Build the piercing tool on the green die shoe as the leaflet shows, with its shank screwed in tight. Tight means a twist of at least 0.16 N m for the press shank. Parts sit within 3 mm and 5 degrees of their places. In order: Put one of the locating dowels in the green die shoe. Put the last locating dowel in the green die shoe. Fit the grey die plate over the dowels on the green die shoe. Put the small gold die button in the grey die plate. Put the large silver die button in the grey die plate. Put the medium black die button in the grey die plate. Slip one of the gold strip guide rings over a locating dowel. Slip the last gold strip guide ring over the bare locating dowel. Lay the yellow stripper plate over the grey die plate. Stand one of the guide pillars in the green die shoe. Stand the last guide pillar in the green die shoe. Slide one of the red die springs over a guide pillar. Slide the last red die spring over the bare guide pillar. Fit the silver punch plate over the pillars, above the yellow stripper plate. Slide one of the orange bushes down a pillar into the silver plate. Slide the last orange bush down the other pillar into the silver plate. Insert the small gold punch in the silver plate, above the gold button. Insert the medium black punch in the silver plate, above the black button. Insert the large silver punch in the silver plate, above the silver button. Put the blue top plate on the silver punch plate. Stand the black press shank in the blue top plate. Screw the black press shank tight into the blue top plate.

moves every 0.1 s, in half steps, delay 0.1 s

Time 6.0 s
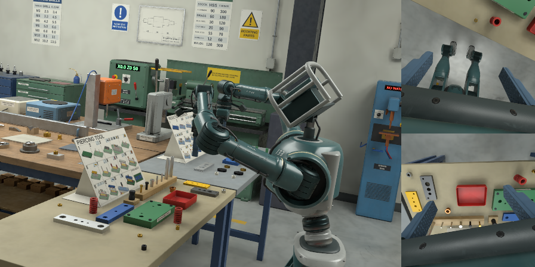C510 R534594759499600501484500401110e601551790 L510596684500600501516499599110e518568614

hold
R500494500 L500494500
R500480500e500482500 L500480500e500482500
R500464500e500464500 L500464500e500464500
R500454500e500454500 L500454500e500454500
R500452500e501454498 L500452500e502454501
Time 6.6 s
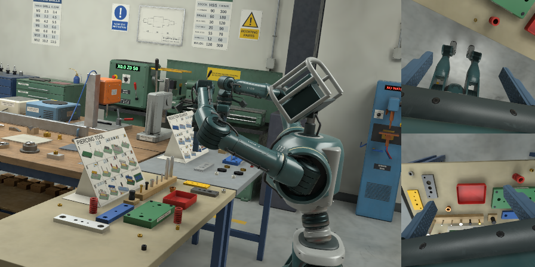C510 R534589759499600500484500401110e601547790 L510590684500600501516499599110e518564614

R500456500e500458500 L500456500e500458500
R500470500e500464503 L500470500e497466497
Le498482496
hold
hold
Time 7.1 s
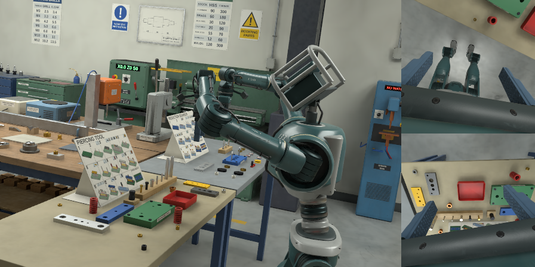C510 R534581759499600501484500401110e601537790 L510583684500600501516499599110e518554614

hold
hold
hold
R502500504500502500500
R507502513500508500500
R515506525502516501500
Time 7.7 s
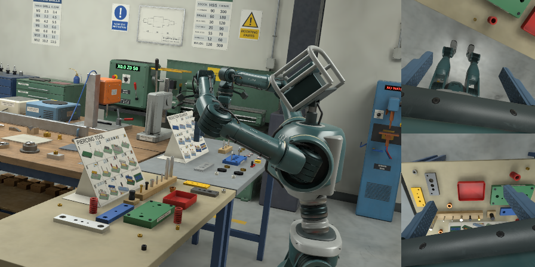C510 R534581760499600501483500401110e602538791 L509583684500600501516499599110e518555614

R521512538502524501500e531514512
R528518545503532500500e537520515
R534524550503538500500e542530518
R540530553500542500500e548540521
R541538548498546499500e546548522
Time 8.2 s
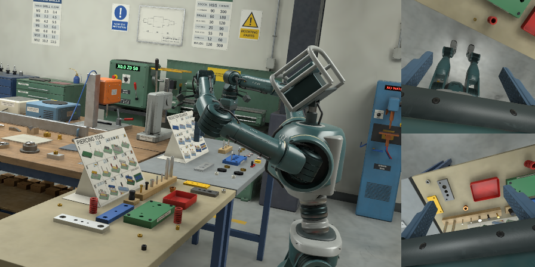C510 R541586771499600502457501410110e612546795 L509583684500600501516499599110e518555614

R540548543498546499500e541556523
R538556533497544497500e536564522
R530560520495542496500e526570521
R523564506495540496500e513572519
R516564493498536496500e505572517
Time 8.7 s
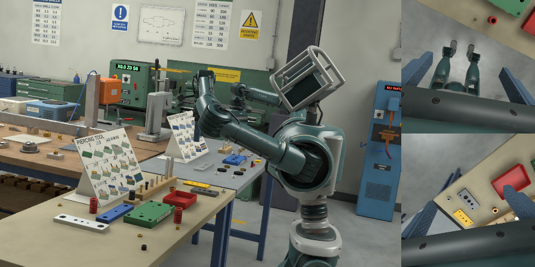C510 R550598780500600499426499432110e620560800 L510583684500600501516499599110e518555614

R508562481498530496500e496572515
R501556473497526497500e483568512
R494550467498522499500
R489542460501516498500e465560508
R487534459503512500500e459554506
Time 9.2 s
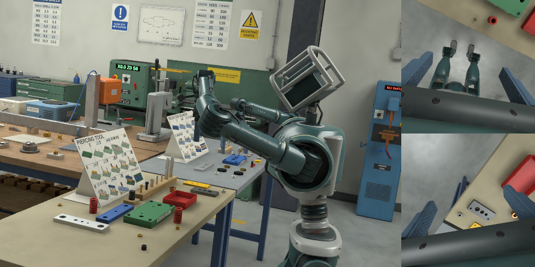C510 R551614774501600496411499455110e618578804 L510583684500600501516499599110e518555614

R485526462504510501500e458538502
R486520466504508501500e466526501
R490514471e470520499
R492510478502502501500e480514499
R494504485503502503500e481508498
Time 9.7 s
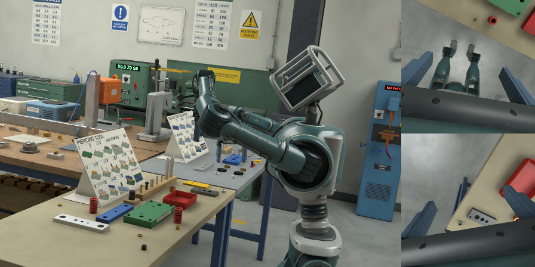C510 R547621764501600499407500463110e607589804 L509583684500600501516499599110e518554614

R496502492502502501500
hold
hold
hold
B503499498
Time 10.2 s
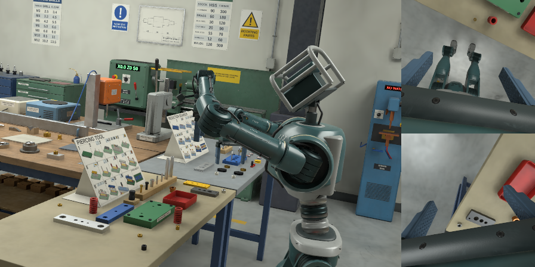C510 R547622762500600500407500464110e605590804 L510583684500600501516499599110e518555614

B513494490
B526487478
B539481467
B547477460
B551475458
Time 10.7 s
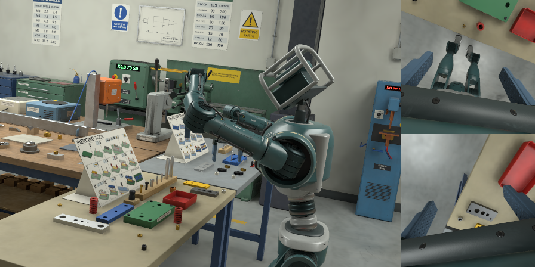C510 R542622778500600500404500473110e604590814 L498583703500600501525499597110e500555632

B548476460
B539481467
B527487477
B513494489
hold
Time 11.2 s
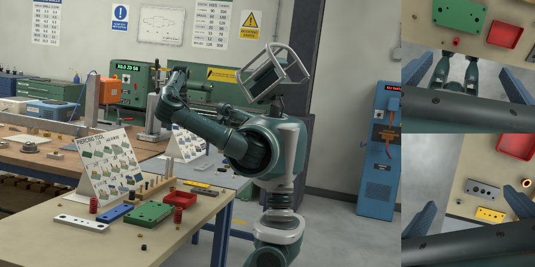C510 R537622797500600500401500483110e603590825 L485583727501600500535499594110e481555656

hold
hold
hold
hold
hold
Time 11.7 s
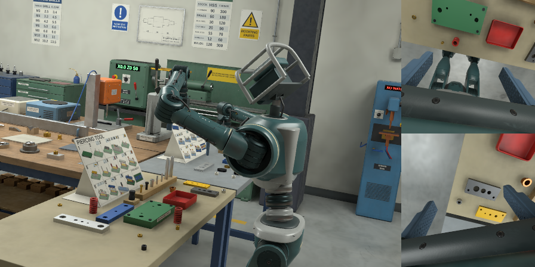C510 R537622797500600500401500483110e603590826 L486583727500600501535499594110e481555656

hold
R478510505500504500460 L496502476e500486472
R453520511500510500460 L490504448e502472437
R429528515500516500460e436532500 L486506422e506466410
R415534519500518500460e429520499 L484508405e509476399
R408538521502520501460e424518495 L485508398e506498397
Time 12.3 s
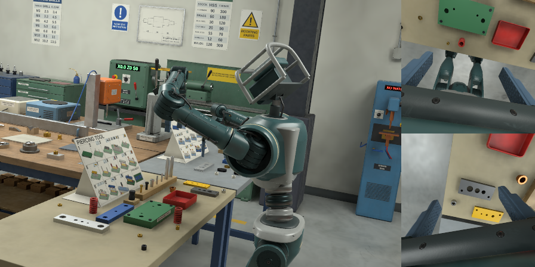C510 R526626799500600499400500491086e590596826 L484584714500600501535499594110e481549639

R406538521502520501460e425514491 L485508398497500500500e506514404
R406538521502520501460e425512488 L482508398e516510405
R406538524502522501463 L482508398498500499500e527506403
R407538523502522501500 L485506398e530516403
R406538521502520501500 L485506398e529526410
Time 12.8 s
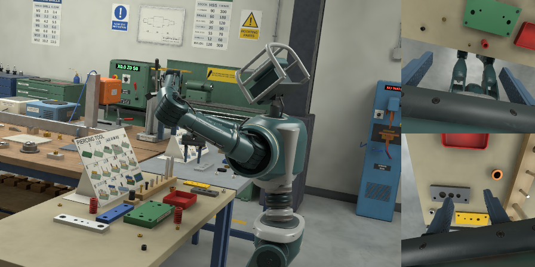C510 R501636805501600500401501511041e570600822 L479586687500600501535500594110e487552612

R404540523502520501500 L484508399e532532416
R404540523502520501500 L484508399
R407538523502520501500 L484508399
R411534521500520503500 L482508398
R429528517500516503500 L483508397
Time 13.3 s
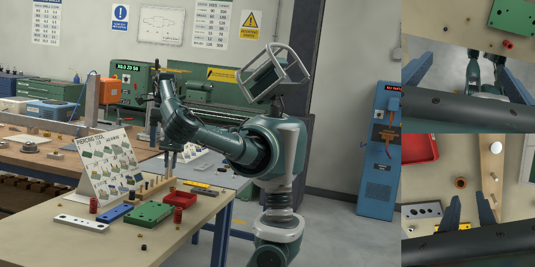C510 R476646811501600500404501529027e548602810 L475588659500600500535500594110e497562591

R450520514502510501500 L485508398
R474512507502506501500 L487508399e553530448
L484508402e559514453
L487506415e554506462
L488506429e543506473
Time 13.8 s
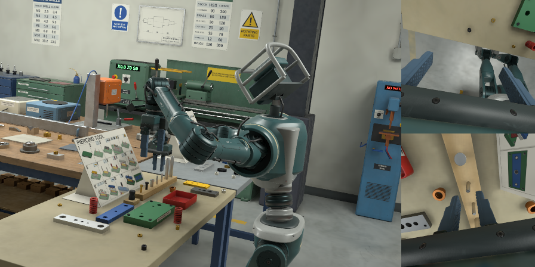C510 R467650813501600500407501536027e541601805 L471590634500600500535500594110e509569579

L489506437e535504479
L490504443e532502482
L492502452e526500487
L495502471e513504493
L498500490498500499500e505500497
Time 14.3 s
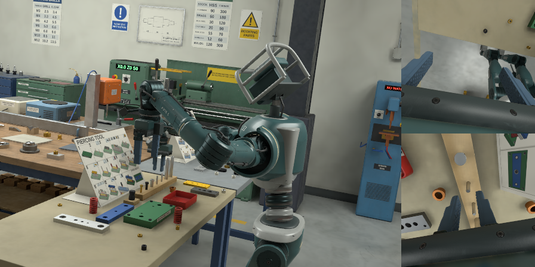C510 R467650813500600500407500536027e541601806 L468592617499600500535500594110e519570573

hold
hold
R498518499 L500500500
R498538499
R498546499
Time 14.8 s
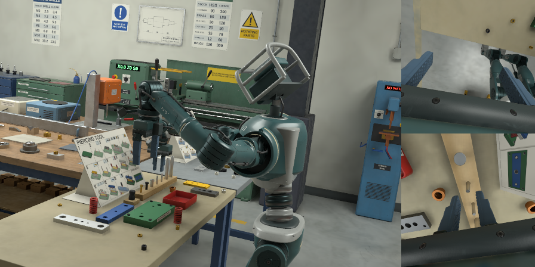C510 R467653813500600500407500536027e541603805 L468592617500600500535500594110e519570573

R500540500
R500528500
R500516500
hold
hold
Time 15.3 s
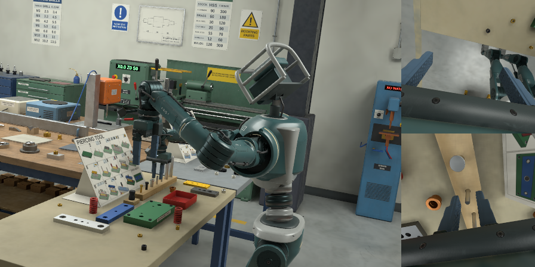C510 R466660813500600500407500535027e541605804 L468592617500600500535500594110e519570573

R500500500500500500474
hold
hold
hold
hold
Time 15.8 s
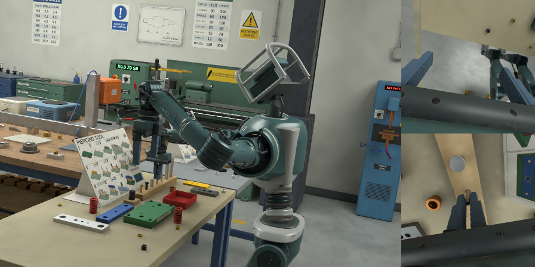C510 R466661813500600500407500535007e541605804 L468592617500600500535500594110e519570573

hold
R500498500
R500488500
R500476500
R500468500
R500462497
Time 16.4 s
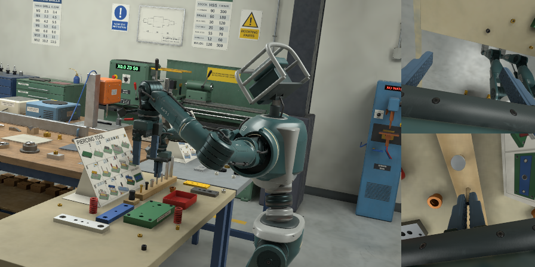C510 R466656813500600500406500535007e541603805 L468592617500600500535500594110e519570573

R498448480
R497436459
R496444432
R496464409
R495486395
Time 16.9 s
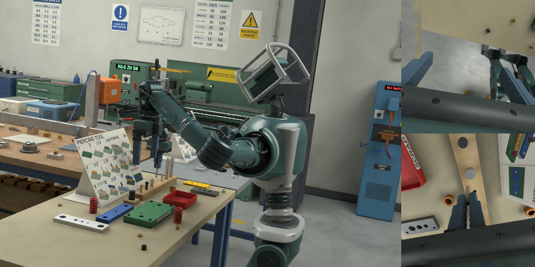C510 R466643799500600500407500536007e540600805 L468592617500600500535500594110e519570573

R493500391e481520472
R494508390e476524465
R496510391
R494510390
R494510390
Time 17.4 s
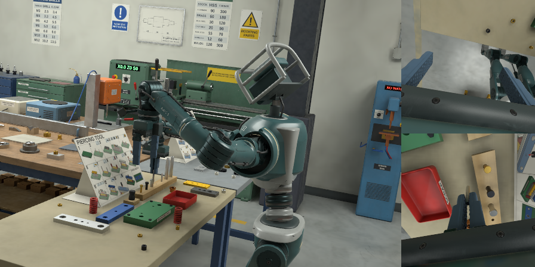C510 R464644772500600500407500536007e535604798 L468592617500600500535500594110e519570573

R494510393
R494510393
R493510391
R494510390
R494510390e473510429
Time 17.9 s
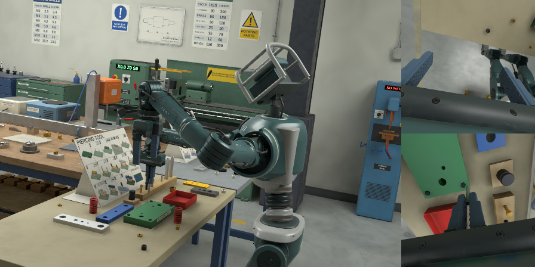C510 R462647740500600501407500536007e525607780 L468592617500600500535500594110e519570573

R494510393
R494510393
R495510395
R495514411
R496518432
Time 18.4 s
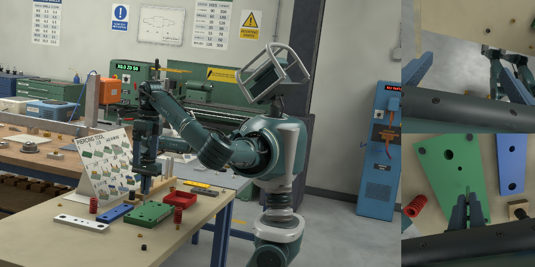C510 R461651712500600501407500536007e519607759 L468592616500600500535500594110e519570573

R497512462
hold
hold
hold
R499510502
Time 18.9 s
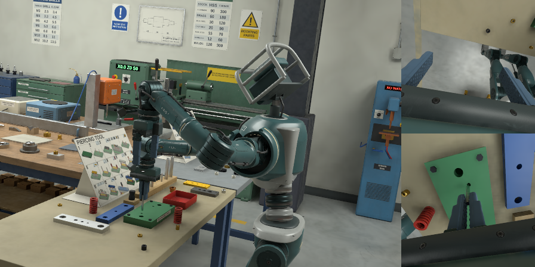C510 R461652708500600500407500536007e518607755 L468592617500600500535500594110e519570573

R497520503
R499522504
R500518503
R500522500
R502526501502500501500
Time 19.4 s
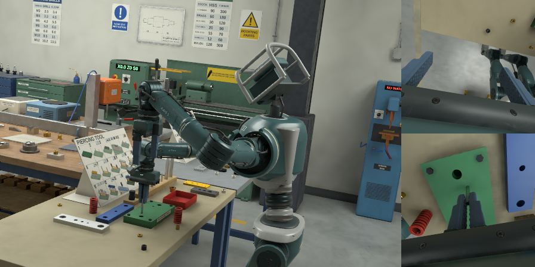C510 R460658708500600500407500536007e519609755 L468592616500600500535500594110e519570573

R502522501
R499512502
R499506502
hold
hold
R500504503500500500514
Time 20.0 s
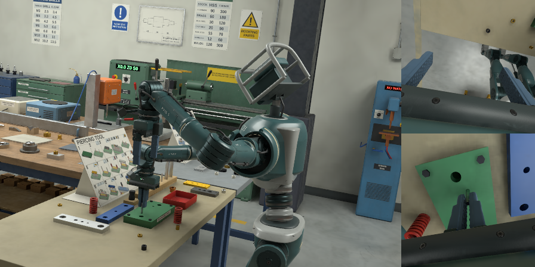C510 R460660708499600500406499535007e519610755 L468592617500600500535500594110e519570573

hold
hold
hold
R500494497
R500486497
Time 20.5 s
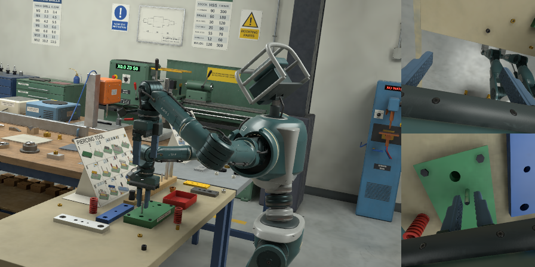C510 R460661708499600500406499535021e519610755 L468592617500600500535500594110e519570573

R500478500
R500472500
R502470520501500498506e500494516
R504470552e506500541
R506480585500500500500
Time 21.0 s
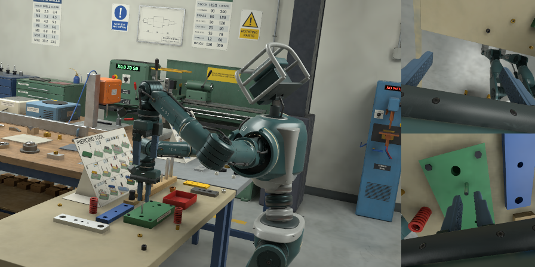C510 R461654711500600501406499535025e519608757 L468592616500600500535500594110e519570573

R508490602
R510498606
R510500606
R510500606
R508500607
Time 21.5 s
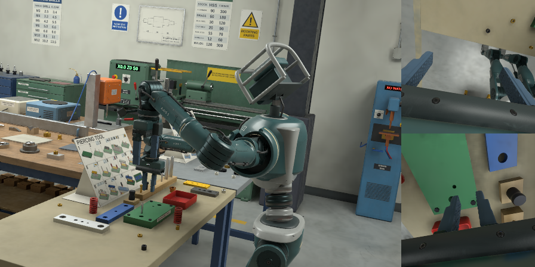C510 R463652741499600500406499535027e526609781 L468592617500600500535500594110e519570573

R508500607e535502559
R507500606
R508500604
R510500606
R508498607
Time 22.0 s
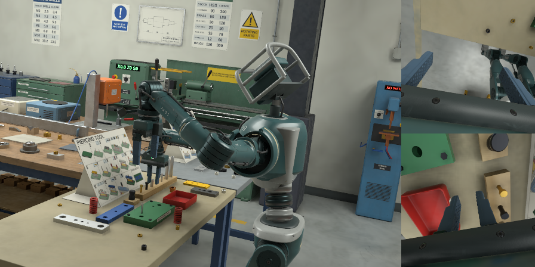C510 R465652767499600500406499535027e534609794 L468592617500600500535500594110e519570573

R508498607502500501500
R508500607
R510500606
R510498606
R508500607
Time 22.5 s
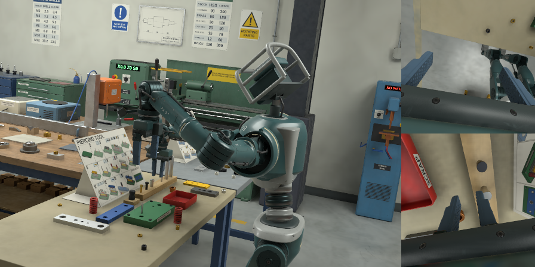C510 R468652796499600501406499535027e542605805 L468592617500600500535500594110e519570573

R508500607
R510500606
R508500592
R506500569
R503498541
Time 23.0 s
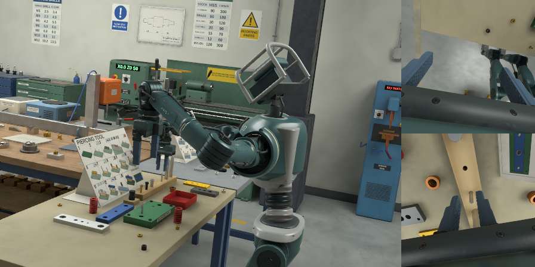C510 R470651824499600500406499535027e545600808 L468592617500600500535500594110e519570573

R501500518
hold
hold
hold
hold
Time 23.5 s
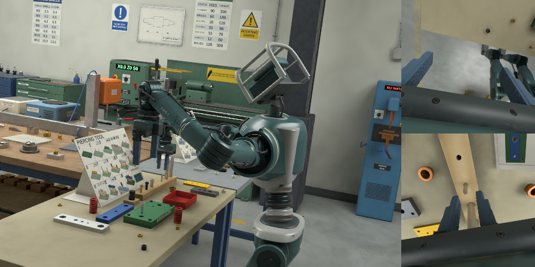C510 R470651826499600501406499535027e544599808 L468592617500600500535500594110e519570573

R504516498
R507530495
R505540497
R501538498
R500530500
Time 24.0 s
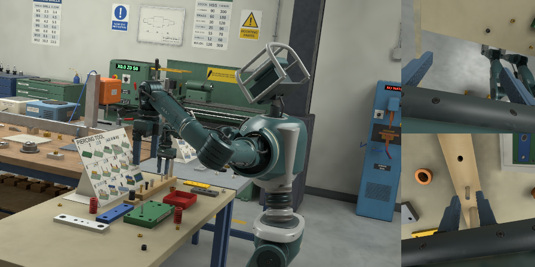C510 R471658826499600501406499535027e545602808 L468592617500600500535500594110e519570573

R500518500
hold
hold
R500500500500500500474
hold
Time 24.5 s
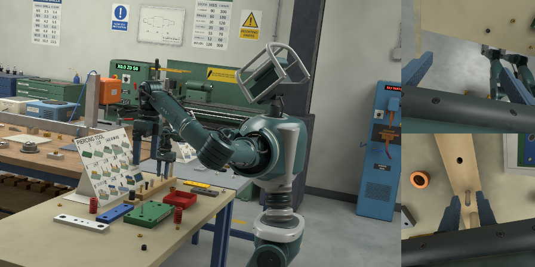C510 R471661826499600501406499535026e545603808 L468592617500600500535500594110e519570573

hold
hold
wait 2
R500498500
R500488500
R500476500
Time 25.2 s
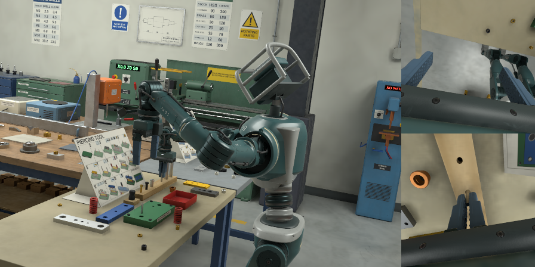C510 R471661826499600501406499535007e545603808 L468592617500600500535500594110e519570573

R500466500
R499466494
R501472464e505504504
R499480432
R498488411
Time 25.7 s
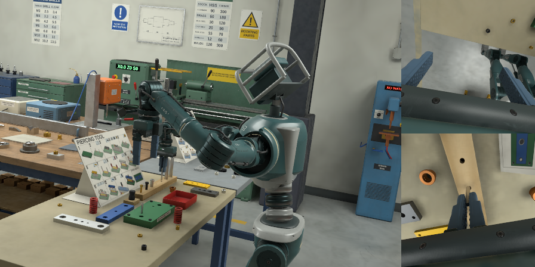C510 R471653823499600500406499535007e546602809 L468592617500600500535500594110e519570573

R498494398
R499498393
R499500393
R498498395
R499498396
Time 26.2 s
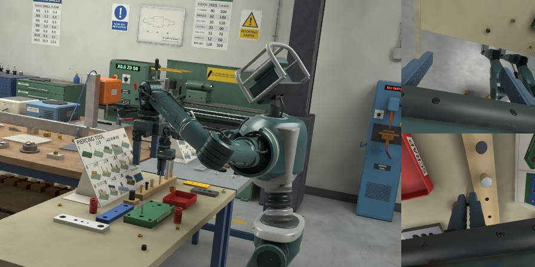C510 R471652796499600501406498535007e545606807 L468592617500600500535500594110e519570573

R498498395
R498498395
R498496395
R496496397
R496498397e463514450
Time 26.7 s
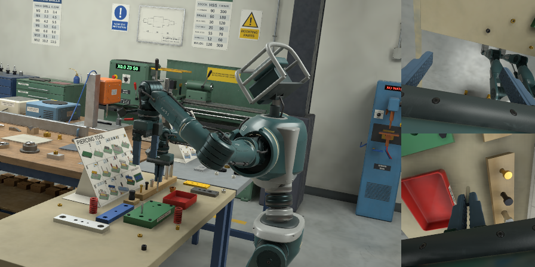C510 R470651765499600501406499535007e536609796 L468592617500600500535500594110e519570573

R499498396498500499500e464514445
R499498396e464510443
R498500401
R499510419
R498520445
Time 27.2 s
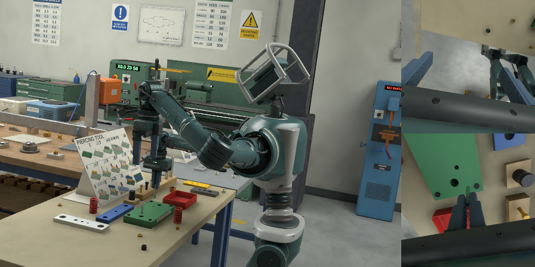C510 R469651738500600501406499535007e527612782 L468592617500600500535500594110e519570573

R500516472
hold
hold
hold
R500506500
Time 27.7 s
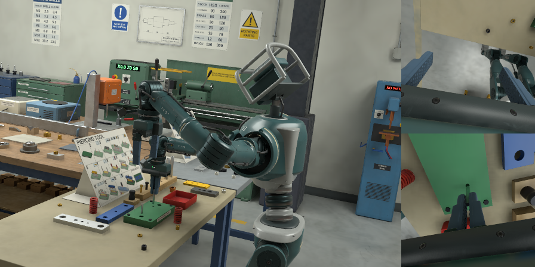C510 R469654732499600501406499535007e527612780 L468592617500600500535500594110e519570573

R501512498
R501514498
R500516500
R502522501
R502526501
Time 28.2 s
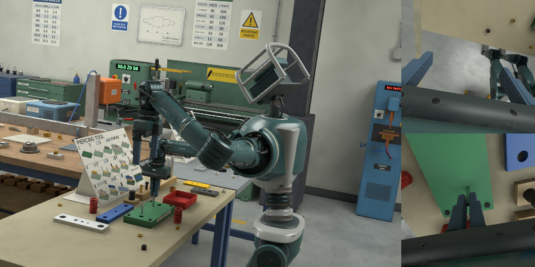C510 R470658732499600501406499535007e527614779 L468592617500600500535500594110e519570573

R499520502
R500512500
R500506500
hold
hold
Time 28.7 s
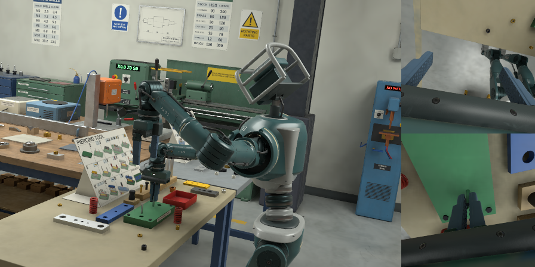C510 R469661732499600500406499535007e528615779 L468592617500600500535500594110e519570573

R500500500502500501514
hold
R500500500500500500500
hold
R500498500
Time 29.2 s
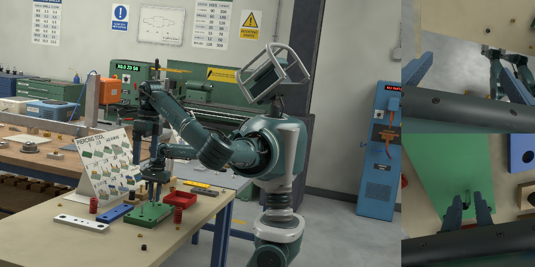C510 R469661732499600501406499535021e528615779 L468592617500600500535500594110e519570573

R500490500
R500482500
R500474500
R502470504500502500540
R515472525500514500540
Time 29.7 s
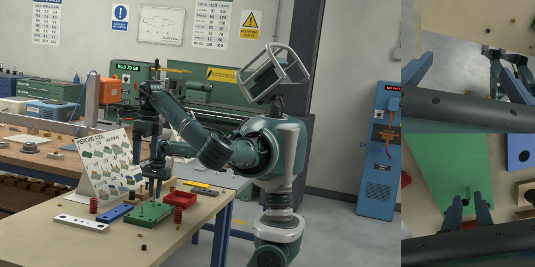C510 R470657732499600501406499535021e527614779 L468592617500600500535500594110e519570573

R534478550500528500540e526490554
R547492572500538500540e541498570 L502500501
R554504582500542500538e555504575
R557512585500546497500e562496579
R554510585500546497500e566492574
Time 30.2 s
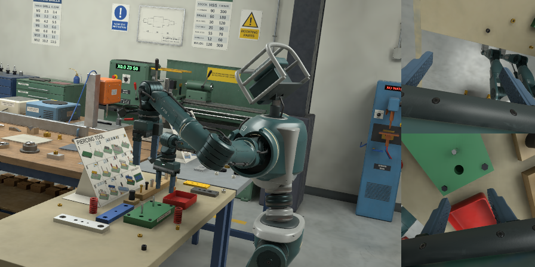C510 R480654749499600501421498562066e536613794 L468592617500600500535500594110e519570573

R556512587500546500500
R557514585500546500500
R557512585501546498500
R556512587501546498500
R554512585500546500500
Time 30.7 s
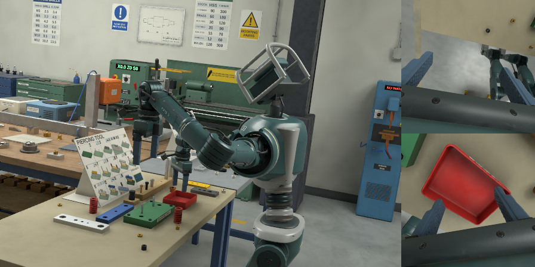C510 R497658774499600501459498591082e561612814 L468592617500600500535500594110e519570573

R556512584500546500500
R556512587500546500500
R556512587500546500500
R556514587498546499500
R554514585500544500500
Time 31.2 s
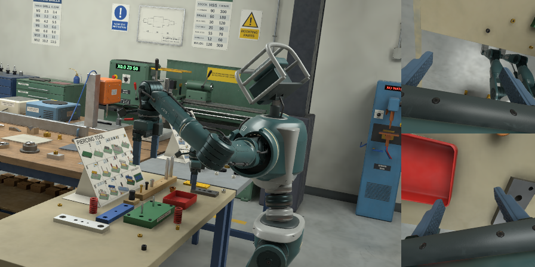C510 R511661795499600501497499600082e579608821 L468592617500600500535500594110e519570573

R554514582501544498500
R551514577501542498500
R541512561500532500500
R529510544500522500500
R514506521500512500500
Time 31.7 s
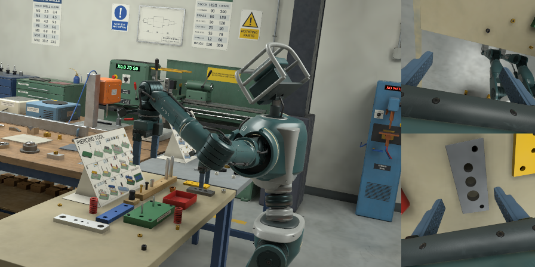C510 R524664815499600501532500595082e597600825 L468592617500600500535500594110e519570573

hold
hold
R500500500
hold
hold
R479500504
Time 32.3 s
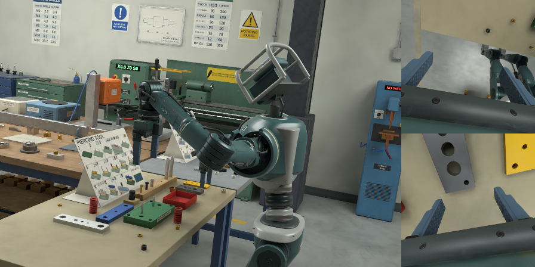C510 R525665816499600501535500594082e599599825 L468592617500600500535500594110e519570573

R458502507
R437504511
R430506513
R439504512
R457504509
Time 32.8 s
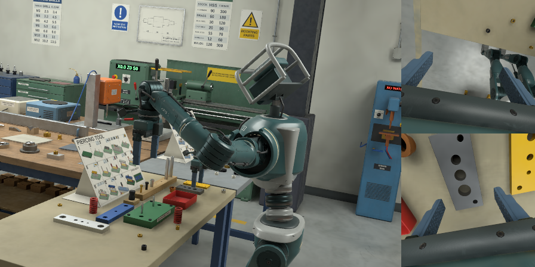C510 R513665818499600500535500594082e588605823 L468592617500600500535500594110e519570573

R476502504
hold
hold
hold
hold
R500512500500498500500
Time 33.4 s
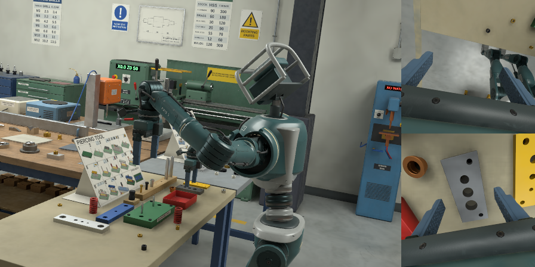C510 R507666820499600501535500594082e582607822 L468592617500600500535500594110e519570573

R502526501
R502536501
R500536500500500500460
R498522499500500500460
R500508500500500500460
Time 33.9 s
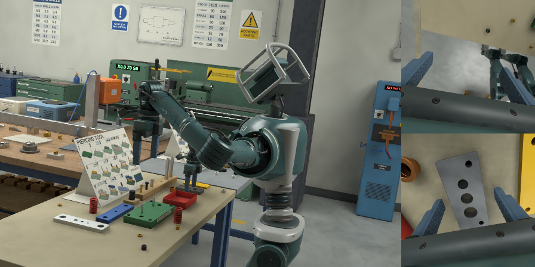C510 R507672820500600501534500594080e582609821 L468592617500600500535500594110e519570573

R502500501502500501460
R502500501502500501460
R500500500500500500490
R500498500500500500490
R500492500500500500490
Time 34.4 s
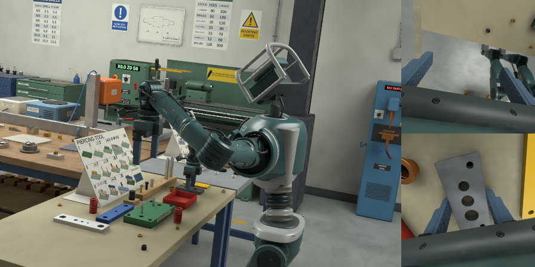C510 R507673820499600501534500594056e582610821 L468592617500600500535500594110e519570573

R500480497
R492454481500492500500
R482434459500482500500
R471440430500470500500
R465452407500460500500
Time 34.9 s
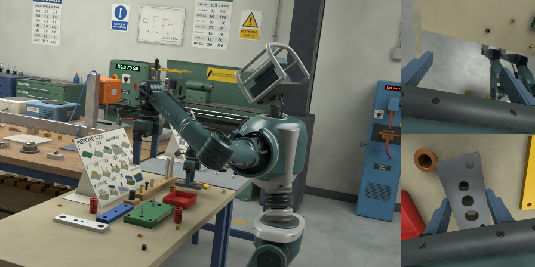C510 R505665814500600501526499597056e581608822 L468592617500600500535500594110e519570573

R461466396500454500500
R459472395500454500500
R461476396500454500500
R461476396499454502500
R461476396499454502500
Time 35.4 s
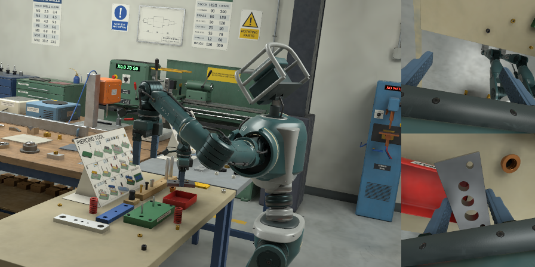C510 R493657784499600501479499598056e561611815 L468592617500600500535500594110e519570573

R461476396500454500500
R461476396500454500500
R461478396499454502500
R462482395499454502500
R460484393500454500500
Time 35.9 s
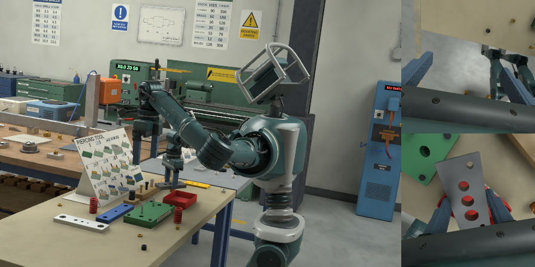C510 R482652755499600501440499580056e541611801 L468592617500600500535500594110e519570573

R460490393500454500500
R461492396499454502500
R461494396499454502500
R462496397500456500500e449492410
R468502412500462500500e463494421
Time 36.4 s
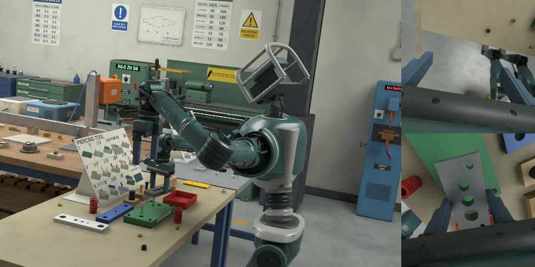C510 R472652727500600502412499547056e525608779 L468592617500600500535500594110e519570573

R476508437499472502500
R487504469499486502500
hold
hold
hold
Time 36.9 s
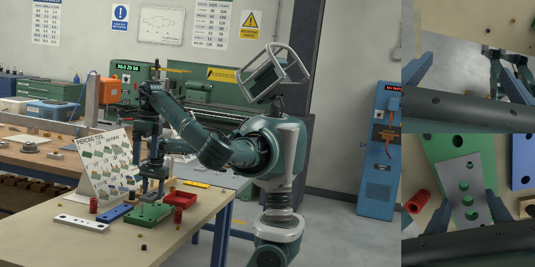C510 R468653719499600501406499535056e522608771 L468592617500600500535500594110e519570573

R500500500
R500506500
R500512500
R500512500
hold
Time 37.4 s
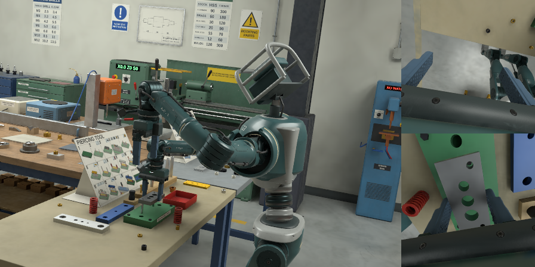C510 R468656719499600501406499535056e522609771 L468592617500600500535500594110e519570573

hold
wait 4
R501494498
hold
R501494498500498500500
hold
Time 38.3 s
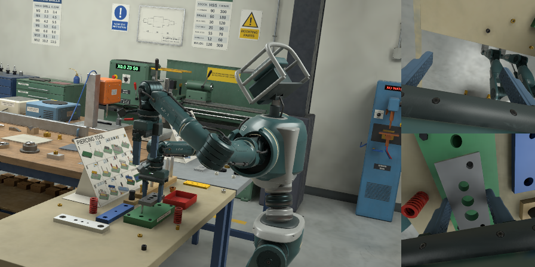C510 R468657718499600501406499535056e522609771 L468592617500600500535500594110e519570573

hold
R500512500
R500526500
R502534501
R502530501
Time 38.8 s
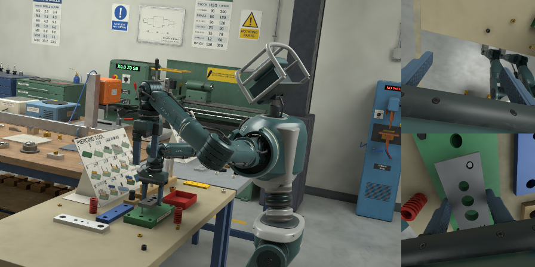C510 R468660719499600501406499534056e522610770 L468592617500600500535500594110e519570573

R500520500
R500508500
R500500500
hold
hold
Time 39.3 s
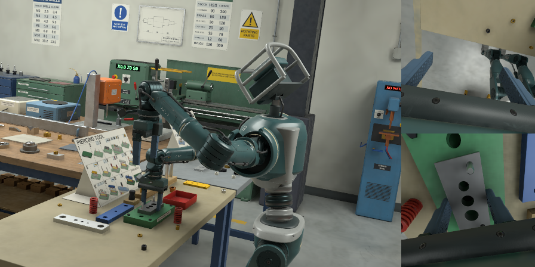C510 R468666719499600501406499534056e523613770 L468592617500600500535500594110e519570573

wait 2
R498494499500502500500
R498496499
R500502500500500500514
R500504500500500500512
hold
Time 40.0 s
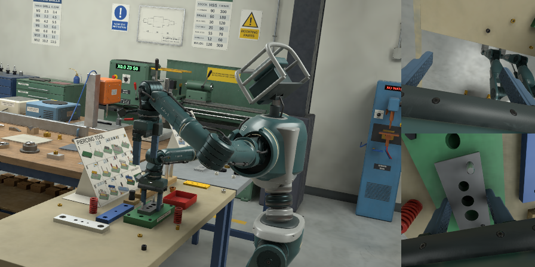C510 R468666719499600501406499535056e523613770 L468592617500600500535500594110e519570573

hold
hold
hold
R500498500
R500484500
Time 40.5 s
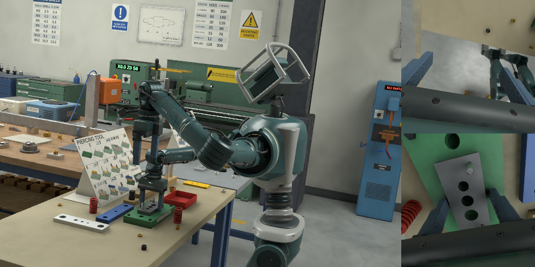C510 R468666719499600501406499535068e523613769 L468592617500600500535500594110e519570573

R505468497500500500464
R522462482
R542464464
R560470448
R569476440
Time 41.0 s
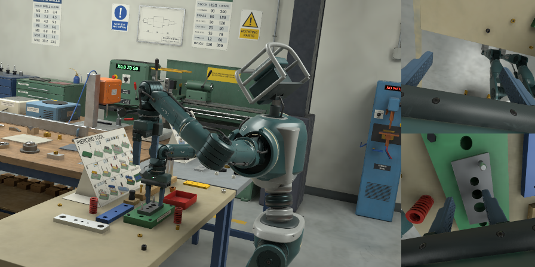C510 R472659715499600501406499535041e523611770 L468592617500600500535500594110e519570573

R573494438e502520478
R570510439e506528474
R564530444e508532471
R559544450
R546542462
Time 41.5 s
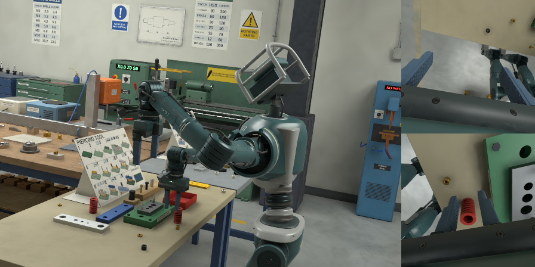C510 R491659699499600501406498535032e524616765 L468592617500600500535500594110e519570573

R530528473
R514514486
R507506495
hold
hold
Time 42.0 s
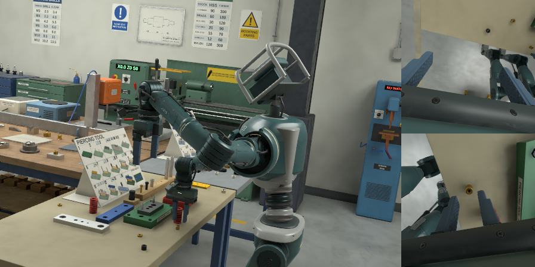C510 R498666692499600501406499535032e525621761 L468592617500600500535500594110e519570573

R496514499
R493526497
R495530496
R498524499
R500514500
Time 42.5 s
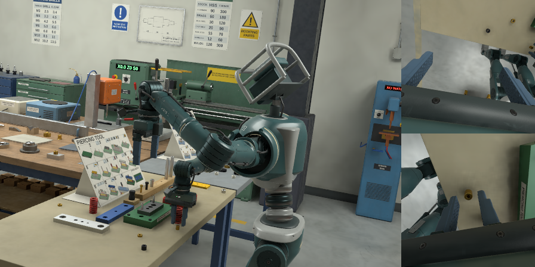C510 R497671692499600501406499535032e526622761 L468592617500600500535500594110e519570573

hold
hold
R500500500500500500468
hold
hold
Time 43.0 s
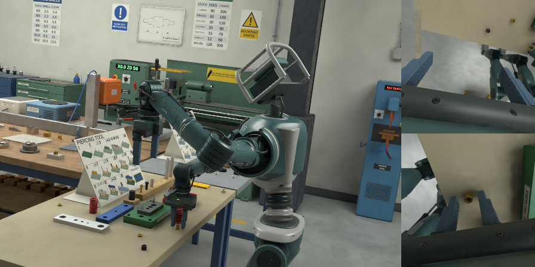C510 R497672692499600501406499535029e526622761 L468592617500600500535500594110e519570573

hold
hold
hold
R500498500
R500492500
R496482502
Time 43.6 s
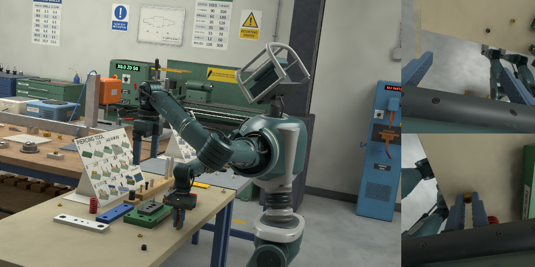C510 R497672692499600501406499535013e526622761 L468592617500600500535500594110e519570573

R479468514
R457458527
R440454539
R432452546
R428454547e487468513
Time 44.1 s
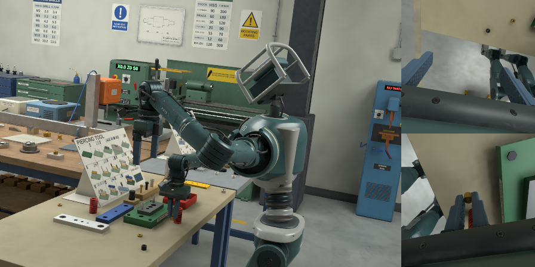C510 R487662698499600501406499535013e523614764 L468592617500600500535500594110e519570573

R425458548
R424470549
R428484547
R448512535
R472536519
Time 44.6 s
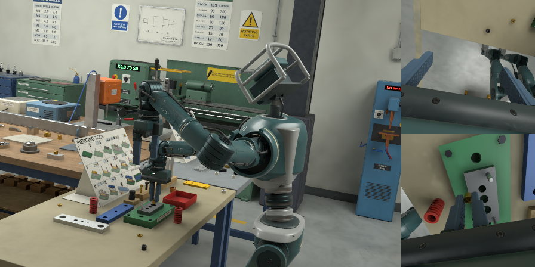C510 R470654710500600501406500535013e520608765 L468592617500600500535500594110e519570573

R489532507
hold
hold
hold
R502506501
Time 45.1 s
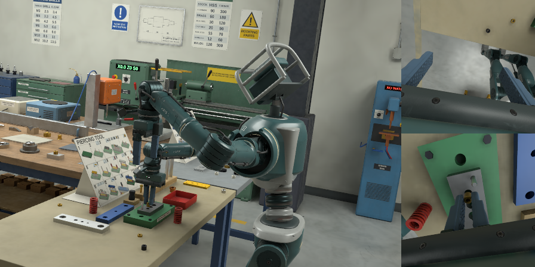C510 R466659712499600501406499535013e520609764 L468592617500600500535500594110e519570573

R502512501
R500514500
R500512500
R500510500
R500508500
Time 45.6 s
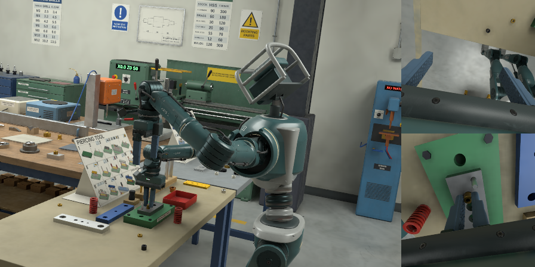C510 R466662712499600501406499535013e521610764 L468592617500600500535500594110e519570573

R500508500
R500508500
hold
hold
hold
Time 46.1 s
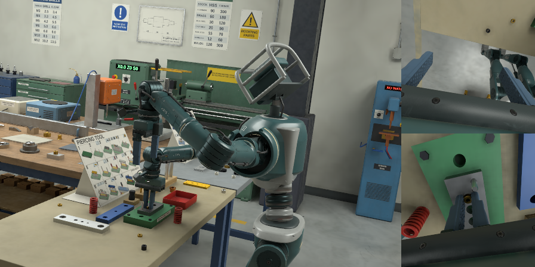C510 R466663712499600501406499535013e521610764 L468592617500600500535500594110e519570573

R500502500500500500515
R500502500500500500513
hold
hold
R499500502
R499492502
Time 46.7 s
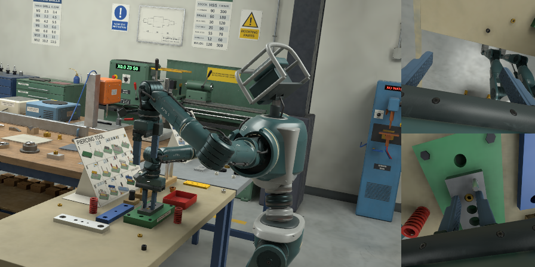C510 R466663712499600501406499535026e521610764 L468592617500600500535500594110e519570573

R501478506500500500514
R517460524
R535452549
R550460572e530504584
R560472582
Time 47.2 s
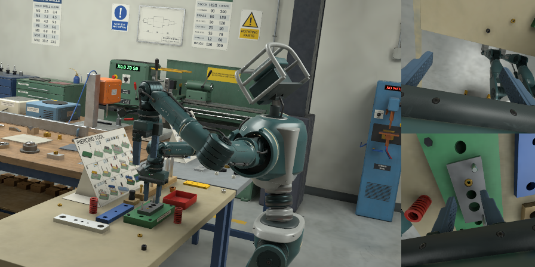C510 R471655720499600501406498535040e524609776 L468592616500600500535500594110e519570573

R563488587
R565500588
R565508588
R565512588
R565512588
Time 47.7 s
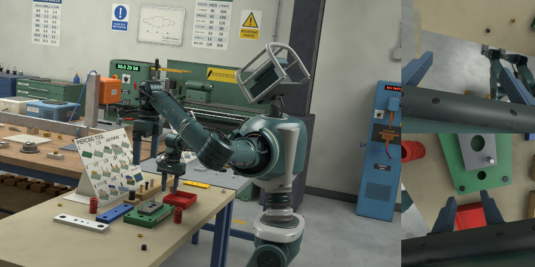C510 R487653743499600501406498535040e540611800 L468592617500600500535500594110e519570573

R565512588
R565512588
R563514587
R562514589
R563512587
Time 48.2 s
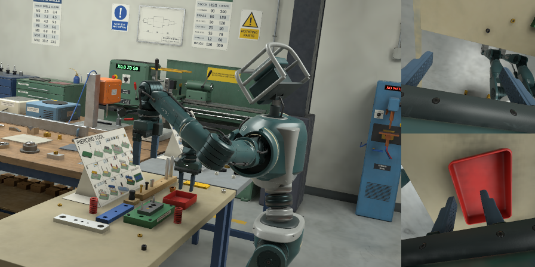C510 R505657767499600501406499535040e565608817 L468592617500600500535500594110e519570573

R563512587
R563512587
R562512589
R562512589
R563512587
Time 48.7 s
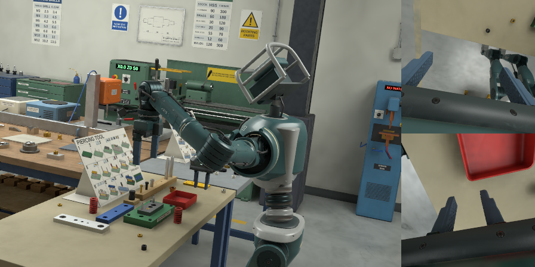C510 R522660791499600501406499535040e591599825 L468592617500600500535500594110e519570573

R563512587
R563512587
R562512589
R560512588
R559512583
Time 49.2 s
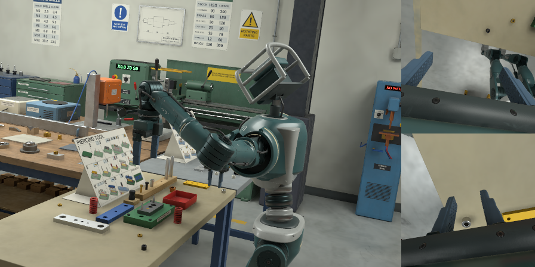C510 R539663814499600501406499535040e612586824 L468592617500600500535500594110e519570573

R548510567
R535506549
R518502525
hold
hold
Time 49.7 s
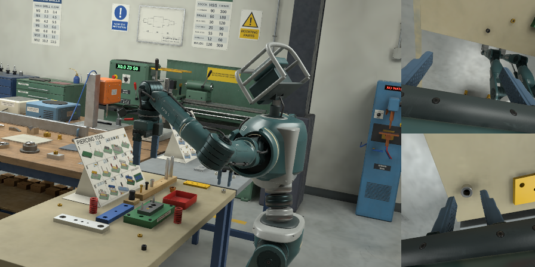C510 R548665828500600500406499535040e617580823 L468592617500600500535500594110e519570573

hold
hold
hold
R498502499
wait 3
R501514498
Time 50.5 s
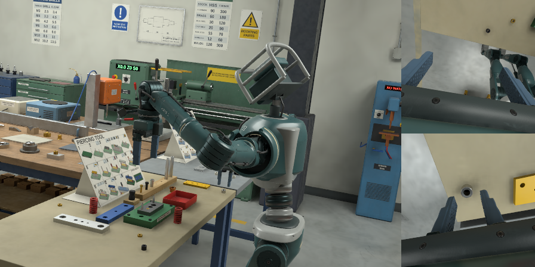C510 R548666828500600501406499535040e617581823 L468592617500600500535500594110e519570573

R503528497
R503532497
R501526498
R500514500
hold
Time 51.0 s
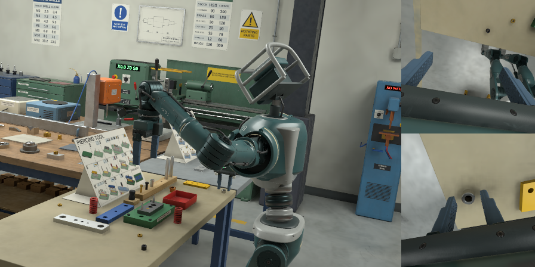C510 R548672827500600500406500535040e615583823 L468592617500600500535500594110e519570573

hold
R500500500502500501460
hold
hold
hold
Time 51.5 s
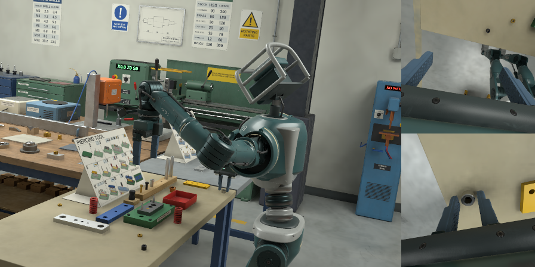C510 R548672827499600501406499535022e616583823 L468592617500600500535500594110e519570573

hold
hold
R500498500
R500492500
R495484496
R479476472
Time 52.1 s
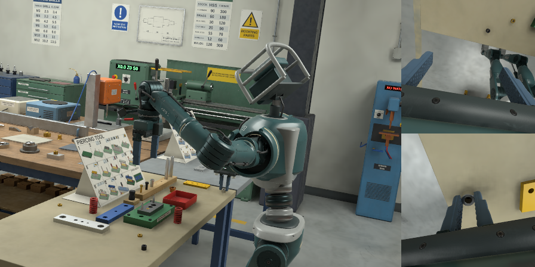C510 R548670827499600501406499535021e616582823 L468592617500600500535500594110e519570573

R459470446
R444472426
R436476417
R432480412
R432480412498500499500
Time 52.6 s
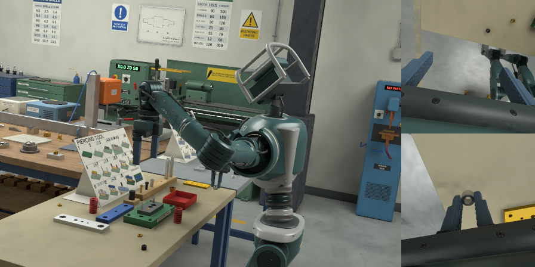C510 R533663808499600502406499535021e605592825 L468592617500600500535500594110e519570573

R432480412e416548502
R432482412e410542497
R432482412
R435484412
R432484412
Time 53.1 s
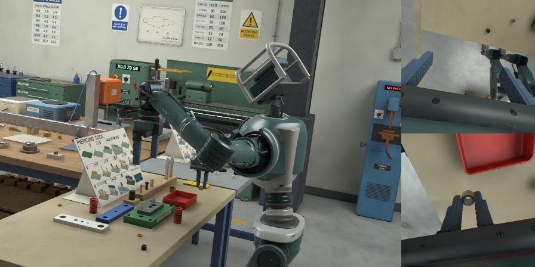C510 R515658784500600501406499535021e580604823 L468592617500600500535500594110e519570573

R432484412
R432486412
R432486412
R432486412
R432484412
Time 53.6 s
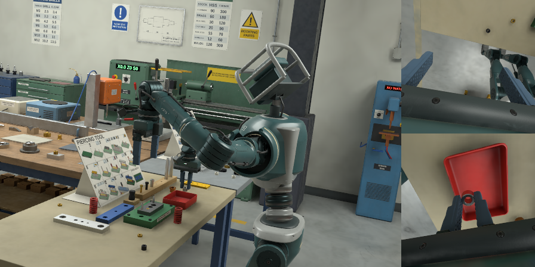C510 R497654760500600501406499535021e552610810 L468592617500600500535500594110e519570573

R434486410
R432486412
R432486412
R432488412
R434504416
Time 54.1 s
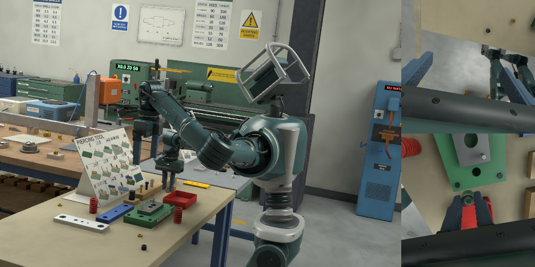C510 R479650736500600501406500535021e530609789 L468592617500600500535500594110e519570573

R441522424
R463538450
R482544478
R494532495
R500512500499500502500
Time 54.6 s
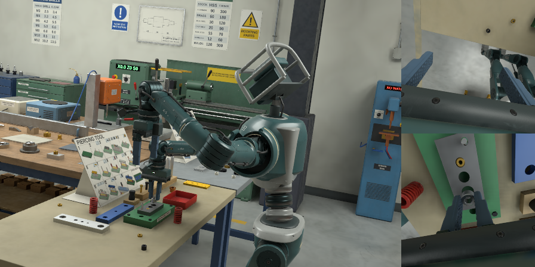C510 R470658724500600501406499535021e524610776 L468592617500600500535500594110e519570573

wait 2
R500500500
hold
R500504500
R500508500
R500512500
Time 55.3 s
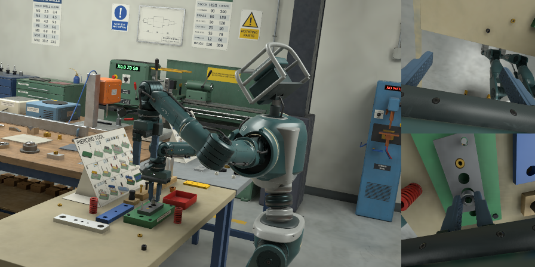C510 R470659725499600501406499535021e525611776 L468592617500600500535500594110e519570573

R500514500
R500512500
R500508500
R500508500
R500508500
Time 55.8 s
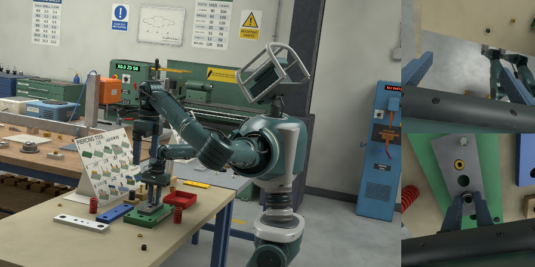C510 R470662724499600501406499535021e525612776 L468592617500600500535500594110e519570573

R500506500
hold
hold
R500500500
hold
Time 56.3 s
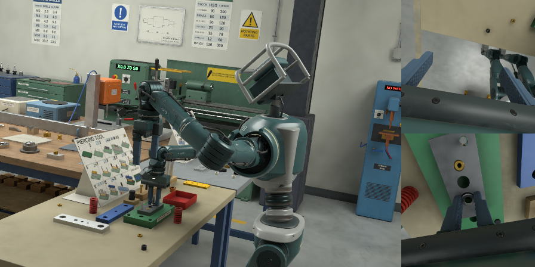C510 R470663724499600501406499535021e525612776 L468592617500600500535500594110e519570573

hold
R500500500500500500515
R500500500500500500513
hold
hold
R500494500
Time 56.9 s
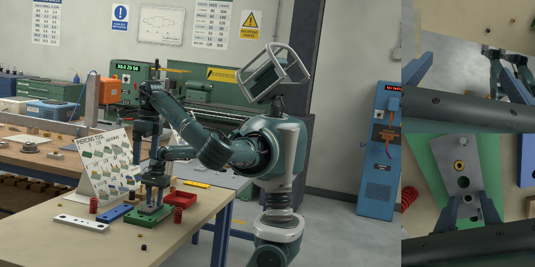C510 R470663724499600501406499535036e525612776 L468592617500600500535500594110e519570573

R500486500
R500470500
R500456500
R500454500
R500462500501500498505
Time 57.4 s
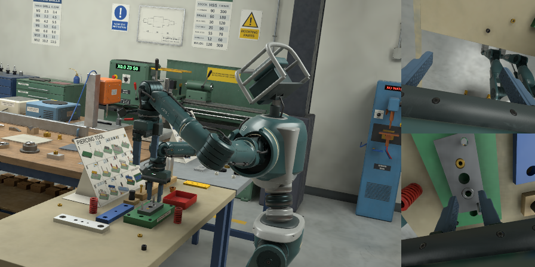C510 R470657724499600501406499535034e524610777 L468592617500600500535500594110e519570573

R500476500
R498488499
hold
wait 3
R500500500500500500503
hold
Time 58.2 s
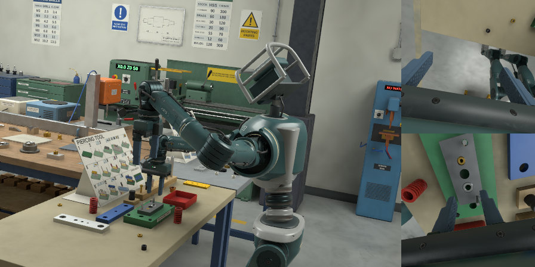C510 R470651724500600501406499535039e523607776 L468592617500600500535500594110e519570573

R502500501500500500497
hold
hold
hold
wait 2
B500501504
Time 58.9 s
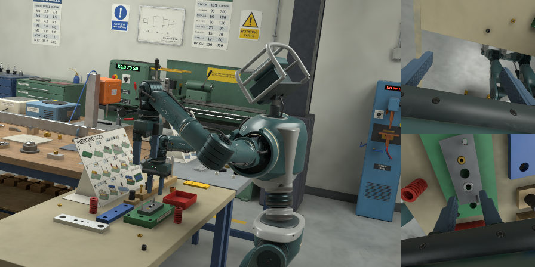C510 R470651724500600501406499535036e523607777 L468592617500600500535500594110e519570573

B502502514
B505504528
B508507542
B510509554
B512511563
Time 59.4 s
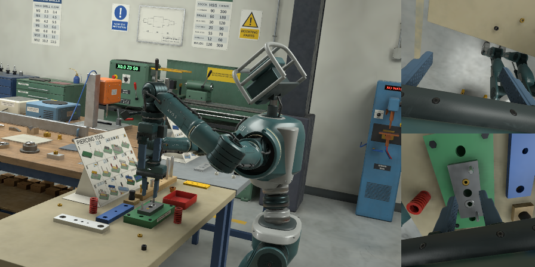C510 R463651709500600501403499524036e510607767 L474592602500600500524500597110e530570564

R500500500 B513511570
B514512573
B513512572
B513512569
B511510563
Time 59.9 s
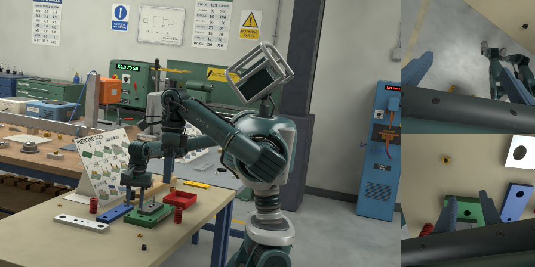C510 R455652676499600501400499500036e488607747 L490592574500600500500500600110e551570552

B510508553
B507506541
B505505527
B502502513
hold
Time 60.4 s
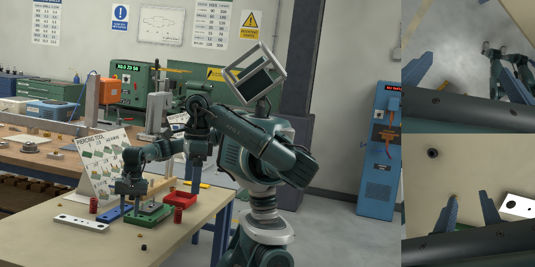C510 R453651654499600501401499484036e474607726 L505592559500600500484500599110e571570546

hold
hold
hold
R512510489500510500500
R524520480500520500500
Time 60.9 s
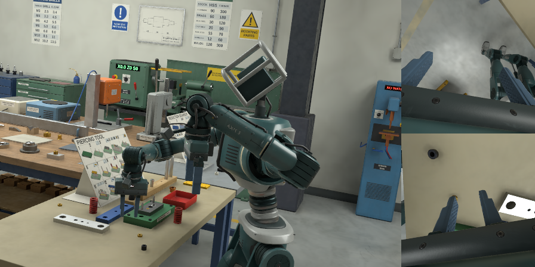C510 R454652653499600501401499487036e474607725 L505592559500600500484500599110e571570546

R533526472500526500500
R535528469500530500500
R538532466500532500500
R536532468500532500500
R536530468500532500500
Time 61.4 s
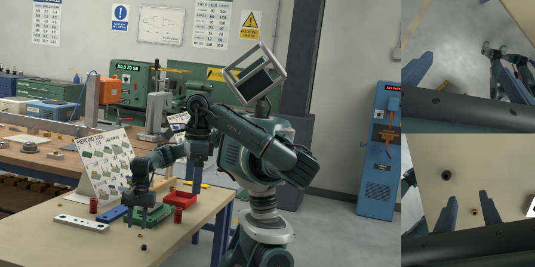C510 R463659646499600501401499511036e477612720 L505592559500600500484500599110e571570546

R536528468500530500500
R531526471500526500500
R522520479500520500500
R514510489500512500500
hold
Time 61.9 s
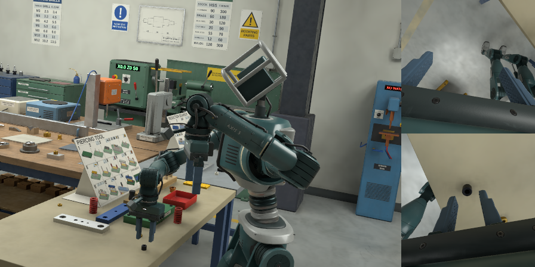C510 R471666639499600501406499535036e481617712 L505592559500600500484500599110e571570546

hold
hold
hold
R497512497
R495524496
R497528497
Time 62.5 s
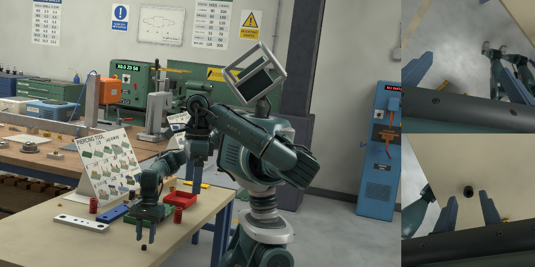C510 R470669638499600501406499535036e482618712 L505592559500600500484500599110e571570546

R500524500
R500516500
hold
hold
R500498500500500500464
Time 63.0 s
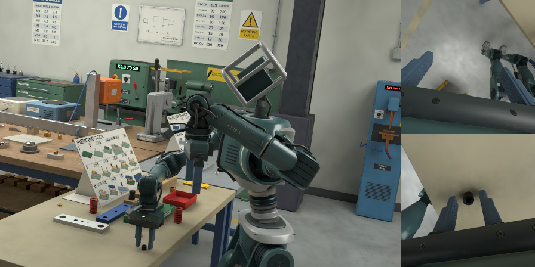C510 R470672638499600501406499535036e482619712 L505592559500600500484500599110e571570546

hold
R499500502
hold
hold
hold
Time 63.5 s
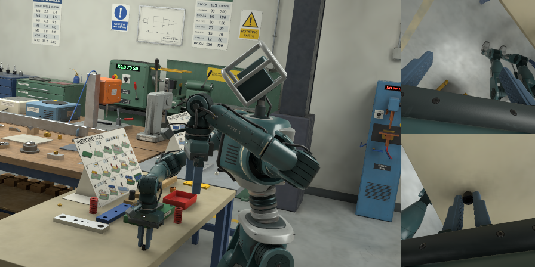C510 R470672638500600501406499535017e482619712 L505592559500600500484500599110e571570546

R500500500
R500492500
R501484506
R499474533
R498470563e484504561
R496470587e485506583
R496472597e487504592
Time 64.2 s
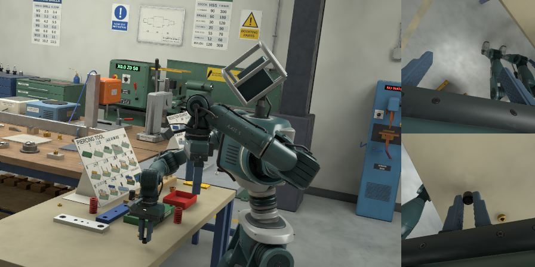C510 R470667645499600501406499535017e480618719 L505592559500600500484500599110e571570546

R496472600
R498474601
R498474601e492470599
R497474603e498464598
R497474603
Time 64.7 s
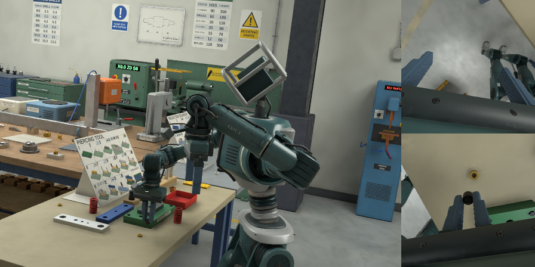C510 R469659675499600501406499535017e478614751 L505592559500600500484500599110e571570546

R498474601
R495476601
R495480601
R497492603
R498504598
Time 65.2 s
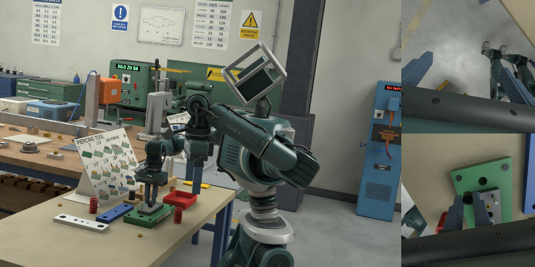C510 R468653699499600501406499535017e484609772 L505592559500600500484500599110e571570546

R497522580
R499532556
R499522530
R500508510502500501500
hold
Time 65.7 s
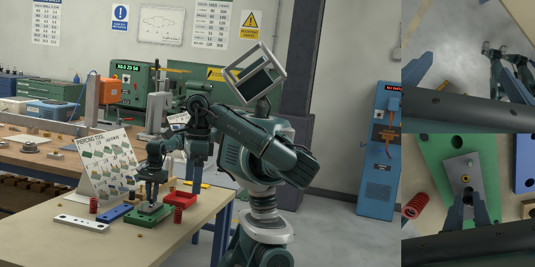C510 R468657718500600501406499535017e494606788 L505592559500600500484500599110e571570546

hold
R498502496
R498506493
R498510496
R501514498
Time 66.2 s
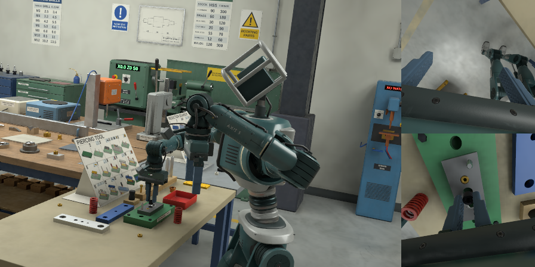C510 R467659717499600502406499535017e494607787 L505592559500600500484500599110e571570546

R500516500
R500514500
R500510500
R500508500
R498508499
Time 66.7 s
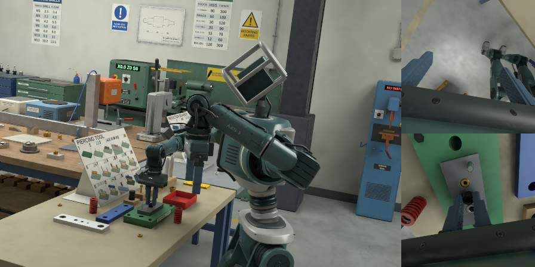C510 R467662717499600502406499535017e494608787 L505592559500600500484500599110e571570546

R498508499
hold
hold
hold
R500500500500500500515
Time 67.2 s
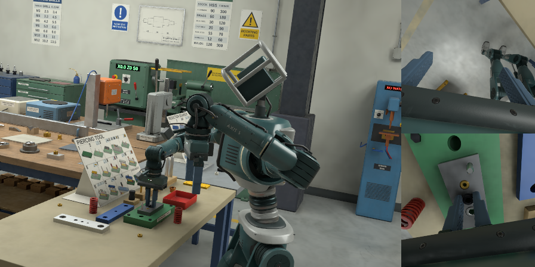C510 R467663717499600502406499535017e494609787 L505592559500600500484500599110e571570546

R500500500498500499513
hold
R500500500
R500496500
R500486500
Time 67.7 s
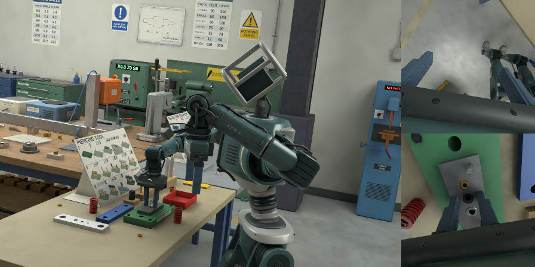C510 R467663717500600501406500535030e494609787 L505592559500600500484500599110e571570546

R500468487502500501506
R498450465
R495450439
R493470417
R493496404
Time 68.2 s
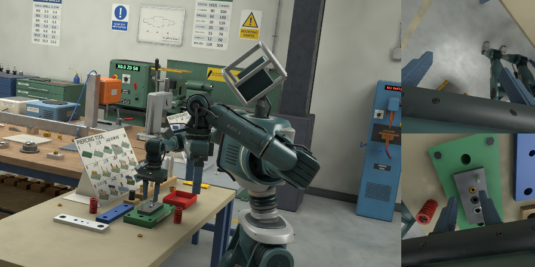C510 R466653705499600502406499535036e486609776 L505592559500600500484500599110e571570546

R495516401
R496530404
R495540408
R495544411497500500500
R495546411
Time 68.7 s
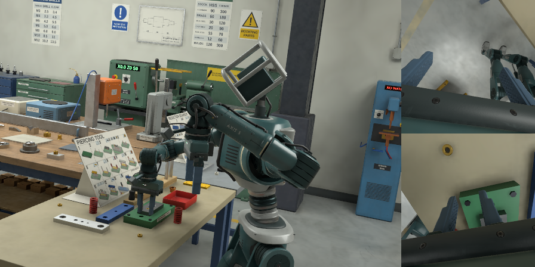C510 R465661680500600502406499535036e478615752 L505592559500600500484500599110e571570546

R495540424
R497530441
R498518465
R499508486
hold
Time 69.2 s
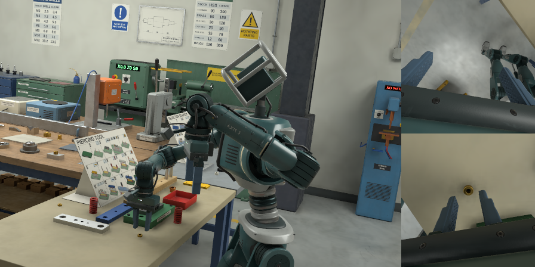C510 R464668666500600501406499535036e478618739 L505592559500600500484500599110e571570546

R500500500
hold
R500508500
R497520497
R495528496
R497528497
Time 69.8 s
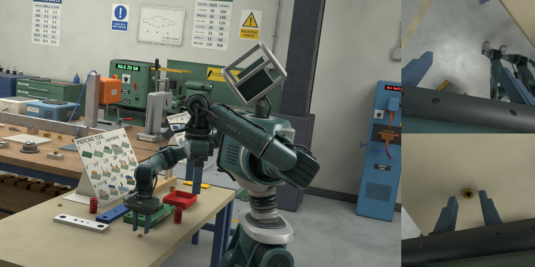C510 R464671666500600501406499535036e478618739 L505592559500600500484500599110e571570546

R500520500
R502510501
hold
R500500500
R500500500500500500464
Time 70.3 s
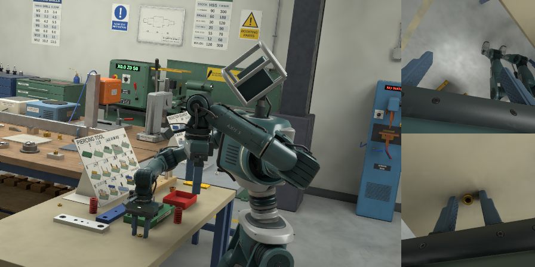C510 R463674666500600501406499535036e479620739 L505592559500600500484500599110e571570546

hold
hold
hold
hold
hold
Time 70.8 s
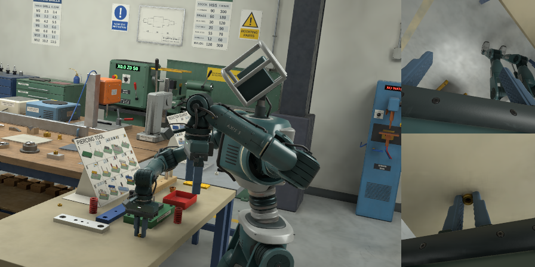C510 R463674666500600501406499535017e479620739 L505592559500600500484500599110e571570546

R500494500
R500488500
R501476514
R503462541
R504450568
R506446582
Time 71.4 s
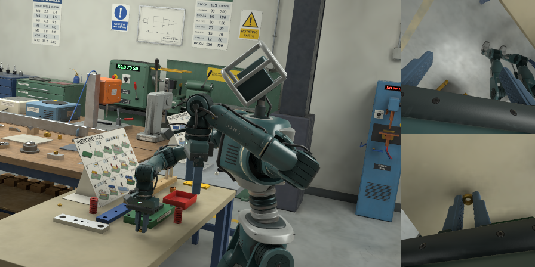C510 R464668672499600501406499535017e478617747 L505592559500600500484500599110e571570546

R506448587
R507450590
R508456592
R508462594
R508474599
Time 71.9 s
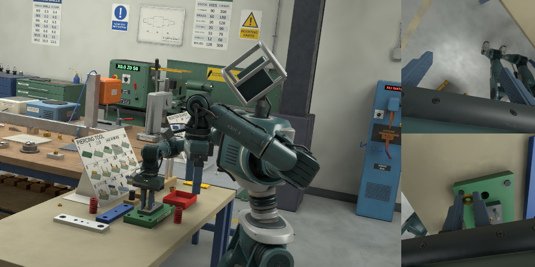C510 R466655696499600501406499535017e483610771 L505592559500600500484500599110e571570546

R508488602
R509498603
R508500602
R508504592
R508510573
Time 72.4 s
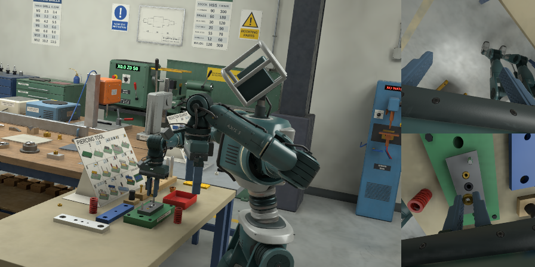C510 R468652720499600501406499535017e495604790 L505592559500600500484500599110e571570546

R503512547
R501506521
R499502504502500501500
hold
hold
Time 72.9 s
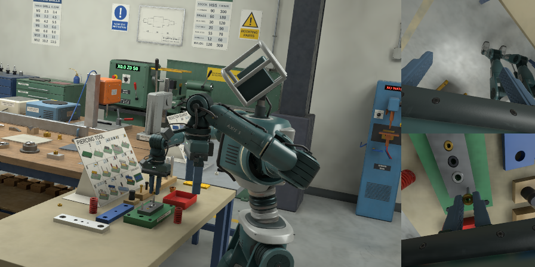C510 R469654731499600501406499535017e503600798 L505592559500600500484500599110e571570546

R499506502
R499512502
R499516502
R500518500
R501528498
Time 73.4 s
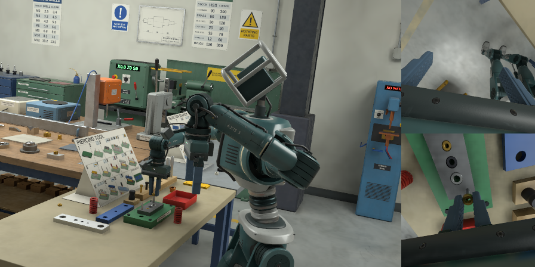C510 R469657732499600502406499535017e504601798 L505592559500600500484500599110e571570546

R500538500
R500532500
R500518500
hold
hold
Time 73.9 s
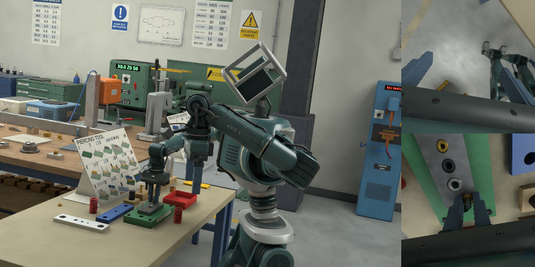C510 R469663731499600501406499535017e504603797 L505592559500600500484500599110e571570546

R500500500500500500514
hold
hold
hold
hold
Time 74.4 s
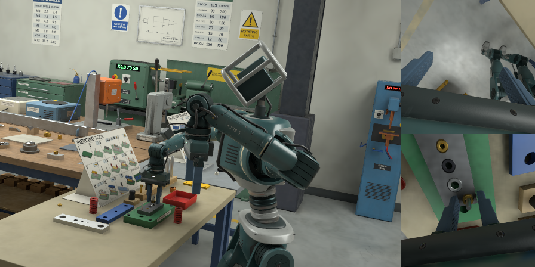C510 R469663731499600501406499535031e504603797 L505592559500600500484500599110e571570546

R500490500
R500478500
R500470500
R500466500500500500506
R500460500
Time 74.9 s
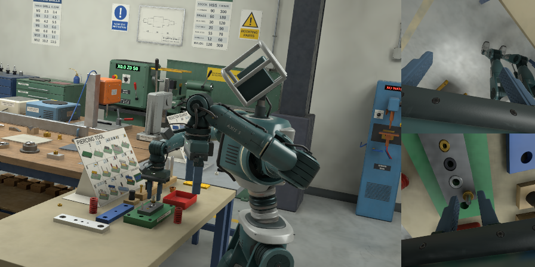C510 R469659731499600501406499535031e504601798 L505592559500600500484500599110e571570546

R500458500
R498472499
hold
R500500500
hold
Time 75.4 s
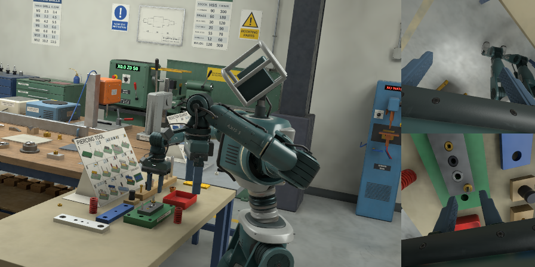C510 R469652731499600501406499535037e503600798 L505592559500600500484500599110e571570546

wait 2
B502502504
B509507518
B518514536
B526520552
B530524560
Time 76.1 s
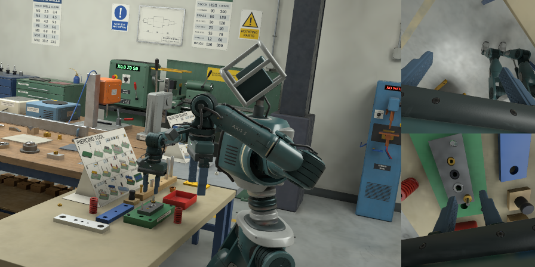C510 R461652720499600501404499528037e487600785 L510591551500600499477501597110e579570541

B530524560
B527520552
B519514538
B509507519
hold
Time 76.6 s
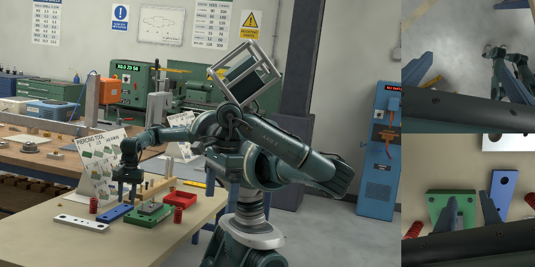C510 R445652687499600502401499511037e462600760 L523592529500600500460500591110e591570533

hold
hold
hold
hold
hold
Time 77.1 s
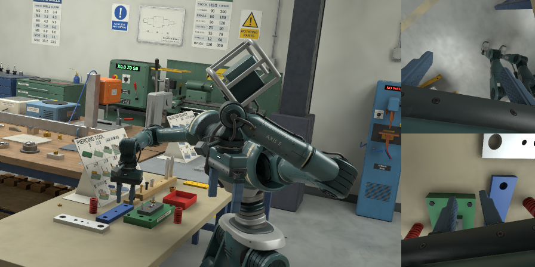C510 R445652686499600501401499510037e461600759 L524592528500600500459500591110e592570533

hold
hold
R477502512500502500500
R450504527500506500500
R426506540500508500500
R413508548500508500500
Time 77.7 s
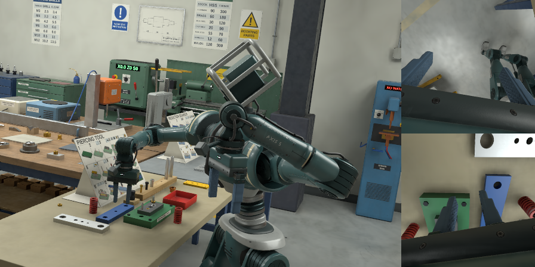C510 R438652690499600501401499513037e463598761 L524592528500600500459500591110e592570533

R404508551500510500500
R403508553500510500500
R403506553500510503500
R404506551500510503500
R403508550500510503500
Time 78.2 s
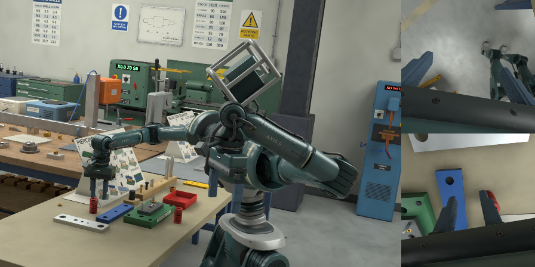C510 R413654704500600501402499522037e462598760 L524592529500600500459500591110e592570533

R403510550502510501500
R404518551502510501500
R407526551500510503500
R410536548500508503500
R414540543500508503500
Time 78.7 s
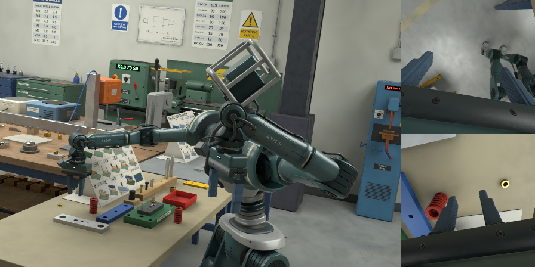C510 R387659718500600501405499531037e454601748 L524592529500600500459500591110e592570533

R431536534502508501500
R451524525
R474512513
hold
R497500500
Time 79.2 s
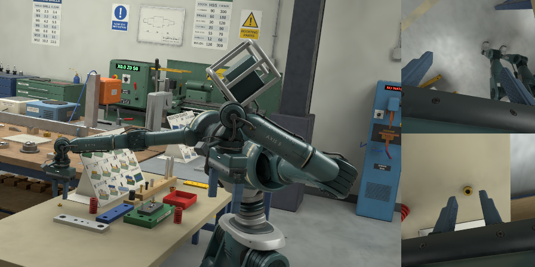C510 R374666724500600501406500535037e448601735 L524592528500600500459500591110e592570533

hold
hold
R501520498
R506538499
R506540499500502500500
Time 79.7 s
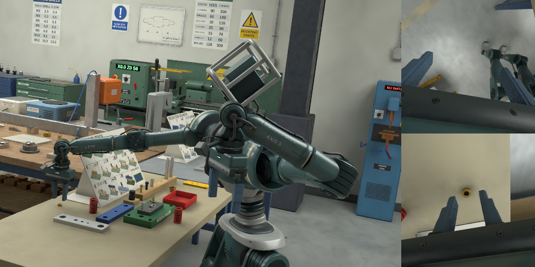C510 R375670724499600501406499535037e449603735 L524592528500600500459500591110e592570533

R501528498
R500516500
R500506500
hold
R500500500500500500464
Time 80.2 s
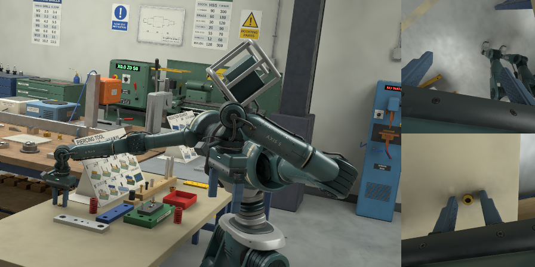C510 R375674724499600501407499536037e449605733 L524592529500600500459500591110e592570533

hold
hold
hold
hold
hold
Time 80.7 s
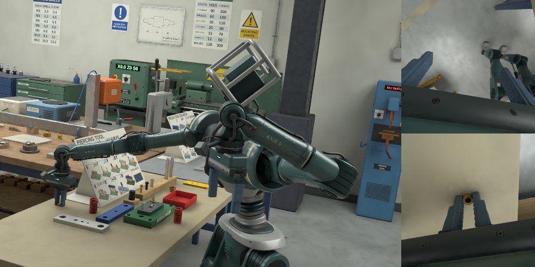C510 R375674724499600501407499536017e449605733 L524592528500600500459500591110e592570533

R500498500
R500492500
R500480500
R500452500
R498424499
R498406499
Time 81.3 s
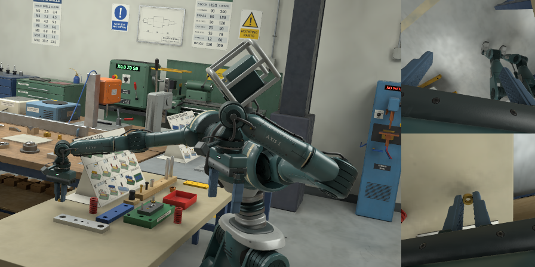C510 R375664724499600501407499536017e449601737 L524592529500600500459500591110e592570533

R501402498
R500398500
R500398500
R498398499
R498398499
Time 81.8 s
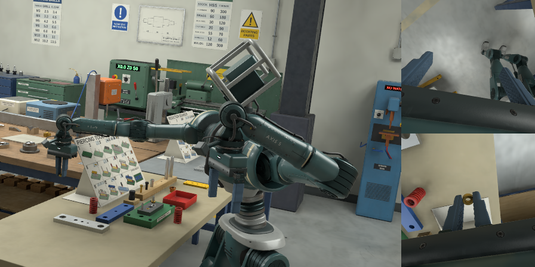C510 R375636724499600501407499536017e448590741 L524592529500600500459500591110e592570533

R498398499
R500398500
R498400499500498500500
R498406499
R501424498
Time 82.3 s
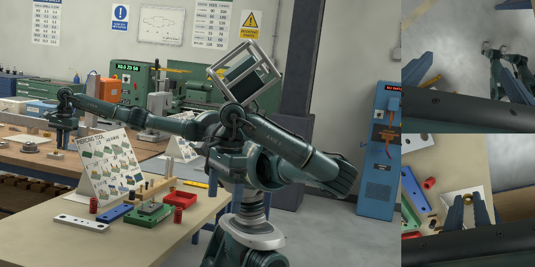C510 R375609724499600501406499535017e446577736 L524592529500600500459500591110e592570533

R500446500
R500472500
hold
hold
hold
hold
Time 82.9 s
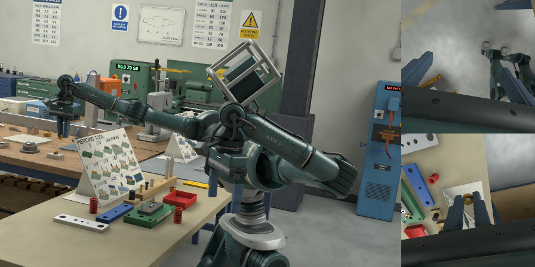C510 R375602724499600501406499535017e445573734 L524592528500600500459500591110e592570533

hold
B497497496
B493492489
B489487482
B485482475
B480478468
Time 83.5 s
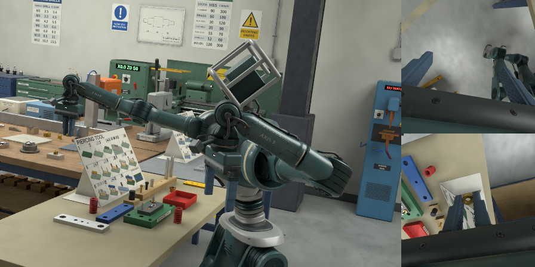C510 R379602736499600501408499538017e449573740 L521592535500600500462500593110e589570536

B476474462
B473471457
B471468453
B469466450
R500500500 B468465449
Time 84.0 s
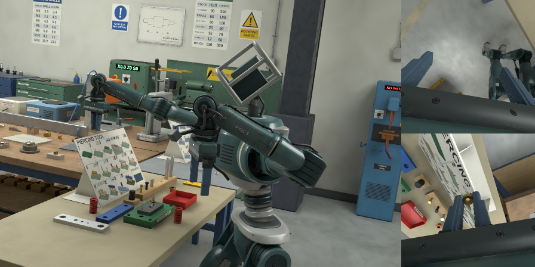C510 R400602782499600501415499552017e468573773 L508592561500600500477500597110e577570550

B468465448
B468465449
B469466450
B470468453
B473471457
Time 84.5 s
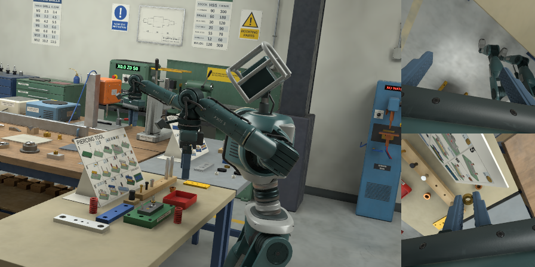C510 R434602833500600501426499568017e500573812 L499592595500600500496500600110e564570572

B476474462
B480478467
B484482474
B489487481
B493492488
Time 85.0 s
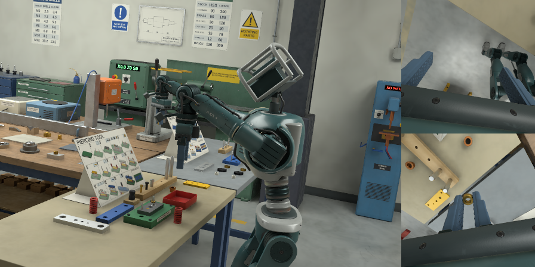C510 R462602862500600501435499576017e527573835 L497591619500600499509501600110e557570588

hold
hold
hold
hold
hold
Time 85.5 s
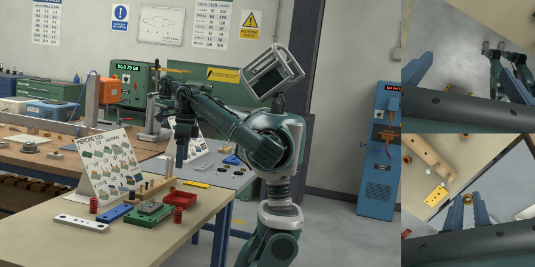C510 R465602865500600501436499577017e531573838 L496592621500600500510500599110e557570591

R500508474500498500500
R497516446500494500500
R499526422500492500500
R499530406497492500500e519520518
R498532398497490500500e516512513
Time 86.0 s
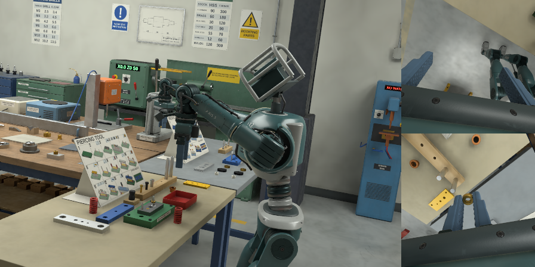C510 R465606852499600502433498574017e534578841 L496592621500600500510500599110e557570591

R498532395497490500500e506510505
R499534393498490499500
R498534395498490499500
R498536395498490499500
R496534397497490500500
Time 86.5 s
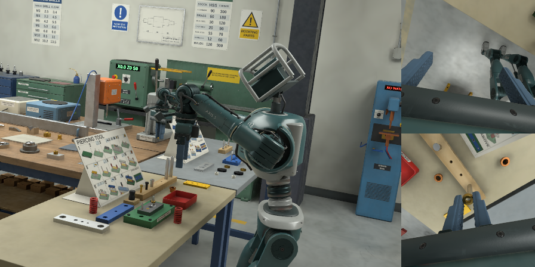C510 R464615825499600502427498568017e535582842 L496592621500600500510500599110e557570591

R496532397497490500500
R498532398500492500500
R498532398500490500500
R498534398500490500500
R496534397498490499500
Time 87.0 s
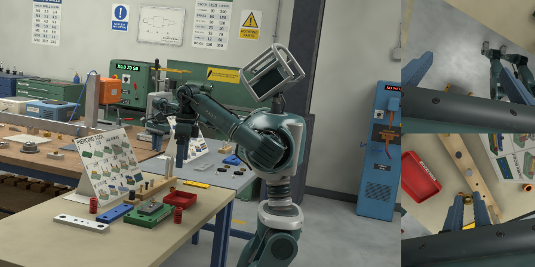C510 R463625794499600501420499560017e525588833 L496592621500600500510500599110e557570591

R498532395498490499500
R498532398500490500500
R498532398500490500500
R498534398499490502500
R498534398499490502500
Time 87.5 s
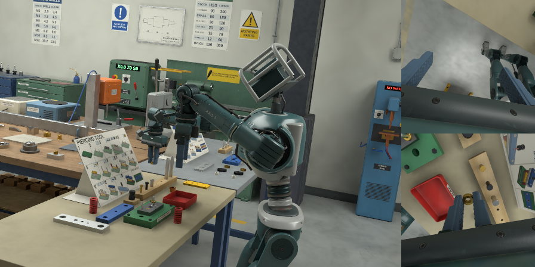C510 R462634766500600501415499552017e515592818 L496592621500600500510500599110e557570591

R496532397500490500500
R496532397500490500500
R498534398500490500500
R498532398499492502500
R498532398499492502500
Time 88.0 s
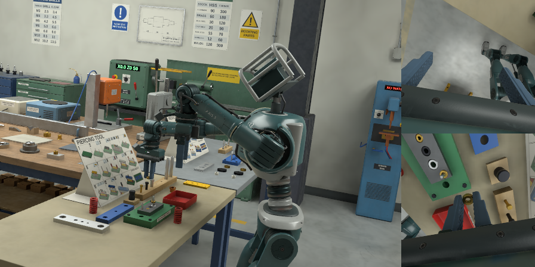C510 R461643738500600501411499545017e508595797 L496592621500600500510500599110e557570591

R496532397499490502500
R496532397500490500500
R497532399500490500500
R498528416499492502500
R498522436499494502500
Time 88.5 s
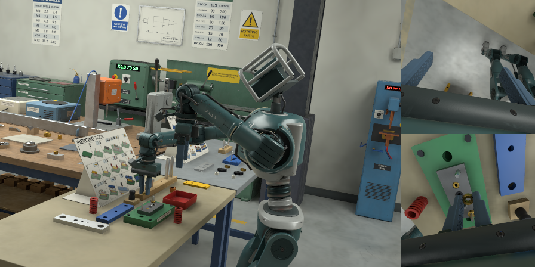C510 R461651714500600502407500537017e506597775 L496592621500600500510500599110e557570591

R498514465499496502500
hold
R500500500
hold
hold
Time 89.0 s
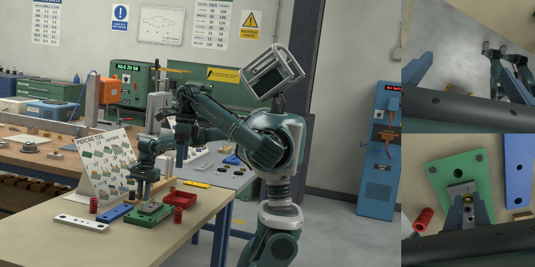C510 R460653707499600501406499535017e508597766 L496592621500600500510500599110e557570591

hold
hold
R497500500
hold
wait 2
R502506501
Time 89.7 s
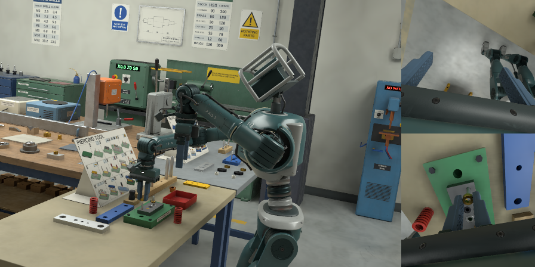C510 R460653707499600501406499535017e508597765 L496592621500600500510500599110e557570591

R502514501
R502516501
R500516500
R500528500
R500540500
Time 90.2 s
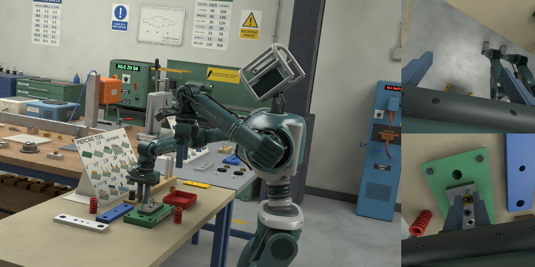C510 R460657707499600501406499535017e508599765 L496592621500600500510500599110e557570591

R500532500
R500516500
R500506500
hold
hold
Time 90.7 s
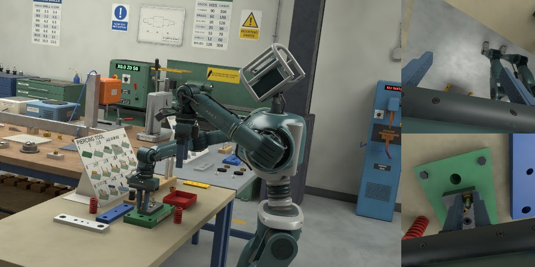C510 R460663708499600501406499535017e509602764 L496592621500600500510500599110e557570591

R500500500500500500515
R500500500500500500513
hold
hold
R500498500
R500490500
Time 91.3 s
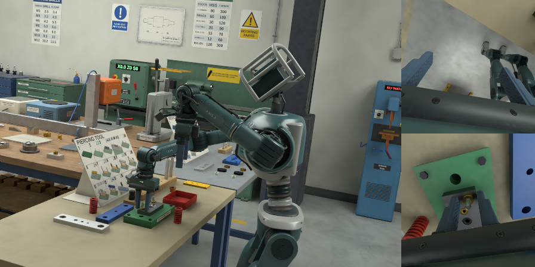C510 R460663707499600501406499535030e509601764 L496592621500600500510500599110e557570591

R500480500
R500470500
R501464506500498500540
R510462529500490500540
R523464557500482500540
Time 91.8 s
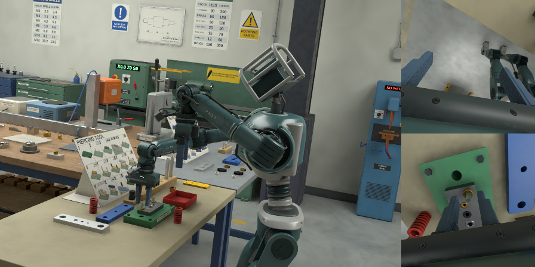C510 R460657708499600501406499535035e508599766 L496592621500600500510500599110e557570591

R531478582500474500538
R537492594500470497500
R540500600500468497500
R540502600501468498500e523512609
R540506600501468498500
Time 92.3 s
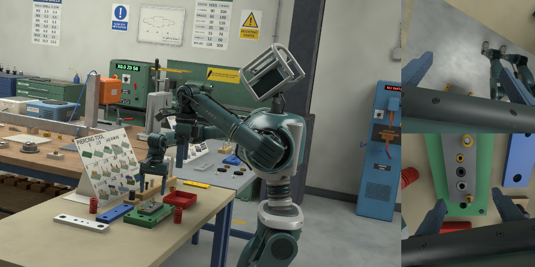C510 R470652732499600501400499509082e509599799 L496592621500600500510500599110e557570591

R540508600501468498500
R539512601501466498500
R539514601500466497500
R539514598500468497500
R539514598500468500500
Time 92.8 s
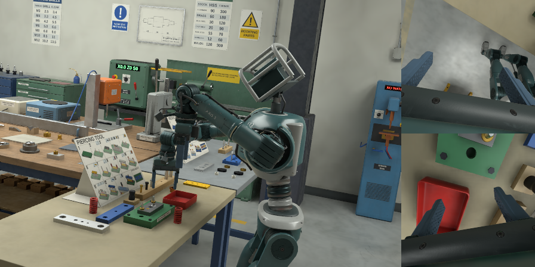C510 R479654756499600501402499482082e518600820 L496592621500600500510500599110e557570591

R539514598500468500500
R539514598501470498500
R538514596501470498500
R539514598501468498500
R539514598500468500500
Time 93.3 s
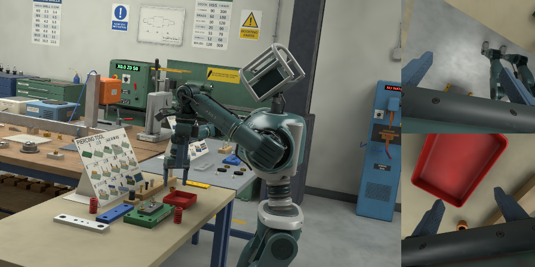C510 R489658782499600501411500454082e536598841 L496592621500600500510500599110e557570591

R539514598500468500500
R537512597500468500500
R537514597501468498500
R537514597501468498500
R539512598500468500500
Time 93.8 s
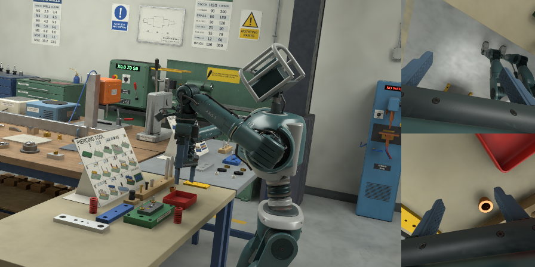C510 R501662811499600501431500427082e563592855 L496592621500600500510500599110e557570591

R539512598500468500500
R539514598500470500500
R537514597501470498500
R534512592503470500500
R527510571502476501500
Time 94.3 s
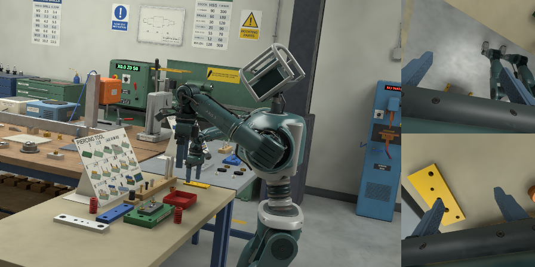C510 R511665837500600501455500411082e581586858 L496592621500600500510500599110e557570591

R521506550500482500500
R511502527
hold
hold
hold
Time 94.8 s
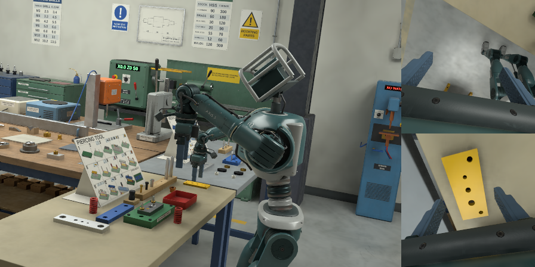C510 R515666847499600501465501406082e584584858 L496592621500600500510500599110e557570591

R501518498
R503534497500498500500
R501538498
R500530500
R502516501
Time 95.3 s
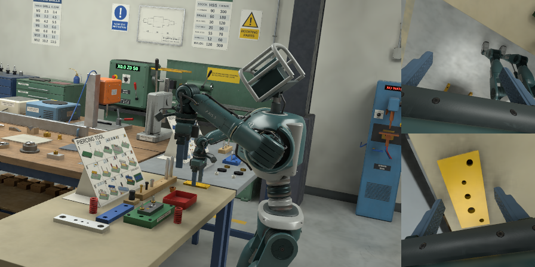C510 R515673846500600501465501406082e583586858 L496592621500600500510500599110e557570591

hold
R500500500
R498500499500500500460
R498500499500500500460
R500500500500500500460
R500500500500500500460
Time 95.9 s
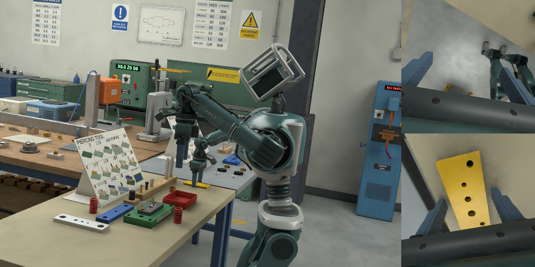C510 R515674846499600501465501406069e582586858 L496592621500600500510500599110e557570591

R500500500500500500460
R500500500500500500490
R500498500500500500490
R500492500500500500490
R499484494500502500500
R488470470500510500500
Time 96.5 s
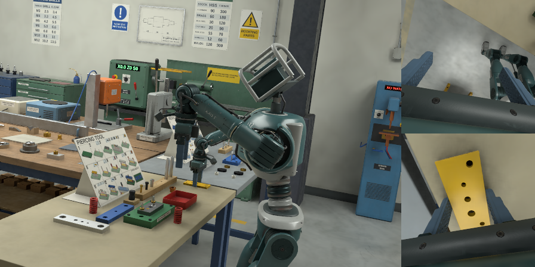C510 R515673846500600501465501406056e582586858 L496592621500600500510500599110e557570591

R478460441500520500500
R468458415500528500500
R464466401500534500500e447514496
R461472396500536500500e437518492
R461472396499538502500e429520486
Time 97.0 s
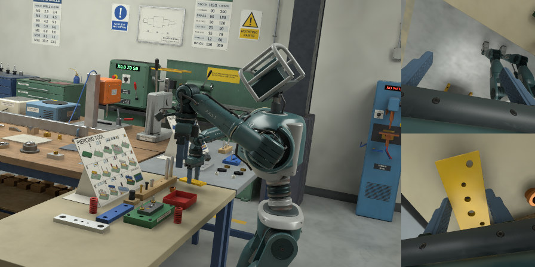C510 R508665827500600501444501417056e575588857 L496592621500600500510500599110e557570591

R462474395499538502500e421520480
R462474395500536500500e415516475
R462476395500536500500
R462478395500538500500
R462480395499538502500
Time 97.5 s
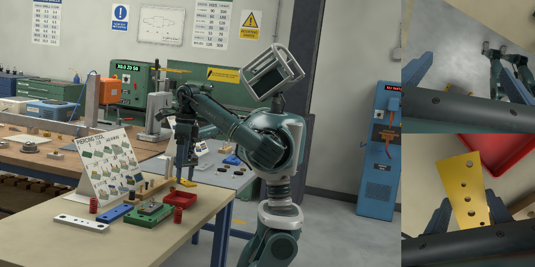C510 R498659798500600502419501441056e553594851 L496592621500600500510500599110e557570591

R460480393499536502500
R462480395499536502500
R462480395500538500500
R462480395500538500500
R462480395499536502500
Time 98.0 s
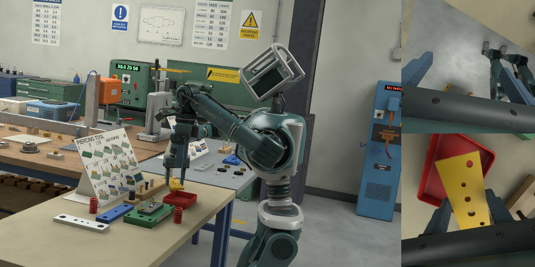C510 R487654770500600501404500473056e530599835 L496592621500600500510500599110e557570591

R462482395499536502500
R462486395500538500500
R460490393500538500500
R460494393499538502500
R460496393499536502500
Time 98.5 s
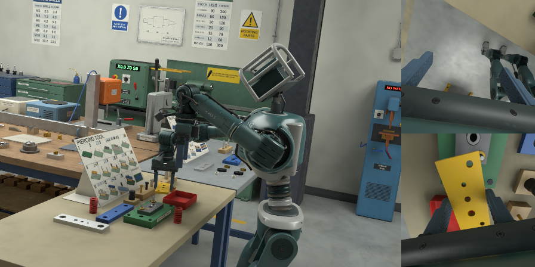C510 R475651738500600501401500511056e511601804 L496592621500600500510500599110e557570591

R462498397499536502500
R468504415500530503500
R475508436500524503500
R486506466
hold
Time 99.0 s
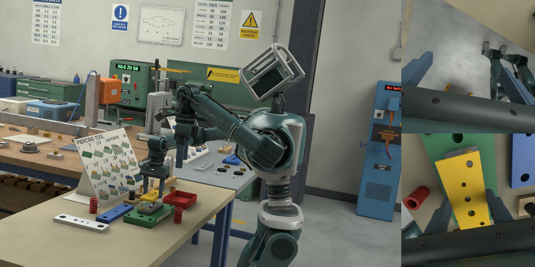C510 R468653718499600502406499535056e507600782 L496592621500600500510500599110e557570591

R499498502
hold
R500498500
R500504500500502500500
R499510502
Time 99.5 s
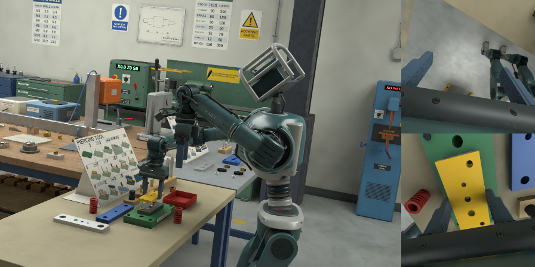C510 R468653718499600501406499535056e507600782 L496592621500600500510500599110e557570591

R499512502
R500510500
R500506500
hold
hold
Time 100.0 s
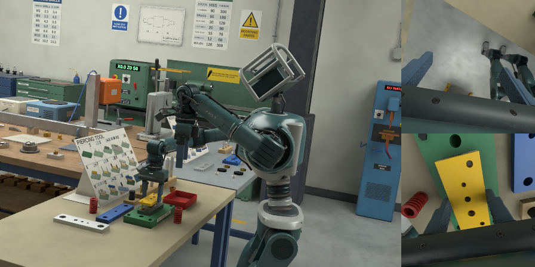C510 R468657719499600501406499535056e508602782 L496592621500600500510500599110e557570591

hold
R500506500
R500518500
R500518500
R500508500
R500502500
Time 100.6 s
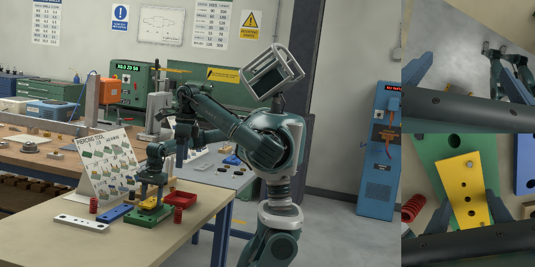C510 R468660718499600501406499535056e508603782 L496592621500600500510500599110e557570591

hold
hold
hold
R500496500502500504500
R500500500502500510514
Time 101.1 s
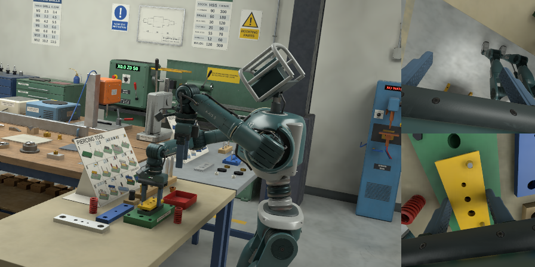C510 R468661718499600501406498535056e508604782 L496592621500600500510500599110e557570591

R502500501502500507512
R502500501
R500502500500500500500
R501500498
R503488500499500494500
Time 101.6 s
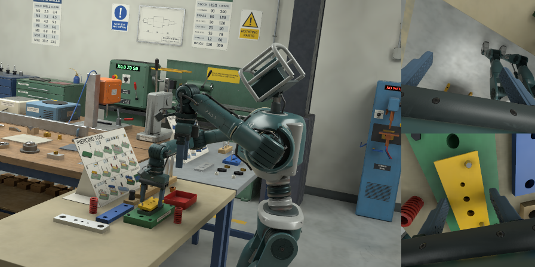C510 R468661718494600503407494535068e508603782 L496592621500600500510500599110e557570591

R503476500496500489468
R501466498
R500464500
R500468500
R500478500
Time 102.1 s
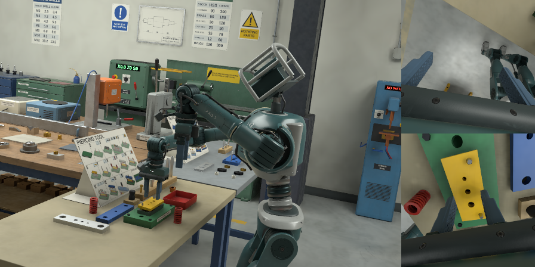C510 R468653718499600501406499535036e507600783 L496592621500600500510500599110e557570591

R500488500
hold
hold
hold
B505501500
B517501501
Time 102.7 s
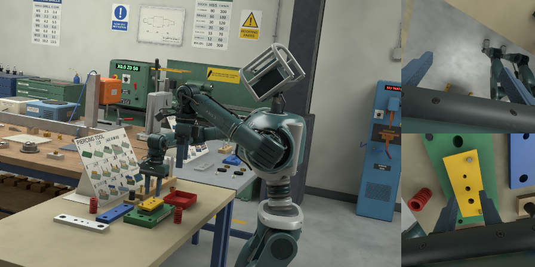C510 R468651718499600501406499535036e507599783 L496592621500600500510500599110e557570591

B533502501
B545503501
B549503501
B543502501
B530502501
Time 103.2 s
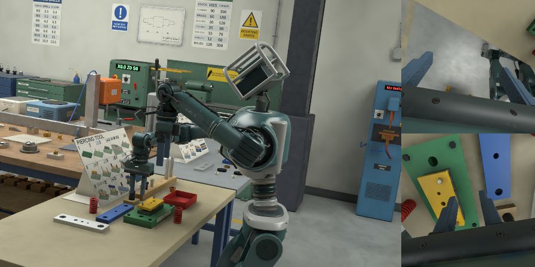C510 R448651719499600501406499535036e484599783 L476592621500600500510500600110e535570592

B513501501
hold
hold
hold
hold
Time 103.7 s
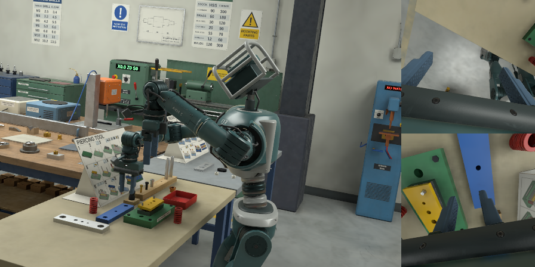C510 R443651718499600501406499535036e481599783 L472591621500600500510500600110e532570592

hold
hold
R507496523
R512494551
R521490579
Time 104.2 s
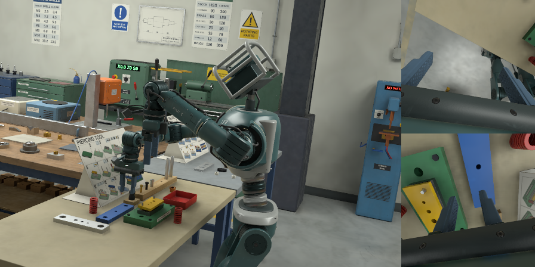C510 R443651720499600501406499535036e481599785 L471592621500600500510500600110e532570592

R527488594
R528486599
R528488599
R528488602
R528488602
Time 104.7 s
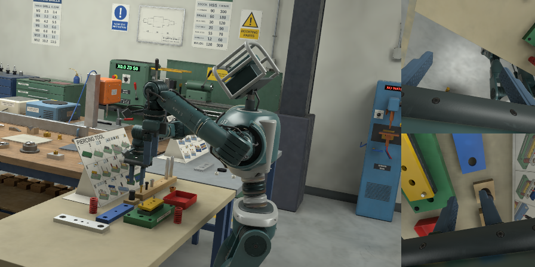C510 R450647747499600501406498535036e489599815 L471592621500600500510500600110e532570592

R529486601
R529486601
R528488602
R526488601
R526486601
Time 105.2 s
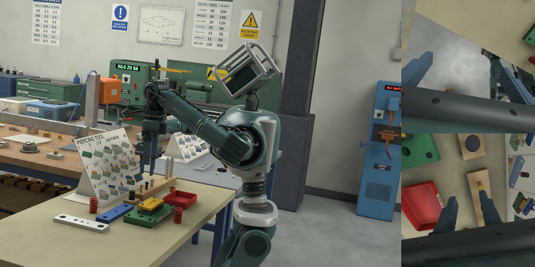C510 R458644774499600500406499535036e504596837 L471592621500600500510500600110e532570592

R528486599
R528486599
R526486601
R526486601500502500500
R526488601
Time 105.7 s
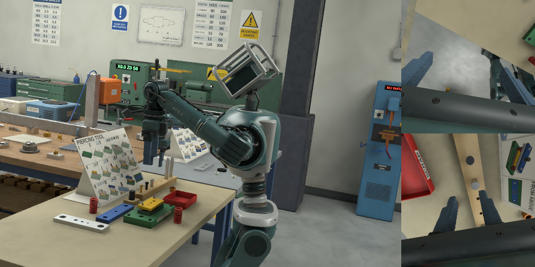C510 R465640799499600500406499535036e521592849 L471592621500600500510500600110e532570592

R528488599
R528486599
R526486598
R526488595
R520490578
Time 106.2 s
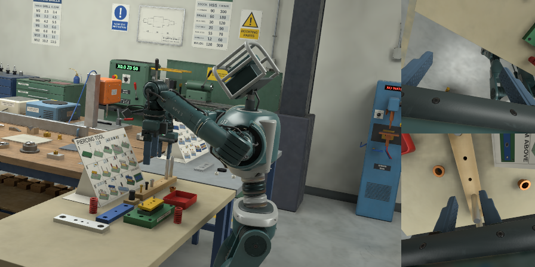C510 R472637826499600500406499535036e541587857 L471592621500600500510500600110e532570592

R514492555
R506496528
R501500508
hold
hold
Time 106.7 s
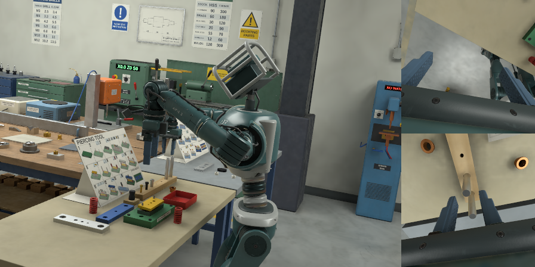C510 R475635838499600500407499535036e548585858 L471592621500600500510500600110e532570592

hold
hold
R502500501
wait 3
R504516498
R505532497
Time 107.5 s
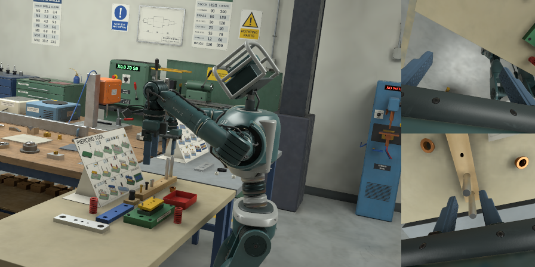C510 R476635839499600500406499535036e548585858 L471592621500600500510500600110e532570592

R504548498
R502554501502500501500
R502542501
R500522500
hold
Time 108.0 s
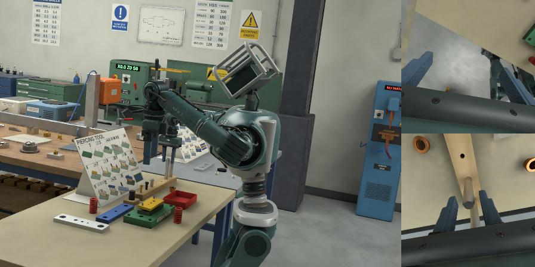C510 R476647838499600501406499535036e549586858 L471592621500600500510500600110e532570592

R500502500
R500500500500500500464
hold
hold
hold
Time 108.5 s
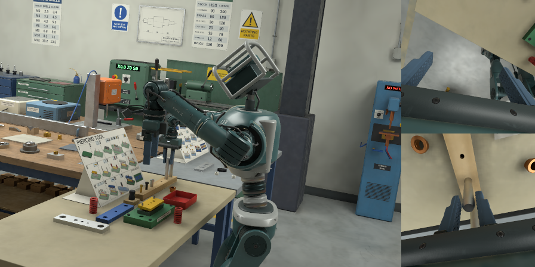C510 R476647838499600501406499535018e549586858 L471592621500600500510500600110e532570592

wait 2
R500498500
R500488500
R500476500
R500466500
R501462493
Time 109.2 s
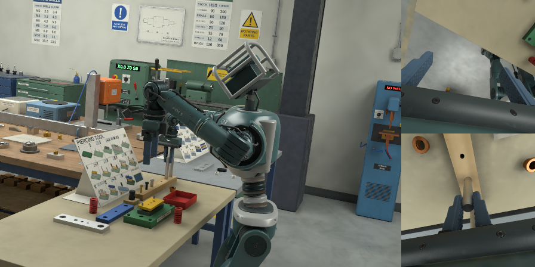C510 R476644838499600501406499535017e549586858 L471592621500600500510500600110e532570592

R495464462
R491470428
R488478403e449504493
R489482393
R488484390
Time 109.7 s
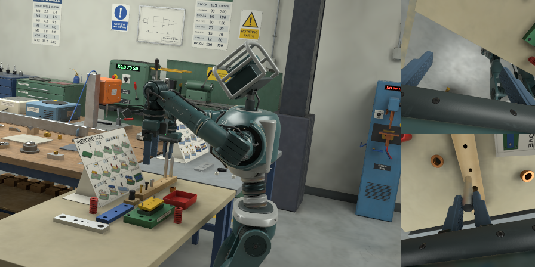C510 R474637822499600501406498535017e539587857 L471592621500600500510500600110e532570592

R488486390
R487486389
R487486389498500499500
R488486390
R488486390
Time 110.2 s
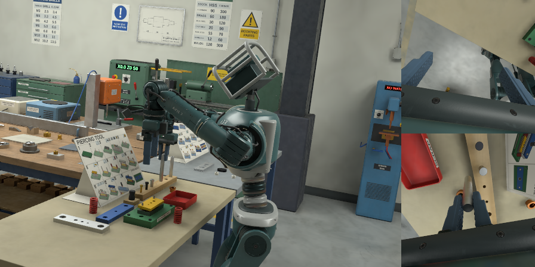C510 R471633795499600501407499536017e522590850 L471592621500600500510500600110e532570592

R487486389
R487486389e417498430
R487486389e422490424
R490484389e428472421
R490486389e434468416
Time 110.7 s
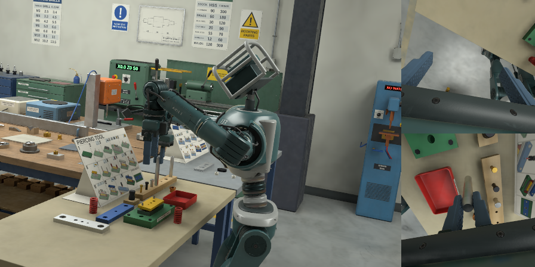C510 R468630762499600501407499535017e495589828 L471592621500600500510500600110e532570592

R488486390
R487488389
R487492389
R487494389
R488496390
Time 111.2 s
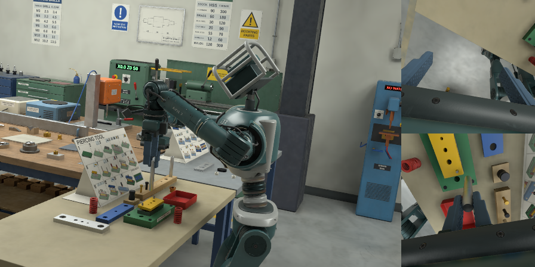C510 R465627735499600501407499535017e483585807 L471592621500600500510500600110e532570592

R488498390
R487502392
R488522400
R490544417
R493554448
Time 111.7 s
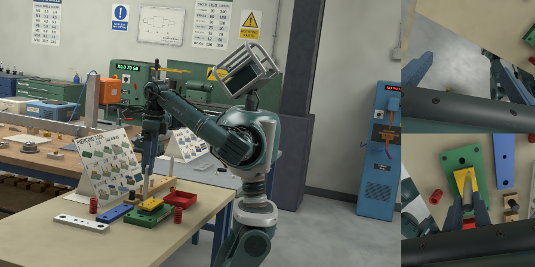C510 R462630704499600501407499536017e479585774 L471592621500600500510500600110e532570592

R496550479
R498532496
hold
hold
hold
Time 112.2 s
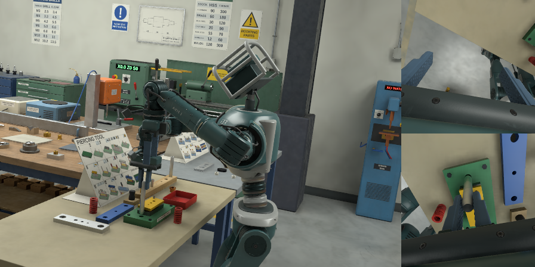C510 R461639699499600501406499535017e480589771 L471592621500600500510500600110e532570592

hold
hold
R500498503
hold
R499498502
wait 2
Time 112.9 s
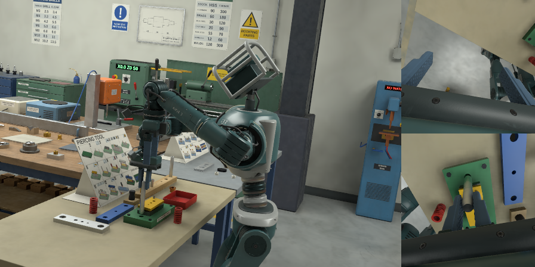C510 R461639699499600501406499535017e480589772 L471592621500600500510500600110e532570592

R501508498
R503516500
R503518500
R500516500
R500520500
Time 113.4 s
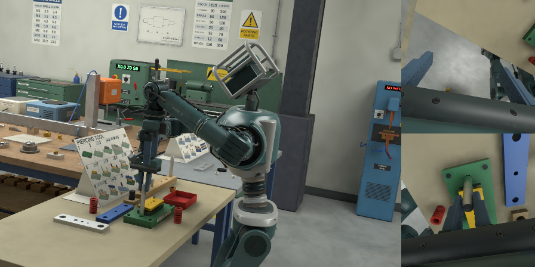C510 R461643699499600501406499535017e480591772 L471592621500600500510500600110e532570592

R500524500
R500520500
R500512500
hold
hold
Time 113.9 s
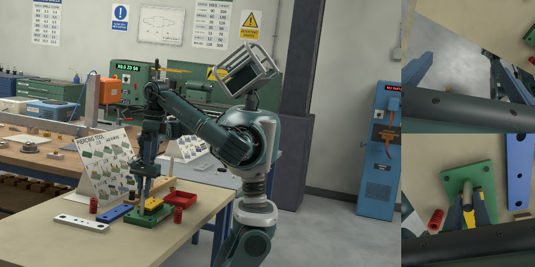C510 R461647699499600501406499535017e480593772 L471592621500600500510500600110e532570592

R500502500500500500515
R500502500500500500513
hold
hold
R502498501
R500486500
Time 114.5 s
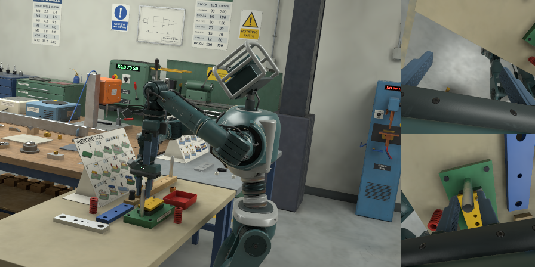C510 R461647699499600501406499535030e480593772 L471592621500600500510500600110e532570592

R500474500
R500464500
R501458506500500500506
R505462532
R507470565
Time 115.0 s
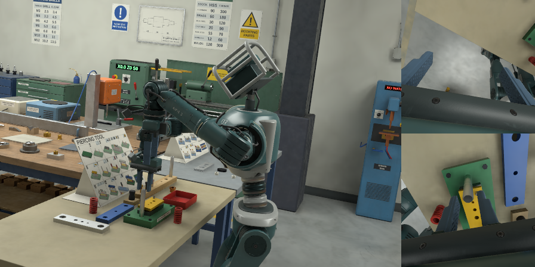C510 R461640700499600501406499535032e480589772 L471592621500600500510500600110e532570592

R509484590
R512494603
R514500607
R514500607
R514500607
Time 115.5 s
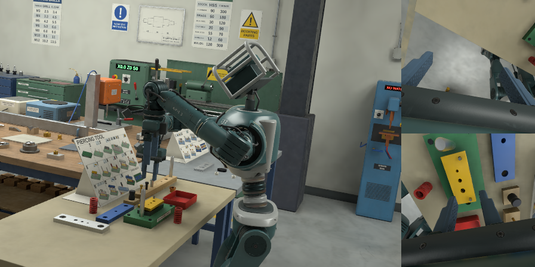C510 R464636723498600500407498535036e481588796 L471592621500600500510500600110e532570592

R513500608
R513500608
R514500607
R514500607
R514500607
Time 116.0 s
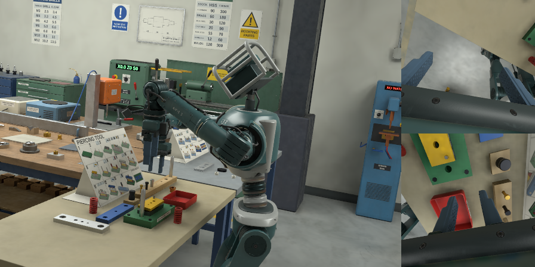C510 R468635755499600500406499535036e495588828 L471592621500600500510500600110e532570592

R512500605
R511500607
R511500607
R514500607
R514500607
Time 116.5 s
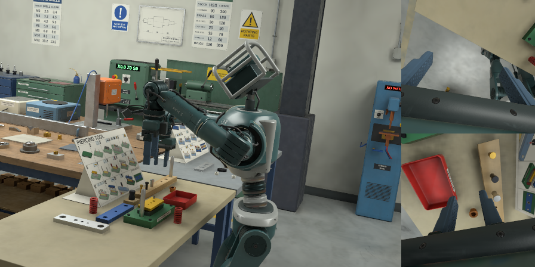C510 R471635784499600500406499535036e516587847 L471592621500600500510500600110e532570592

R512498605
R512498605
R511500607
R511500607
R514500607
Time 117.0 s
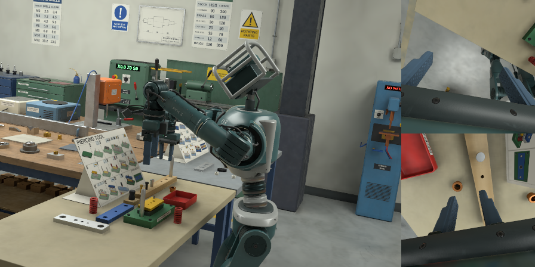C510 R475635812499600500406499535036e538585857 L471592621500600500510500600110e532570592

R514500607
R511500607502500501500
R511498607
R513498601
R511498581
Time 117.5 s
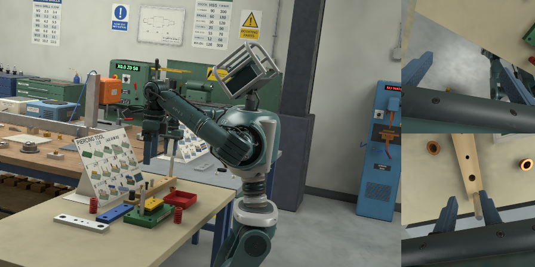C510 R479635841499600500406499535036e553583859 L471592621500600500510500600110e532570592

R507500558
R502500530
hold
R500500500
hold
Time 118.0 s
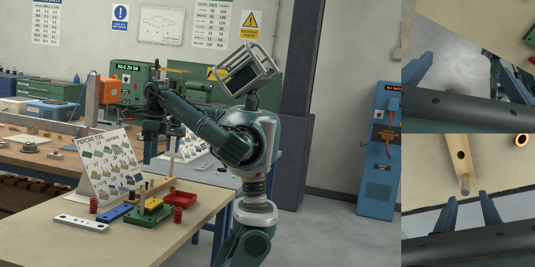C510 R480635852499600501406499535036e555582859 L471592621500600500510500600110e532570592

hold
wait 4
R505516497
R509534495
R507550498
R503556500
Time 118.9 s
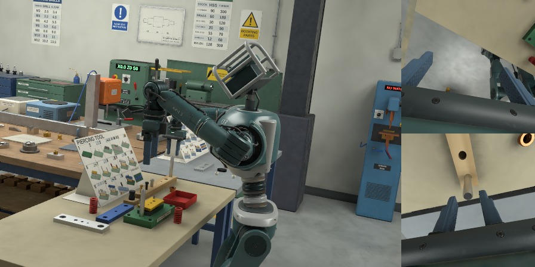C510 R481641851499600501406499535036e556583859 L471592621500600500510500600110e532570592

R500542500
R498520499
R500506500
R500502500
hold
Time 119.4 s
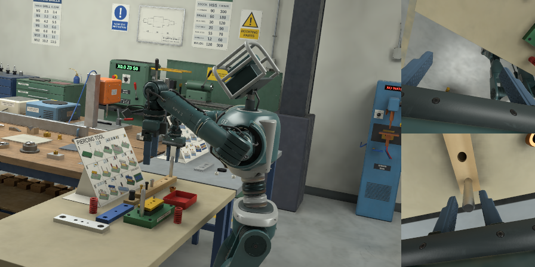C510 R481647851499600501406499535036e556583859 L471592621500600500510500600110e532570592

R500500500500500500464
hold
hold
hold
hold
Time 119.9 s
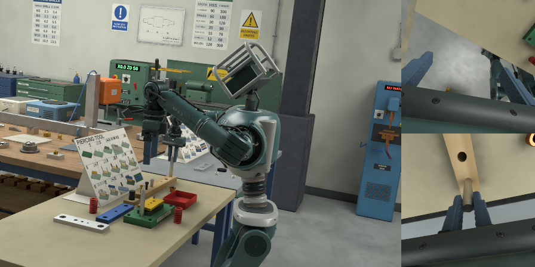C510 R481647851499600501406499535018e556583859 L471592621500600500510500600110e532570592

hold
R500498500
R500488500
R500476500
R500466500
R498462493
R496468461
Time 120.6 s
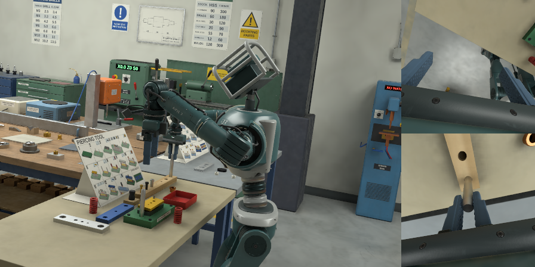C510 R481643851499600501406499535017e556583859 L471592621500600500510500600110e532570592

R495476424
R495486401
R494492393
R495496388e448506497
R494496387e439504492
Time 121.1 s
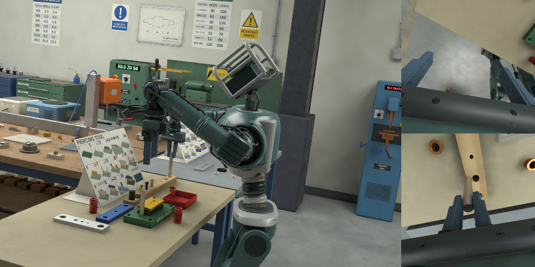C510 R480638828499600501406499535017e548584858 L471592621500600500510500600110e532570592

R494494387e429506486
R495496385e421512480
R494496387498500499500e416510476
R494496387
R495494388
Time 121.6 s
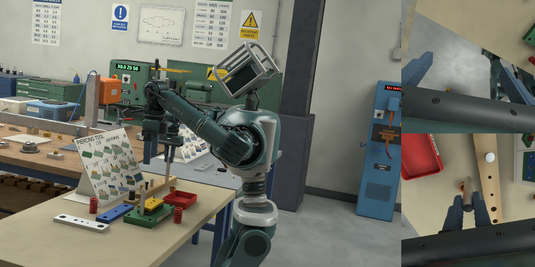C510 R478637801499600501406499535017e531586854 L471592621500600500510500600110e532570592

R495494388
R494496387500500500500
R493498388
R493498388
R494498387
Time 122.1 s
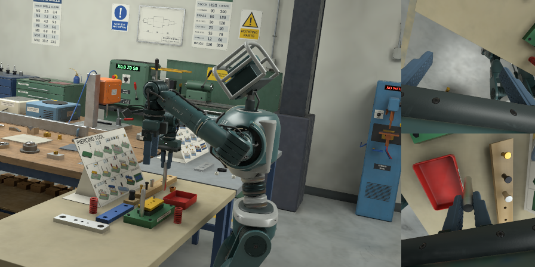C510 R476636767499600502406499535017e501590834 L471592621500600500510500600110e532570592

R494500387
R494504393
R496512412
R498520436
R498516468
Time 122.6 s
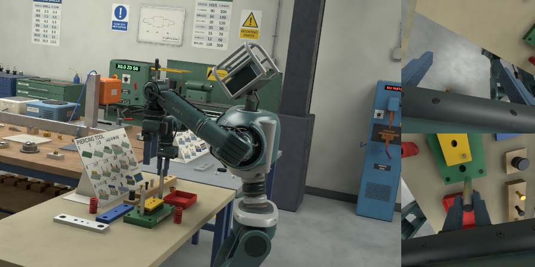C510 R475638740499600502406499535017e486592812 L471592621500600500510500600110e532570592

hold
hold
hold
R503504497
R504510495
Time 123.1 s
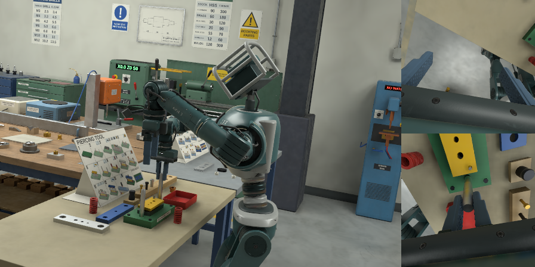C510 R475640738499600501407499535017e486593811 L471592621500600500510500600110e532570592

R504512498
R502512501
R500520503
R499526502
R500520500
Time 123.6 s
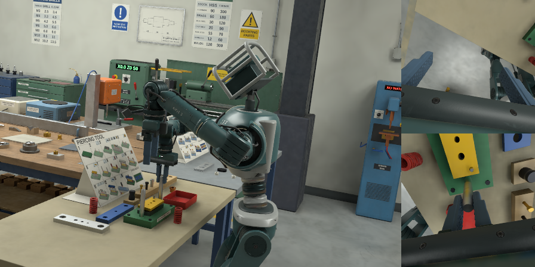C510 R475644737499600501406499535017e486595811 L471592621500600500510500600110e532570592

R501510498
R500504500
hold
hold
R500502500500500500514 L488512518500510500460
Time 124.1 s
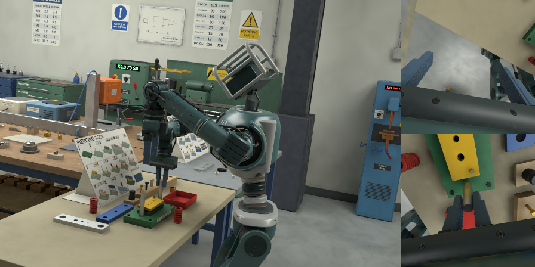C510 R475647737499600501406499535017e486596811 L471592621500600500510500600110e532570592

R500500500500500500513 L477526538500522500460e479486506
R500490500 L463538558500532500460e464478512
R500476500 L453546570500540500460e452472518
R500462500 L450550578500544500461e446460526
R499456504 L449552579501544498500e442460530
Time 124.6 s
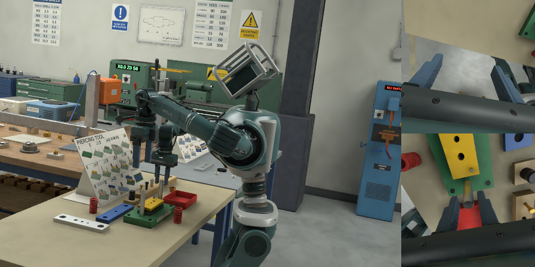C510 R475642737499600501406499535030e486594811 L461602637501600499539501592071e522563596

R498458534 L449552579502546501500e433476536
R496462569 L449552579502546501500
R496470594 L450552581502544501500
R494476606e556480589 L450550581502544501500
R494478609e565480588 L449550579502546501500
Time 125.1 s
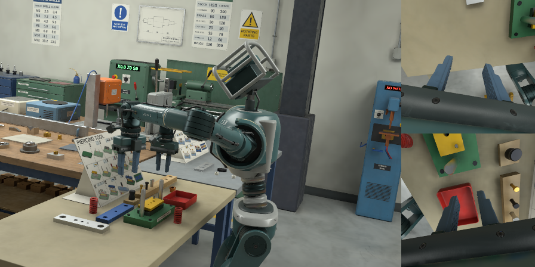C510 R474634753499600501406499535030e491590822 L449615656501600499570500571050e506558605

R493478610e569482579 L447552578502546501500
R493480610 L447552578502544501500
R495478611 L447550581502544501500
R495478611 L449550579500546500500
R495478611 L447550578500546503500e441522579
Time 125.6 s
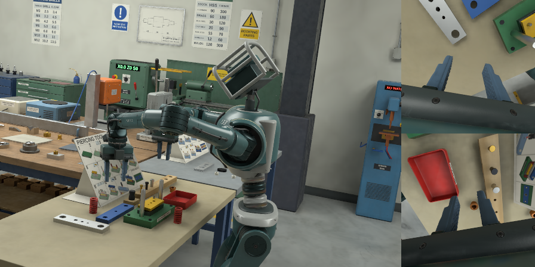C510 R473627783499600501406499535030e511585844 L436629678501600500593499536050e487559622

R494480609 L447550578500544503500e447526581
R492480605 L447550578500544503500e451534586
R495484586 L446550580502546501500e457538591
R496488562 L445550577500546500500e464544595
R498492532 L445548577499544502500
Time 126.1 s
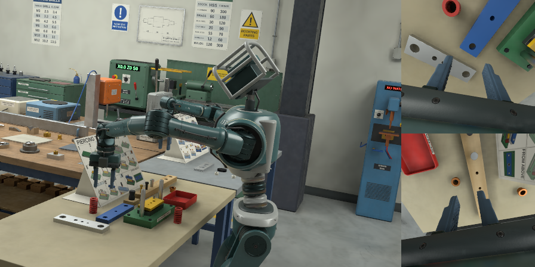C510 R472623809500600501406499535030e529583854 L422643699501600500600499495050e473567645

R500496510 L449546572500542503500
L461536558500534503500
L471524539500522503500
L482510519500512503500
hold
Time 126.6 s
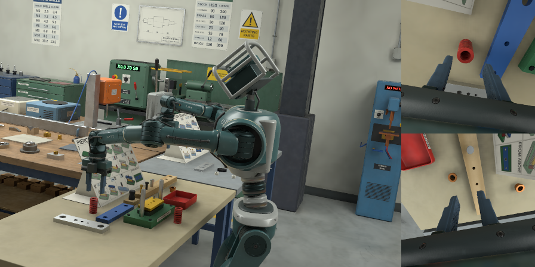C510 R472622812500600501406499535030e531583855 L412653715501600500594499465050e468581669

hold
hold
L500500500
hold
L499512502
L499532502
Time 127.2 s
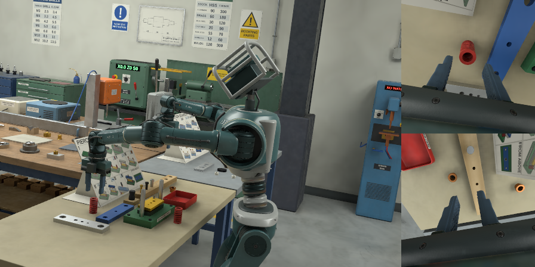C510 R472622812499600501406499535030e531583855 L412654715500600500594500465050e468581669

L500544503
L499540502
L499532502
L500520500
L500510500
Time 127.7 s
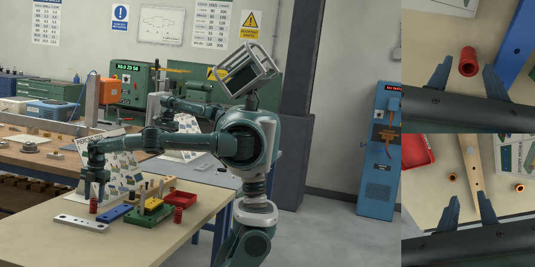C510 R472622812500600501406499535030e531583855 L412663715500600500594500465050e469587671

L500504500
hold
L500500500500500500460
L500500500500500500460
L500500500500500500460
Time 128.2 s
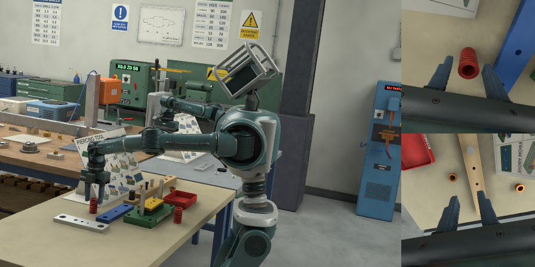C510 R472622812500600501406499535030e531583855 L411664715500600500594500465040e469588672

L500500500500500500460
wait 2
L500498500
L500492500
L506482502
R500500500 L530466511e497460475
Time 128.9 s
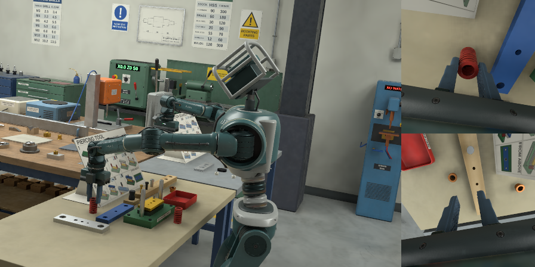C510 R472622812500600501406499535030e531583855 L412663715500600500594500465030e468587671

L556452520e498440465
L577442526
L587438529
L590438532
L592438533e509446486
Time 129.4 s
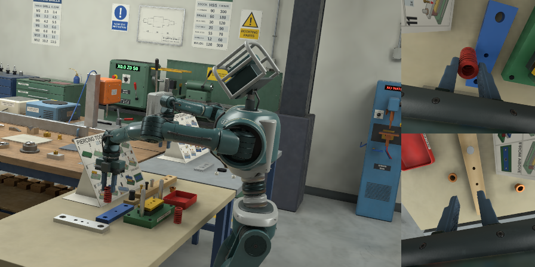C510 R472622812500600501406499535030e531582855 L427651721500600500594500465030e469574663

L590438535e512444492
L592438533e513448497
R500500500 L592438533e513452500
L592440533e513454506
L592446536e513458516
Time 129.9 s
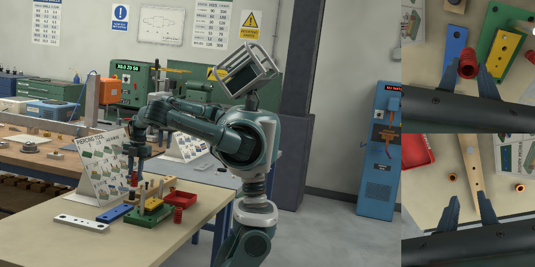C510 R472622812500600501406499535030e531583855 L452635730500600500593500465030e472559660

L595458536e514460521
L586480531
L568498527
L539504516
hold
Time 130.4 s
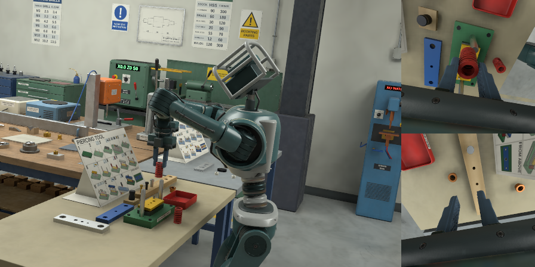C510 R472622812500600501406499535030e531583855 L476627738500600499593500464030e475551667

hold
hold
L503502497
L504506495502498501500
L501508496
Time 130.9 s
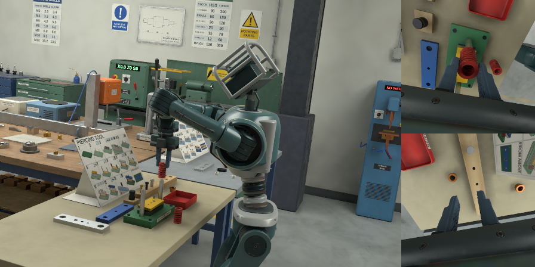C510 R472622812500600501406499535030e531583855 L476627738500600500593499464030e475551666

L498510499
L500512500
L502516501
L500532500
L500550500
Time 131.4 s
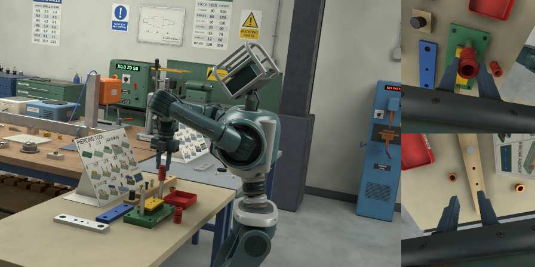C510 R472622812500600501406499535030e531583855 L476631738500600500594500465030e473554667

L500558500e491524511
L500558500e491524514
L500558500e491526514
L502558501e491530514
L500558500500502500500e493530512
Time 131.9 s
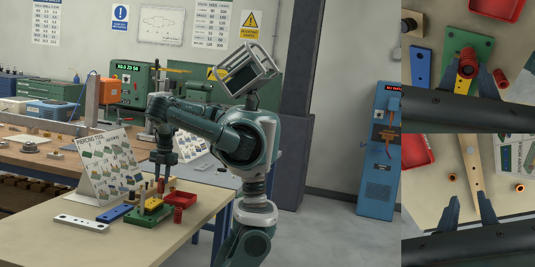C510 R472622812499600501406499535030e531582855 L476647738500600500594500465030e471561670

L500554500
L500536500
L500518500
hold
hold
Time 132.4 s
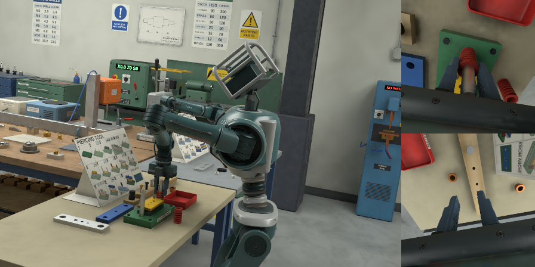C510 R472622812500600501406499535030e531583855 L476657738500600500594500465030e470566672

hold
L500500500500500500515
L500500500500500500514
hold
hold
L500492500
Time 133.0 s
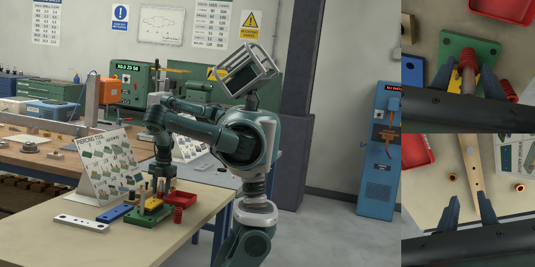C510 R472622812500600501406499535030e531583855 L476657738500600500594500465044e470566672

L500476500
L500460500
L501448498
L501444498
L500444500e509466489
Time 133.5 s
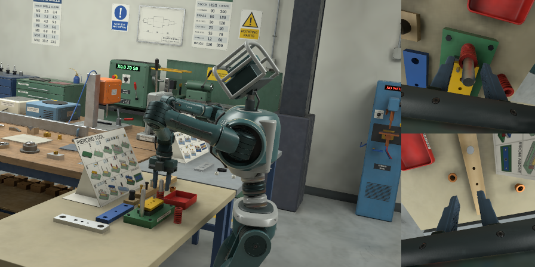C510 R472622812500600501406499535030e531583855 L476647738500600500594500465044e471561669

L509450489500500500506e511464480
L525458469e512466463
L540474447e512474450
L550498435e510482446
L551526433e505498455
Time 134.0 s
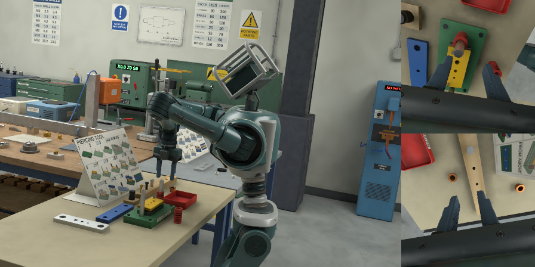C510 R472622812500600501406499535030e531583855 L483637730499600500593501465050e474553659

L549546439e499510466
L544558446e496520476
L540562450e492526481
L534556458e491526485
L526542467e493520492
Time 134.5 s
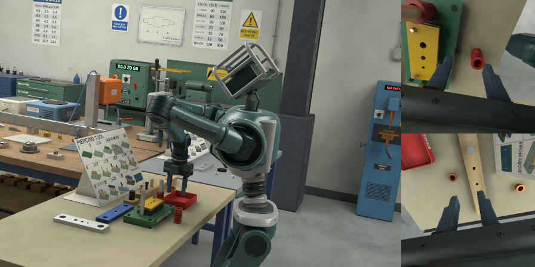C510 R472622812500600501406499535030e531583855 L495651715499600500594501465050e473558653

L516524480e497512495
L506510492e498504499
hold
L499500502501500498500
hold
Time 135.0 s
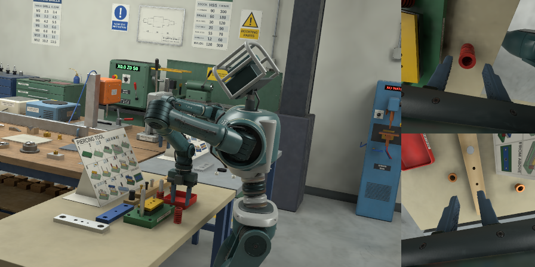C510 R472622812500600501406499535030e531583855 L497655711499600500594501465050e473560653

hold
L497512497
L497526495
L498534496
L500534500
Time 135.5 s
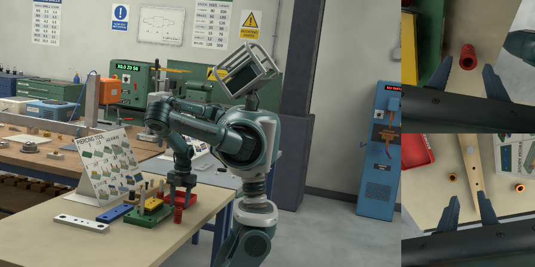C510 R472622812499600501406499535030e531583855 L497658711500600501594500465050e472562652

L500526500
L500516500
L500508500
hold
hold
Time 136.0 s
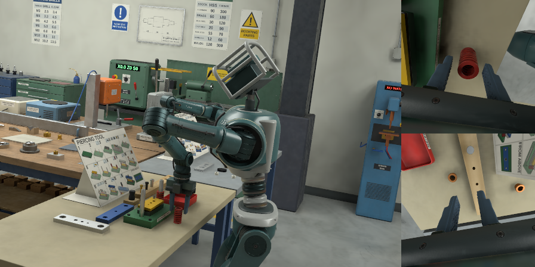C510 R472622812500600501406499535030e531583855 L497664711500600501594500465050e471567654

L500500500500500500460
L500500500500500500460
L500500500500500500460
L500500500500500500461
hold
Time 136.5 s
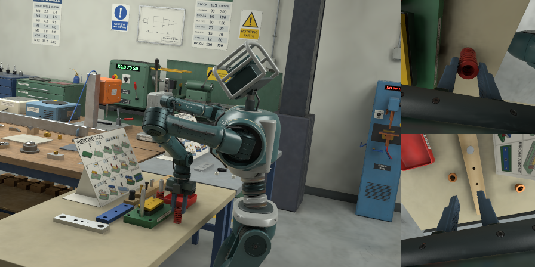C510 R472622812500600501406499535030e531583855 L497664711500600501594500465031e471567654

hold
L500498500
L500492500
L497480500
L485462496
L469444490
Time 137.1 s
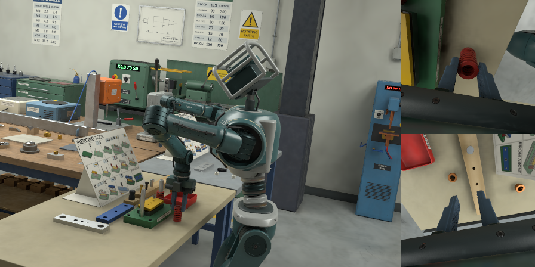C510 R472622812500600501406499535030e531583855 L496660710500600501594500465031e472563652

L457428486
L451422484e533448452
L449420484
L446420484
L446420484
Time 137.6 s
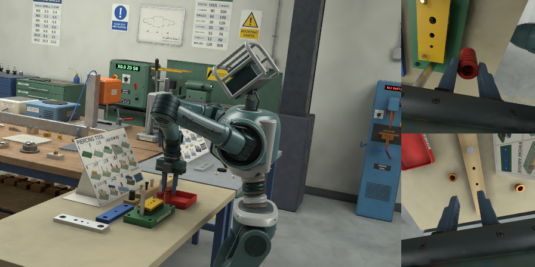C510 R472622812500600501406499535030e531583855 L484641706500600501594500465031e479553641

L444424483
L435442481
L426464476e513496484
L434490477
L450508483499498502500
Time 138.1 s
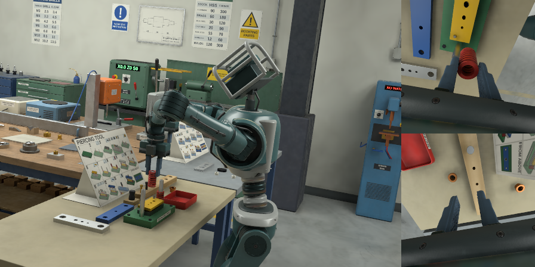C510 R472622812500600501406499535030e531583855 L465626701500600501593500464031e485549631

L474510491
L491504498
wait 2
L500500500
hold
L500504500
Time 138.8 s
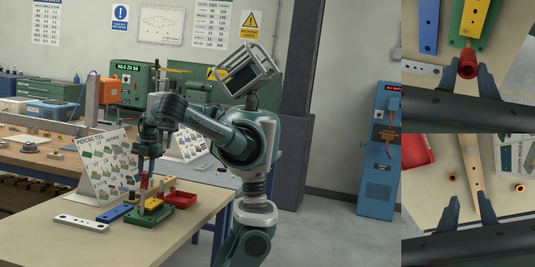C510 R472622812500600501406499535030e531583855 L462628700500600500594500465031e485551631

L499506502
L499510502
L498516499
L500532500
L500550500
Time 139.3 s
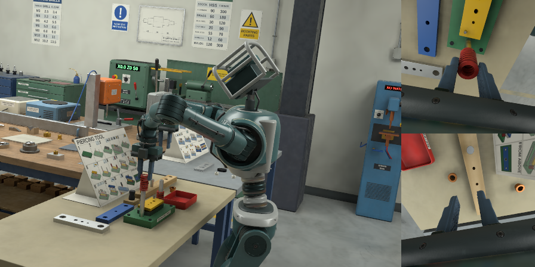C510 R472622812499600501406499535030e531583855 L462632700500600500594500465031e483553632

L500558500
L500558500e486522511
L502558501e486520511
L502558501e486524511
L500558500e486528511
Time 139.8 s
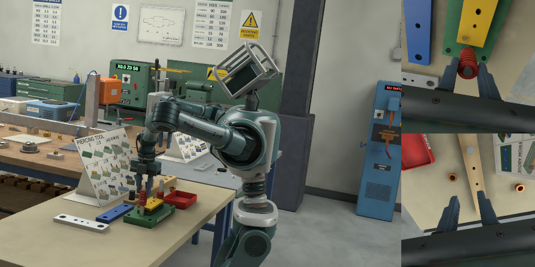C510 R472622812499600501406499535030e531583855 L462648700500600500594500465031e479560635

L500554500e487528510
L500538500e491518508
L500518500
L500504500
hold
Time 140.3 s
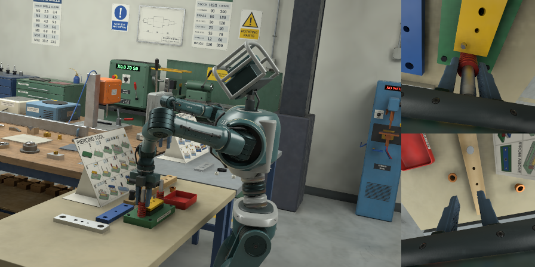C510 R472622812499600501406499535030e531583855 L462657700500600501594500465031e477564637

hold
L500500500500500500514
L500500500500502500513
hold
L500500500500500500500
L500492500
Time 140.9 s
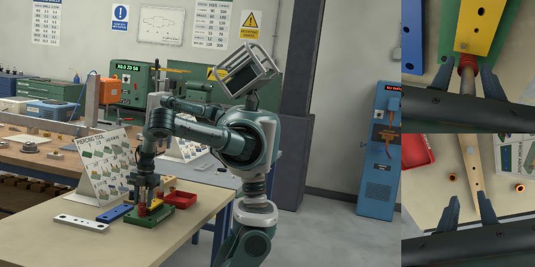C510 R472622812500600501406499535030e531583855 L462657700500600501594501465044e477564636

L500476500
L500458500
L500448500
L500446500
L500444500
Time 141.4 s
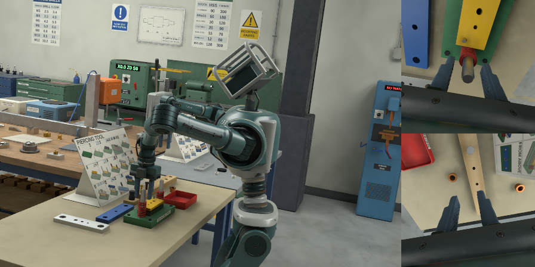C510 R472622812500600501406499535030e531583855 L462646700500600501594501465044e480559634

L487448494500488500538e515472491
L460456486500466500500e511478496
L435472476498444499500e505490497
L416490468500428500500e499502502
L408512464500422500500e491512508
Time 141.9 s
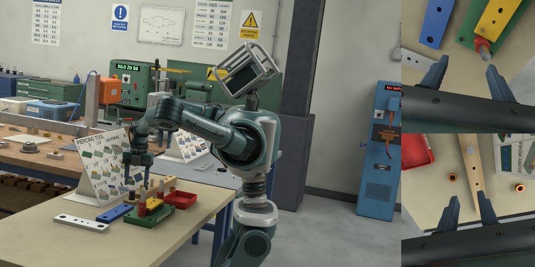C510 R472622812499600501406499535030e531583855 L449636695500600501600500502071e482555632

L411536467500426500500e481530513
L417554469500430500500e476550514
L423562471499432502500e477558512
L426566471499434502500e477552522
L425568472499436502500e478546534
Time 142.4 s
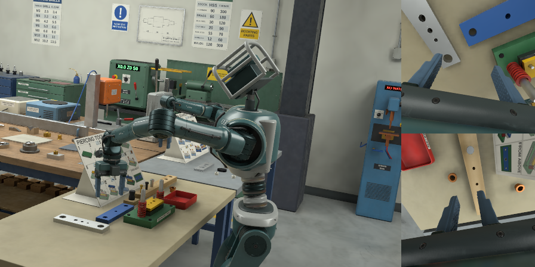C510 R472622812499600501406499535030e531582855 L427650687501600501577499563082e476567637

L425566472500438503500
L427564472500440503500
L439554477499448502500
L456540485499462502500
L474524491500478503500
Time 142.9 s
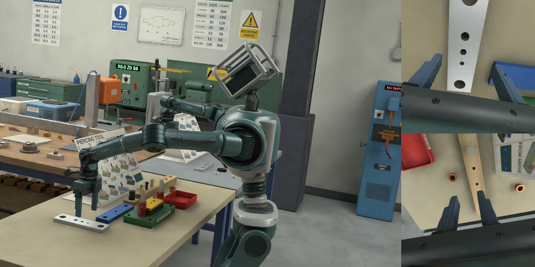C510 R472622812499600501406499535030e531583855 L411664680500600500540499592082e471579645

L488510498
L497502500500498500500
hold
hold
L498516499
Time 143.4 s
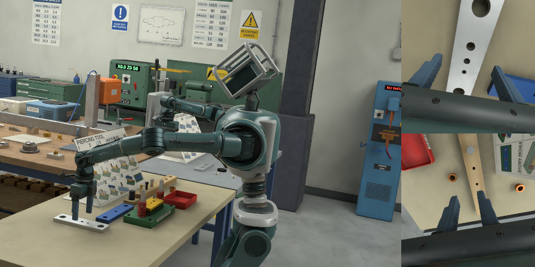C510 R472622812500600501406499535030e531583855 L408666680500600501533499594082e471583648

L498530496
L500534497
L500528500
L499522502
L500514500500500500460
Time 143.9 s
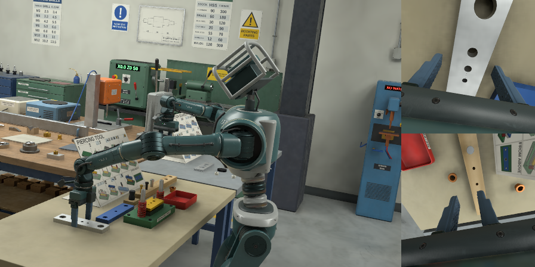C510 R472622812500600501406499535030e531583855 L408674679500600501533499594082e470588650

L500506500500500500460
L500502500500500500460
L500502500500500500460
L500500500500500500460
L500500500500500500490
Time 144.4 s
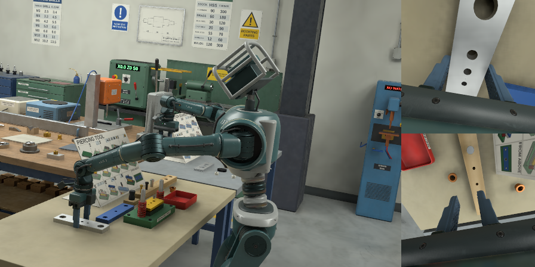C510 R472622812499600501406499535030e531583855 L408674679500600501533499594056e470589651

L500500500500500500490
L500492500500500500490e500488500
L504482501500502500500e499480494
L517456511500514500500e505458478
Re499498502 L532434524500530500500e508440468
L552424537500548500500e511436465
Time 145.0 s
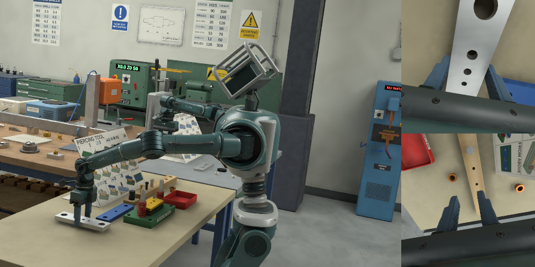C510 R471622812500600501406499535030e531583855 L410669681500600501540499592056e471581647

L567426547500560500500e514436467
L574430552500566500500e515440476
L574432552500566500500e515446481
L575432553501566498500e513454487
L575432553501568498500e512460492
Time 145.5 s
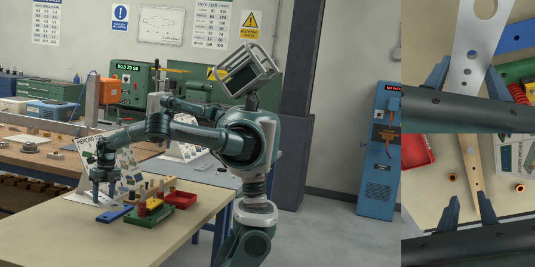C510 R472622812500600501406499535030e531583855 L427652692499600500580501560056e474568641

L577434555500568500500e511462499
L577438555498568499500e509464505
L580454557498572499500e503472515
L581474558501574498500e498482522
L571492549501562498500
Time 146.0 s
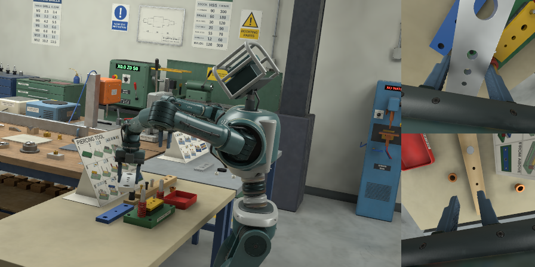C510 R472622812500600501406499535030e531583855 L450636708499600500600501493056e477557642

L552500537500546500500
L528502520500524500500
L509500508501508498500
hold
hold
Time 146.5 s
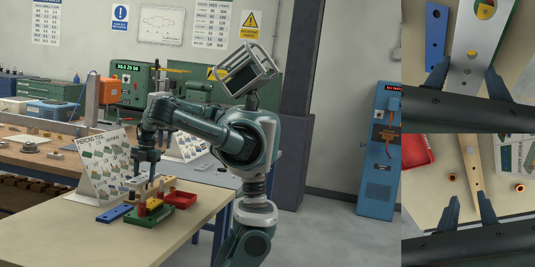C510 R472622812500600501406499535030e531583855 L459636714500600501594500465056e476557645

L520500511
L539504519
L546506522
L540506517e498492519
L525506510e499492514
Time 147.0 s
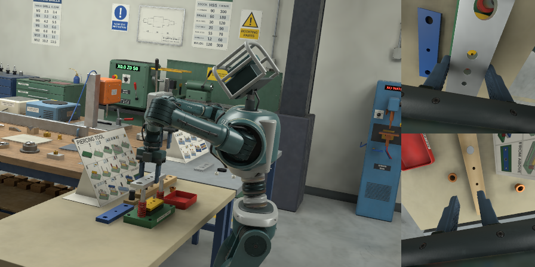C510 R472622812500600501406499535030e531583855 L466637718500600501594500465056e475557647

L507504503
L500506500
L500512500
L500526500
L500538500
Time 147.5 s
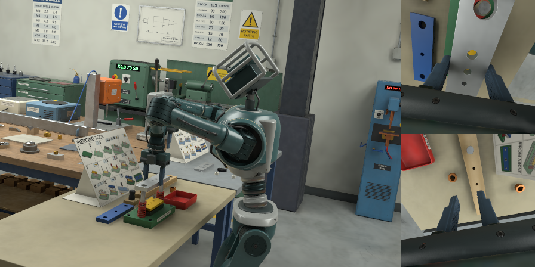C510 R472622812500600501406499535030e531583855 L469640719500600501594500465056e474557649

L500542500
L500540500
L500528500
L500512500
L500502500
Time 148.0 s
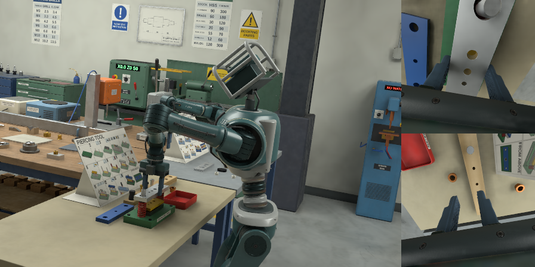C510 R472622812500600501406499535030e531583855 L469651719500600501594500465056e472563651

hold
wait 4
L503496500
hold
hold
hold
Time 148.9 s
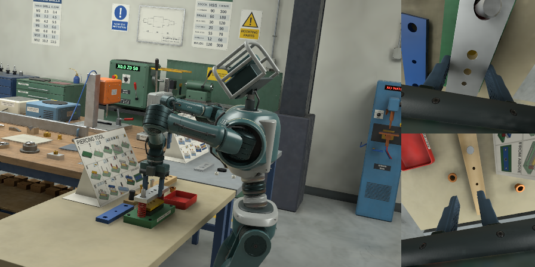C510 R472622812500600501406499535030e531583855 L469651719500600501594500465056e472564651

R508522499500500500520 L500502500
R515548497 L502508501500500500514
R525574497 L502506501500500500512
R529588495 L500498500
R533596494 L500484500e504484501
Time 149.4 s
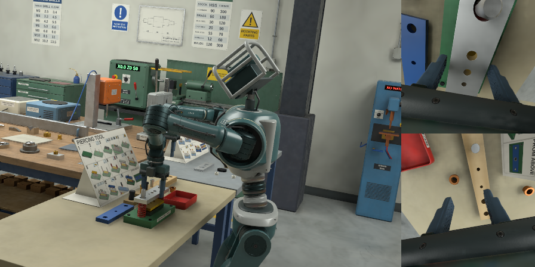C510 R476636811500600501406499535050e536586856 L469652719500600501594500465068e472564651

R533596494 L501466496
R532594495 L497446475
R531588494 L493434448
R525570495 L492438421
R518550497 L492448406e550476407
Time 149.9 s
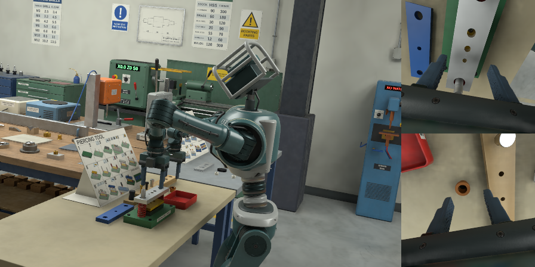C510 R484660810500600501406499535050e541591857 L468638709500600501594501465068e478557639

R510526498 L491464397
R503508500 L490474394
R500500500 L490478392
L488478390
L488478390e574518424
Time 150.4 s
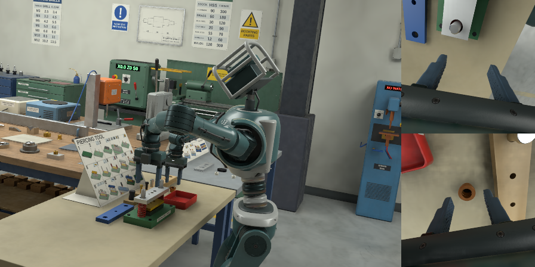C510 R485664809499600501406499535050e541592857 L465631683500600501594501465068e491557618

L488480390e575522432
L488480390e573530441
L488480390e573534448
L488478390
L488480395
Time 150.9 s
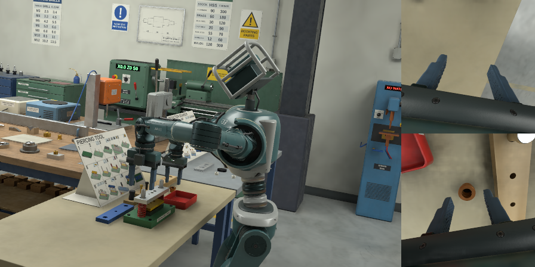C510 R485664809500600501406499535050e541592857 L462624651499600502594501465068e516567597

L490484414498498499500
L494488438
L494492467
hold
hold
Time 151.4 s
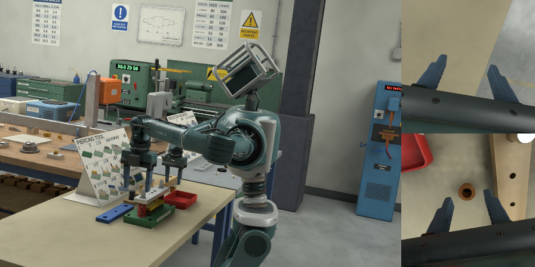C510 R485664809499600501406499535050e541592857 L461622637500600501594501466068e522572594

hold
hold
hold
R503516500
R506532499
R504534501
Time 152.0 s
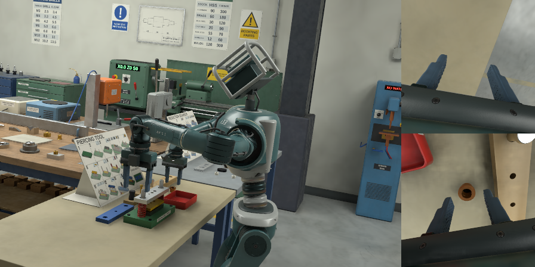C510 R486666809500600501406499535050e541593856 L461622637500600501594501466068e522572594

R503528500 L501500498
R500516500
L500500500
hold
R500500500499500502460
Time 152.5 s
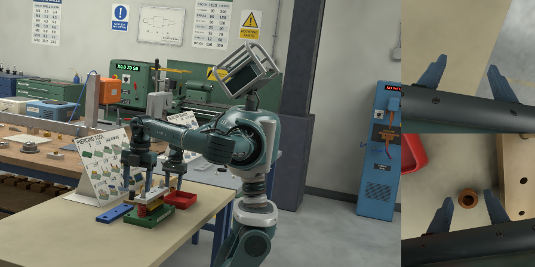C510 R486671809499600501406499535050e540594856 L461622637500600501594501466068e522572594

R500500500500500500460
R500500500500500500460e499494502
R500500500500500500460e497494500
Re500498500
hold
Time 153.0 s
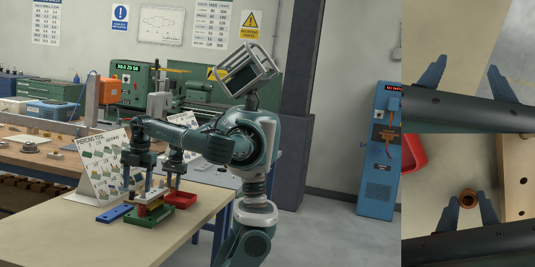C510 R486671809499600501406499535031e540593856 L461622637500600501594500466068e522572594

R500498500
R500492500
R499482494
R493462474
R488446449
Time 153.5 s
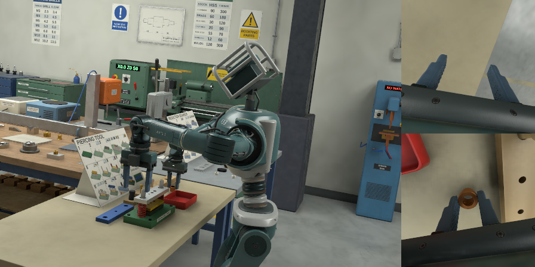C510 R486669809499600501406499535031e540593856 L461622637500600501594501466068e522572594

R482438426
R481438415
R479444408e416500468
R477448407
R476450406
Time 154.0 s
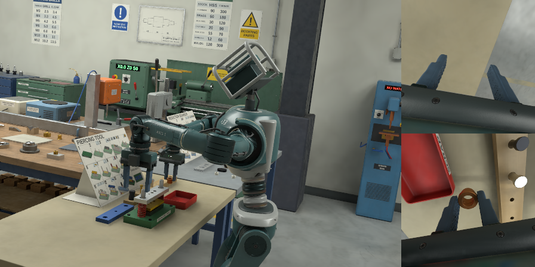C510 R481654790499600501406499535031e525594851 L461622637500600501594500466068e522572594

R477450404
R478450403
R480450404
R479452406
R477454404
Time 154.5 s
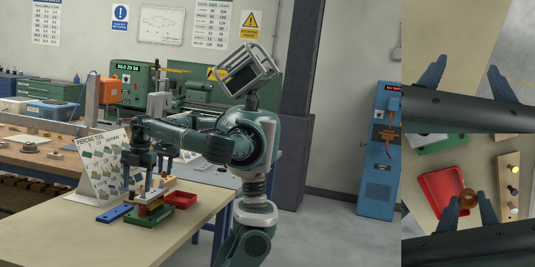C510 R476640764499600501406499535031e501593834 L461622637500600501594501466068e522572594

R475464400
R476476396
R478490394
R476498393
R475500395
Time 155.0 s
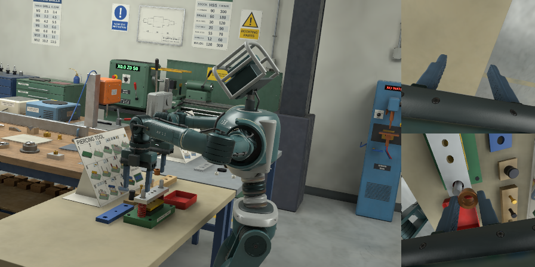C510 R469632734499600502406499535031e483589803 L461622637500600501594501466068e522572594

R474500392
R474500392
R475502397
R480510414
R483514435
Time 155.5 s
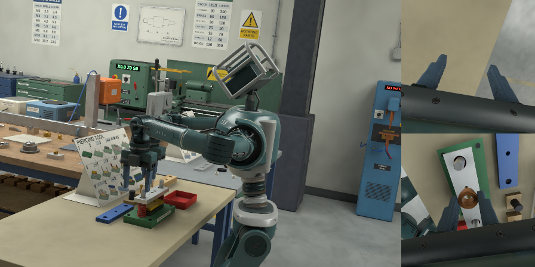C510 R462632705500600502406499535031e479587775 L461622637500600501594501466068e522572594

R489512466
hold
hold
hold
hold
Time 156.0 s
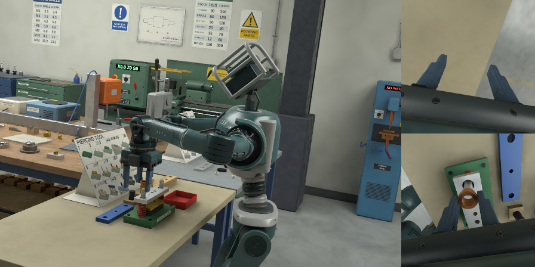C510 R461634699499600501406499535031e480587771 L461622637500600501594501466068e522572594

hold
R500506500
R500510500
R500514500
R500518500
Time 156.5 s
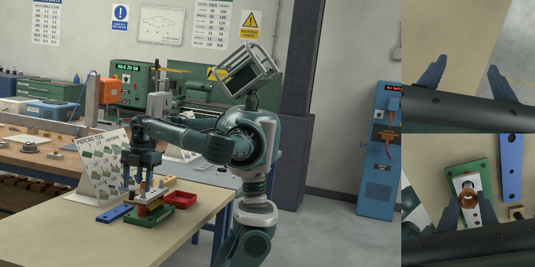C510 R461635699499600501406498535031e480588771 L461622637500600501594501466068e522572594

R500534500
R500550500
R500542500
R500524500
R502516501
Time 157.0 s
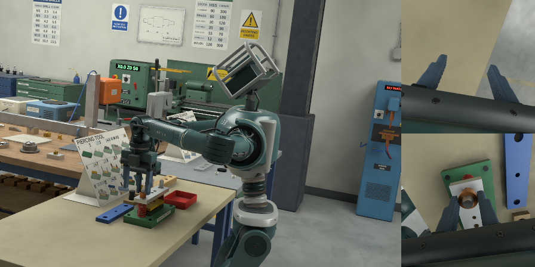C510 R461645699499600501406498535031e480593771 L461622637500600501594501466068e522572594

R500518500
R500516500
R500510500
R500504500
hold
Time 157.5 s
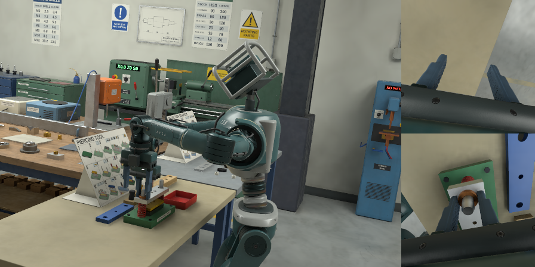C510 R461648699499600501406498535031e481595771 L461622637500600501594501466068e522572594

hold
R500502500500500500515
R500502500500500500514
hold
hold
R500494500
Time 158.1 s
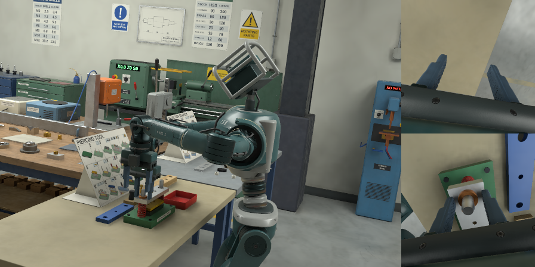C510 R461648699499600501406498535045e481595771 L461622637500600501594501466068e522572594

R500482500
R500468500
R500460500
R496456517500506497506
R492456548501514498500
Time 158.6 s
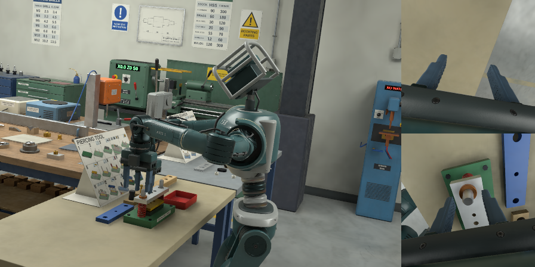C510 R461641699499600501407499536045e480592772 L461622637500600501594501466068e522572594

R489464581500522500500
R485480601500530500500
R483492610500532500500
R485498611500532500500
R486496610501532498500
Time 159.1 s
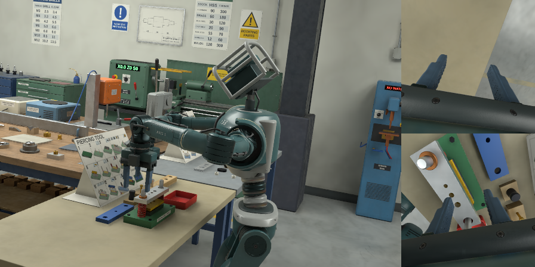C510 R457635724499600500418499557051e480589792 L461622637500600501594501466068e522572594

R485496611501534498500
R485496611501534498500
R485496611500532500500
R483496610500532500500
R483496610503532500500
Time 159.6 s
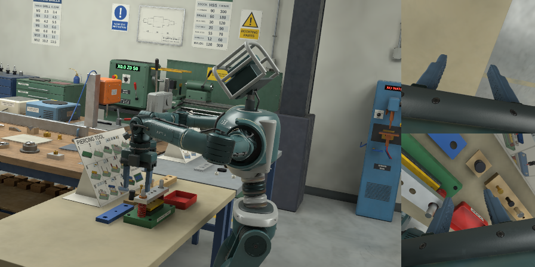C510 R453634753499600500439499579051e488589817 L461622637500600501594501466068e522572594

R485494611503532500500
R485494611500532500500
R485496611500532500500
R483496610500532500500
R483496610500534500500
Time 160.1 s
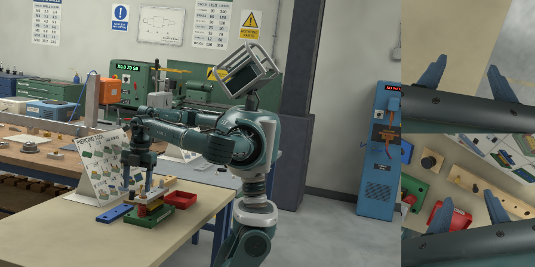C510 R449632784499600500466499594051e501588835 L461622637500600501594501466068e522572594

R485496611502534501500
R485496611503532500500
R483496610501532498500
R483494610500532500500
R485494611502532501500
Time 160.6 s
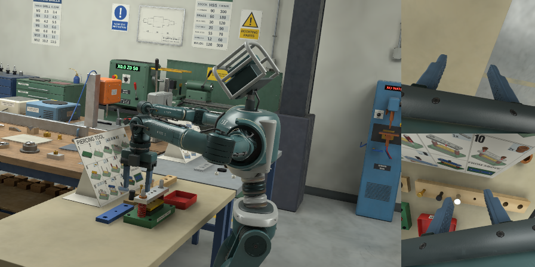C510 R444631816500600500499500600051e513587845 L461622637500600501594501466068e522572594

R483496613502532501500
R485496611502532501500
R484502605502532501500
R485514601502530501500
R488544578502524501500
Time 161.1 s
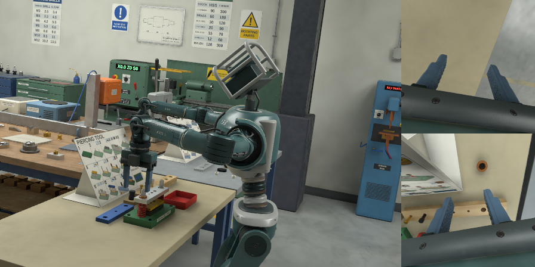C510 R440631846499600500529500596051e515586847 L461622637500600501594501466068e522572594

R494582542
R497606513500504500500
R499612504
R500600503502502501500
R502576504
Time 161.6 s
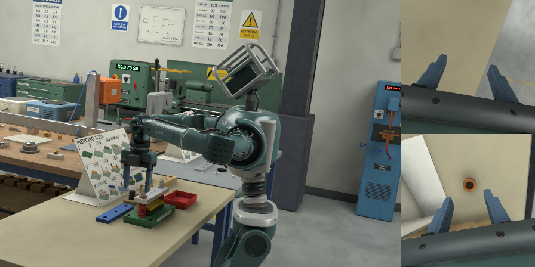C510 R439657852499600500535500594051e515595845 L461622637500600501594501466068e522572594

R500546503
R500520500
hold
hold
hold
R504516498
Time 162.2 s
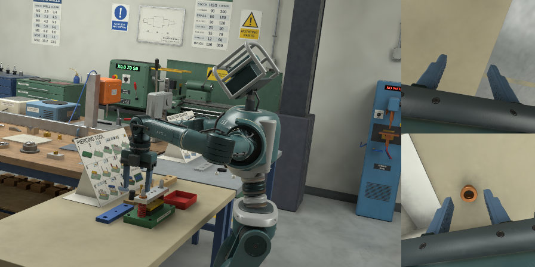C510 R439663852499600501535500594051e514597844 L461622637500600501594501466068e522572594

R510534498
R510538498
R503528500500500500460
R500514500500500500460
R498504499500500500460
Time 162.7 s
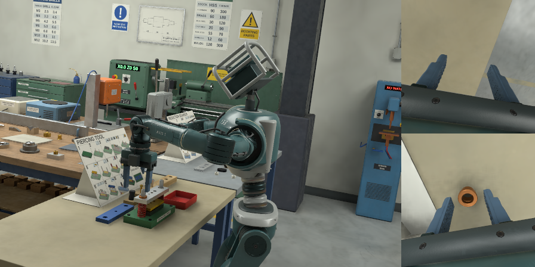C510 R441670852499600501535499594044e515600844 L461622637500600501594501466068e522572594

R500500500500500500460
R500500500
hold
hold
R500492500
R498480499
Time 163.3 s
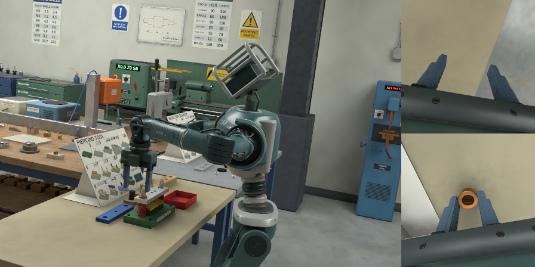C510 R441670852499600501535499594030e515600844 L461622637500600501594501466068e522572594

R500450497
R501422496500498500500
R501402496e509456515
R502396491498496499500
R504396483500494497500
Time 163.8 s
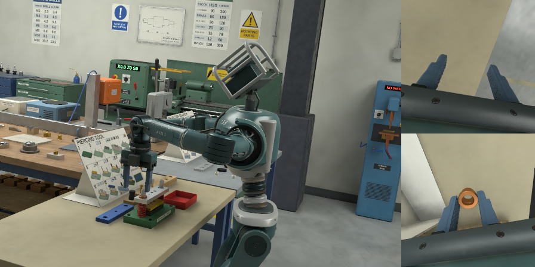C510 R441652851499600501534499594030e517591847 L461622637500600501594501466068e522572594

R508404468500488497500
R519436438500476500500
R527470409500464500500
R532490394498458499500
R531496391498458499500
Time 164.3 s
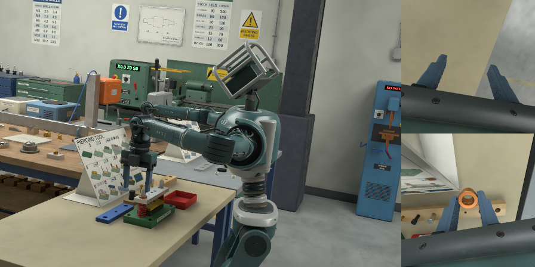C510 R446634835499600502513499599030e520587849 L461622637500600501594500466068e522572594

R533498393498458499500
R533498393498458499500
R531498391498458499500
R531498391498458499500
R533496393498458499500e466500478
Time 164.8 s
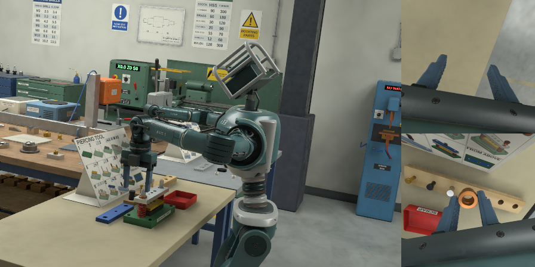C510 R454633806499600501474499597030e516588847 L461622637500600501594500466068e522572594

R534496394498458499500e462498474
R532496394498458499500e457498470
R532496394498458499500
R532496394500458500500
R533496393500458500500
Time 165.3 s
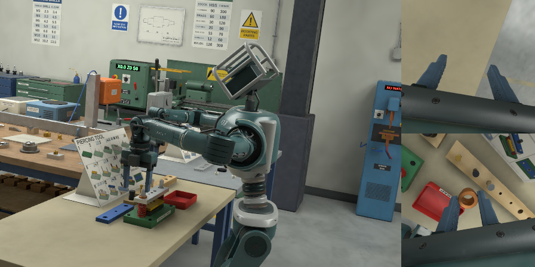C510 R462633780499600501442499581030e506588840 L461622637500600501594500466068e522572594

R533496393498458499500
R532496394498458499500
R533496396500458500500
R531498399500460500500
R525506415498466499500
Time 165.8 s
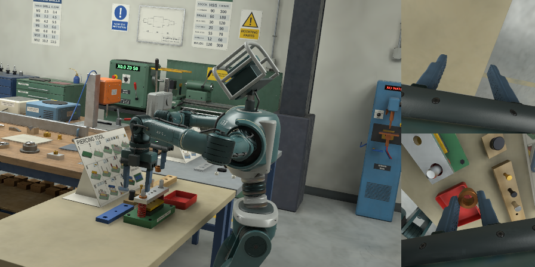C510 R472632749499600502413498549030e489589818 L461622637500600501594500466068e522572594

R519512438498476499500
R511510468497488500500
R503504490499496502500
hold
hold
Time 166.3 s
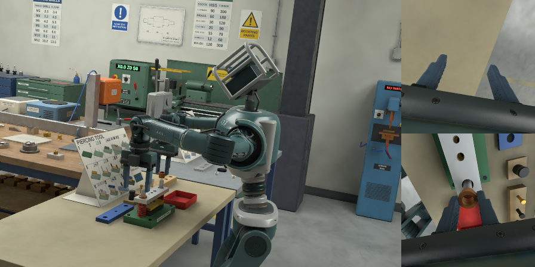C510 R475634738499600501406499535030e485590811 L461622637500600501594501466068e522572594

R500506500
R501512498
R501514498
R500516500
R500534500
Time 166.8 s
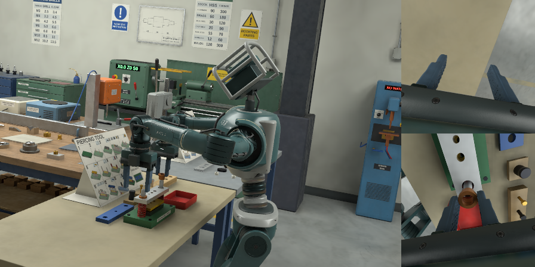C510 R475636737499600501406499535030e486591811 L461622637500600501594501466068e522572594

R499550502
R500542500
R500524500
R500516500
R500516500
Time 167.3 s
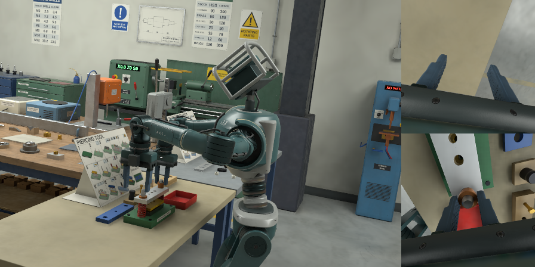C510 R475645738499600501406499535030e487596811 L461622637500600501594501466068e522572594

R500514500
R500510500
R500506500
hold
hold
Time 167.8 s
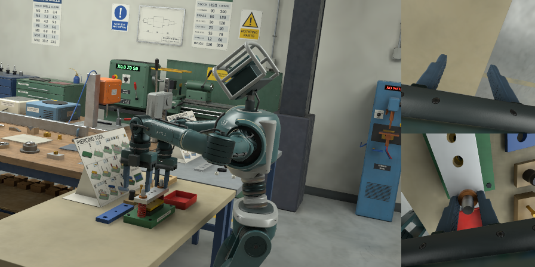C510 R475648738499600501406499535030e487598811 L461622637500600501594501466068e522572594

R500500500500500500514
hold
hold
hold
R500498500
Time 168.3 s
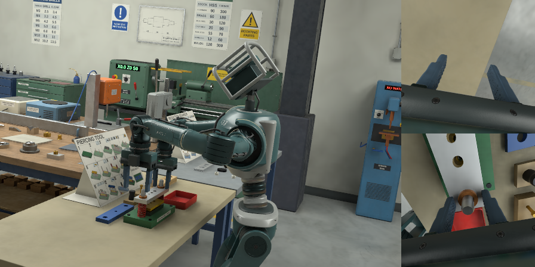C510 R475648738499600501406499535044e487598811 L461622637500600501594501466068e522572594

R500488500
R500474500
R500464500
R497458503500500500488
R481458526
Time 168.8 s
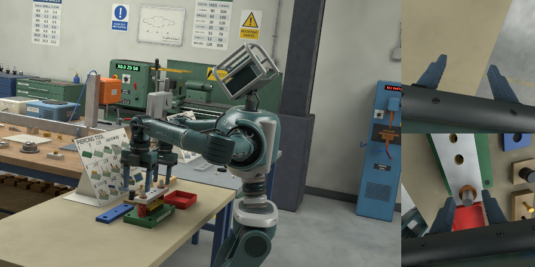C510 R475641738499600501406499535040e486594812 L461622637500600501594501466068e522572594

R464464554
R451490573
R446516582
R446538582
R449550579
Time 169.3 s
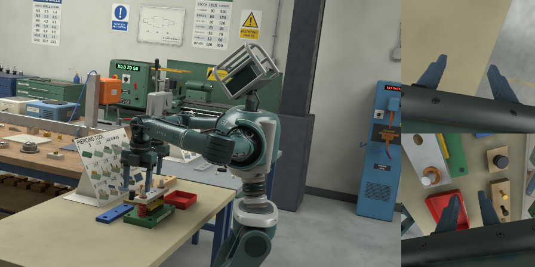C510 R463641756499600501406499535032e493593825 L461622637500600501594501466068e522572594

R450554575
R452550572
R462540559
R473528543
R485516521
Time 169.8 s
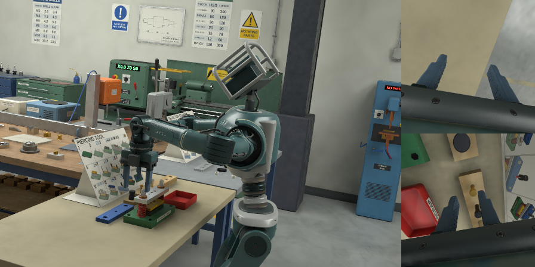C510 R452652772500600501406500535032e499596831 L461622637500600501594501466068e522572594

hold
hold
hold
hold
R504514498
R504530498
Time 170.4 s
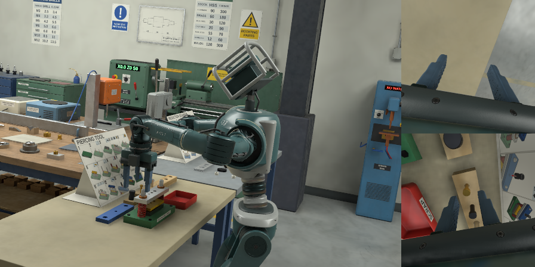C510 R451653774499600501406499535032e499597832 L461622637500600501594501466068e522572594

R504534498
R503528500
R500516500
hold
hold
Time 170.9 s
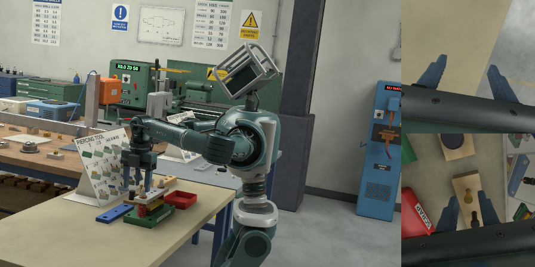C510 R452660774499600501406499535032e500600831 L461622637500600501594501466068e522572594

R500500500500500500468
hold
hold
hold
hold
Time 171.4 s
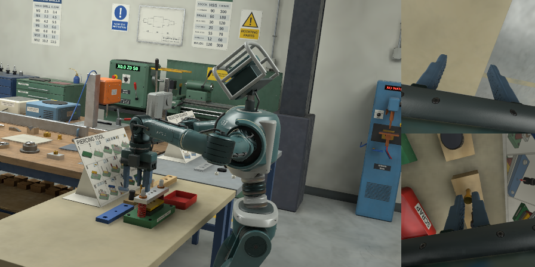C510 R452660774499600501406499535013e500600831 L461622637500600501594501466068e522572594

hold
R500498500
R500488500
R500476500
R500468500
R501464496
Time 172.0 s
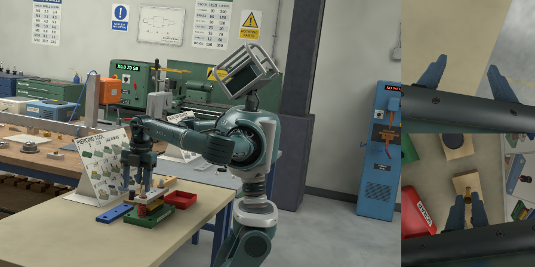C510 R452657774499600501406499535013e500599831 L461622637500600501594501466068e522572594

R505460471
R513458443
R516454426e464480458
R518454417e461476450
R518454414e462482446
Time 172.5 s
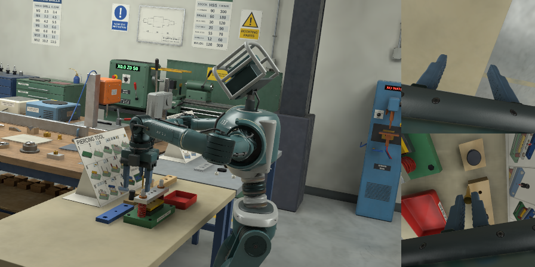C510 R454645761499600501406499535013e495594827 L461622637500600501594501466068e522572594

R518454414e463482441
R519454413e463480434
R519458413
R520468408
R521480407
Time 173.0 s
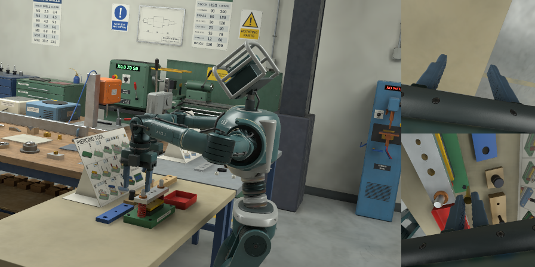C510 R460633735499600501406499535013e483588806 L461622637500600501594501466068e522572594

R521490404
R521498407
R517506421
R513512443
R507510469
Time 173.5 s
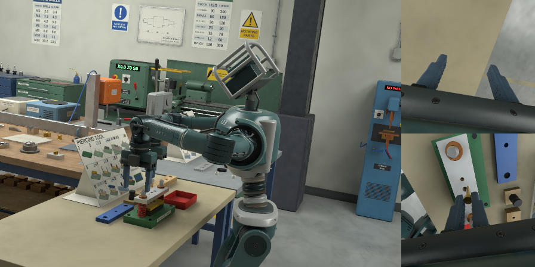C510 R465632714499600501406499535013e480587788 L461622637500600501594501466068e522572594

hold
hold
hold
hold
R500506500
R503510500
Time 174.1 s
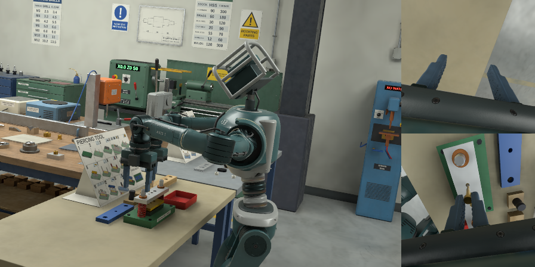C510 R465633712499600501406499535013e479588785 L461622637500600501594501466068e522572594

R503514500
R500514500
R500518500
R500522500
R500520500
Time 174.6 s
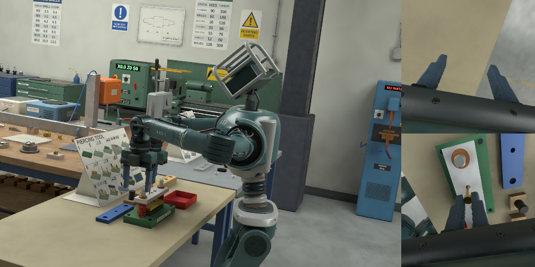C510 R466638712499600501406499535013e480591785 L461622637500600501594501466068e522572594

R499518502
R500526500
R500534500
R500530500
R500518500
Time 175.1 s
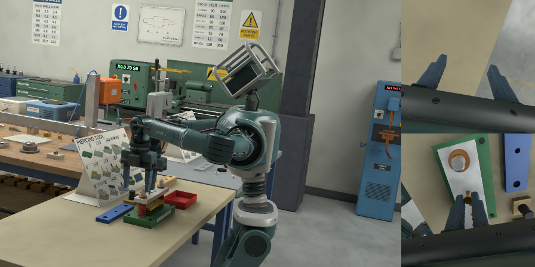C510 R465644712499600501406499535013e480593785 L461622637500600501594501466068e522572594

R500508500
R500506500
R500508500
R500508500
hold
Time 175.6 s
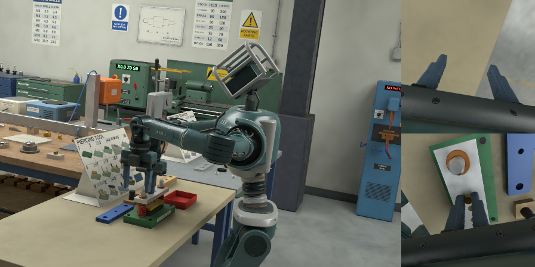C510 R465648712499600501406499535013e480595785 L461622637500600501594501466068e522572594

hold
hold
R500500500500500500514
hold
hold
hold
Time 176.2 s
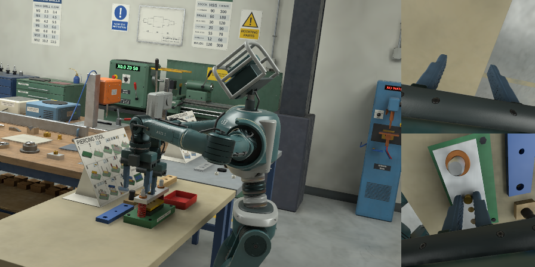C510 R465648712499600501406499535026e480595785 L461622637500600501594501466068e522572594

R500494500
R500484500
R497472516500500500509
R493462543
R489460571
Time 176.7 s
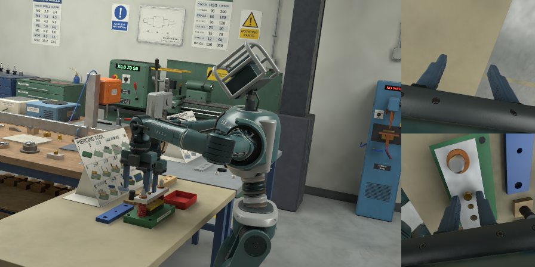C510 R465645713499600501406499535027e480594787 L461622637500600501594501466068e522572594

R488464588
R487472595
R488484601
R488500601
R488518598
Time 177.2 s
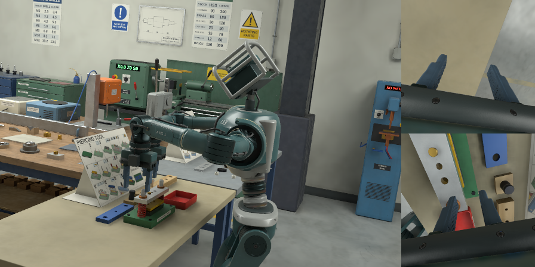C510 R462636739499600501406499535036e486590812 L461622637500600501594501466068e522572594

R486530597
R487536595
R487538595
R489538596
R488536594
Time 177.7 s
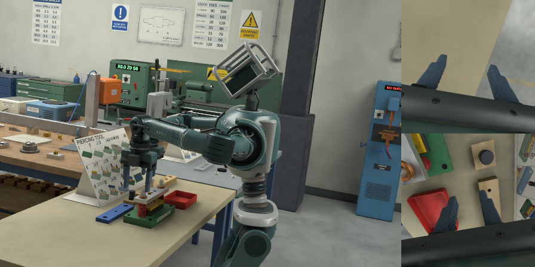C510 R459644763499600501406499535036e496592828 L461622637500600501594501466068e522572594

R488536594
R490532582
R491524562
R495514537
R497506516
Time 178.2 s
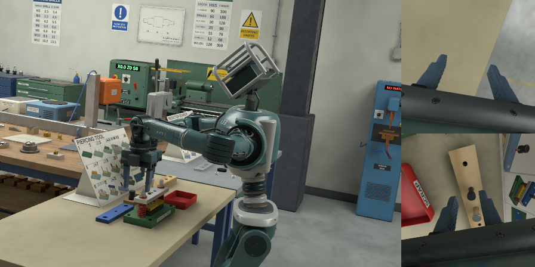C510 R456653786500600501406499535036e508594840 L461622637500600501594501466068e522572594

hold
hold
hold
R504514498
R505528497
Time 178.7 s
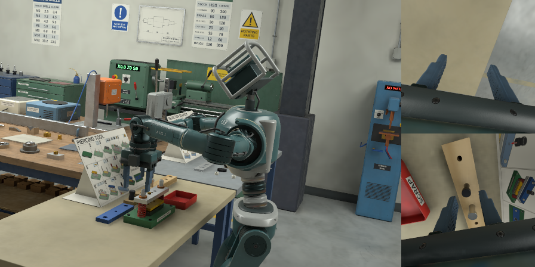C510 R456654787499600501406499535036e508594841 L461622637500600501594501466068e522572594

R504532498
R501526498
R500516500
hold
hold
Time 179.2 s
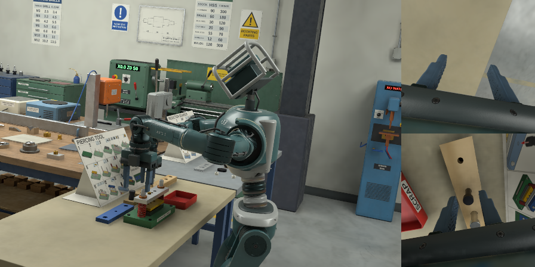C510 R456660787499600501406499535036e509597840 L461622637500600501594501466068e522572594

R500500500500500500465
hold
hold
hold
hold
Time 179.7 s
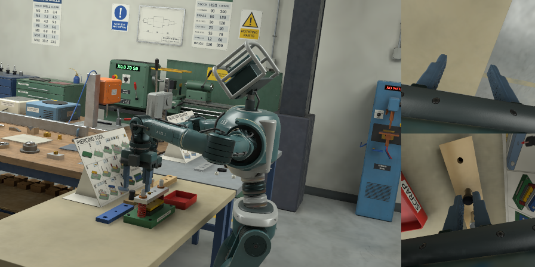C510 R456660787499600501406499535016e509597840 L461622637500600501594501466068e522572594

hold
R500498500
R500488500
R500476500
R500468500
R501462496
R505458468
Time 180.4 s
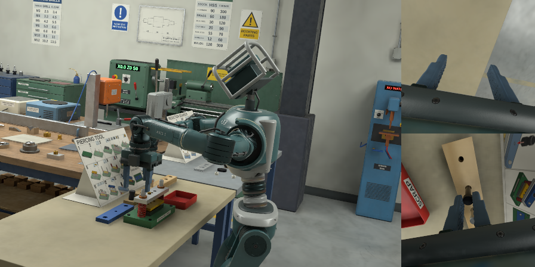C510 R456655787499600501406499535016e509595841 L461622637500600501594501466068e522572594

R510456436
R512454415
R513452408
R514452406
R516452405
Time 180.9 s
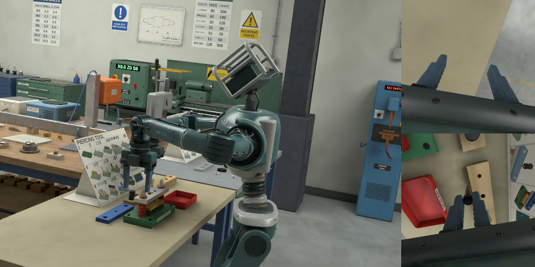C510 R459644770499600501406499535016e500593833 L461622637500600501594501466068e522572594

R517452403
R515458402
R515470399e455478419
R516484397
R516492395
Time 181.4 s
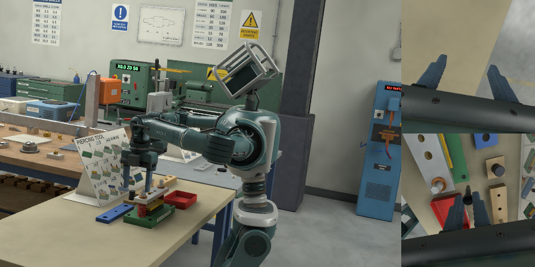C510 R464632741499600501406499535016e484587809 L461622637500600501594500466068e522572594

R516500397
R514506413
R512512435
R506510464
hold
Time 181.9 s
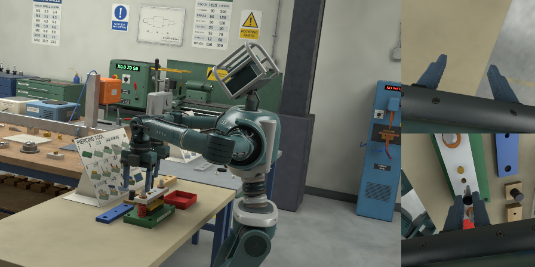C510 R468633718499600501406499535016e480588791 L461622637500600501594501466068e522572594

hold
hold
R501506498
R501512498
R501514498
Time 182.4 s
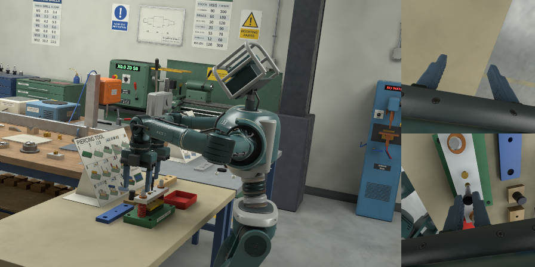C510 R467634718499600501406499535016e480588791 L461622637500600501594501466068e522572594

R500514500
R500518500
R502522501
R502520501
R500518500
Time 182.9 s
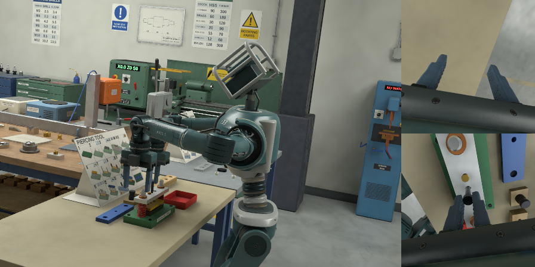C510 R468639718499600501406499535016e480591791 L461622637500600501594501466068e522572594

R500526500
R500536500
R499530502
R500516500
R500508500
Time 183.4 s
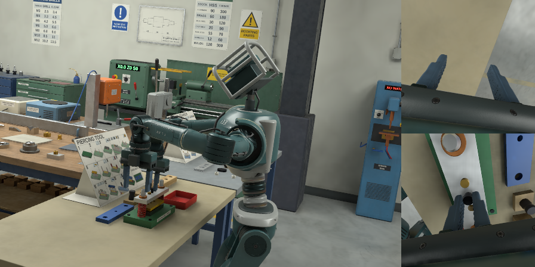C510 R468646718499600501406499535016e481594791 L461622637500600501594501466068e522572594

R500506500
R500508500
R500508500
hold
hold
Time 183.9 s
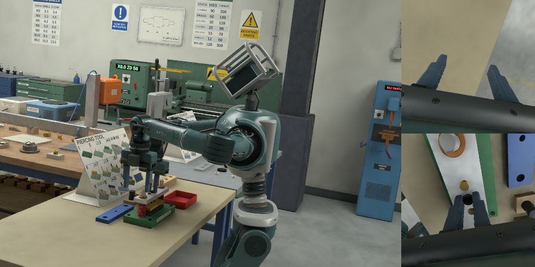C510 R468648718499600501406499535016e481595791 L461622637500600501594501466068e522572594

R500500500500500500514
hold
hold
hold
hold
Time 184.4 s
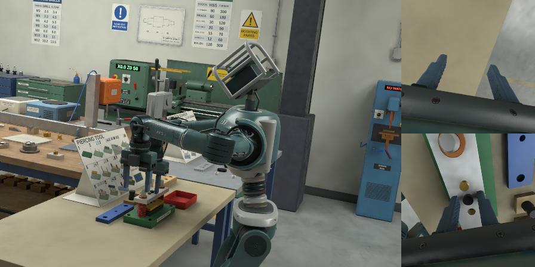C510 R468648718499600501406499535030e481595791 L461622637500600501594501466068e522572594

R500490500
R499476504500500500509
R497458529
R493448559
R492456586
R491470601
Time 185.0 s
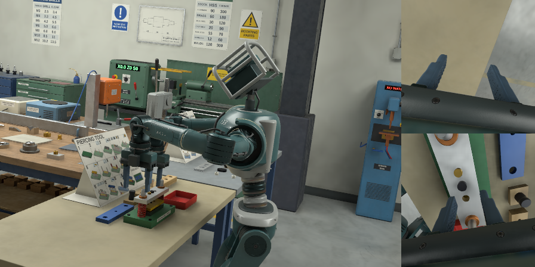C510 R467639726499600501406499535039e482590802 L461622637500600501594501466068e522572594

R492486609
R490500611
R492514609
R490526608
R491534606
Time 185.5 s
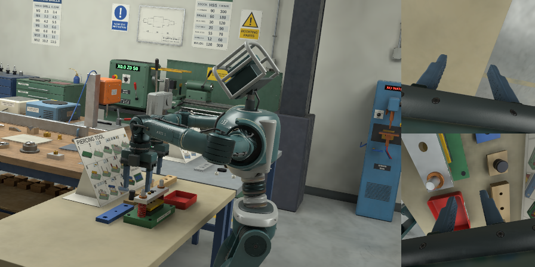C510 R464638755499600500406499535039e494590827 L461622637500600501594501466068e522572594

R491536606
R491536606
R491536603
R491536603
R491536601
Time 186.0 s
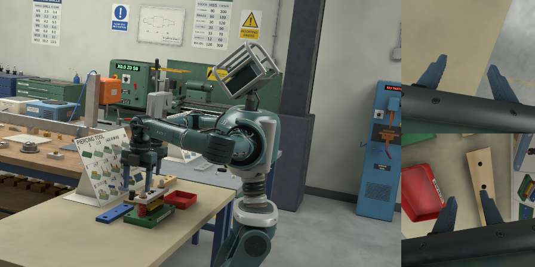C510 R462648784500600500406499535039e511592843 L461622637500600501594501466068e522572594

R493528582
R496520559
R497510529
R500504510
hold
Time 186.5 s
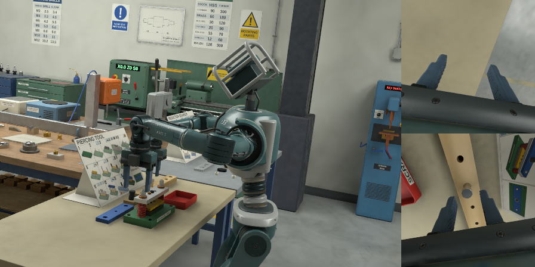C510 R461653800500600501406499535039e518593848 L461622637500600501594501466068e522572594

hold
R503514497
R505528497
R504532498
R500526500
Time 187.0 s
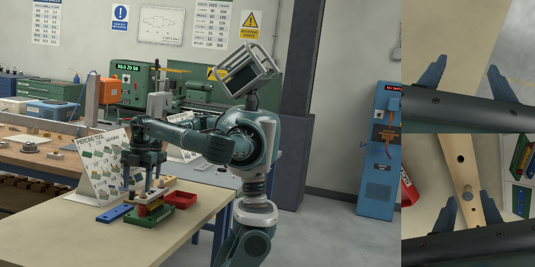C510 R461657800500600501406499535039e519594848 L461622637500600501594501466068e522572594

R500514500
R500504500
hold
R500500500500500500462
hold
hold
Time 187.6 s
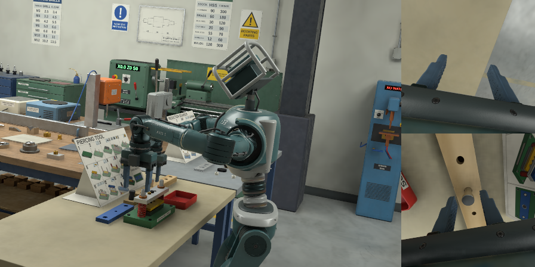C510 R461660800500600501406499535033e518595847 L461622637500600501594501466068e522572594

hold
hold
hold
R500498500
R500488500
R500476500
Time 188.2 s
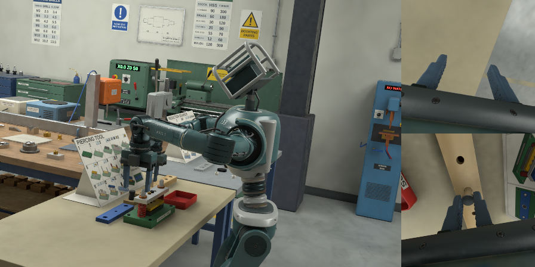C510 R461660800500600501406499535019e519595847 L461622637500600501594501466068e522572594

R500468500
R499462494
R504458467
R506454435e467482484
R509450412e451484471
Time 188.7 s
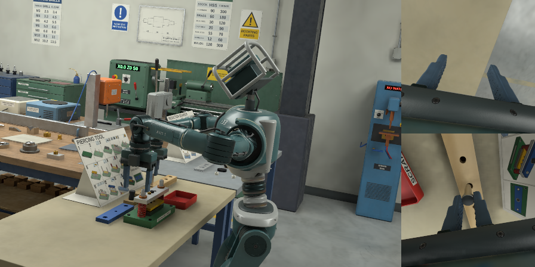C510 R462650795499600501406499535019e515592846 L461622637500600501594501466068e522572594

R510448405
R511448404
R511448404
R512448402
R511448401
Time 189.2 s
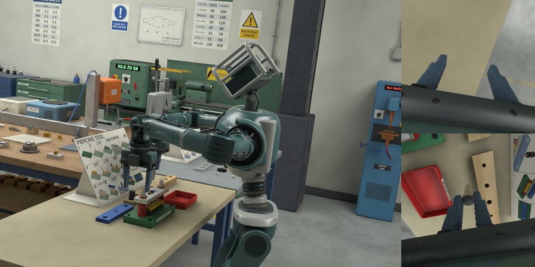C510 R464638772499600501406499535019e503589836 L461622637500600501594501466068e522572594

R510448402
R511452401
R512462396
R512478396
R511508401
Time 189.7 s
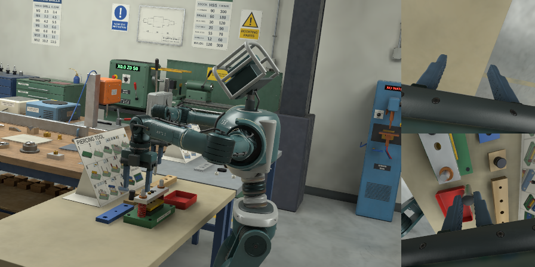C510 R468624742499600501406499535019e485583811 L461622637500600501594500466068e522572594

R511536411
R509548435
R505544463
R503526484
R501510496
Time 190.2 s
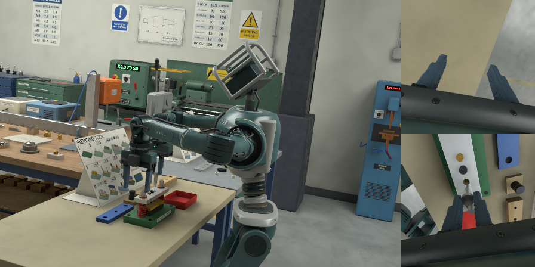C510 R470633724499600501406499535019e481587798 L461622637500600501594501466068e522572594

hold
hold
R500504500
R502510501
R502514501
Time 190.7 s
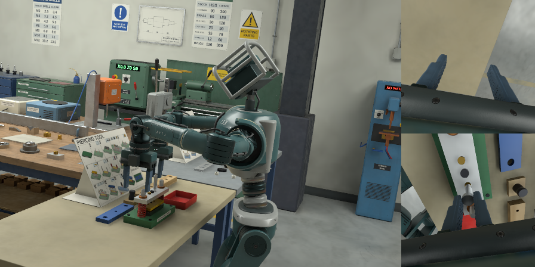C510 R470634724499600501406499535019e481588798 L461622637500600501594501466068e522572594

R500516500
R500518500
R500522500
R500520500
R500518500
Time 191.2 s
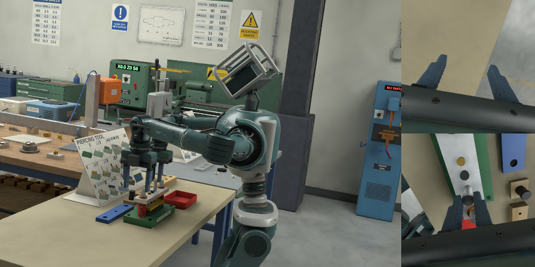C510 R470639724499600501406499535019e481590798 L461622637500600501594501466068e522572594

R500526500
R500534500
R500530500
R500516500
R500508500
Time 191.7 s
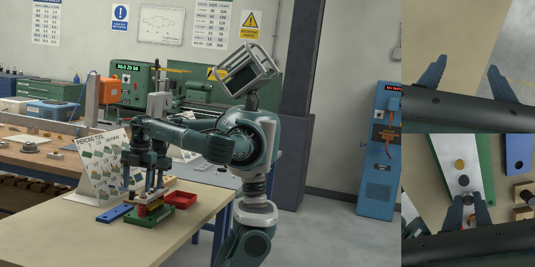C510 R470646724499600501406499535019e482594798 L461622637500600501594501466068e522572594

R500506500
R500508500
R500508500
hold
hold
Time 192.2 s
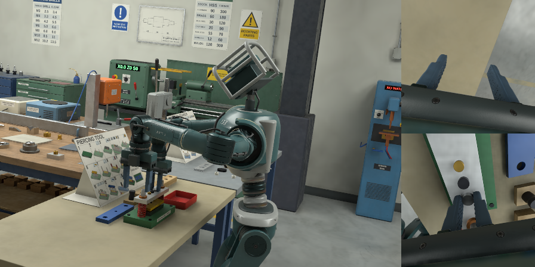C510 R470648724499600501406499535019e482595798 L461622637500600501594501466068e522572594

R500502500500500500514
hold
hold
hold
R500494500
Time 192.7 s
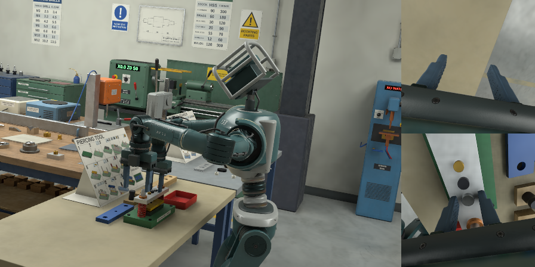C510 R470648724499600501406499535033e482595798 L461622637500600501594501466068e522572594

R500484500
R485476496500500500540
R459472490500500500540
R434478483500500500540
R417490479500500500535
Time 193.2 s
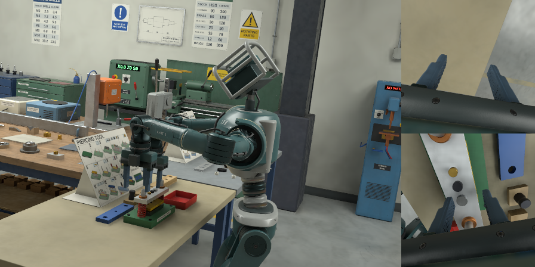C510 R462643722499600501406499535056e481591795 L461622637500600501594501466068e522572594

R408502477
R406508476
R415524478
R430550482
R449572487
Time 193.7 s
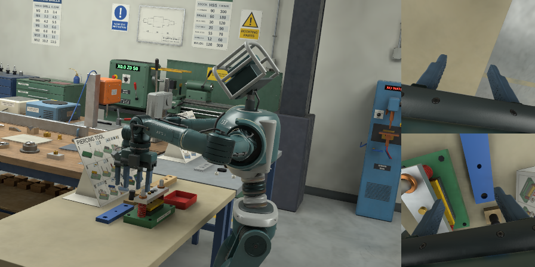C510 R440648716500600501406500535082e480592779 L461622637500600501594501466068e522572594

R464584491
R477580494500500503500
R484562495
R490538497
R496516499
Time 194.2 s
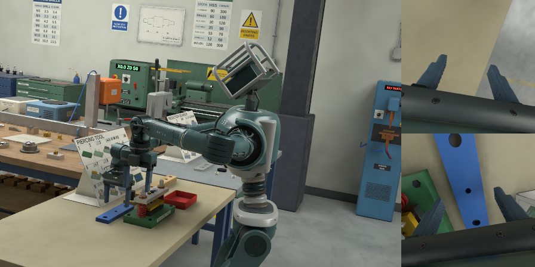C510 R433664715500600501406499535082e482599772 L461622637500600501594501466068e522572594

R500504500
hold
hold
R500500500500500500496
hold
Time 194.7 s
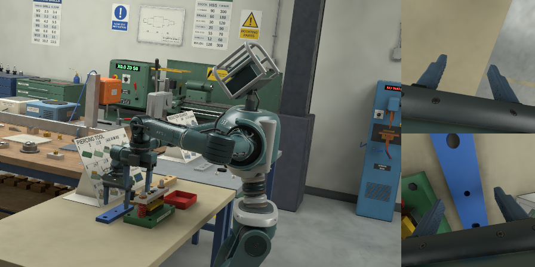C510 R433665715499600501406499535080e482600771 L461622637500600501594501466068e522572594

R501508498
R503522500
R503530500
R502530501
R500526500
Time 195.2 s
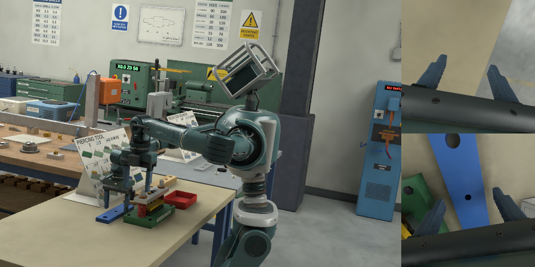C510 R433670715499600501406499535078e482602770 L461622637500600501594501466068e522572594

R500518500
R500510500
hold
hold
R500500500500500500460
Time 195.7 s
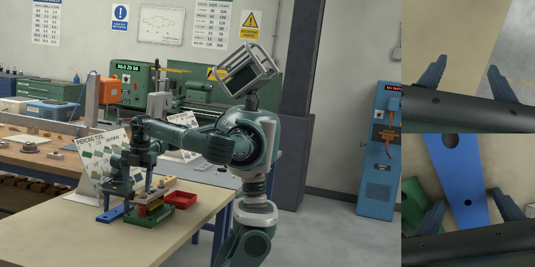C510 R433673715499600501406499535078e483604769 L461622637500600501594501466068e522572594

R500500500500500500460
R500500500500500500460
R500500500500500500460
R500500500500500500460
R500500500500500500490
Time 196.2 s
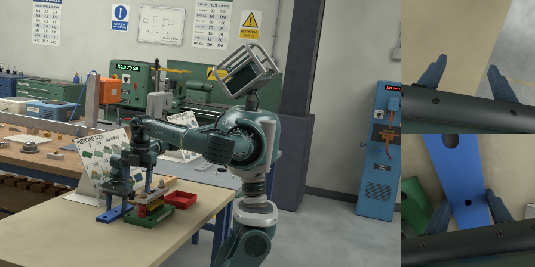C510 R433673715499600501406499535056e483604769 L461622637500600501594501466068e522572594

R500498500500500500490
R500492500500500500490
R501480498
R507452498
R514428499
R521408496
R528400494
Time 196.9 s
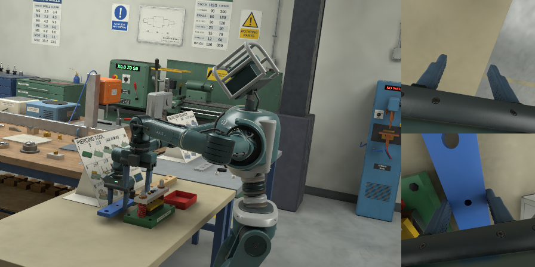C510 R435665714499600501406499535056e482600773 L461622637500600501594500466068e522572594

R535398492
R542404493
R554414490
R570430487
R586458482
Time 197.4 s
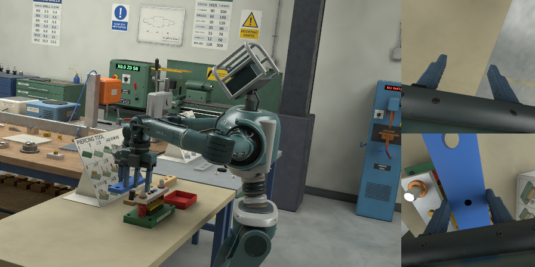C510 R447638712499600501406498535056e479587781 L461622637500600501594500466068e522572594

R598482481
R603496481
R599498482
R585502484
R565504486
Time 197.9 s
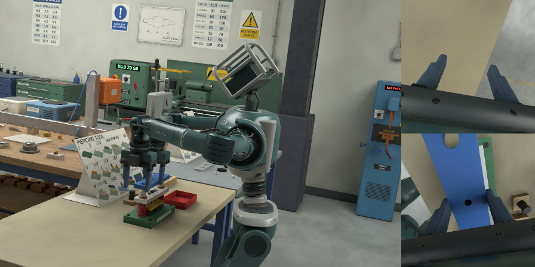C510 R470635708498600501406498535056e479587782 L461622637500600501594500466068e522572594

R538504492
hold
hold
hold
R487498513
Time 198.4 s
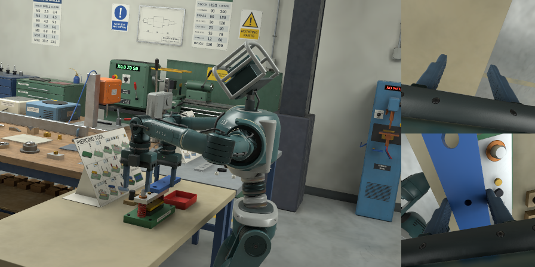C510 R479636706499600501406498535056e479588781 L461622637500600501594500466068e522572594

R473500530
R459504544
R455506549
R462504541
R473502530
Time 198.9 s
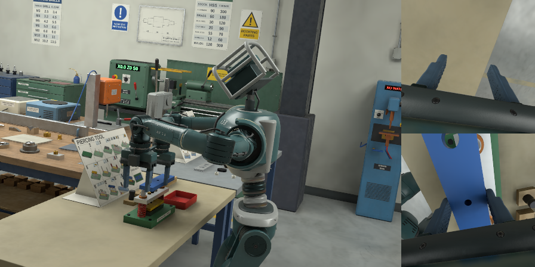C510 R471638716499600501406499535056e480588790 L461622637500600501594501466068e522572594

R485502516
R495504506
R500506500
R501512498
R500524500
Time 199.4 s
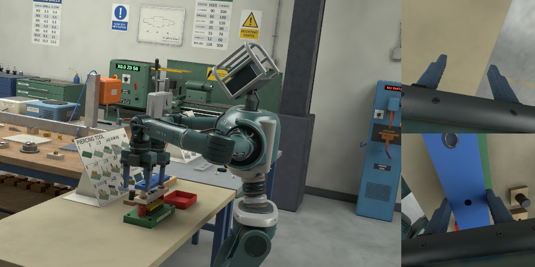C510 R468639719499600501406499535056e480589792 L461622637500600501594501466068e522572594

R502532501
R500526500
R500514500
R500502500500498500500
R500498500
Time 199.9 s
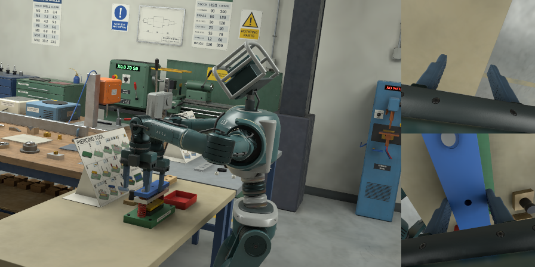C510 R468646719499600501406499535056e481592792 L461622637500600501594501466068e522572594

hold
hold
R500502500500500500514
R500502500500500500512
hold
R500500500
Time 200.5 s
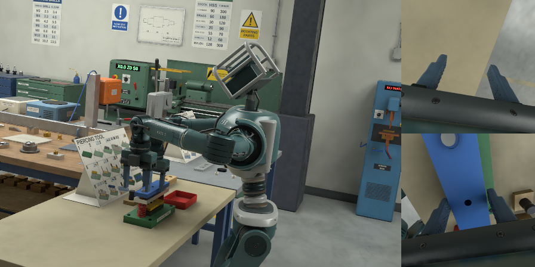C510 R468646719499600501406499535066e481592792 L461622637500600501594501466068e522572594

R500490500
R500474500
R490466515500500500477
R472468541
R454476566
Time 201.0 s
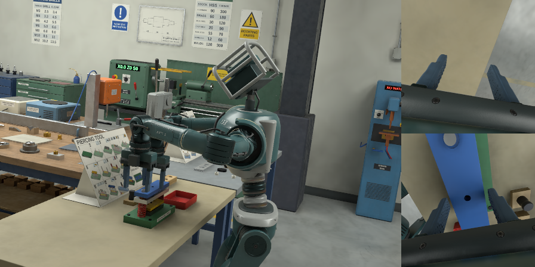C510 R467642720499600501406499535059e480590793 L461622637500600501594501466068e522572594

R445490581
R441506589
R439522587
R446542580
R453564570
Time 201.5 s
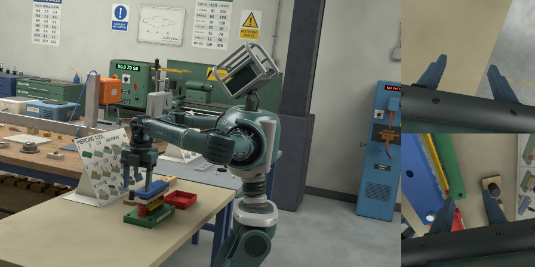C510 R453640741499600501406499535045e484589809 L461622637500600501594501466068e522572594

R463566555500502500500
R473554540
R484534526
R494516511
hold
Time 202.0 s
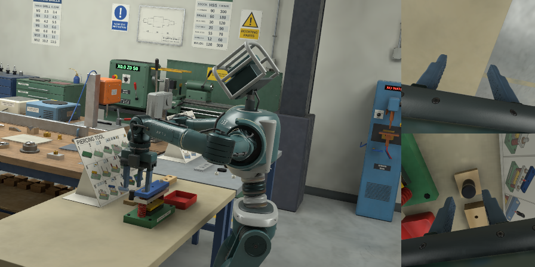C510 R444655754500600501406499535045e488595815 L461622637500600501594501466068e522572594

hold
hold
hold
R501512498
R503528497
R503542497
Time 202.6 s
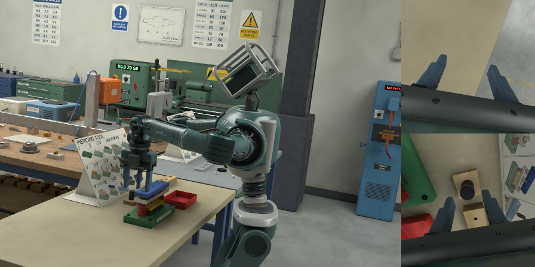C510 R444658754500600501406499535045e488596814 L461622637500600501594501466068e522572594

R500546500
R502534501
R500518500
hold
R500502500
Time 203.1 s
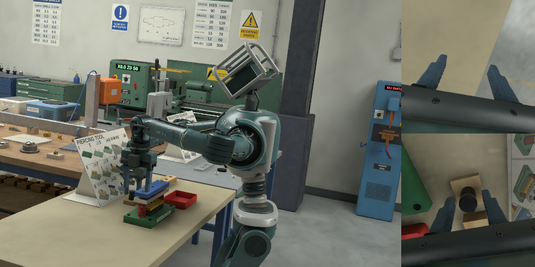C510 R444665754500600501406499535045e488600813 L461622637500600501594501466068e522572594

R500500500500500500460
R500500500500500500460
R500500500500500500460
hold
hold
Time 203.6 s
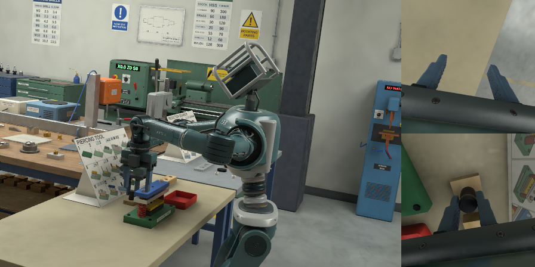C510 R444665754499600501406499535027e488600813 L461622637500600501594501466068e522572594

hold
R500496500
R500480500
R503460497
R511446483
R521440468
R529434454
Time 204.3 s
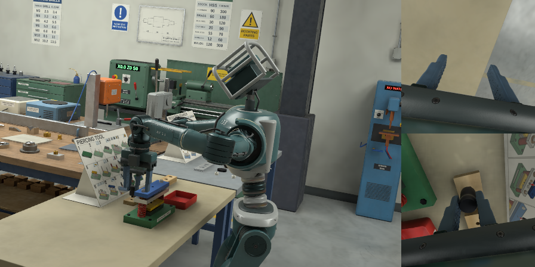C510 R445658753499600501407499535026e488597814 L461622637500600501594501466068e522572594

R533428450
R534426448
R534428448
R537432442
R542442436
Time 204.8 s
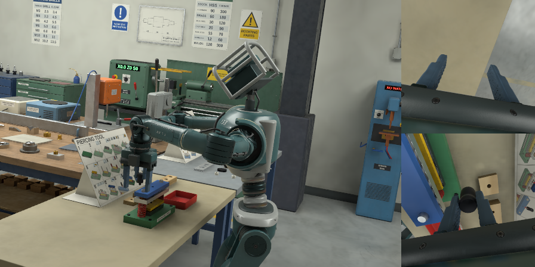C510 R455638738499600501407499535026e483587806 L461622637500600501594500466068e522572594

R548464431
R551484428
R543502437
R531512453
R517510475
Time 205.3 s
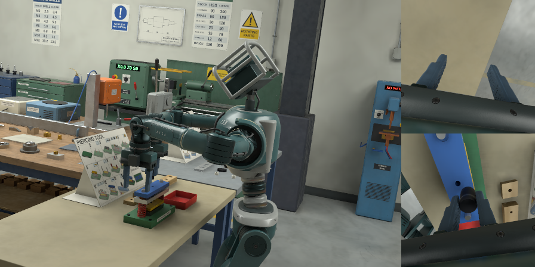C510 R466632722499600501406499535026e480585795 L461622637500600501594501466068e522572594

hold
hold
R499500502
hold
hold
R500504500
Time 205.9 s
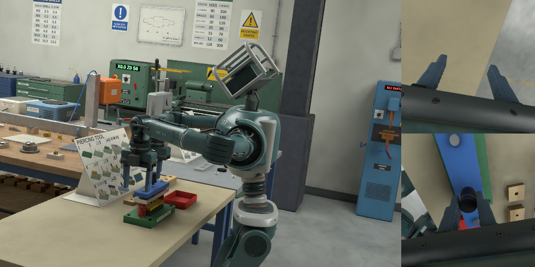C510 R468633719499600501406499535026e480586792 L461622637500600501594501466068e522572594

R500510500
R498514499
R498512499
R500510500
R500506500
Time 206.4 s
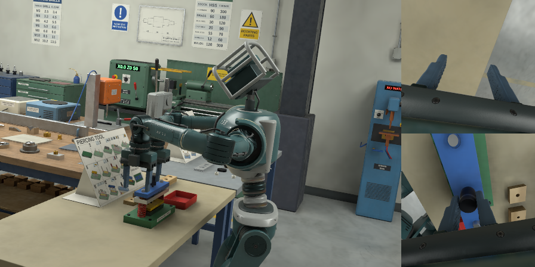C510 R468637718499600501406499535026e480587792 L461622637500600501594501466068e522572594

R500502500
hold
hold
R500502500500540500500
R500502500500582500500
R500502500500598500500
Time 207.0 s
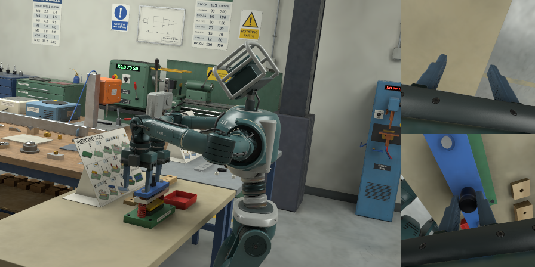C510 R468637718499600501421499561026e480588792 L461622637500600501594501466068e522572594

R500502500500598500500
R500502500500598500500
R500502500500598500500
R500502500500598500500
R500502500500600500500
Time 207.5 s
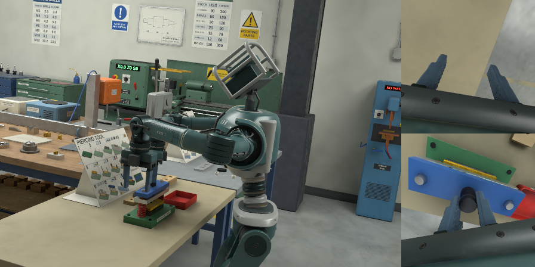C510 R468637718499600501500499600026e480589792 L461622637500600501594501466068e522572594

R500502500500600500500
R500502500501598498500e501514498
R499502502501598498500
R500502500500598500500
R500502500503598500500
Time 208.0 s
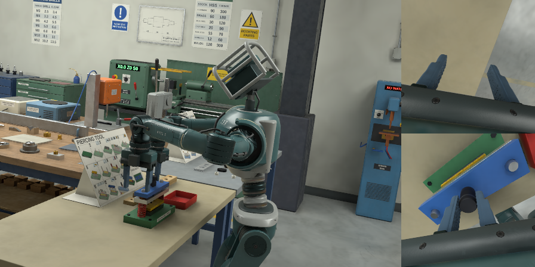C510 R468637718499600500579501561026e480592792 L461622637500600501594501466068e522572594

R500502500501592498500
R500502500501558498500 L500500500
R500502500501522498500
hold
hold
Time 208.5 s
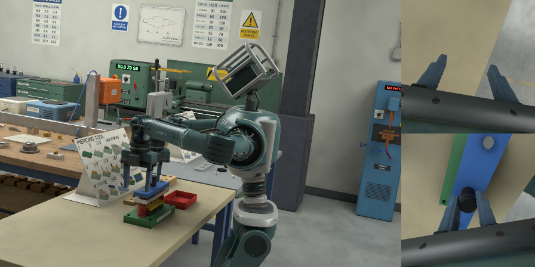C510 R468637718499600501598501521026e480593792 L461622637500600501594501466068e522572594

R500504500500500500515
R500504500500500500510
hold
hold
R500498500500492500500
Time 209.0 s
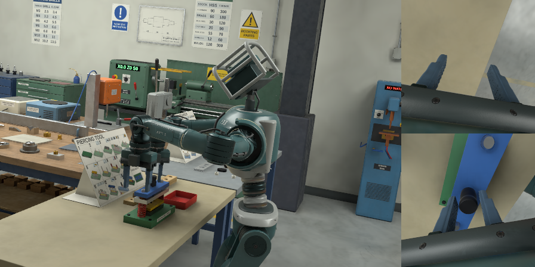C510 R468637718499600501598501520036e481593792 L461622637500600501594501466068e522572594

R500498500500456500500
R500500500500418500500
R500500500500400500500
R500500500500398500500
R499500502500398500500
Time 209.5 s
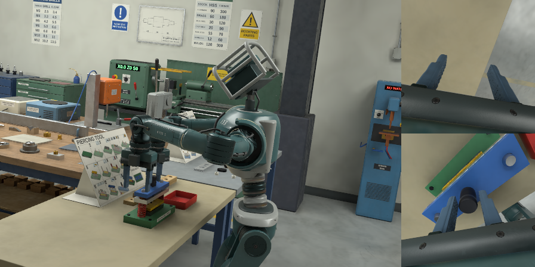C510 R468637718499600501569500572036e480591792 L461622637500600501594501466068e522572594

R500500500500396500500
R500500500500396500500
R500500500500396500500
R500500500498398499500
R500500500498398499500
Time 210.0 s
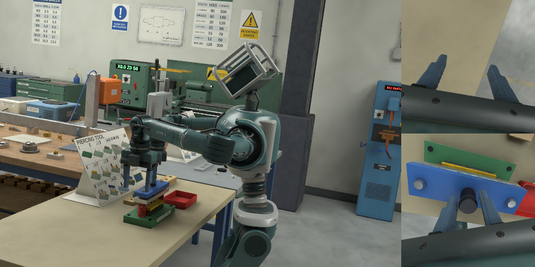C510 R468637718499600501480499598036e480589792 L461622637500600501594501466068e522572594

R500500500500396500500
R500500500499396502500
R500500500498396499500
R500500500500396500500
R500500500500398500500
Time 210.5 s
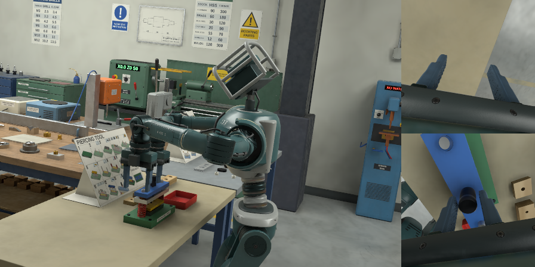C510 R468637718499600501405499531036e480588792 L461622637500600501594501466068e522572594

R500500500498398499500
R500500500498396499500
R500500500500396500500
R500500500500396500500
R500500500500398500500
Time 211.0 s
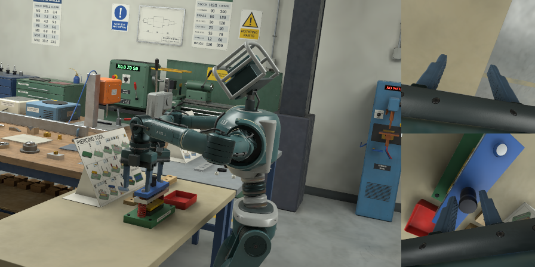C510 R468637718499600501415500447036e480587792 L461622637500600501594501466068e522572594

R500500500498398499500
R500500500498396499500
R500500500500396500500
R500500500499404502500
R500500500500440500500
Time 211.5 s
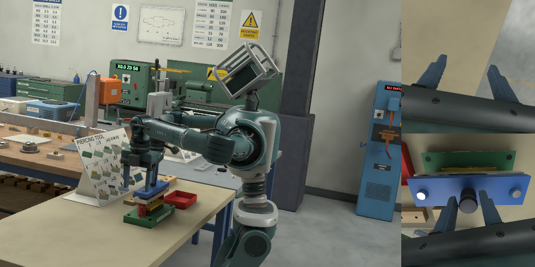C510 R468637718499600501494501400036e480586792 L461622637500600501594501466068e522572594

R500500500500478500500
hold
R500500500500500500464
hold
hold
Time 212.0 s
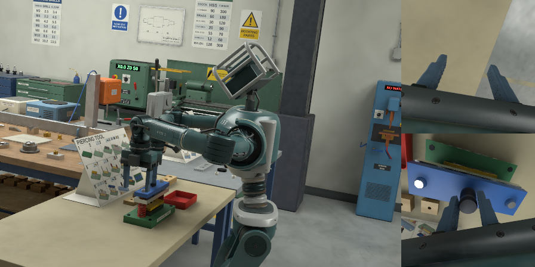C510 R468637718499600501512501401027e480585792 L461622637500600501594501466068e522572594

hold
R500500500500508500500
R500500500500544500500
R500500500500582500500
R500500500500600500500
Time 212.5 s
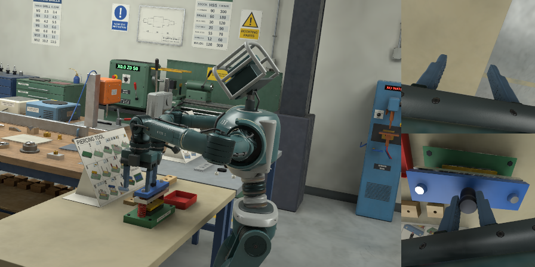C510 R468637718499600501481501402026e480586792 L461622637500600501594501466068e522572594

R500500500500602500500
R500500500500604500500
R500500500500604500500
R500500500500604500500
R500500500501604498500
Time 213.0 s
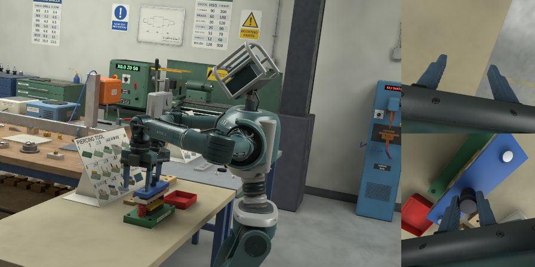C510 R468637718499600500409499459026e480586792 L461622637500600501594501466068e522572594

R500500500501604498500
R500500500503604500500
R502500501503604500500
R502500501503602500500e501512498
R502500501501602498500
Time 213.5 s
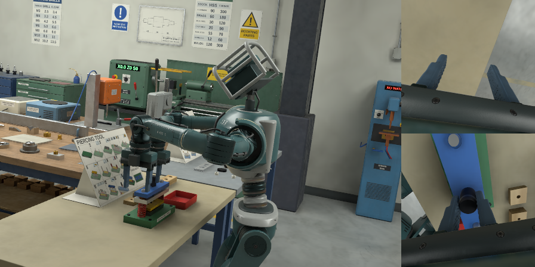C510 R468637718499600500415499552026e480588792 L461622637500600501594501466068e522571594

R500500500501604498500
R500500500501604498500
R500500500501604498500
R500500500503604500500
R500500500503604500500
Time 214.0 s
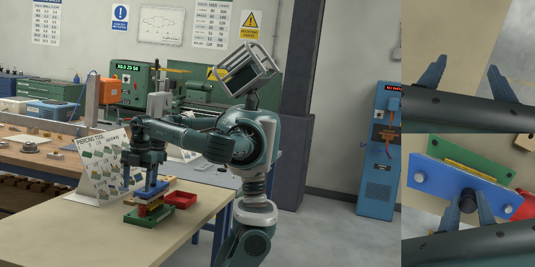C510 R468637718499600501494499600026e480590792 L461622637500600501594500466068e522571594

R500500500501604498500
R500500500501604498500
R500500500501604498500
R500500500500602500500
R500500500500604500500
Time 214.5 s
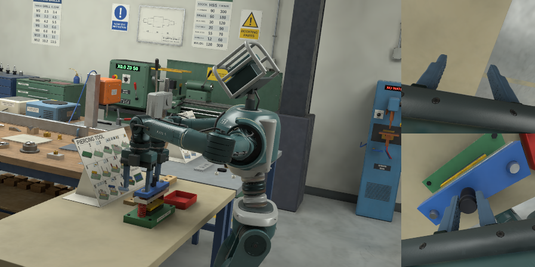C510 R468637718499600501572500569026e480592792 L461622637500600501594501466068e522571594

R500500500500596500500
R500500500500560500500
R500500500500522500500
hold
hold
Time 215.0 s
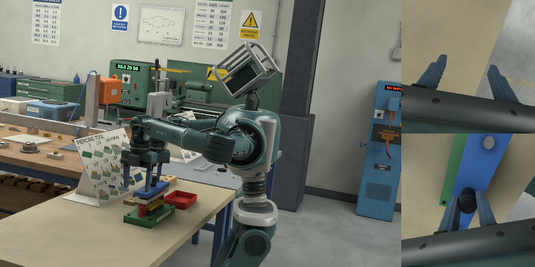C510 R468637718499600501598501520026e481593792 L461622637500600501594501466068e522571594

R500500500500500500515
R500500500500500500510
hold
hold
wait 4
R500500500500494500500
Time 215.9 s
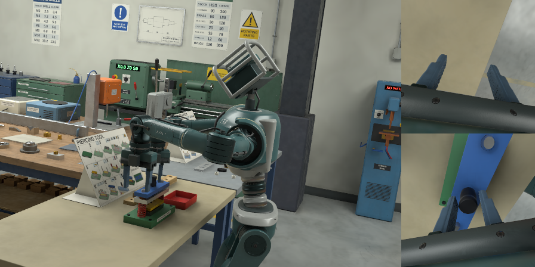C510 R468637718499600501598501520036e481593792 L461622637500600501594501466068e522571594

R500500500500458500500
R500500500500418500500
R500500500500400500500
R500500500500398500500
R500500500500396500500
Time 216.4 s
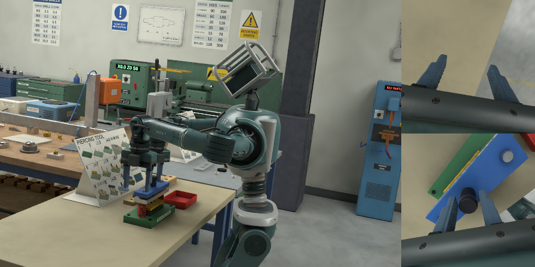C510 R468637718499600501576500565036e480592792 L461622637500600501594501466068e522571594

R500500500498396499500
R500500500498396499500
R500500500500396500500
R500500500500396500500
R500500500500398500500
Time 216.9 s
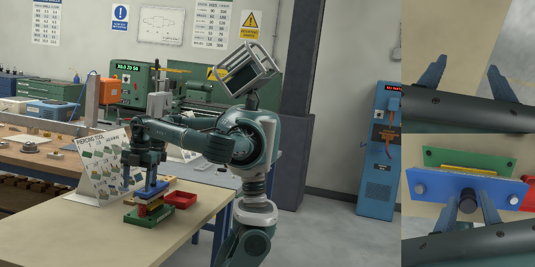C510 R468637718499600501490499600036e480589792 L461622637500600501594501466068e522571594

R500500500500398500500
R500500500500396500500
R500500500498396499500
R500500500498396499500
R500500500500396500500
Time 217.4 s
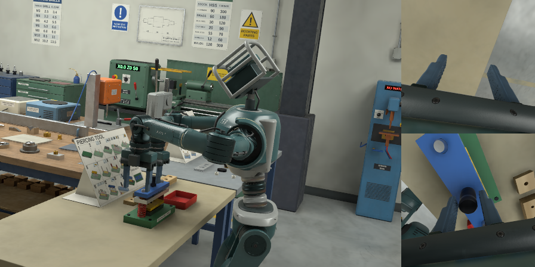C510 R468637718499600501413499549036e480588792 L461622637500600501594501466068e522571594

R500500500499396502500
R500500500498396499500
R499500502500398500500
R500500500500398500500
R500500500500396500500
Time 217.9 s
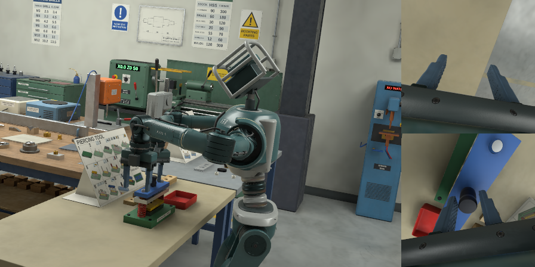C510 R468638719499600501415500448036e480586792 L461622637500600501594501466068e522571594

R500500500498396499500
R500500500498396499500
R500500500500396500500
R500500500500404500500
R500500500500440500500
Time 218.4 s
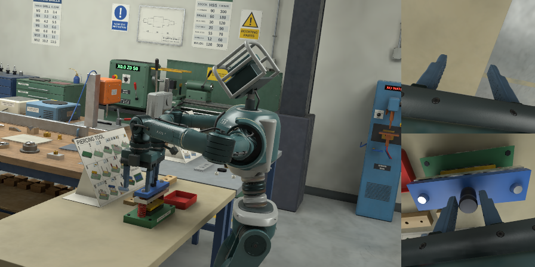C510 R468637718499600501494501400036e480585792 L461622637500600501594501466068e522571594

R500500500500478500500
hold
R500500500500500500464
hold
hold
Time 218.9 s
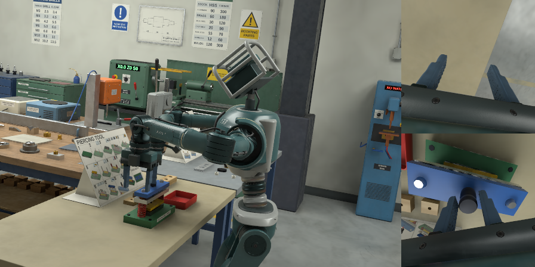C510 R468637718499600501512501401027e480585792 L461622637500600501594501466068e522571594

hold
R500500500500508500500
R500500500500544500500
R500500500500582500500
R500500500500600500500
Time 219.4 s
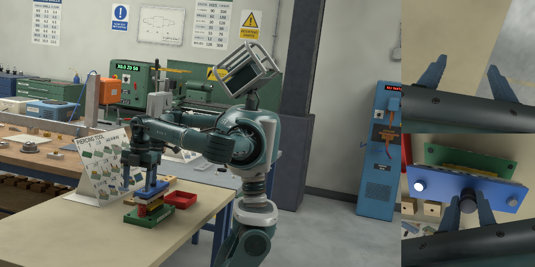C510 R468637718499600501499501400026e480585792 L461622637500600501594501466068e522571594

R500500500500602500500
R500500500500604500500
R500500500500604500500
R500500500500604500500
R500500500501604498500e500510497
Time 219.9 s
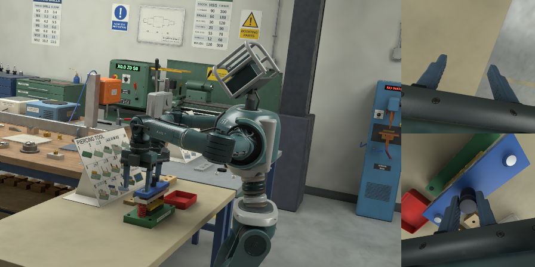C510 R468638718499600501418499443026e480586792 L461622637500600501594501466068e522571594

R500500500501604498500
R500500500503604500500
R500500500503604500500
R500500500503604500500
R500500500503602500500
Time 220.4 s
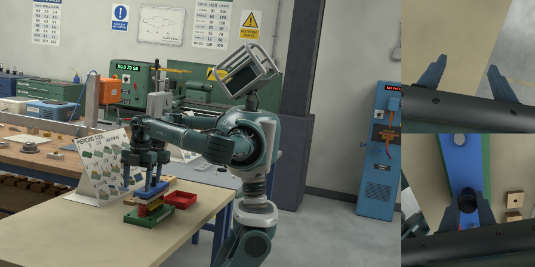C510 R468638718499600500410499544026e480588792 L461621637500600501594501466068e522572594

R500500500503602500500
R500500500501604498500
R500500500501604498500e501512498
R500500500501604498500
R500500500503604500500
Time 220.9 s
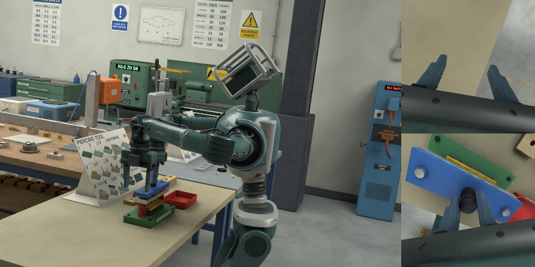C510 R468638718499600500485500599026e480590792 L461622637500600501594501466068e522572594

R500500500503604500500
R500500500501604498500
R500500500501604498500
R500500500501604498500
R500500500500604500500
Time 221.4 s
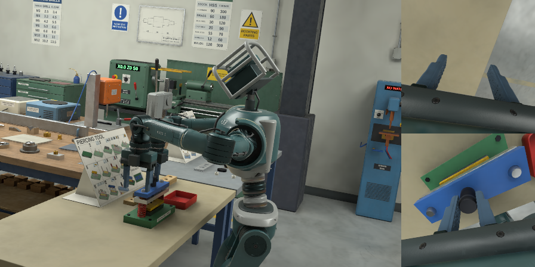C510 R468638718499600501573500569026e480592792 L461622637500600501594501466068e522572594

R500500500500596500500
R500500500500560500500
R500500500500522500500
hold
hold
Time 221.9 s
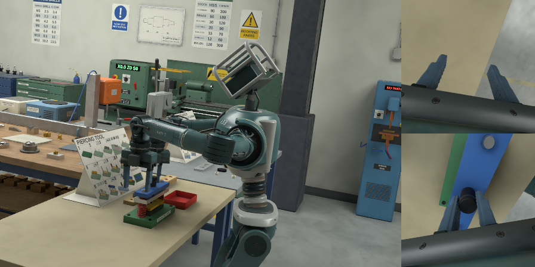C510 R468638718499600501598501520026e481593792 L461622637500600501594501466068e522572594

R500500500500500500515
R500500500500500500510
hold
hold
R500500500500492500500
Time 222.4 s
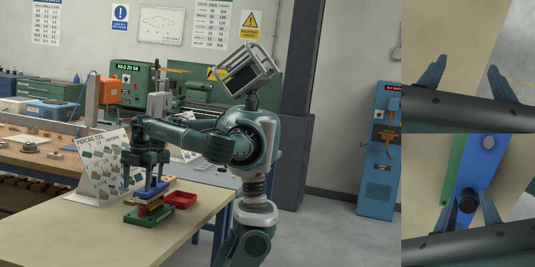C510 R468638718499600501598501520036e481593792 L461622637500600501594501466068e522572594

R500500500500458500500
R500500500498420499500
R500500500498400499500
R499500502500396500500
R500500500500396500500
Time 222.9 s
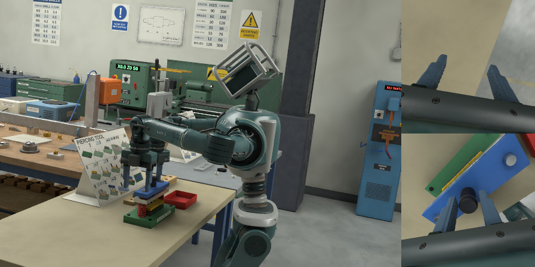C510 R468638718499600501563500578036e480591792 L461622637500600501594501466068e522572594

R500500500500396500500
R500500500500396500500
R500500500500396500500
R500500500500396500500
R500500500498396499500
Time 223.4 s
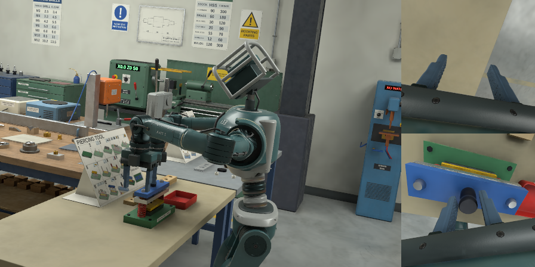C510 R468638718499600501481498598036e480589792 L461622637500600501594501466068e522572594

R500500500498396499500
R500500500499398502500
R500500500499398502500
R500500500500396500500
R500500500500396500500
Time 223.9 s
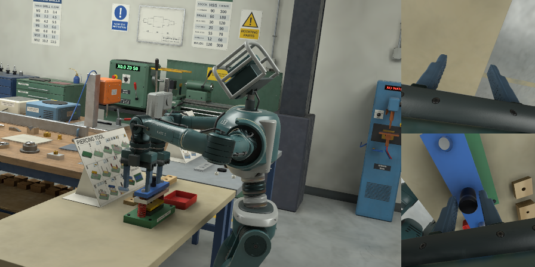C510 R468638718499600501409498541036e480588792 L461622637500600501594501466068e522572594

R500500500498396499500
R500498500498396499500
R500498500500396500500
R500500500500396500500
R501500498500396500500
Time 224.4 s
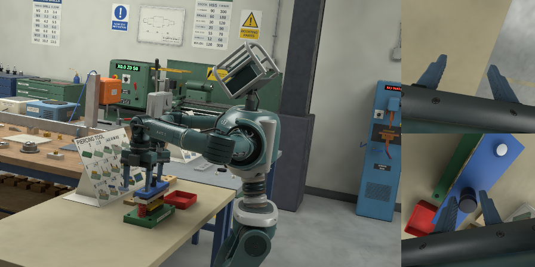C510 R468638718499600501420500440036e480586792 L461622637500600501594501466068e522572594

R500500500500398500500
R500500500500396500500
R500500500500396500500
R500500500500404500500
R500500500500440500500
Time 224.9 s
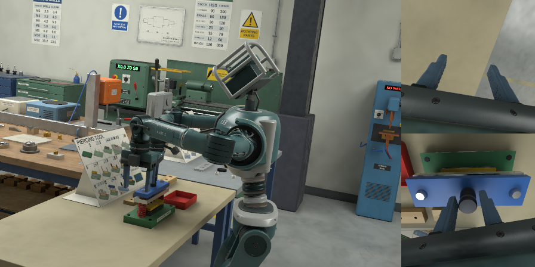C510 R468638718499600501502501400036e480585792 L461622637500600501594501466068e522572594

R500500500500478500500
hold
R500500500500500500464
hold
hold
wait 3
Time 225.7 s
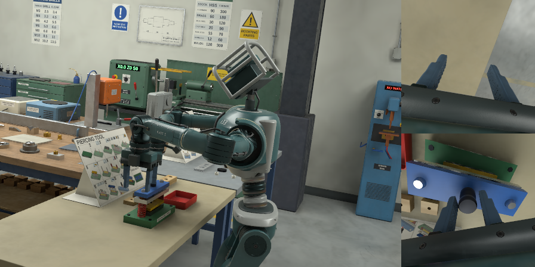C510 R468638718499600501512501401032e480585792 L461622637500600501594501466068e522572594

hold
hold
R500500500500508500500
R500500500500542500500
R500500500500580500500
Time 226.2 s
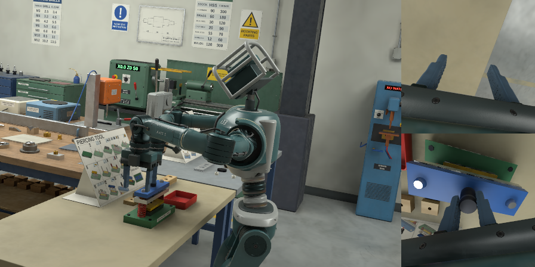C510 R468638718499600501506501400026e480585792 L461622637500600501594501466068e522572594

R500500500500600500500
R500500500500604500500
R500500500500604500500
R500500500500604500500
R500500500500604500500
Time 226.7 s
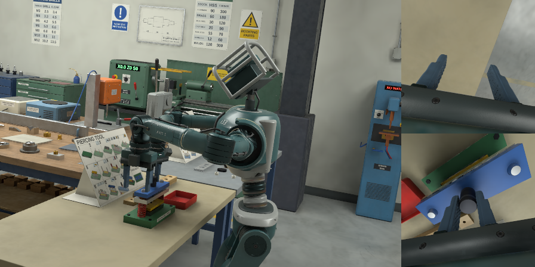C510 R468638718499600501424500435026e480586792 L461622637500600501594501466068e522572594

R500500500500604500500
R500500500501604498500
R500500500501604498500e501514498
R500500500500604500500
R500500500503604500500
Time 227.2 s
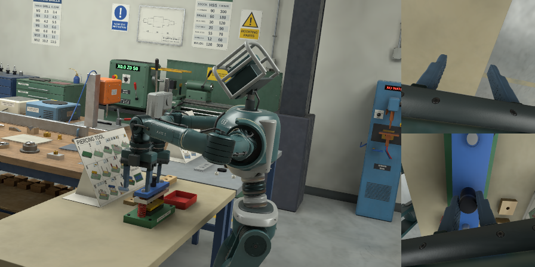C510 R468638718499600500401499516026e480588792 L461622637500600501594501466068e522571594

R500500500501604498500
R500500500500604500500
R500500500500602500500
R500500500500602500500
R500500500501604498500
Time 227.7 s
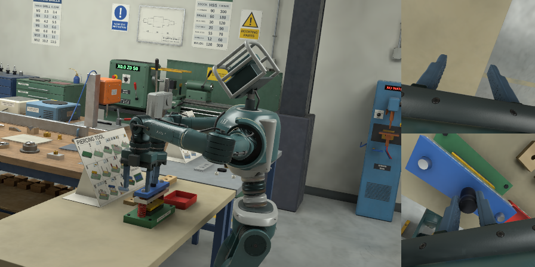C510 R468638718499600501457499590026e480589792 L461622637500600501594500466068e522571594

R500500500501604498500
R500500500500604500500
R500500500503604500500
R500500500501604498500
R500500500501604498500
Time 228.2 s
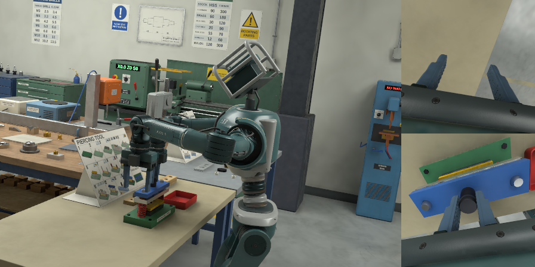C510 R468638718499600501558500582026e481592792 L461622637500600501594501466068e522571594

R500500500501604498500
R500500500502596501500
R500500500502560501500
R500500500501522498500
hold
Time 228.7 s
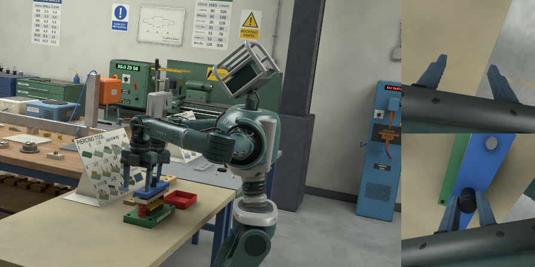C510 R468638718499600501598501520026e481593791 L461622637500600501594501466068e522571594

hold
R500500500500500500514
R500500500500500500510
hold
hold
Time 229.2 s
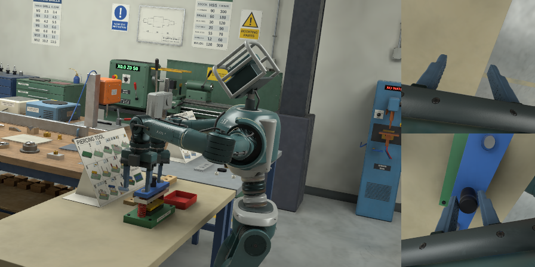C510 R468638718499600500598501520036e481593792 L461622637500600501594501466068e522571594

R500500500501478498500
R500500500500436500500
R500500500500406500500
R500500500500398500500
R500502500500396500500
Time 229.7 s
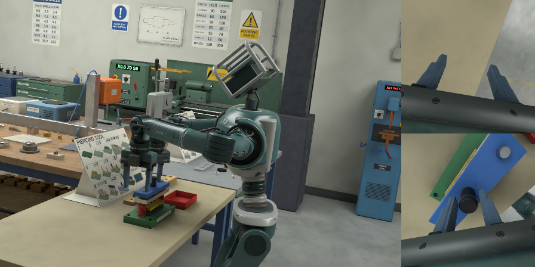C510 R468638718499600501576500564036e480592791 L461622637500600501594501466068e522571594

R500500500500396500500
R500500500498396499500
R500500500498396499500
R499500502500398500500
R500500500499398502500
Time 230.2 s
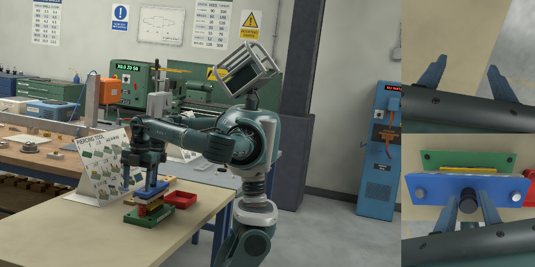C510 R468638718499600501490499600036e480589792 L461622637500600501594501466068e522571594

R500500500500396500500
R500500500500396500500
R500500500498396499500
R500500500498396499500
R500500500500398500500
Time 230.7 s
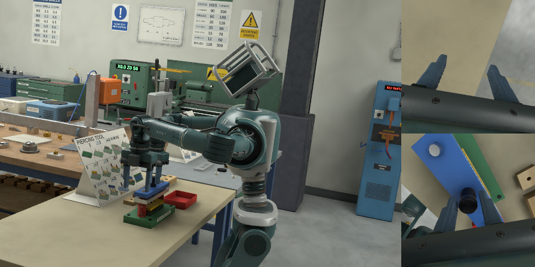C510 R468638718499600501413499549036e480588792 L461622637500600501594501466068e522571594

R500500500500398500500
R500500500498396499500
R500500500498396499500
R500500500500396500500
R500500500499396502500
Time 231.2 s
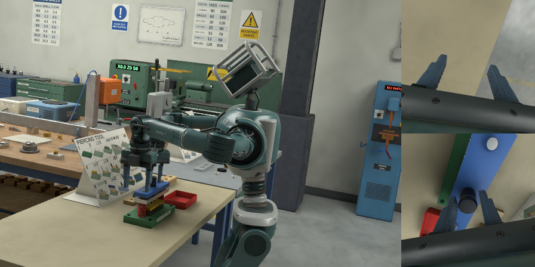C510 R468638718499600501410500456036e480586792 L461622637500600501594501466068e522571594

R500500500498396499500
R500500500500398500500
R500500500500398500500
R500500500500396500500
R500500500500420500500
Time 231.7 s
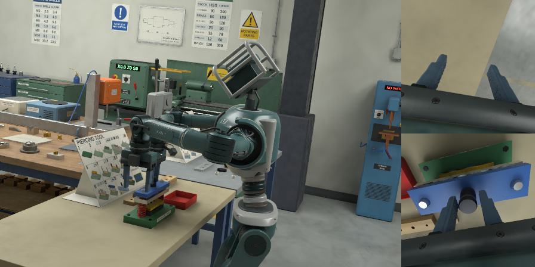C510 R468638718499600501475501403036e480585792 L461622637500600501594501466068e522571594

R500500500500460500500
hold
hold
R500500500500502500464
hold
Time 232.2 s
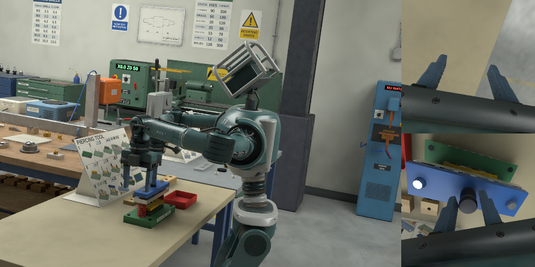C510 R468638718499600501512501401035e480585792 L461622637500600501594501466068e522571594

hold
hold
R500500500500522500500
R500500500500564500500
R500500500500594500500
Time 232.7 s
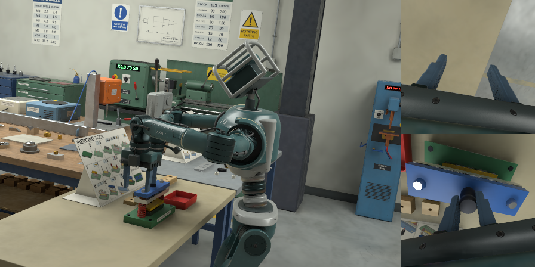C510 R468638718499600501505501400026e480585792 L461622637500600501594501466068e522571594

R500500500500602500500
R500500500500604500500
R500500500500604500500
R500500500500604500500
R500500500500604500500
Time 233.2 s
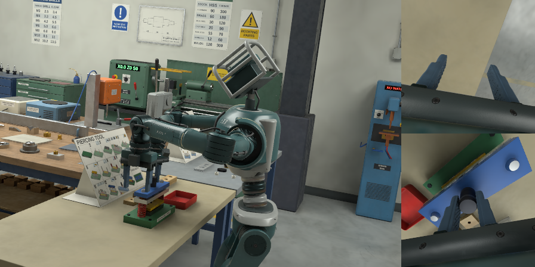C510 R468638718499600501424500435026e480586792 L461622637500600501594501466068e522571594

R500500500501602498500e500510497
R500500500501602498500
R500500500503604500500
R500500500503604500500
R500500500503604500500
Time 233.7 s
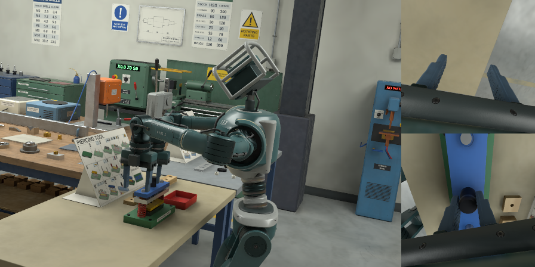C510 R468638718499600500406499535026e480588792 L461621637500600501594501466068e522572594

R500500500503604500500
R500500500501604498500
R500500500501604498500
R500500500503604500500
R500500500503604500500e501512496
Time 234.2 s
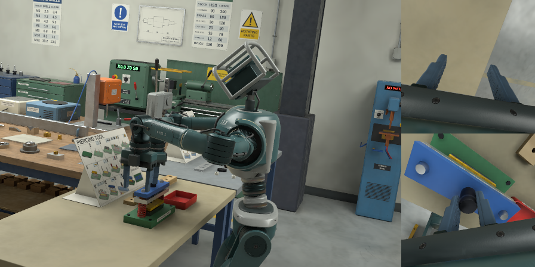C510 R468638718499600500476499597026e480589792 L461622637500600501594501466068e522572594

R500500500501604498500
R500500500501604498500
R500500500501602498500
R500500500501602498500
R500500500501604498500
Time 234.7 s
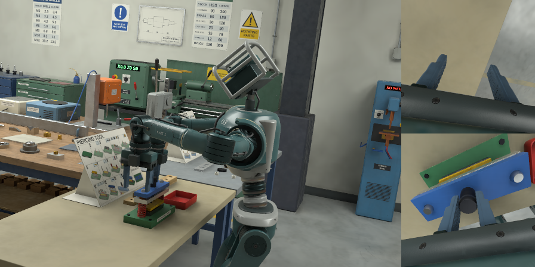C510 R468638718499600501565500576026e480592792 L461622637500600501594501466068e522572594

R500500500502604501500
R500500500502580501500
R500500500500540500500
hold
hold
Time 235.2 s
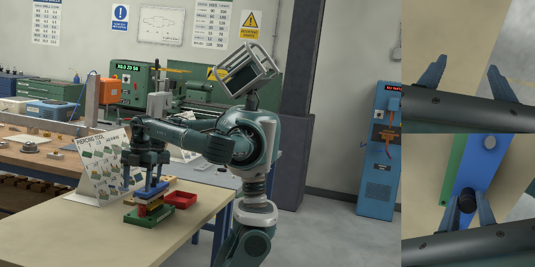C510 R468638718499600501598501520026e481593791 L461622637500600501594501466068e522572594

R500500500500500500515
R500500500500500500510
hold
hold
R500500500500492500500
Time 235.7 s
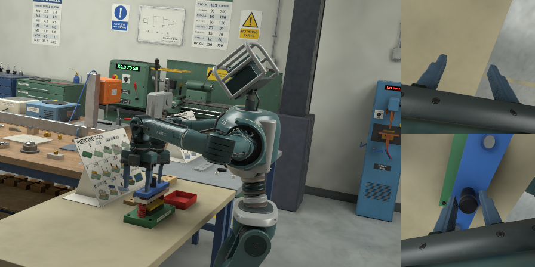C510 R468638718499600501598501519036e481593791 L461622637500600501594501466068e522572594

R500500500500458500500
R500500500500418500500
R500500500500400500500
R500500500500398500500
R500500500498396499500
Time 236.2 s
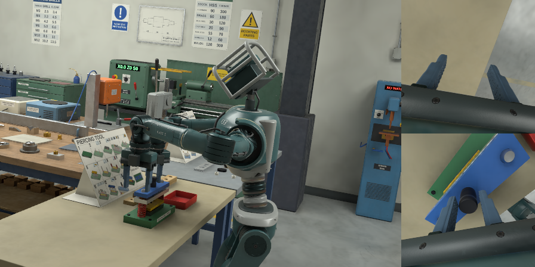C510 R468638718499600501577500564036e480592792 L461622637500600501594501466068e522572594

R500500500498396499500
R499500502500396500500
R499500502500396500500
R500500500500396500500
R500500500500396500500
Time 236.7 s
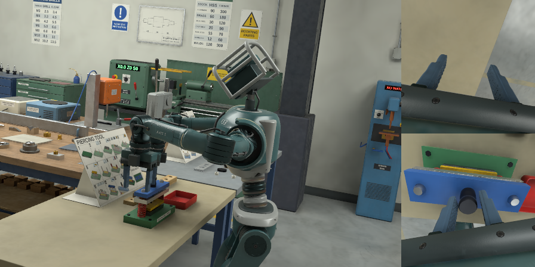C510 R468638718499600501481499598036e480589792 L461622637500600501594501466068e522572594

R501498498500396500500
R500498500500398500500
R500500500498396499500
R500502500498396499500
R500500500500396500500
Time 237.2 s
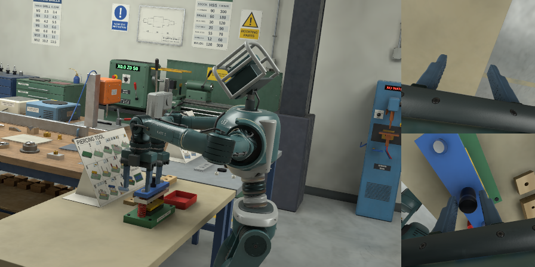C510 R468638718499600501408499540036e480588792 L461622637500600501594501466068e522572594

R500500500500396500500
R500500500498396499500
R500500500498398499500
R500500500499398502500
R500500500499396502500
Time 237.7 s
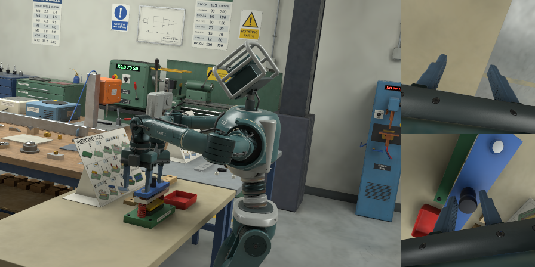C510 R468638718499600501415500448036e480586792 L461622637500600501594501466068e522572594

R500500500500396500500
R500500500501396498500
R500500500500396500500
R500500500498404499500
R500500500500440500500
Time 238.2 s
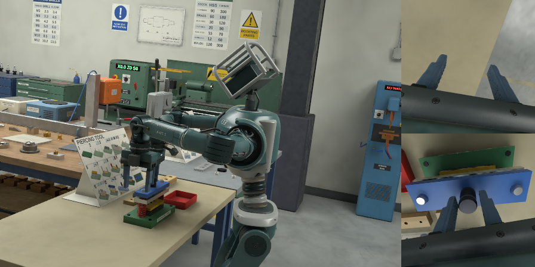C510 R468638718499600501494501400036e480585792 L461622637500600501594501466068e522572594

R500500500500478500500
hold
R500500500500500500464
hold
hold
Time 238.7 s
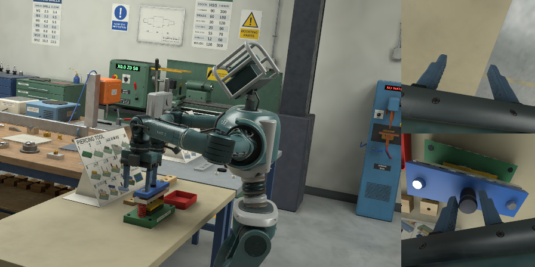C510 R468638718499600501512501401028e480585792 L461622637500600501594501466068e522572594

hold
R500500500500508500500
R500500500500544500500
R500500500500582500500
R500500500500600500500
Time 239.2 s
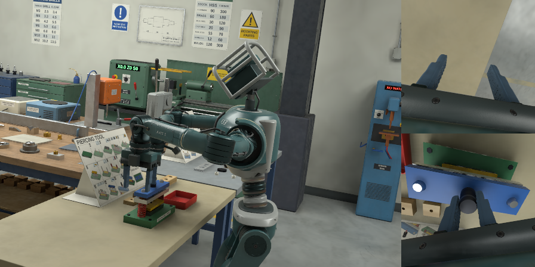C510 R468638718499600501490501400026e480586792 L461622637500600501594501466068e522572594

R500500500500602500500
R500500500500604500500
R500500500500604500500
R500500500501604498500
R500500500501604498500
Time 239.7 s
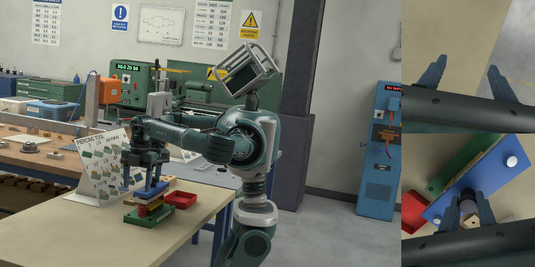C510 R468638718499600500413499451026e480586792 L461622637500600501594501466068e522572594

R500500500503604500500
R500500500503604500500
R500500500503604500500e501514498
R500500500501602498500
R500500500501604498500
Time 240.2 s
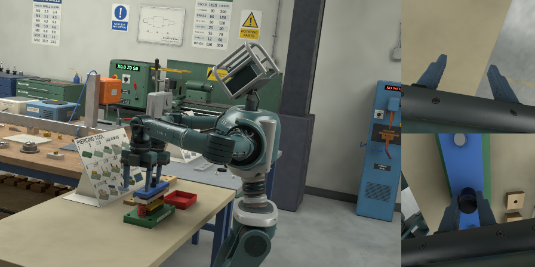C510 R468638718499600500406499535026e480588792 L461622637500600501594501466068e522571594

R500500500503604500500
R500500500503604500500
R500500500501604498500
R500500500501604498500
R500500500501604498500
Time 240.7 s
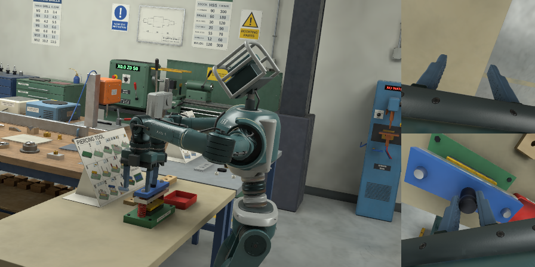C510 R468638718499600500475499597026e480590792 L461622637500600501594500466068e522571594

R500500500501602498500
R500500500501602498500
R500500500502604501500
R500500500502606501500
R500500500500606500500
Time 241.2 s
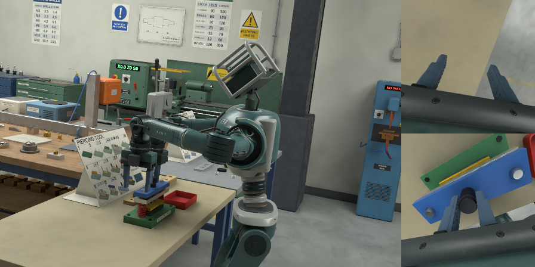C510 R468639718499600501565500576026e481592792 L461622637500600501594501466068e522571594

R500500500500598500500
R500500500501564498500
R500500500501526498500
hold
hold
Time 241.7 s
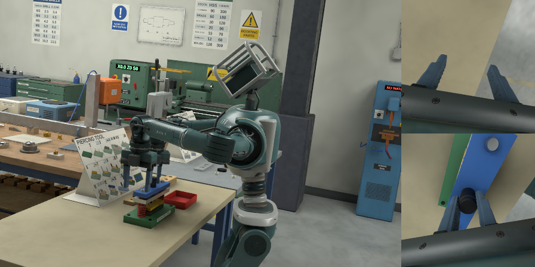C510 R468639718499600501598501521026e481594791 L461622637500600501594501466068e522571594

R500500500500494500500
R500500500500488500500
R500500500500490500500
R500500500500494500519
hold
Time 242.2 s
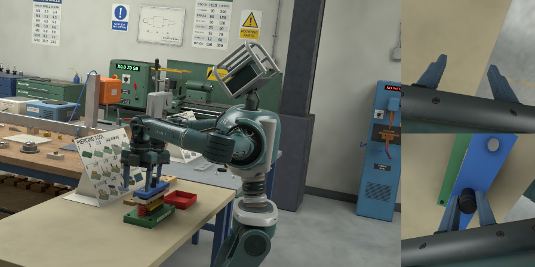C510 R468639718499600501597501526029e481593791 L461622637500600501594501466068e522571594

hold
hold
R500496500
R500478500
R500458500
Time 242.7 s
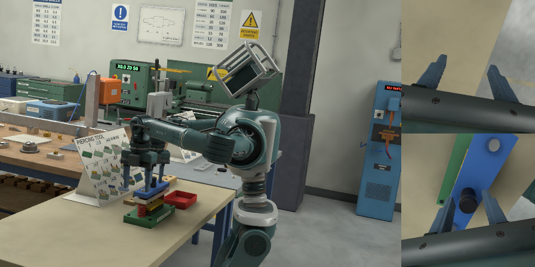C510 R468637718499600501596501527045e481592791 L461622637500600501594501466068e522571594

R506446502e496466505
R517442511e497446513
R537444527e502434532 Le500502500
R558448542e509432549
R569452551e516432557
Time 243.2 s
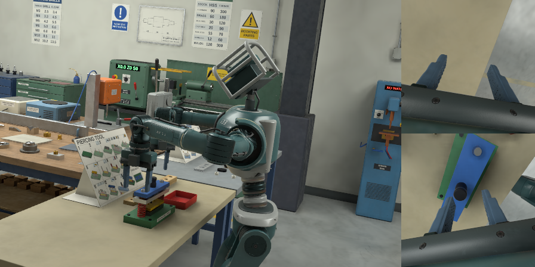C510 R475622724498600501596501527045e481578797 L461622637500600501594501466068e522572594

R568454550e520438552
R555462540e518452541
R540474527e516462531
R520486514e510472516
R506496505
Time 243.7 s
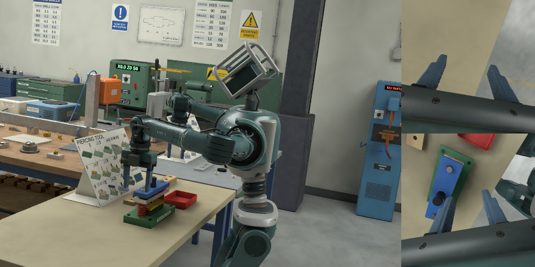C510 R488614733498600501596502527045e485567806 L461622637500600501594501466068e522572594

hold
hold
hold
hold
hold
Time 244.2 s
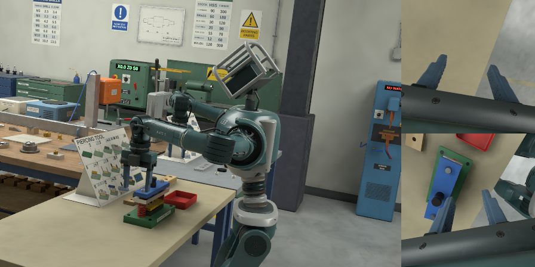C510 R488613733499600501596501527045e485565807 L461622637500600501594501466068e522572594

hold
hold
hold
hold
hold
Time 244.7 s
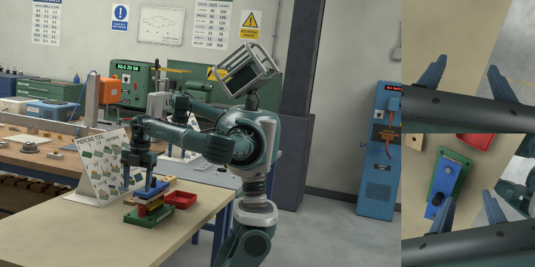C510 R488613733499600501596501527045e485565807 L461622637500600501594501466068e522572594

done
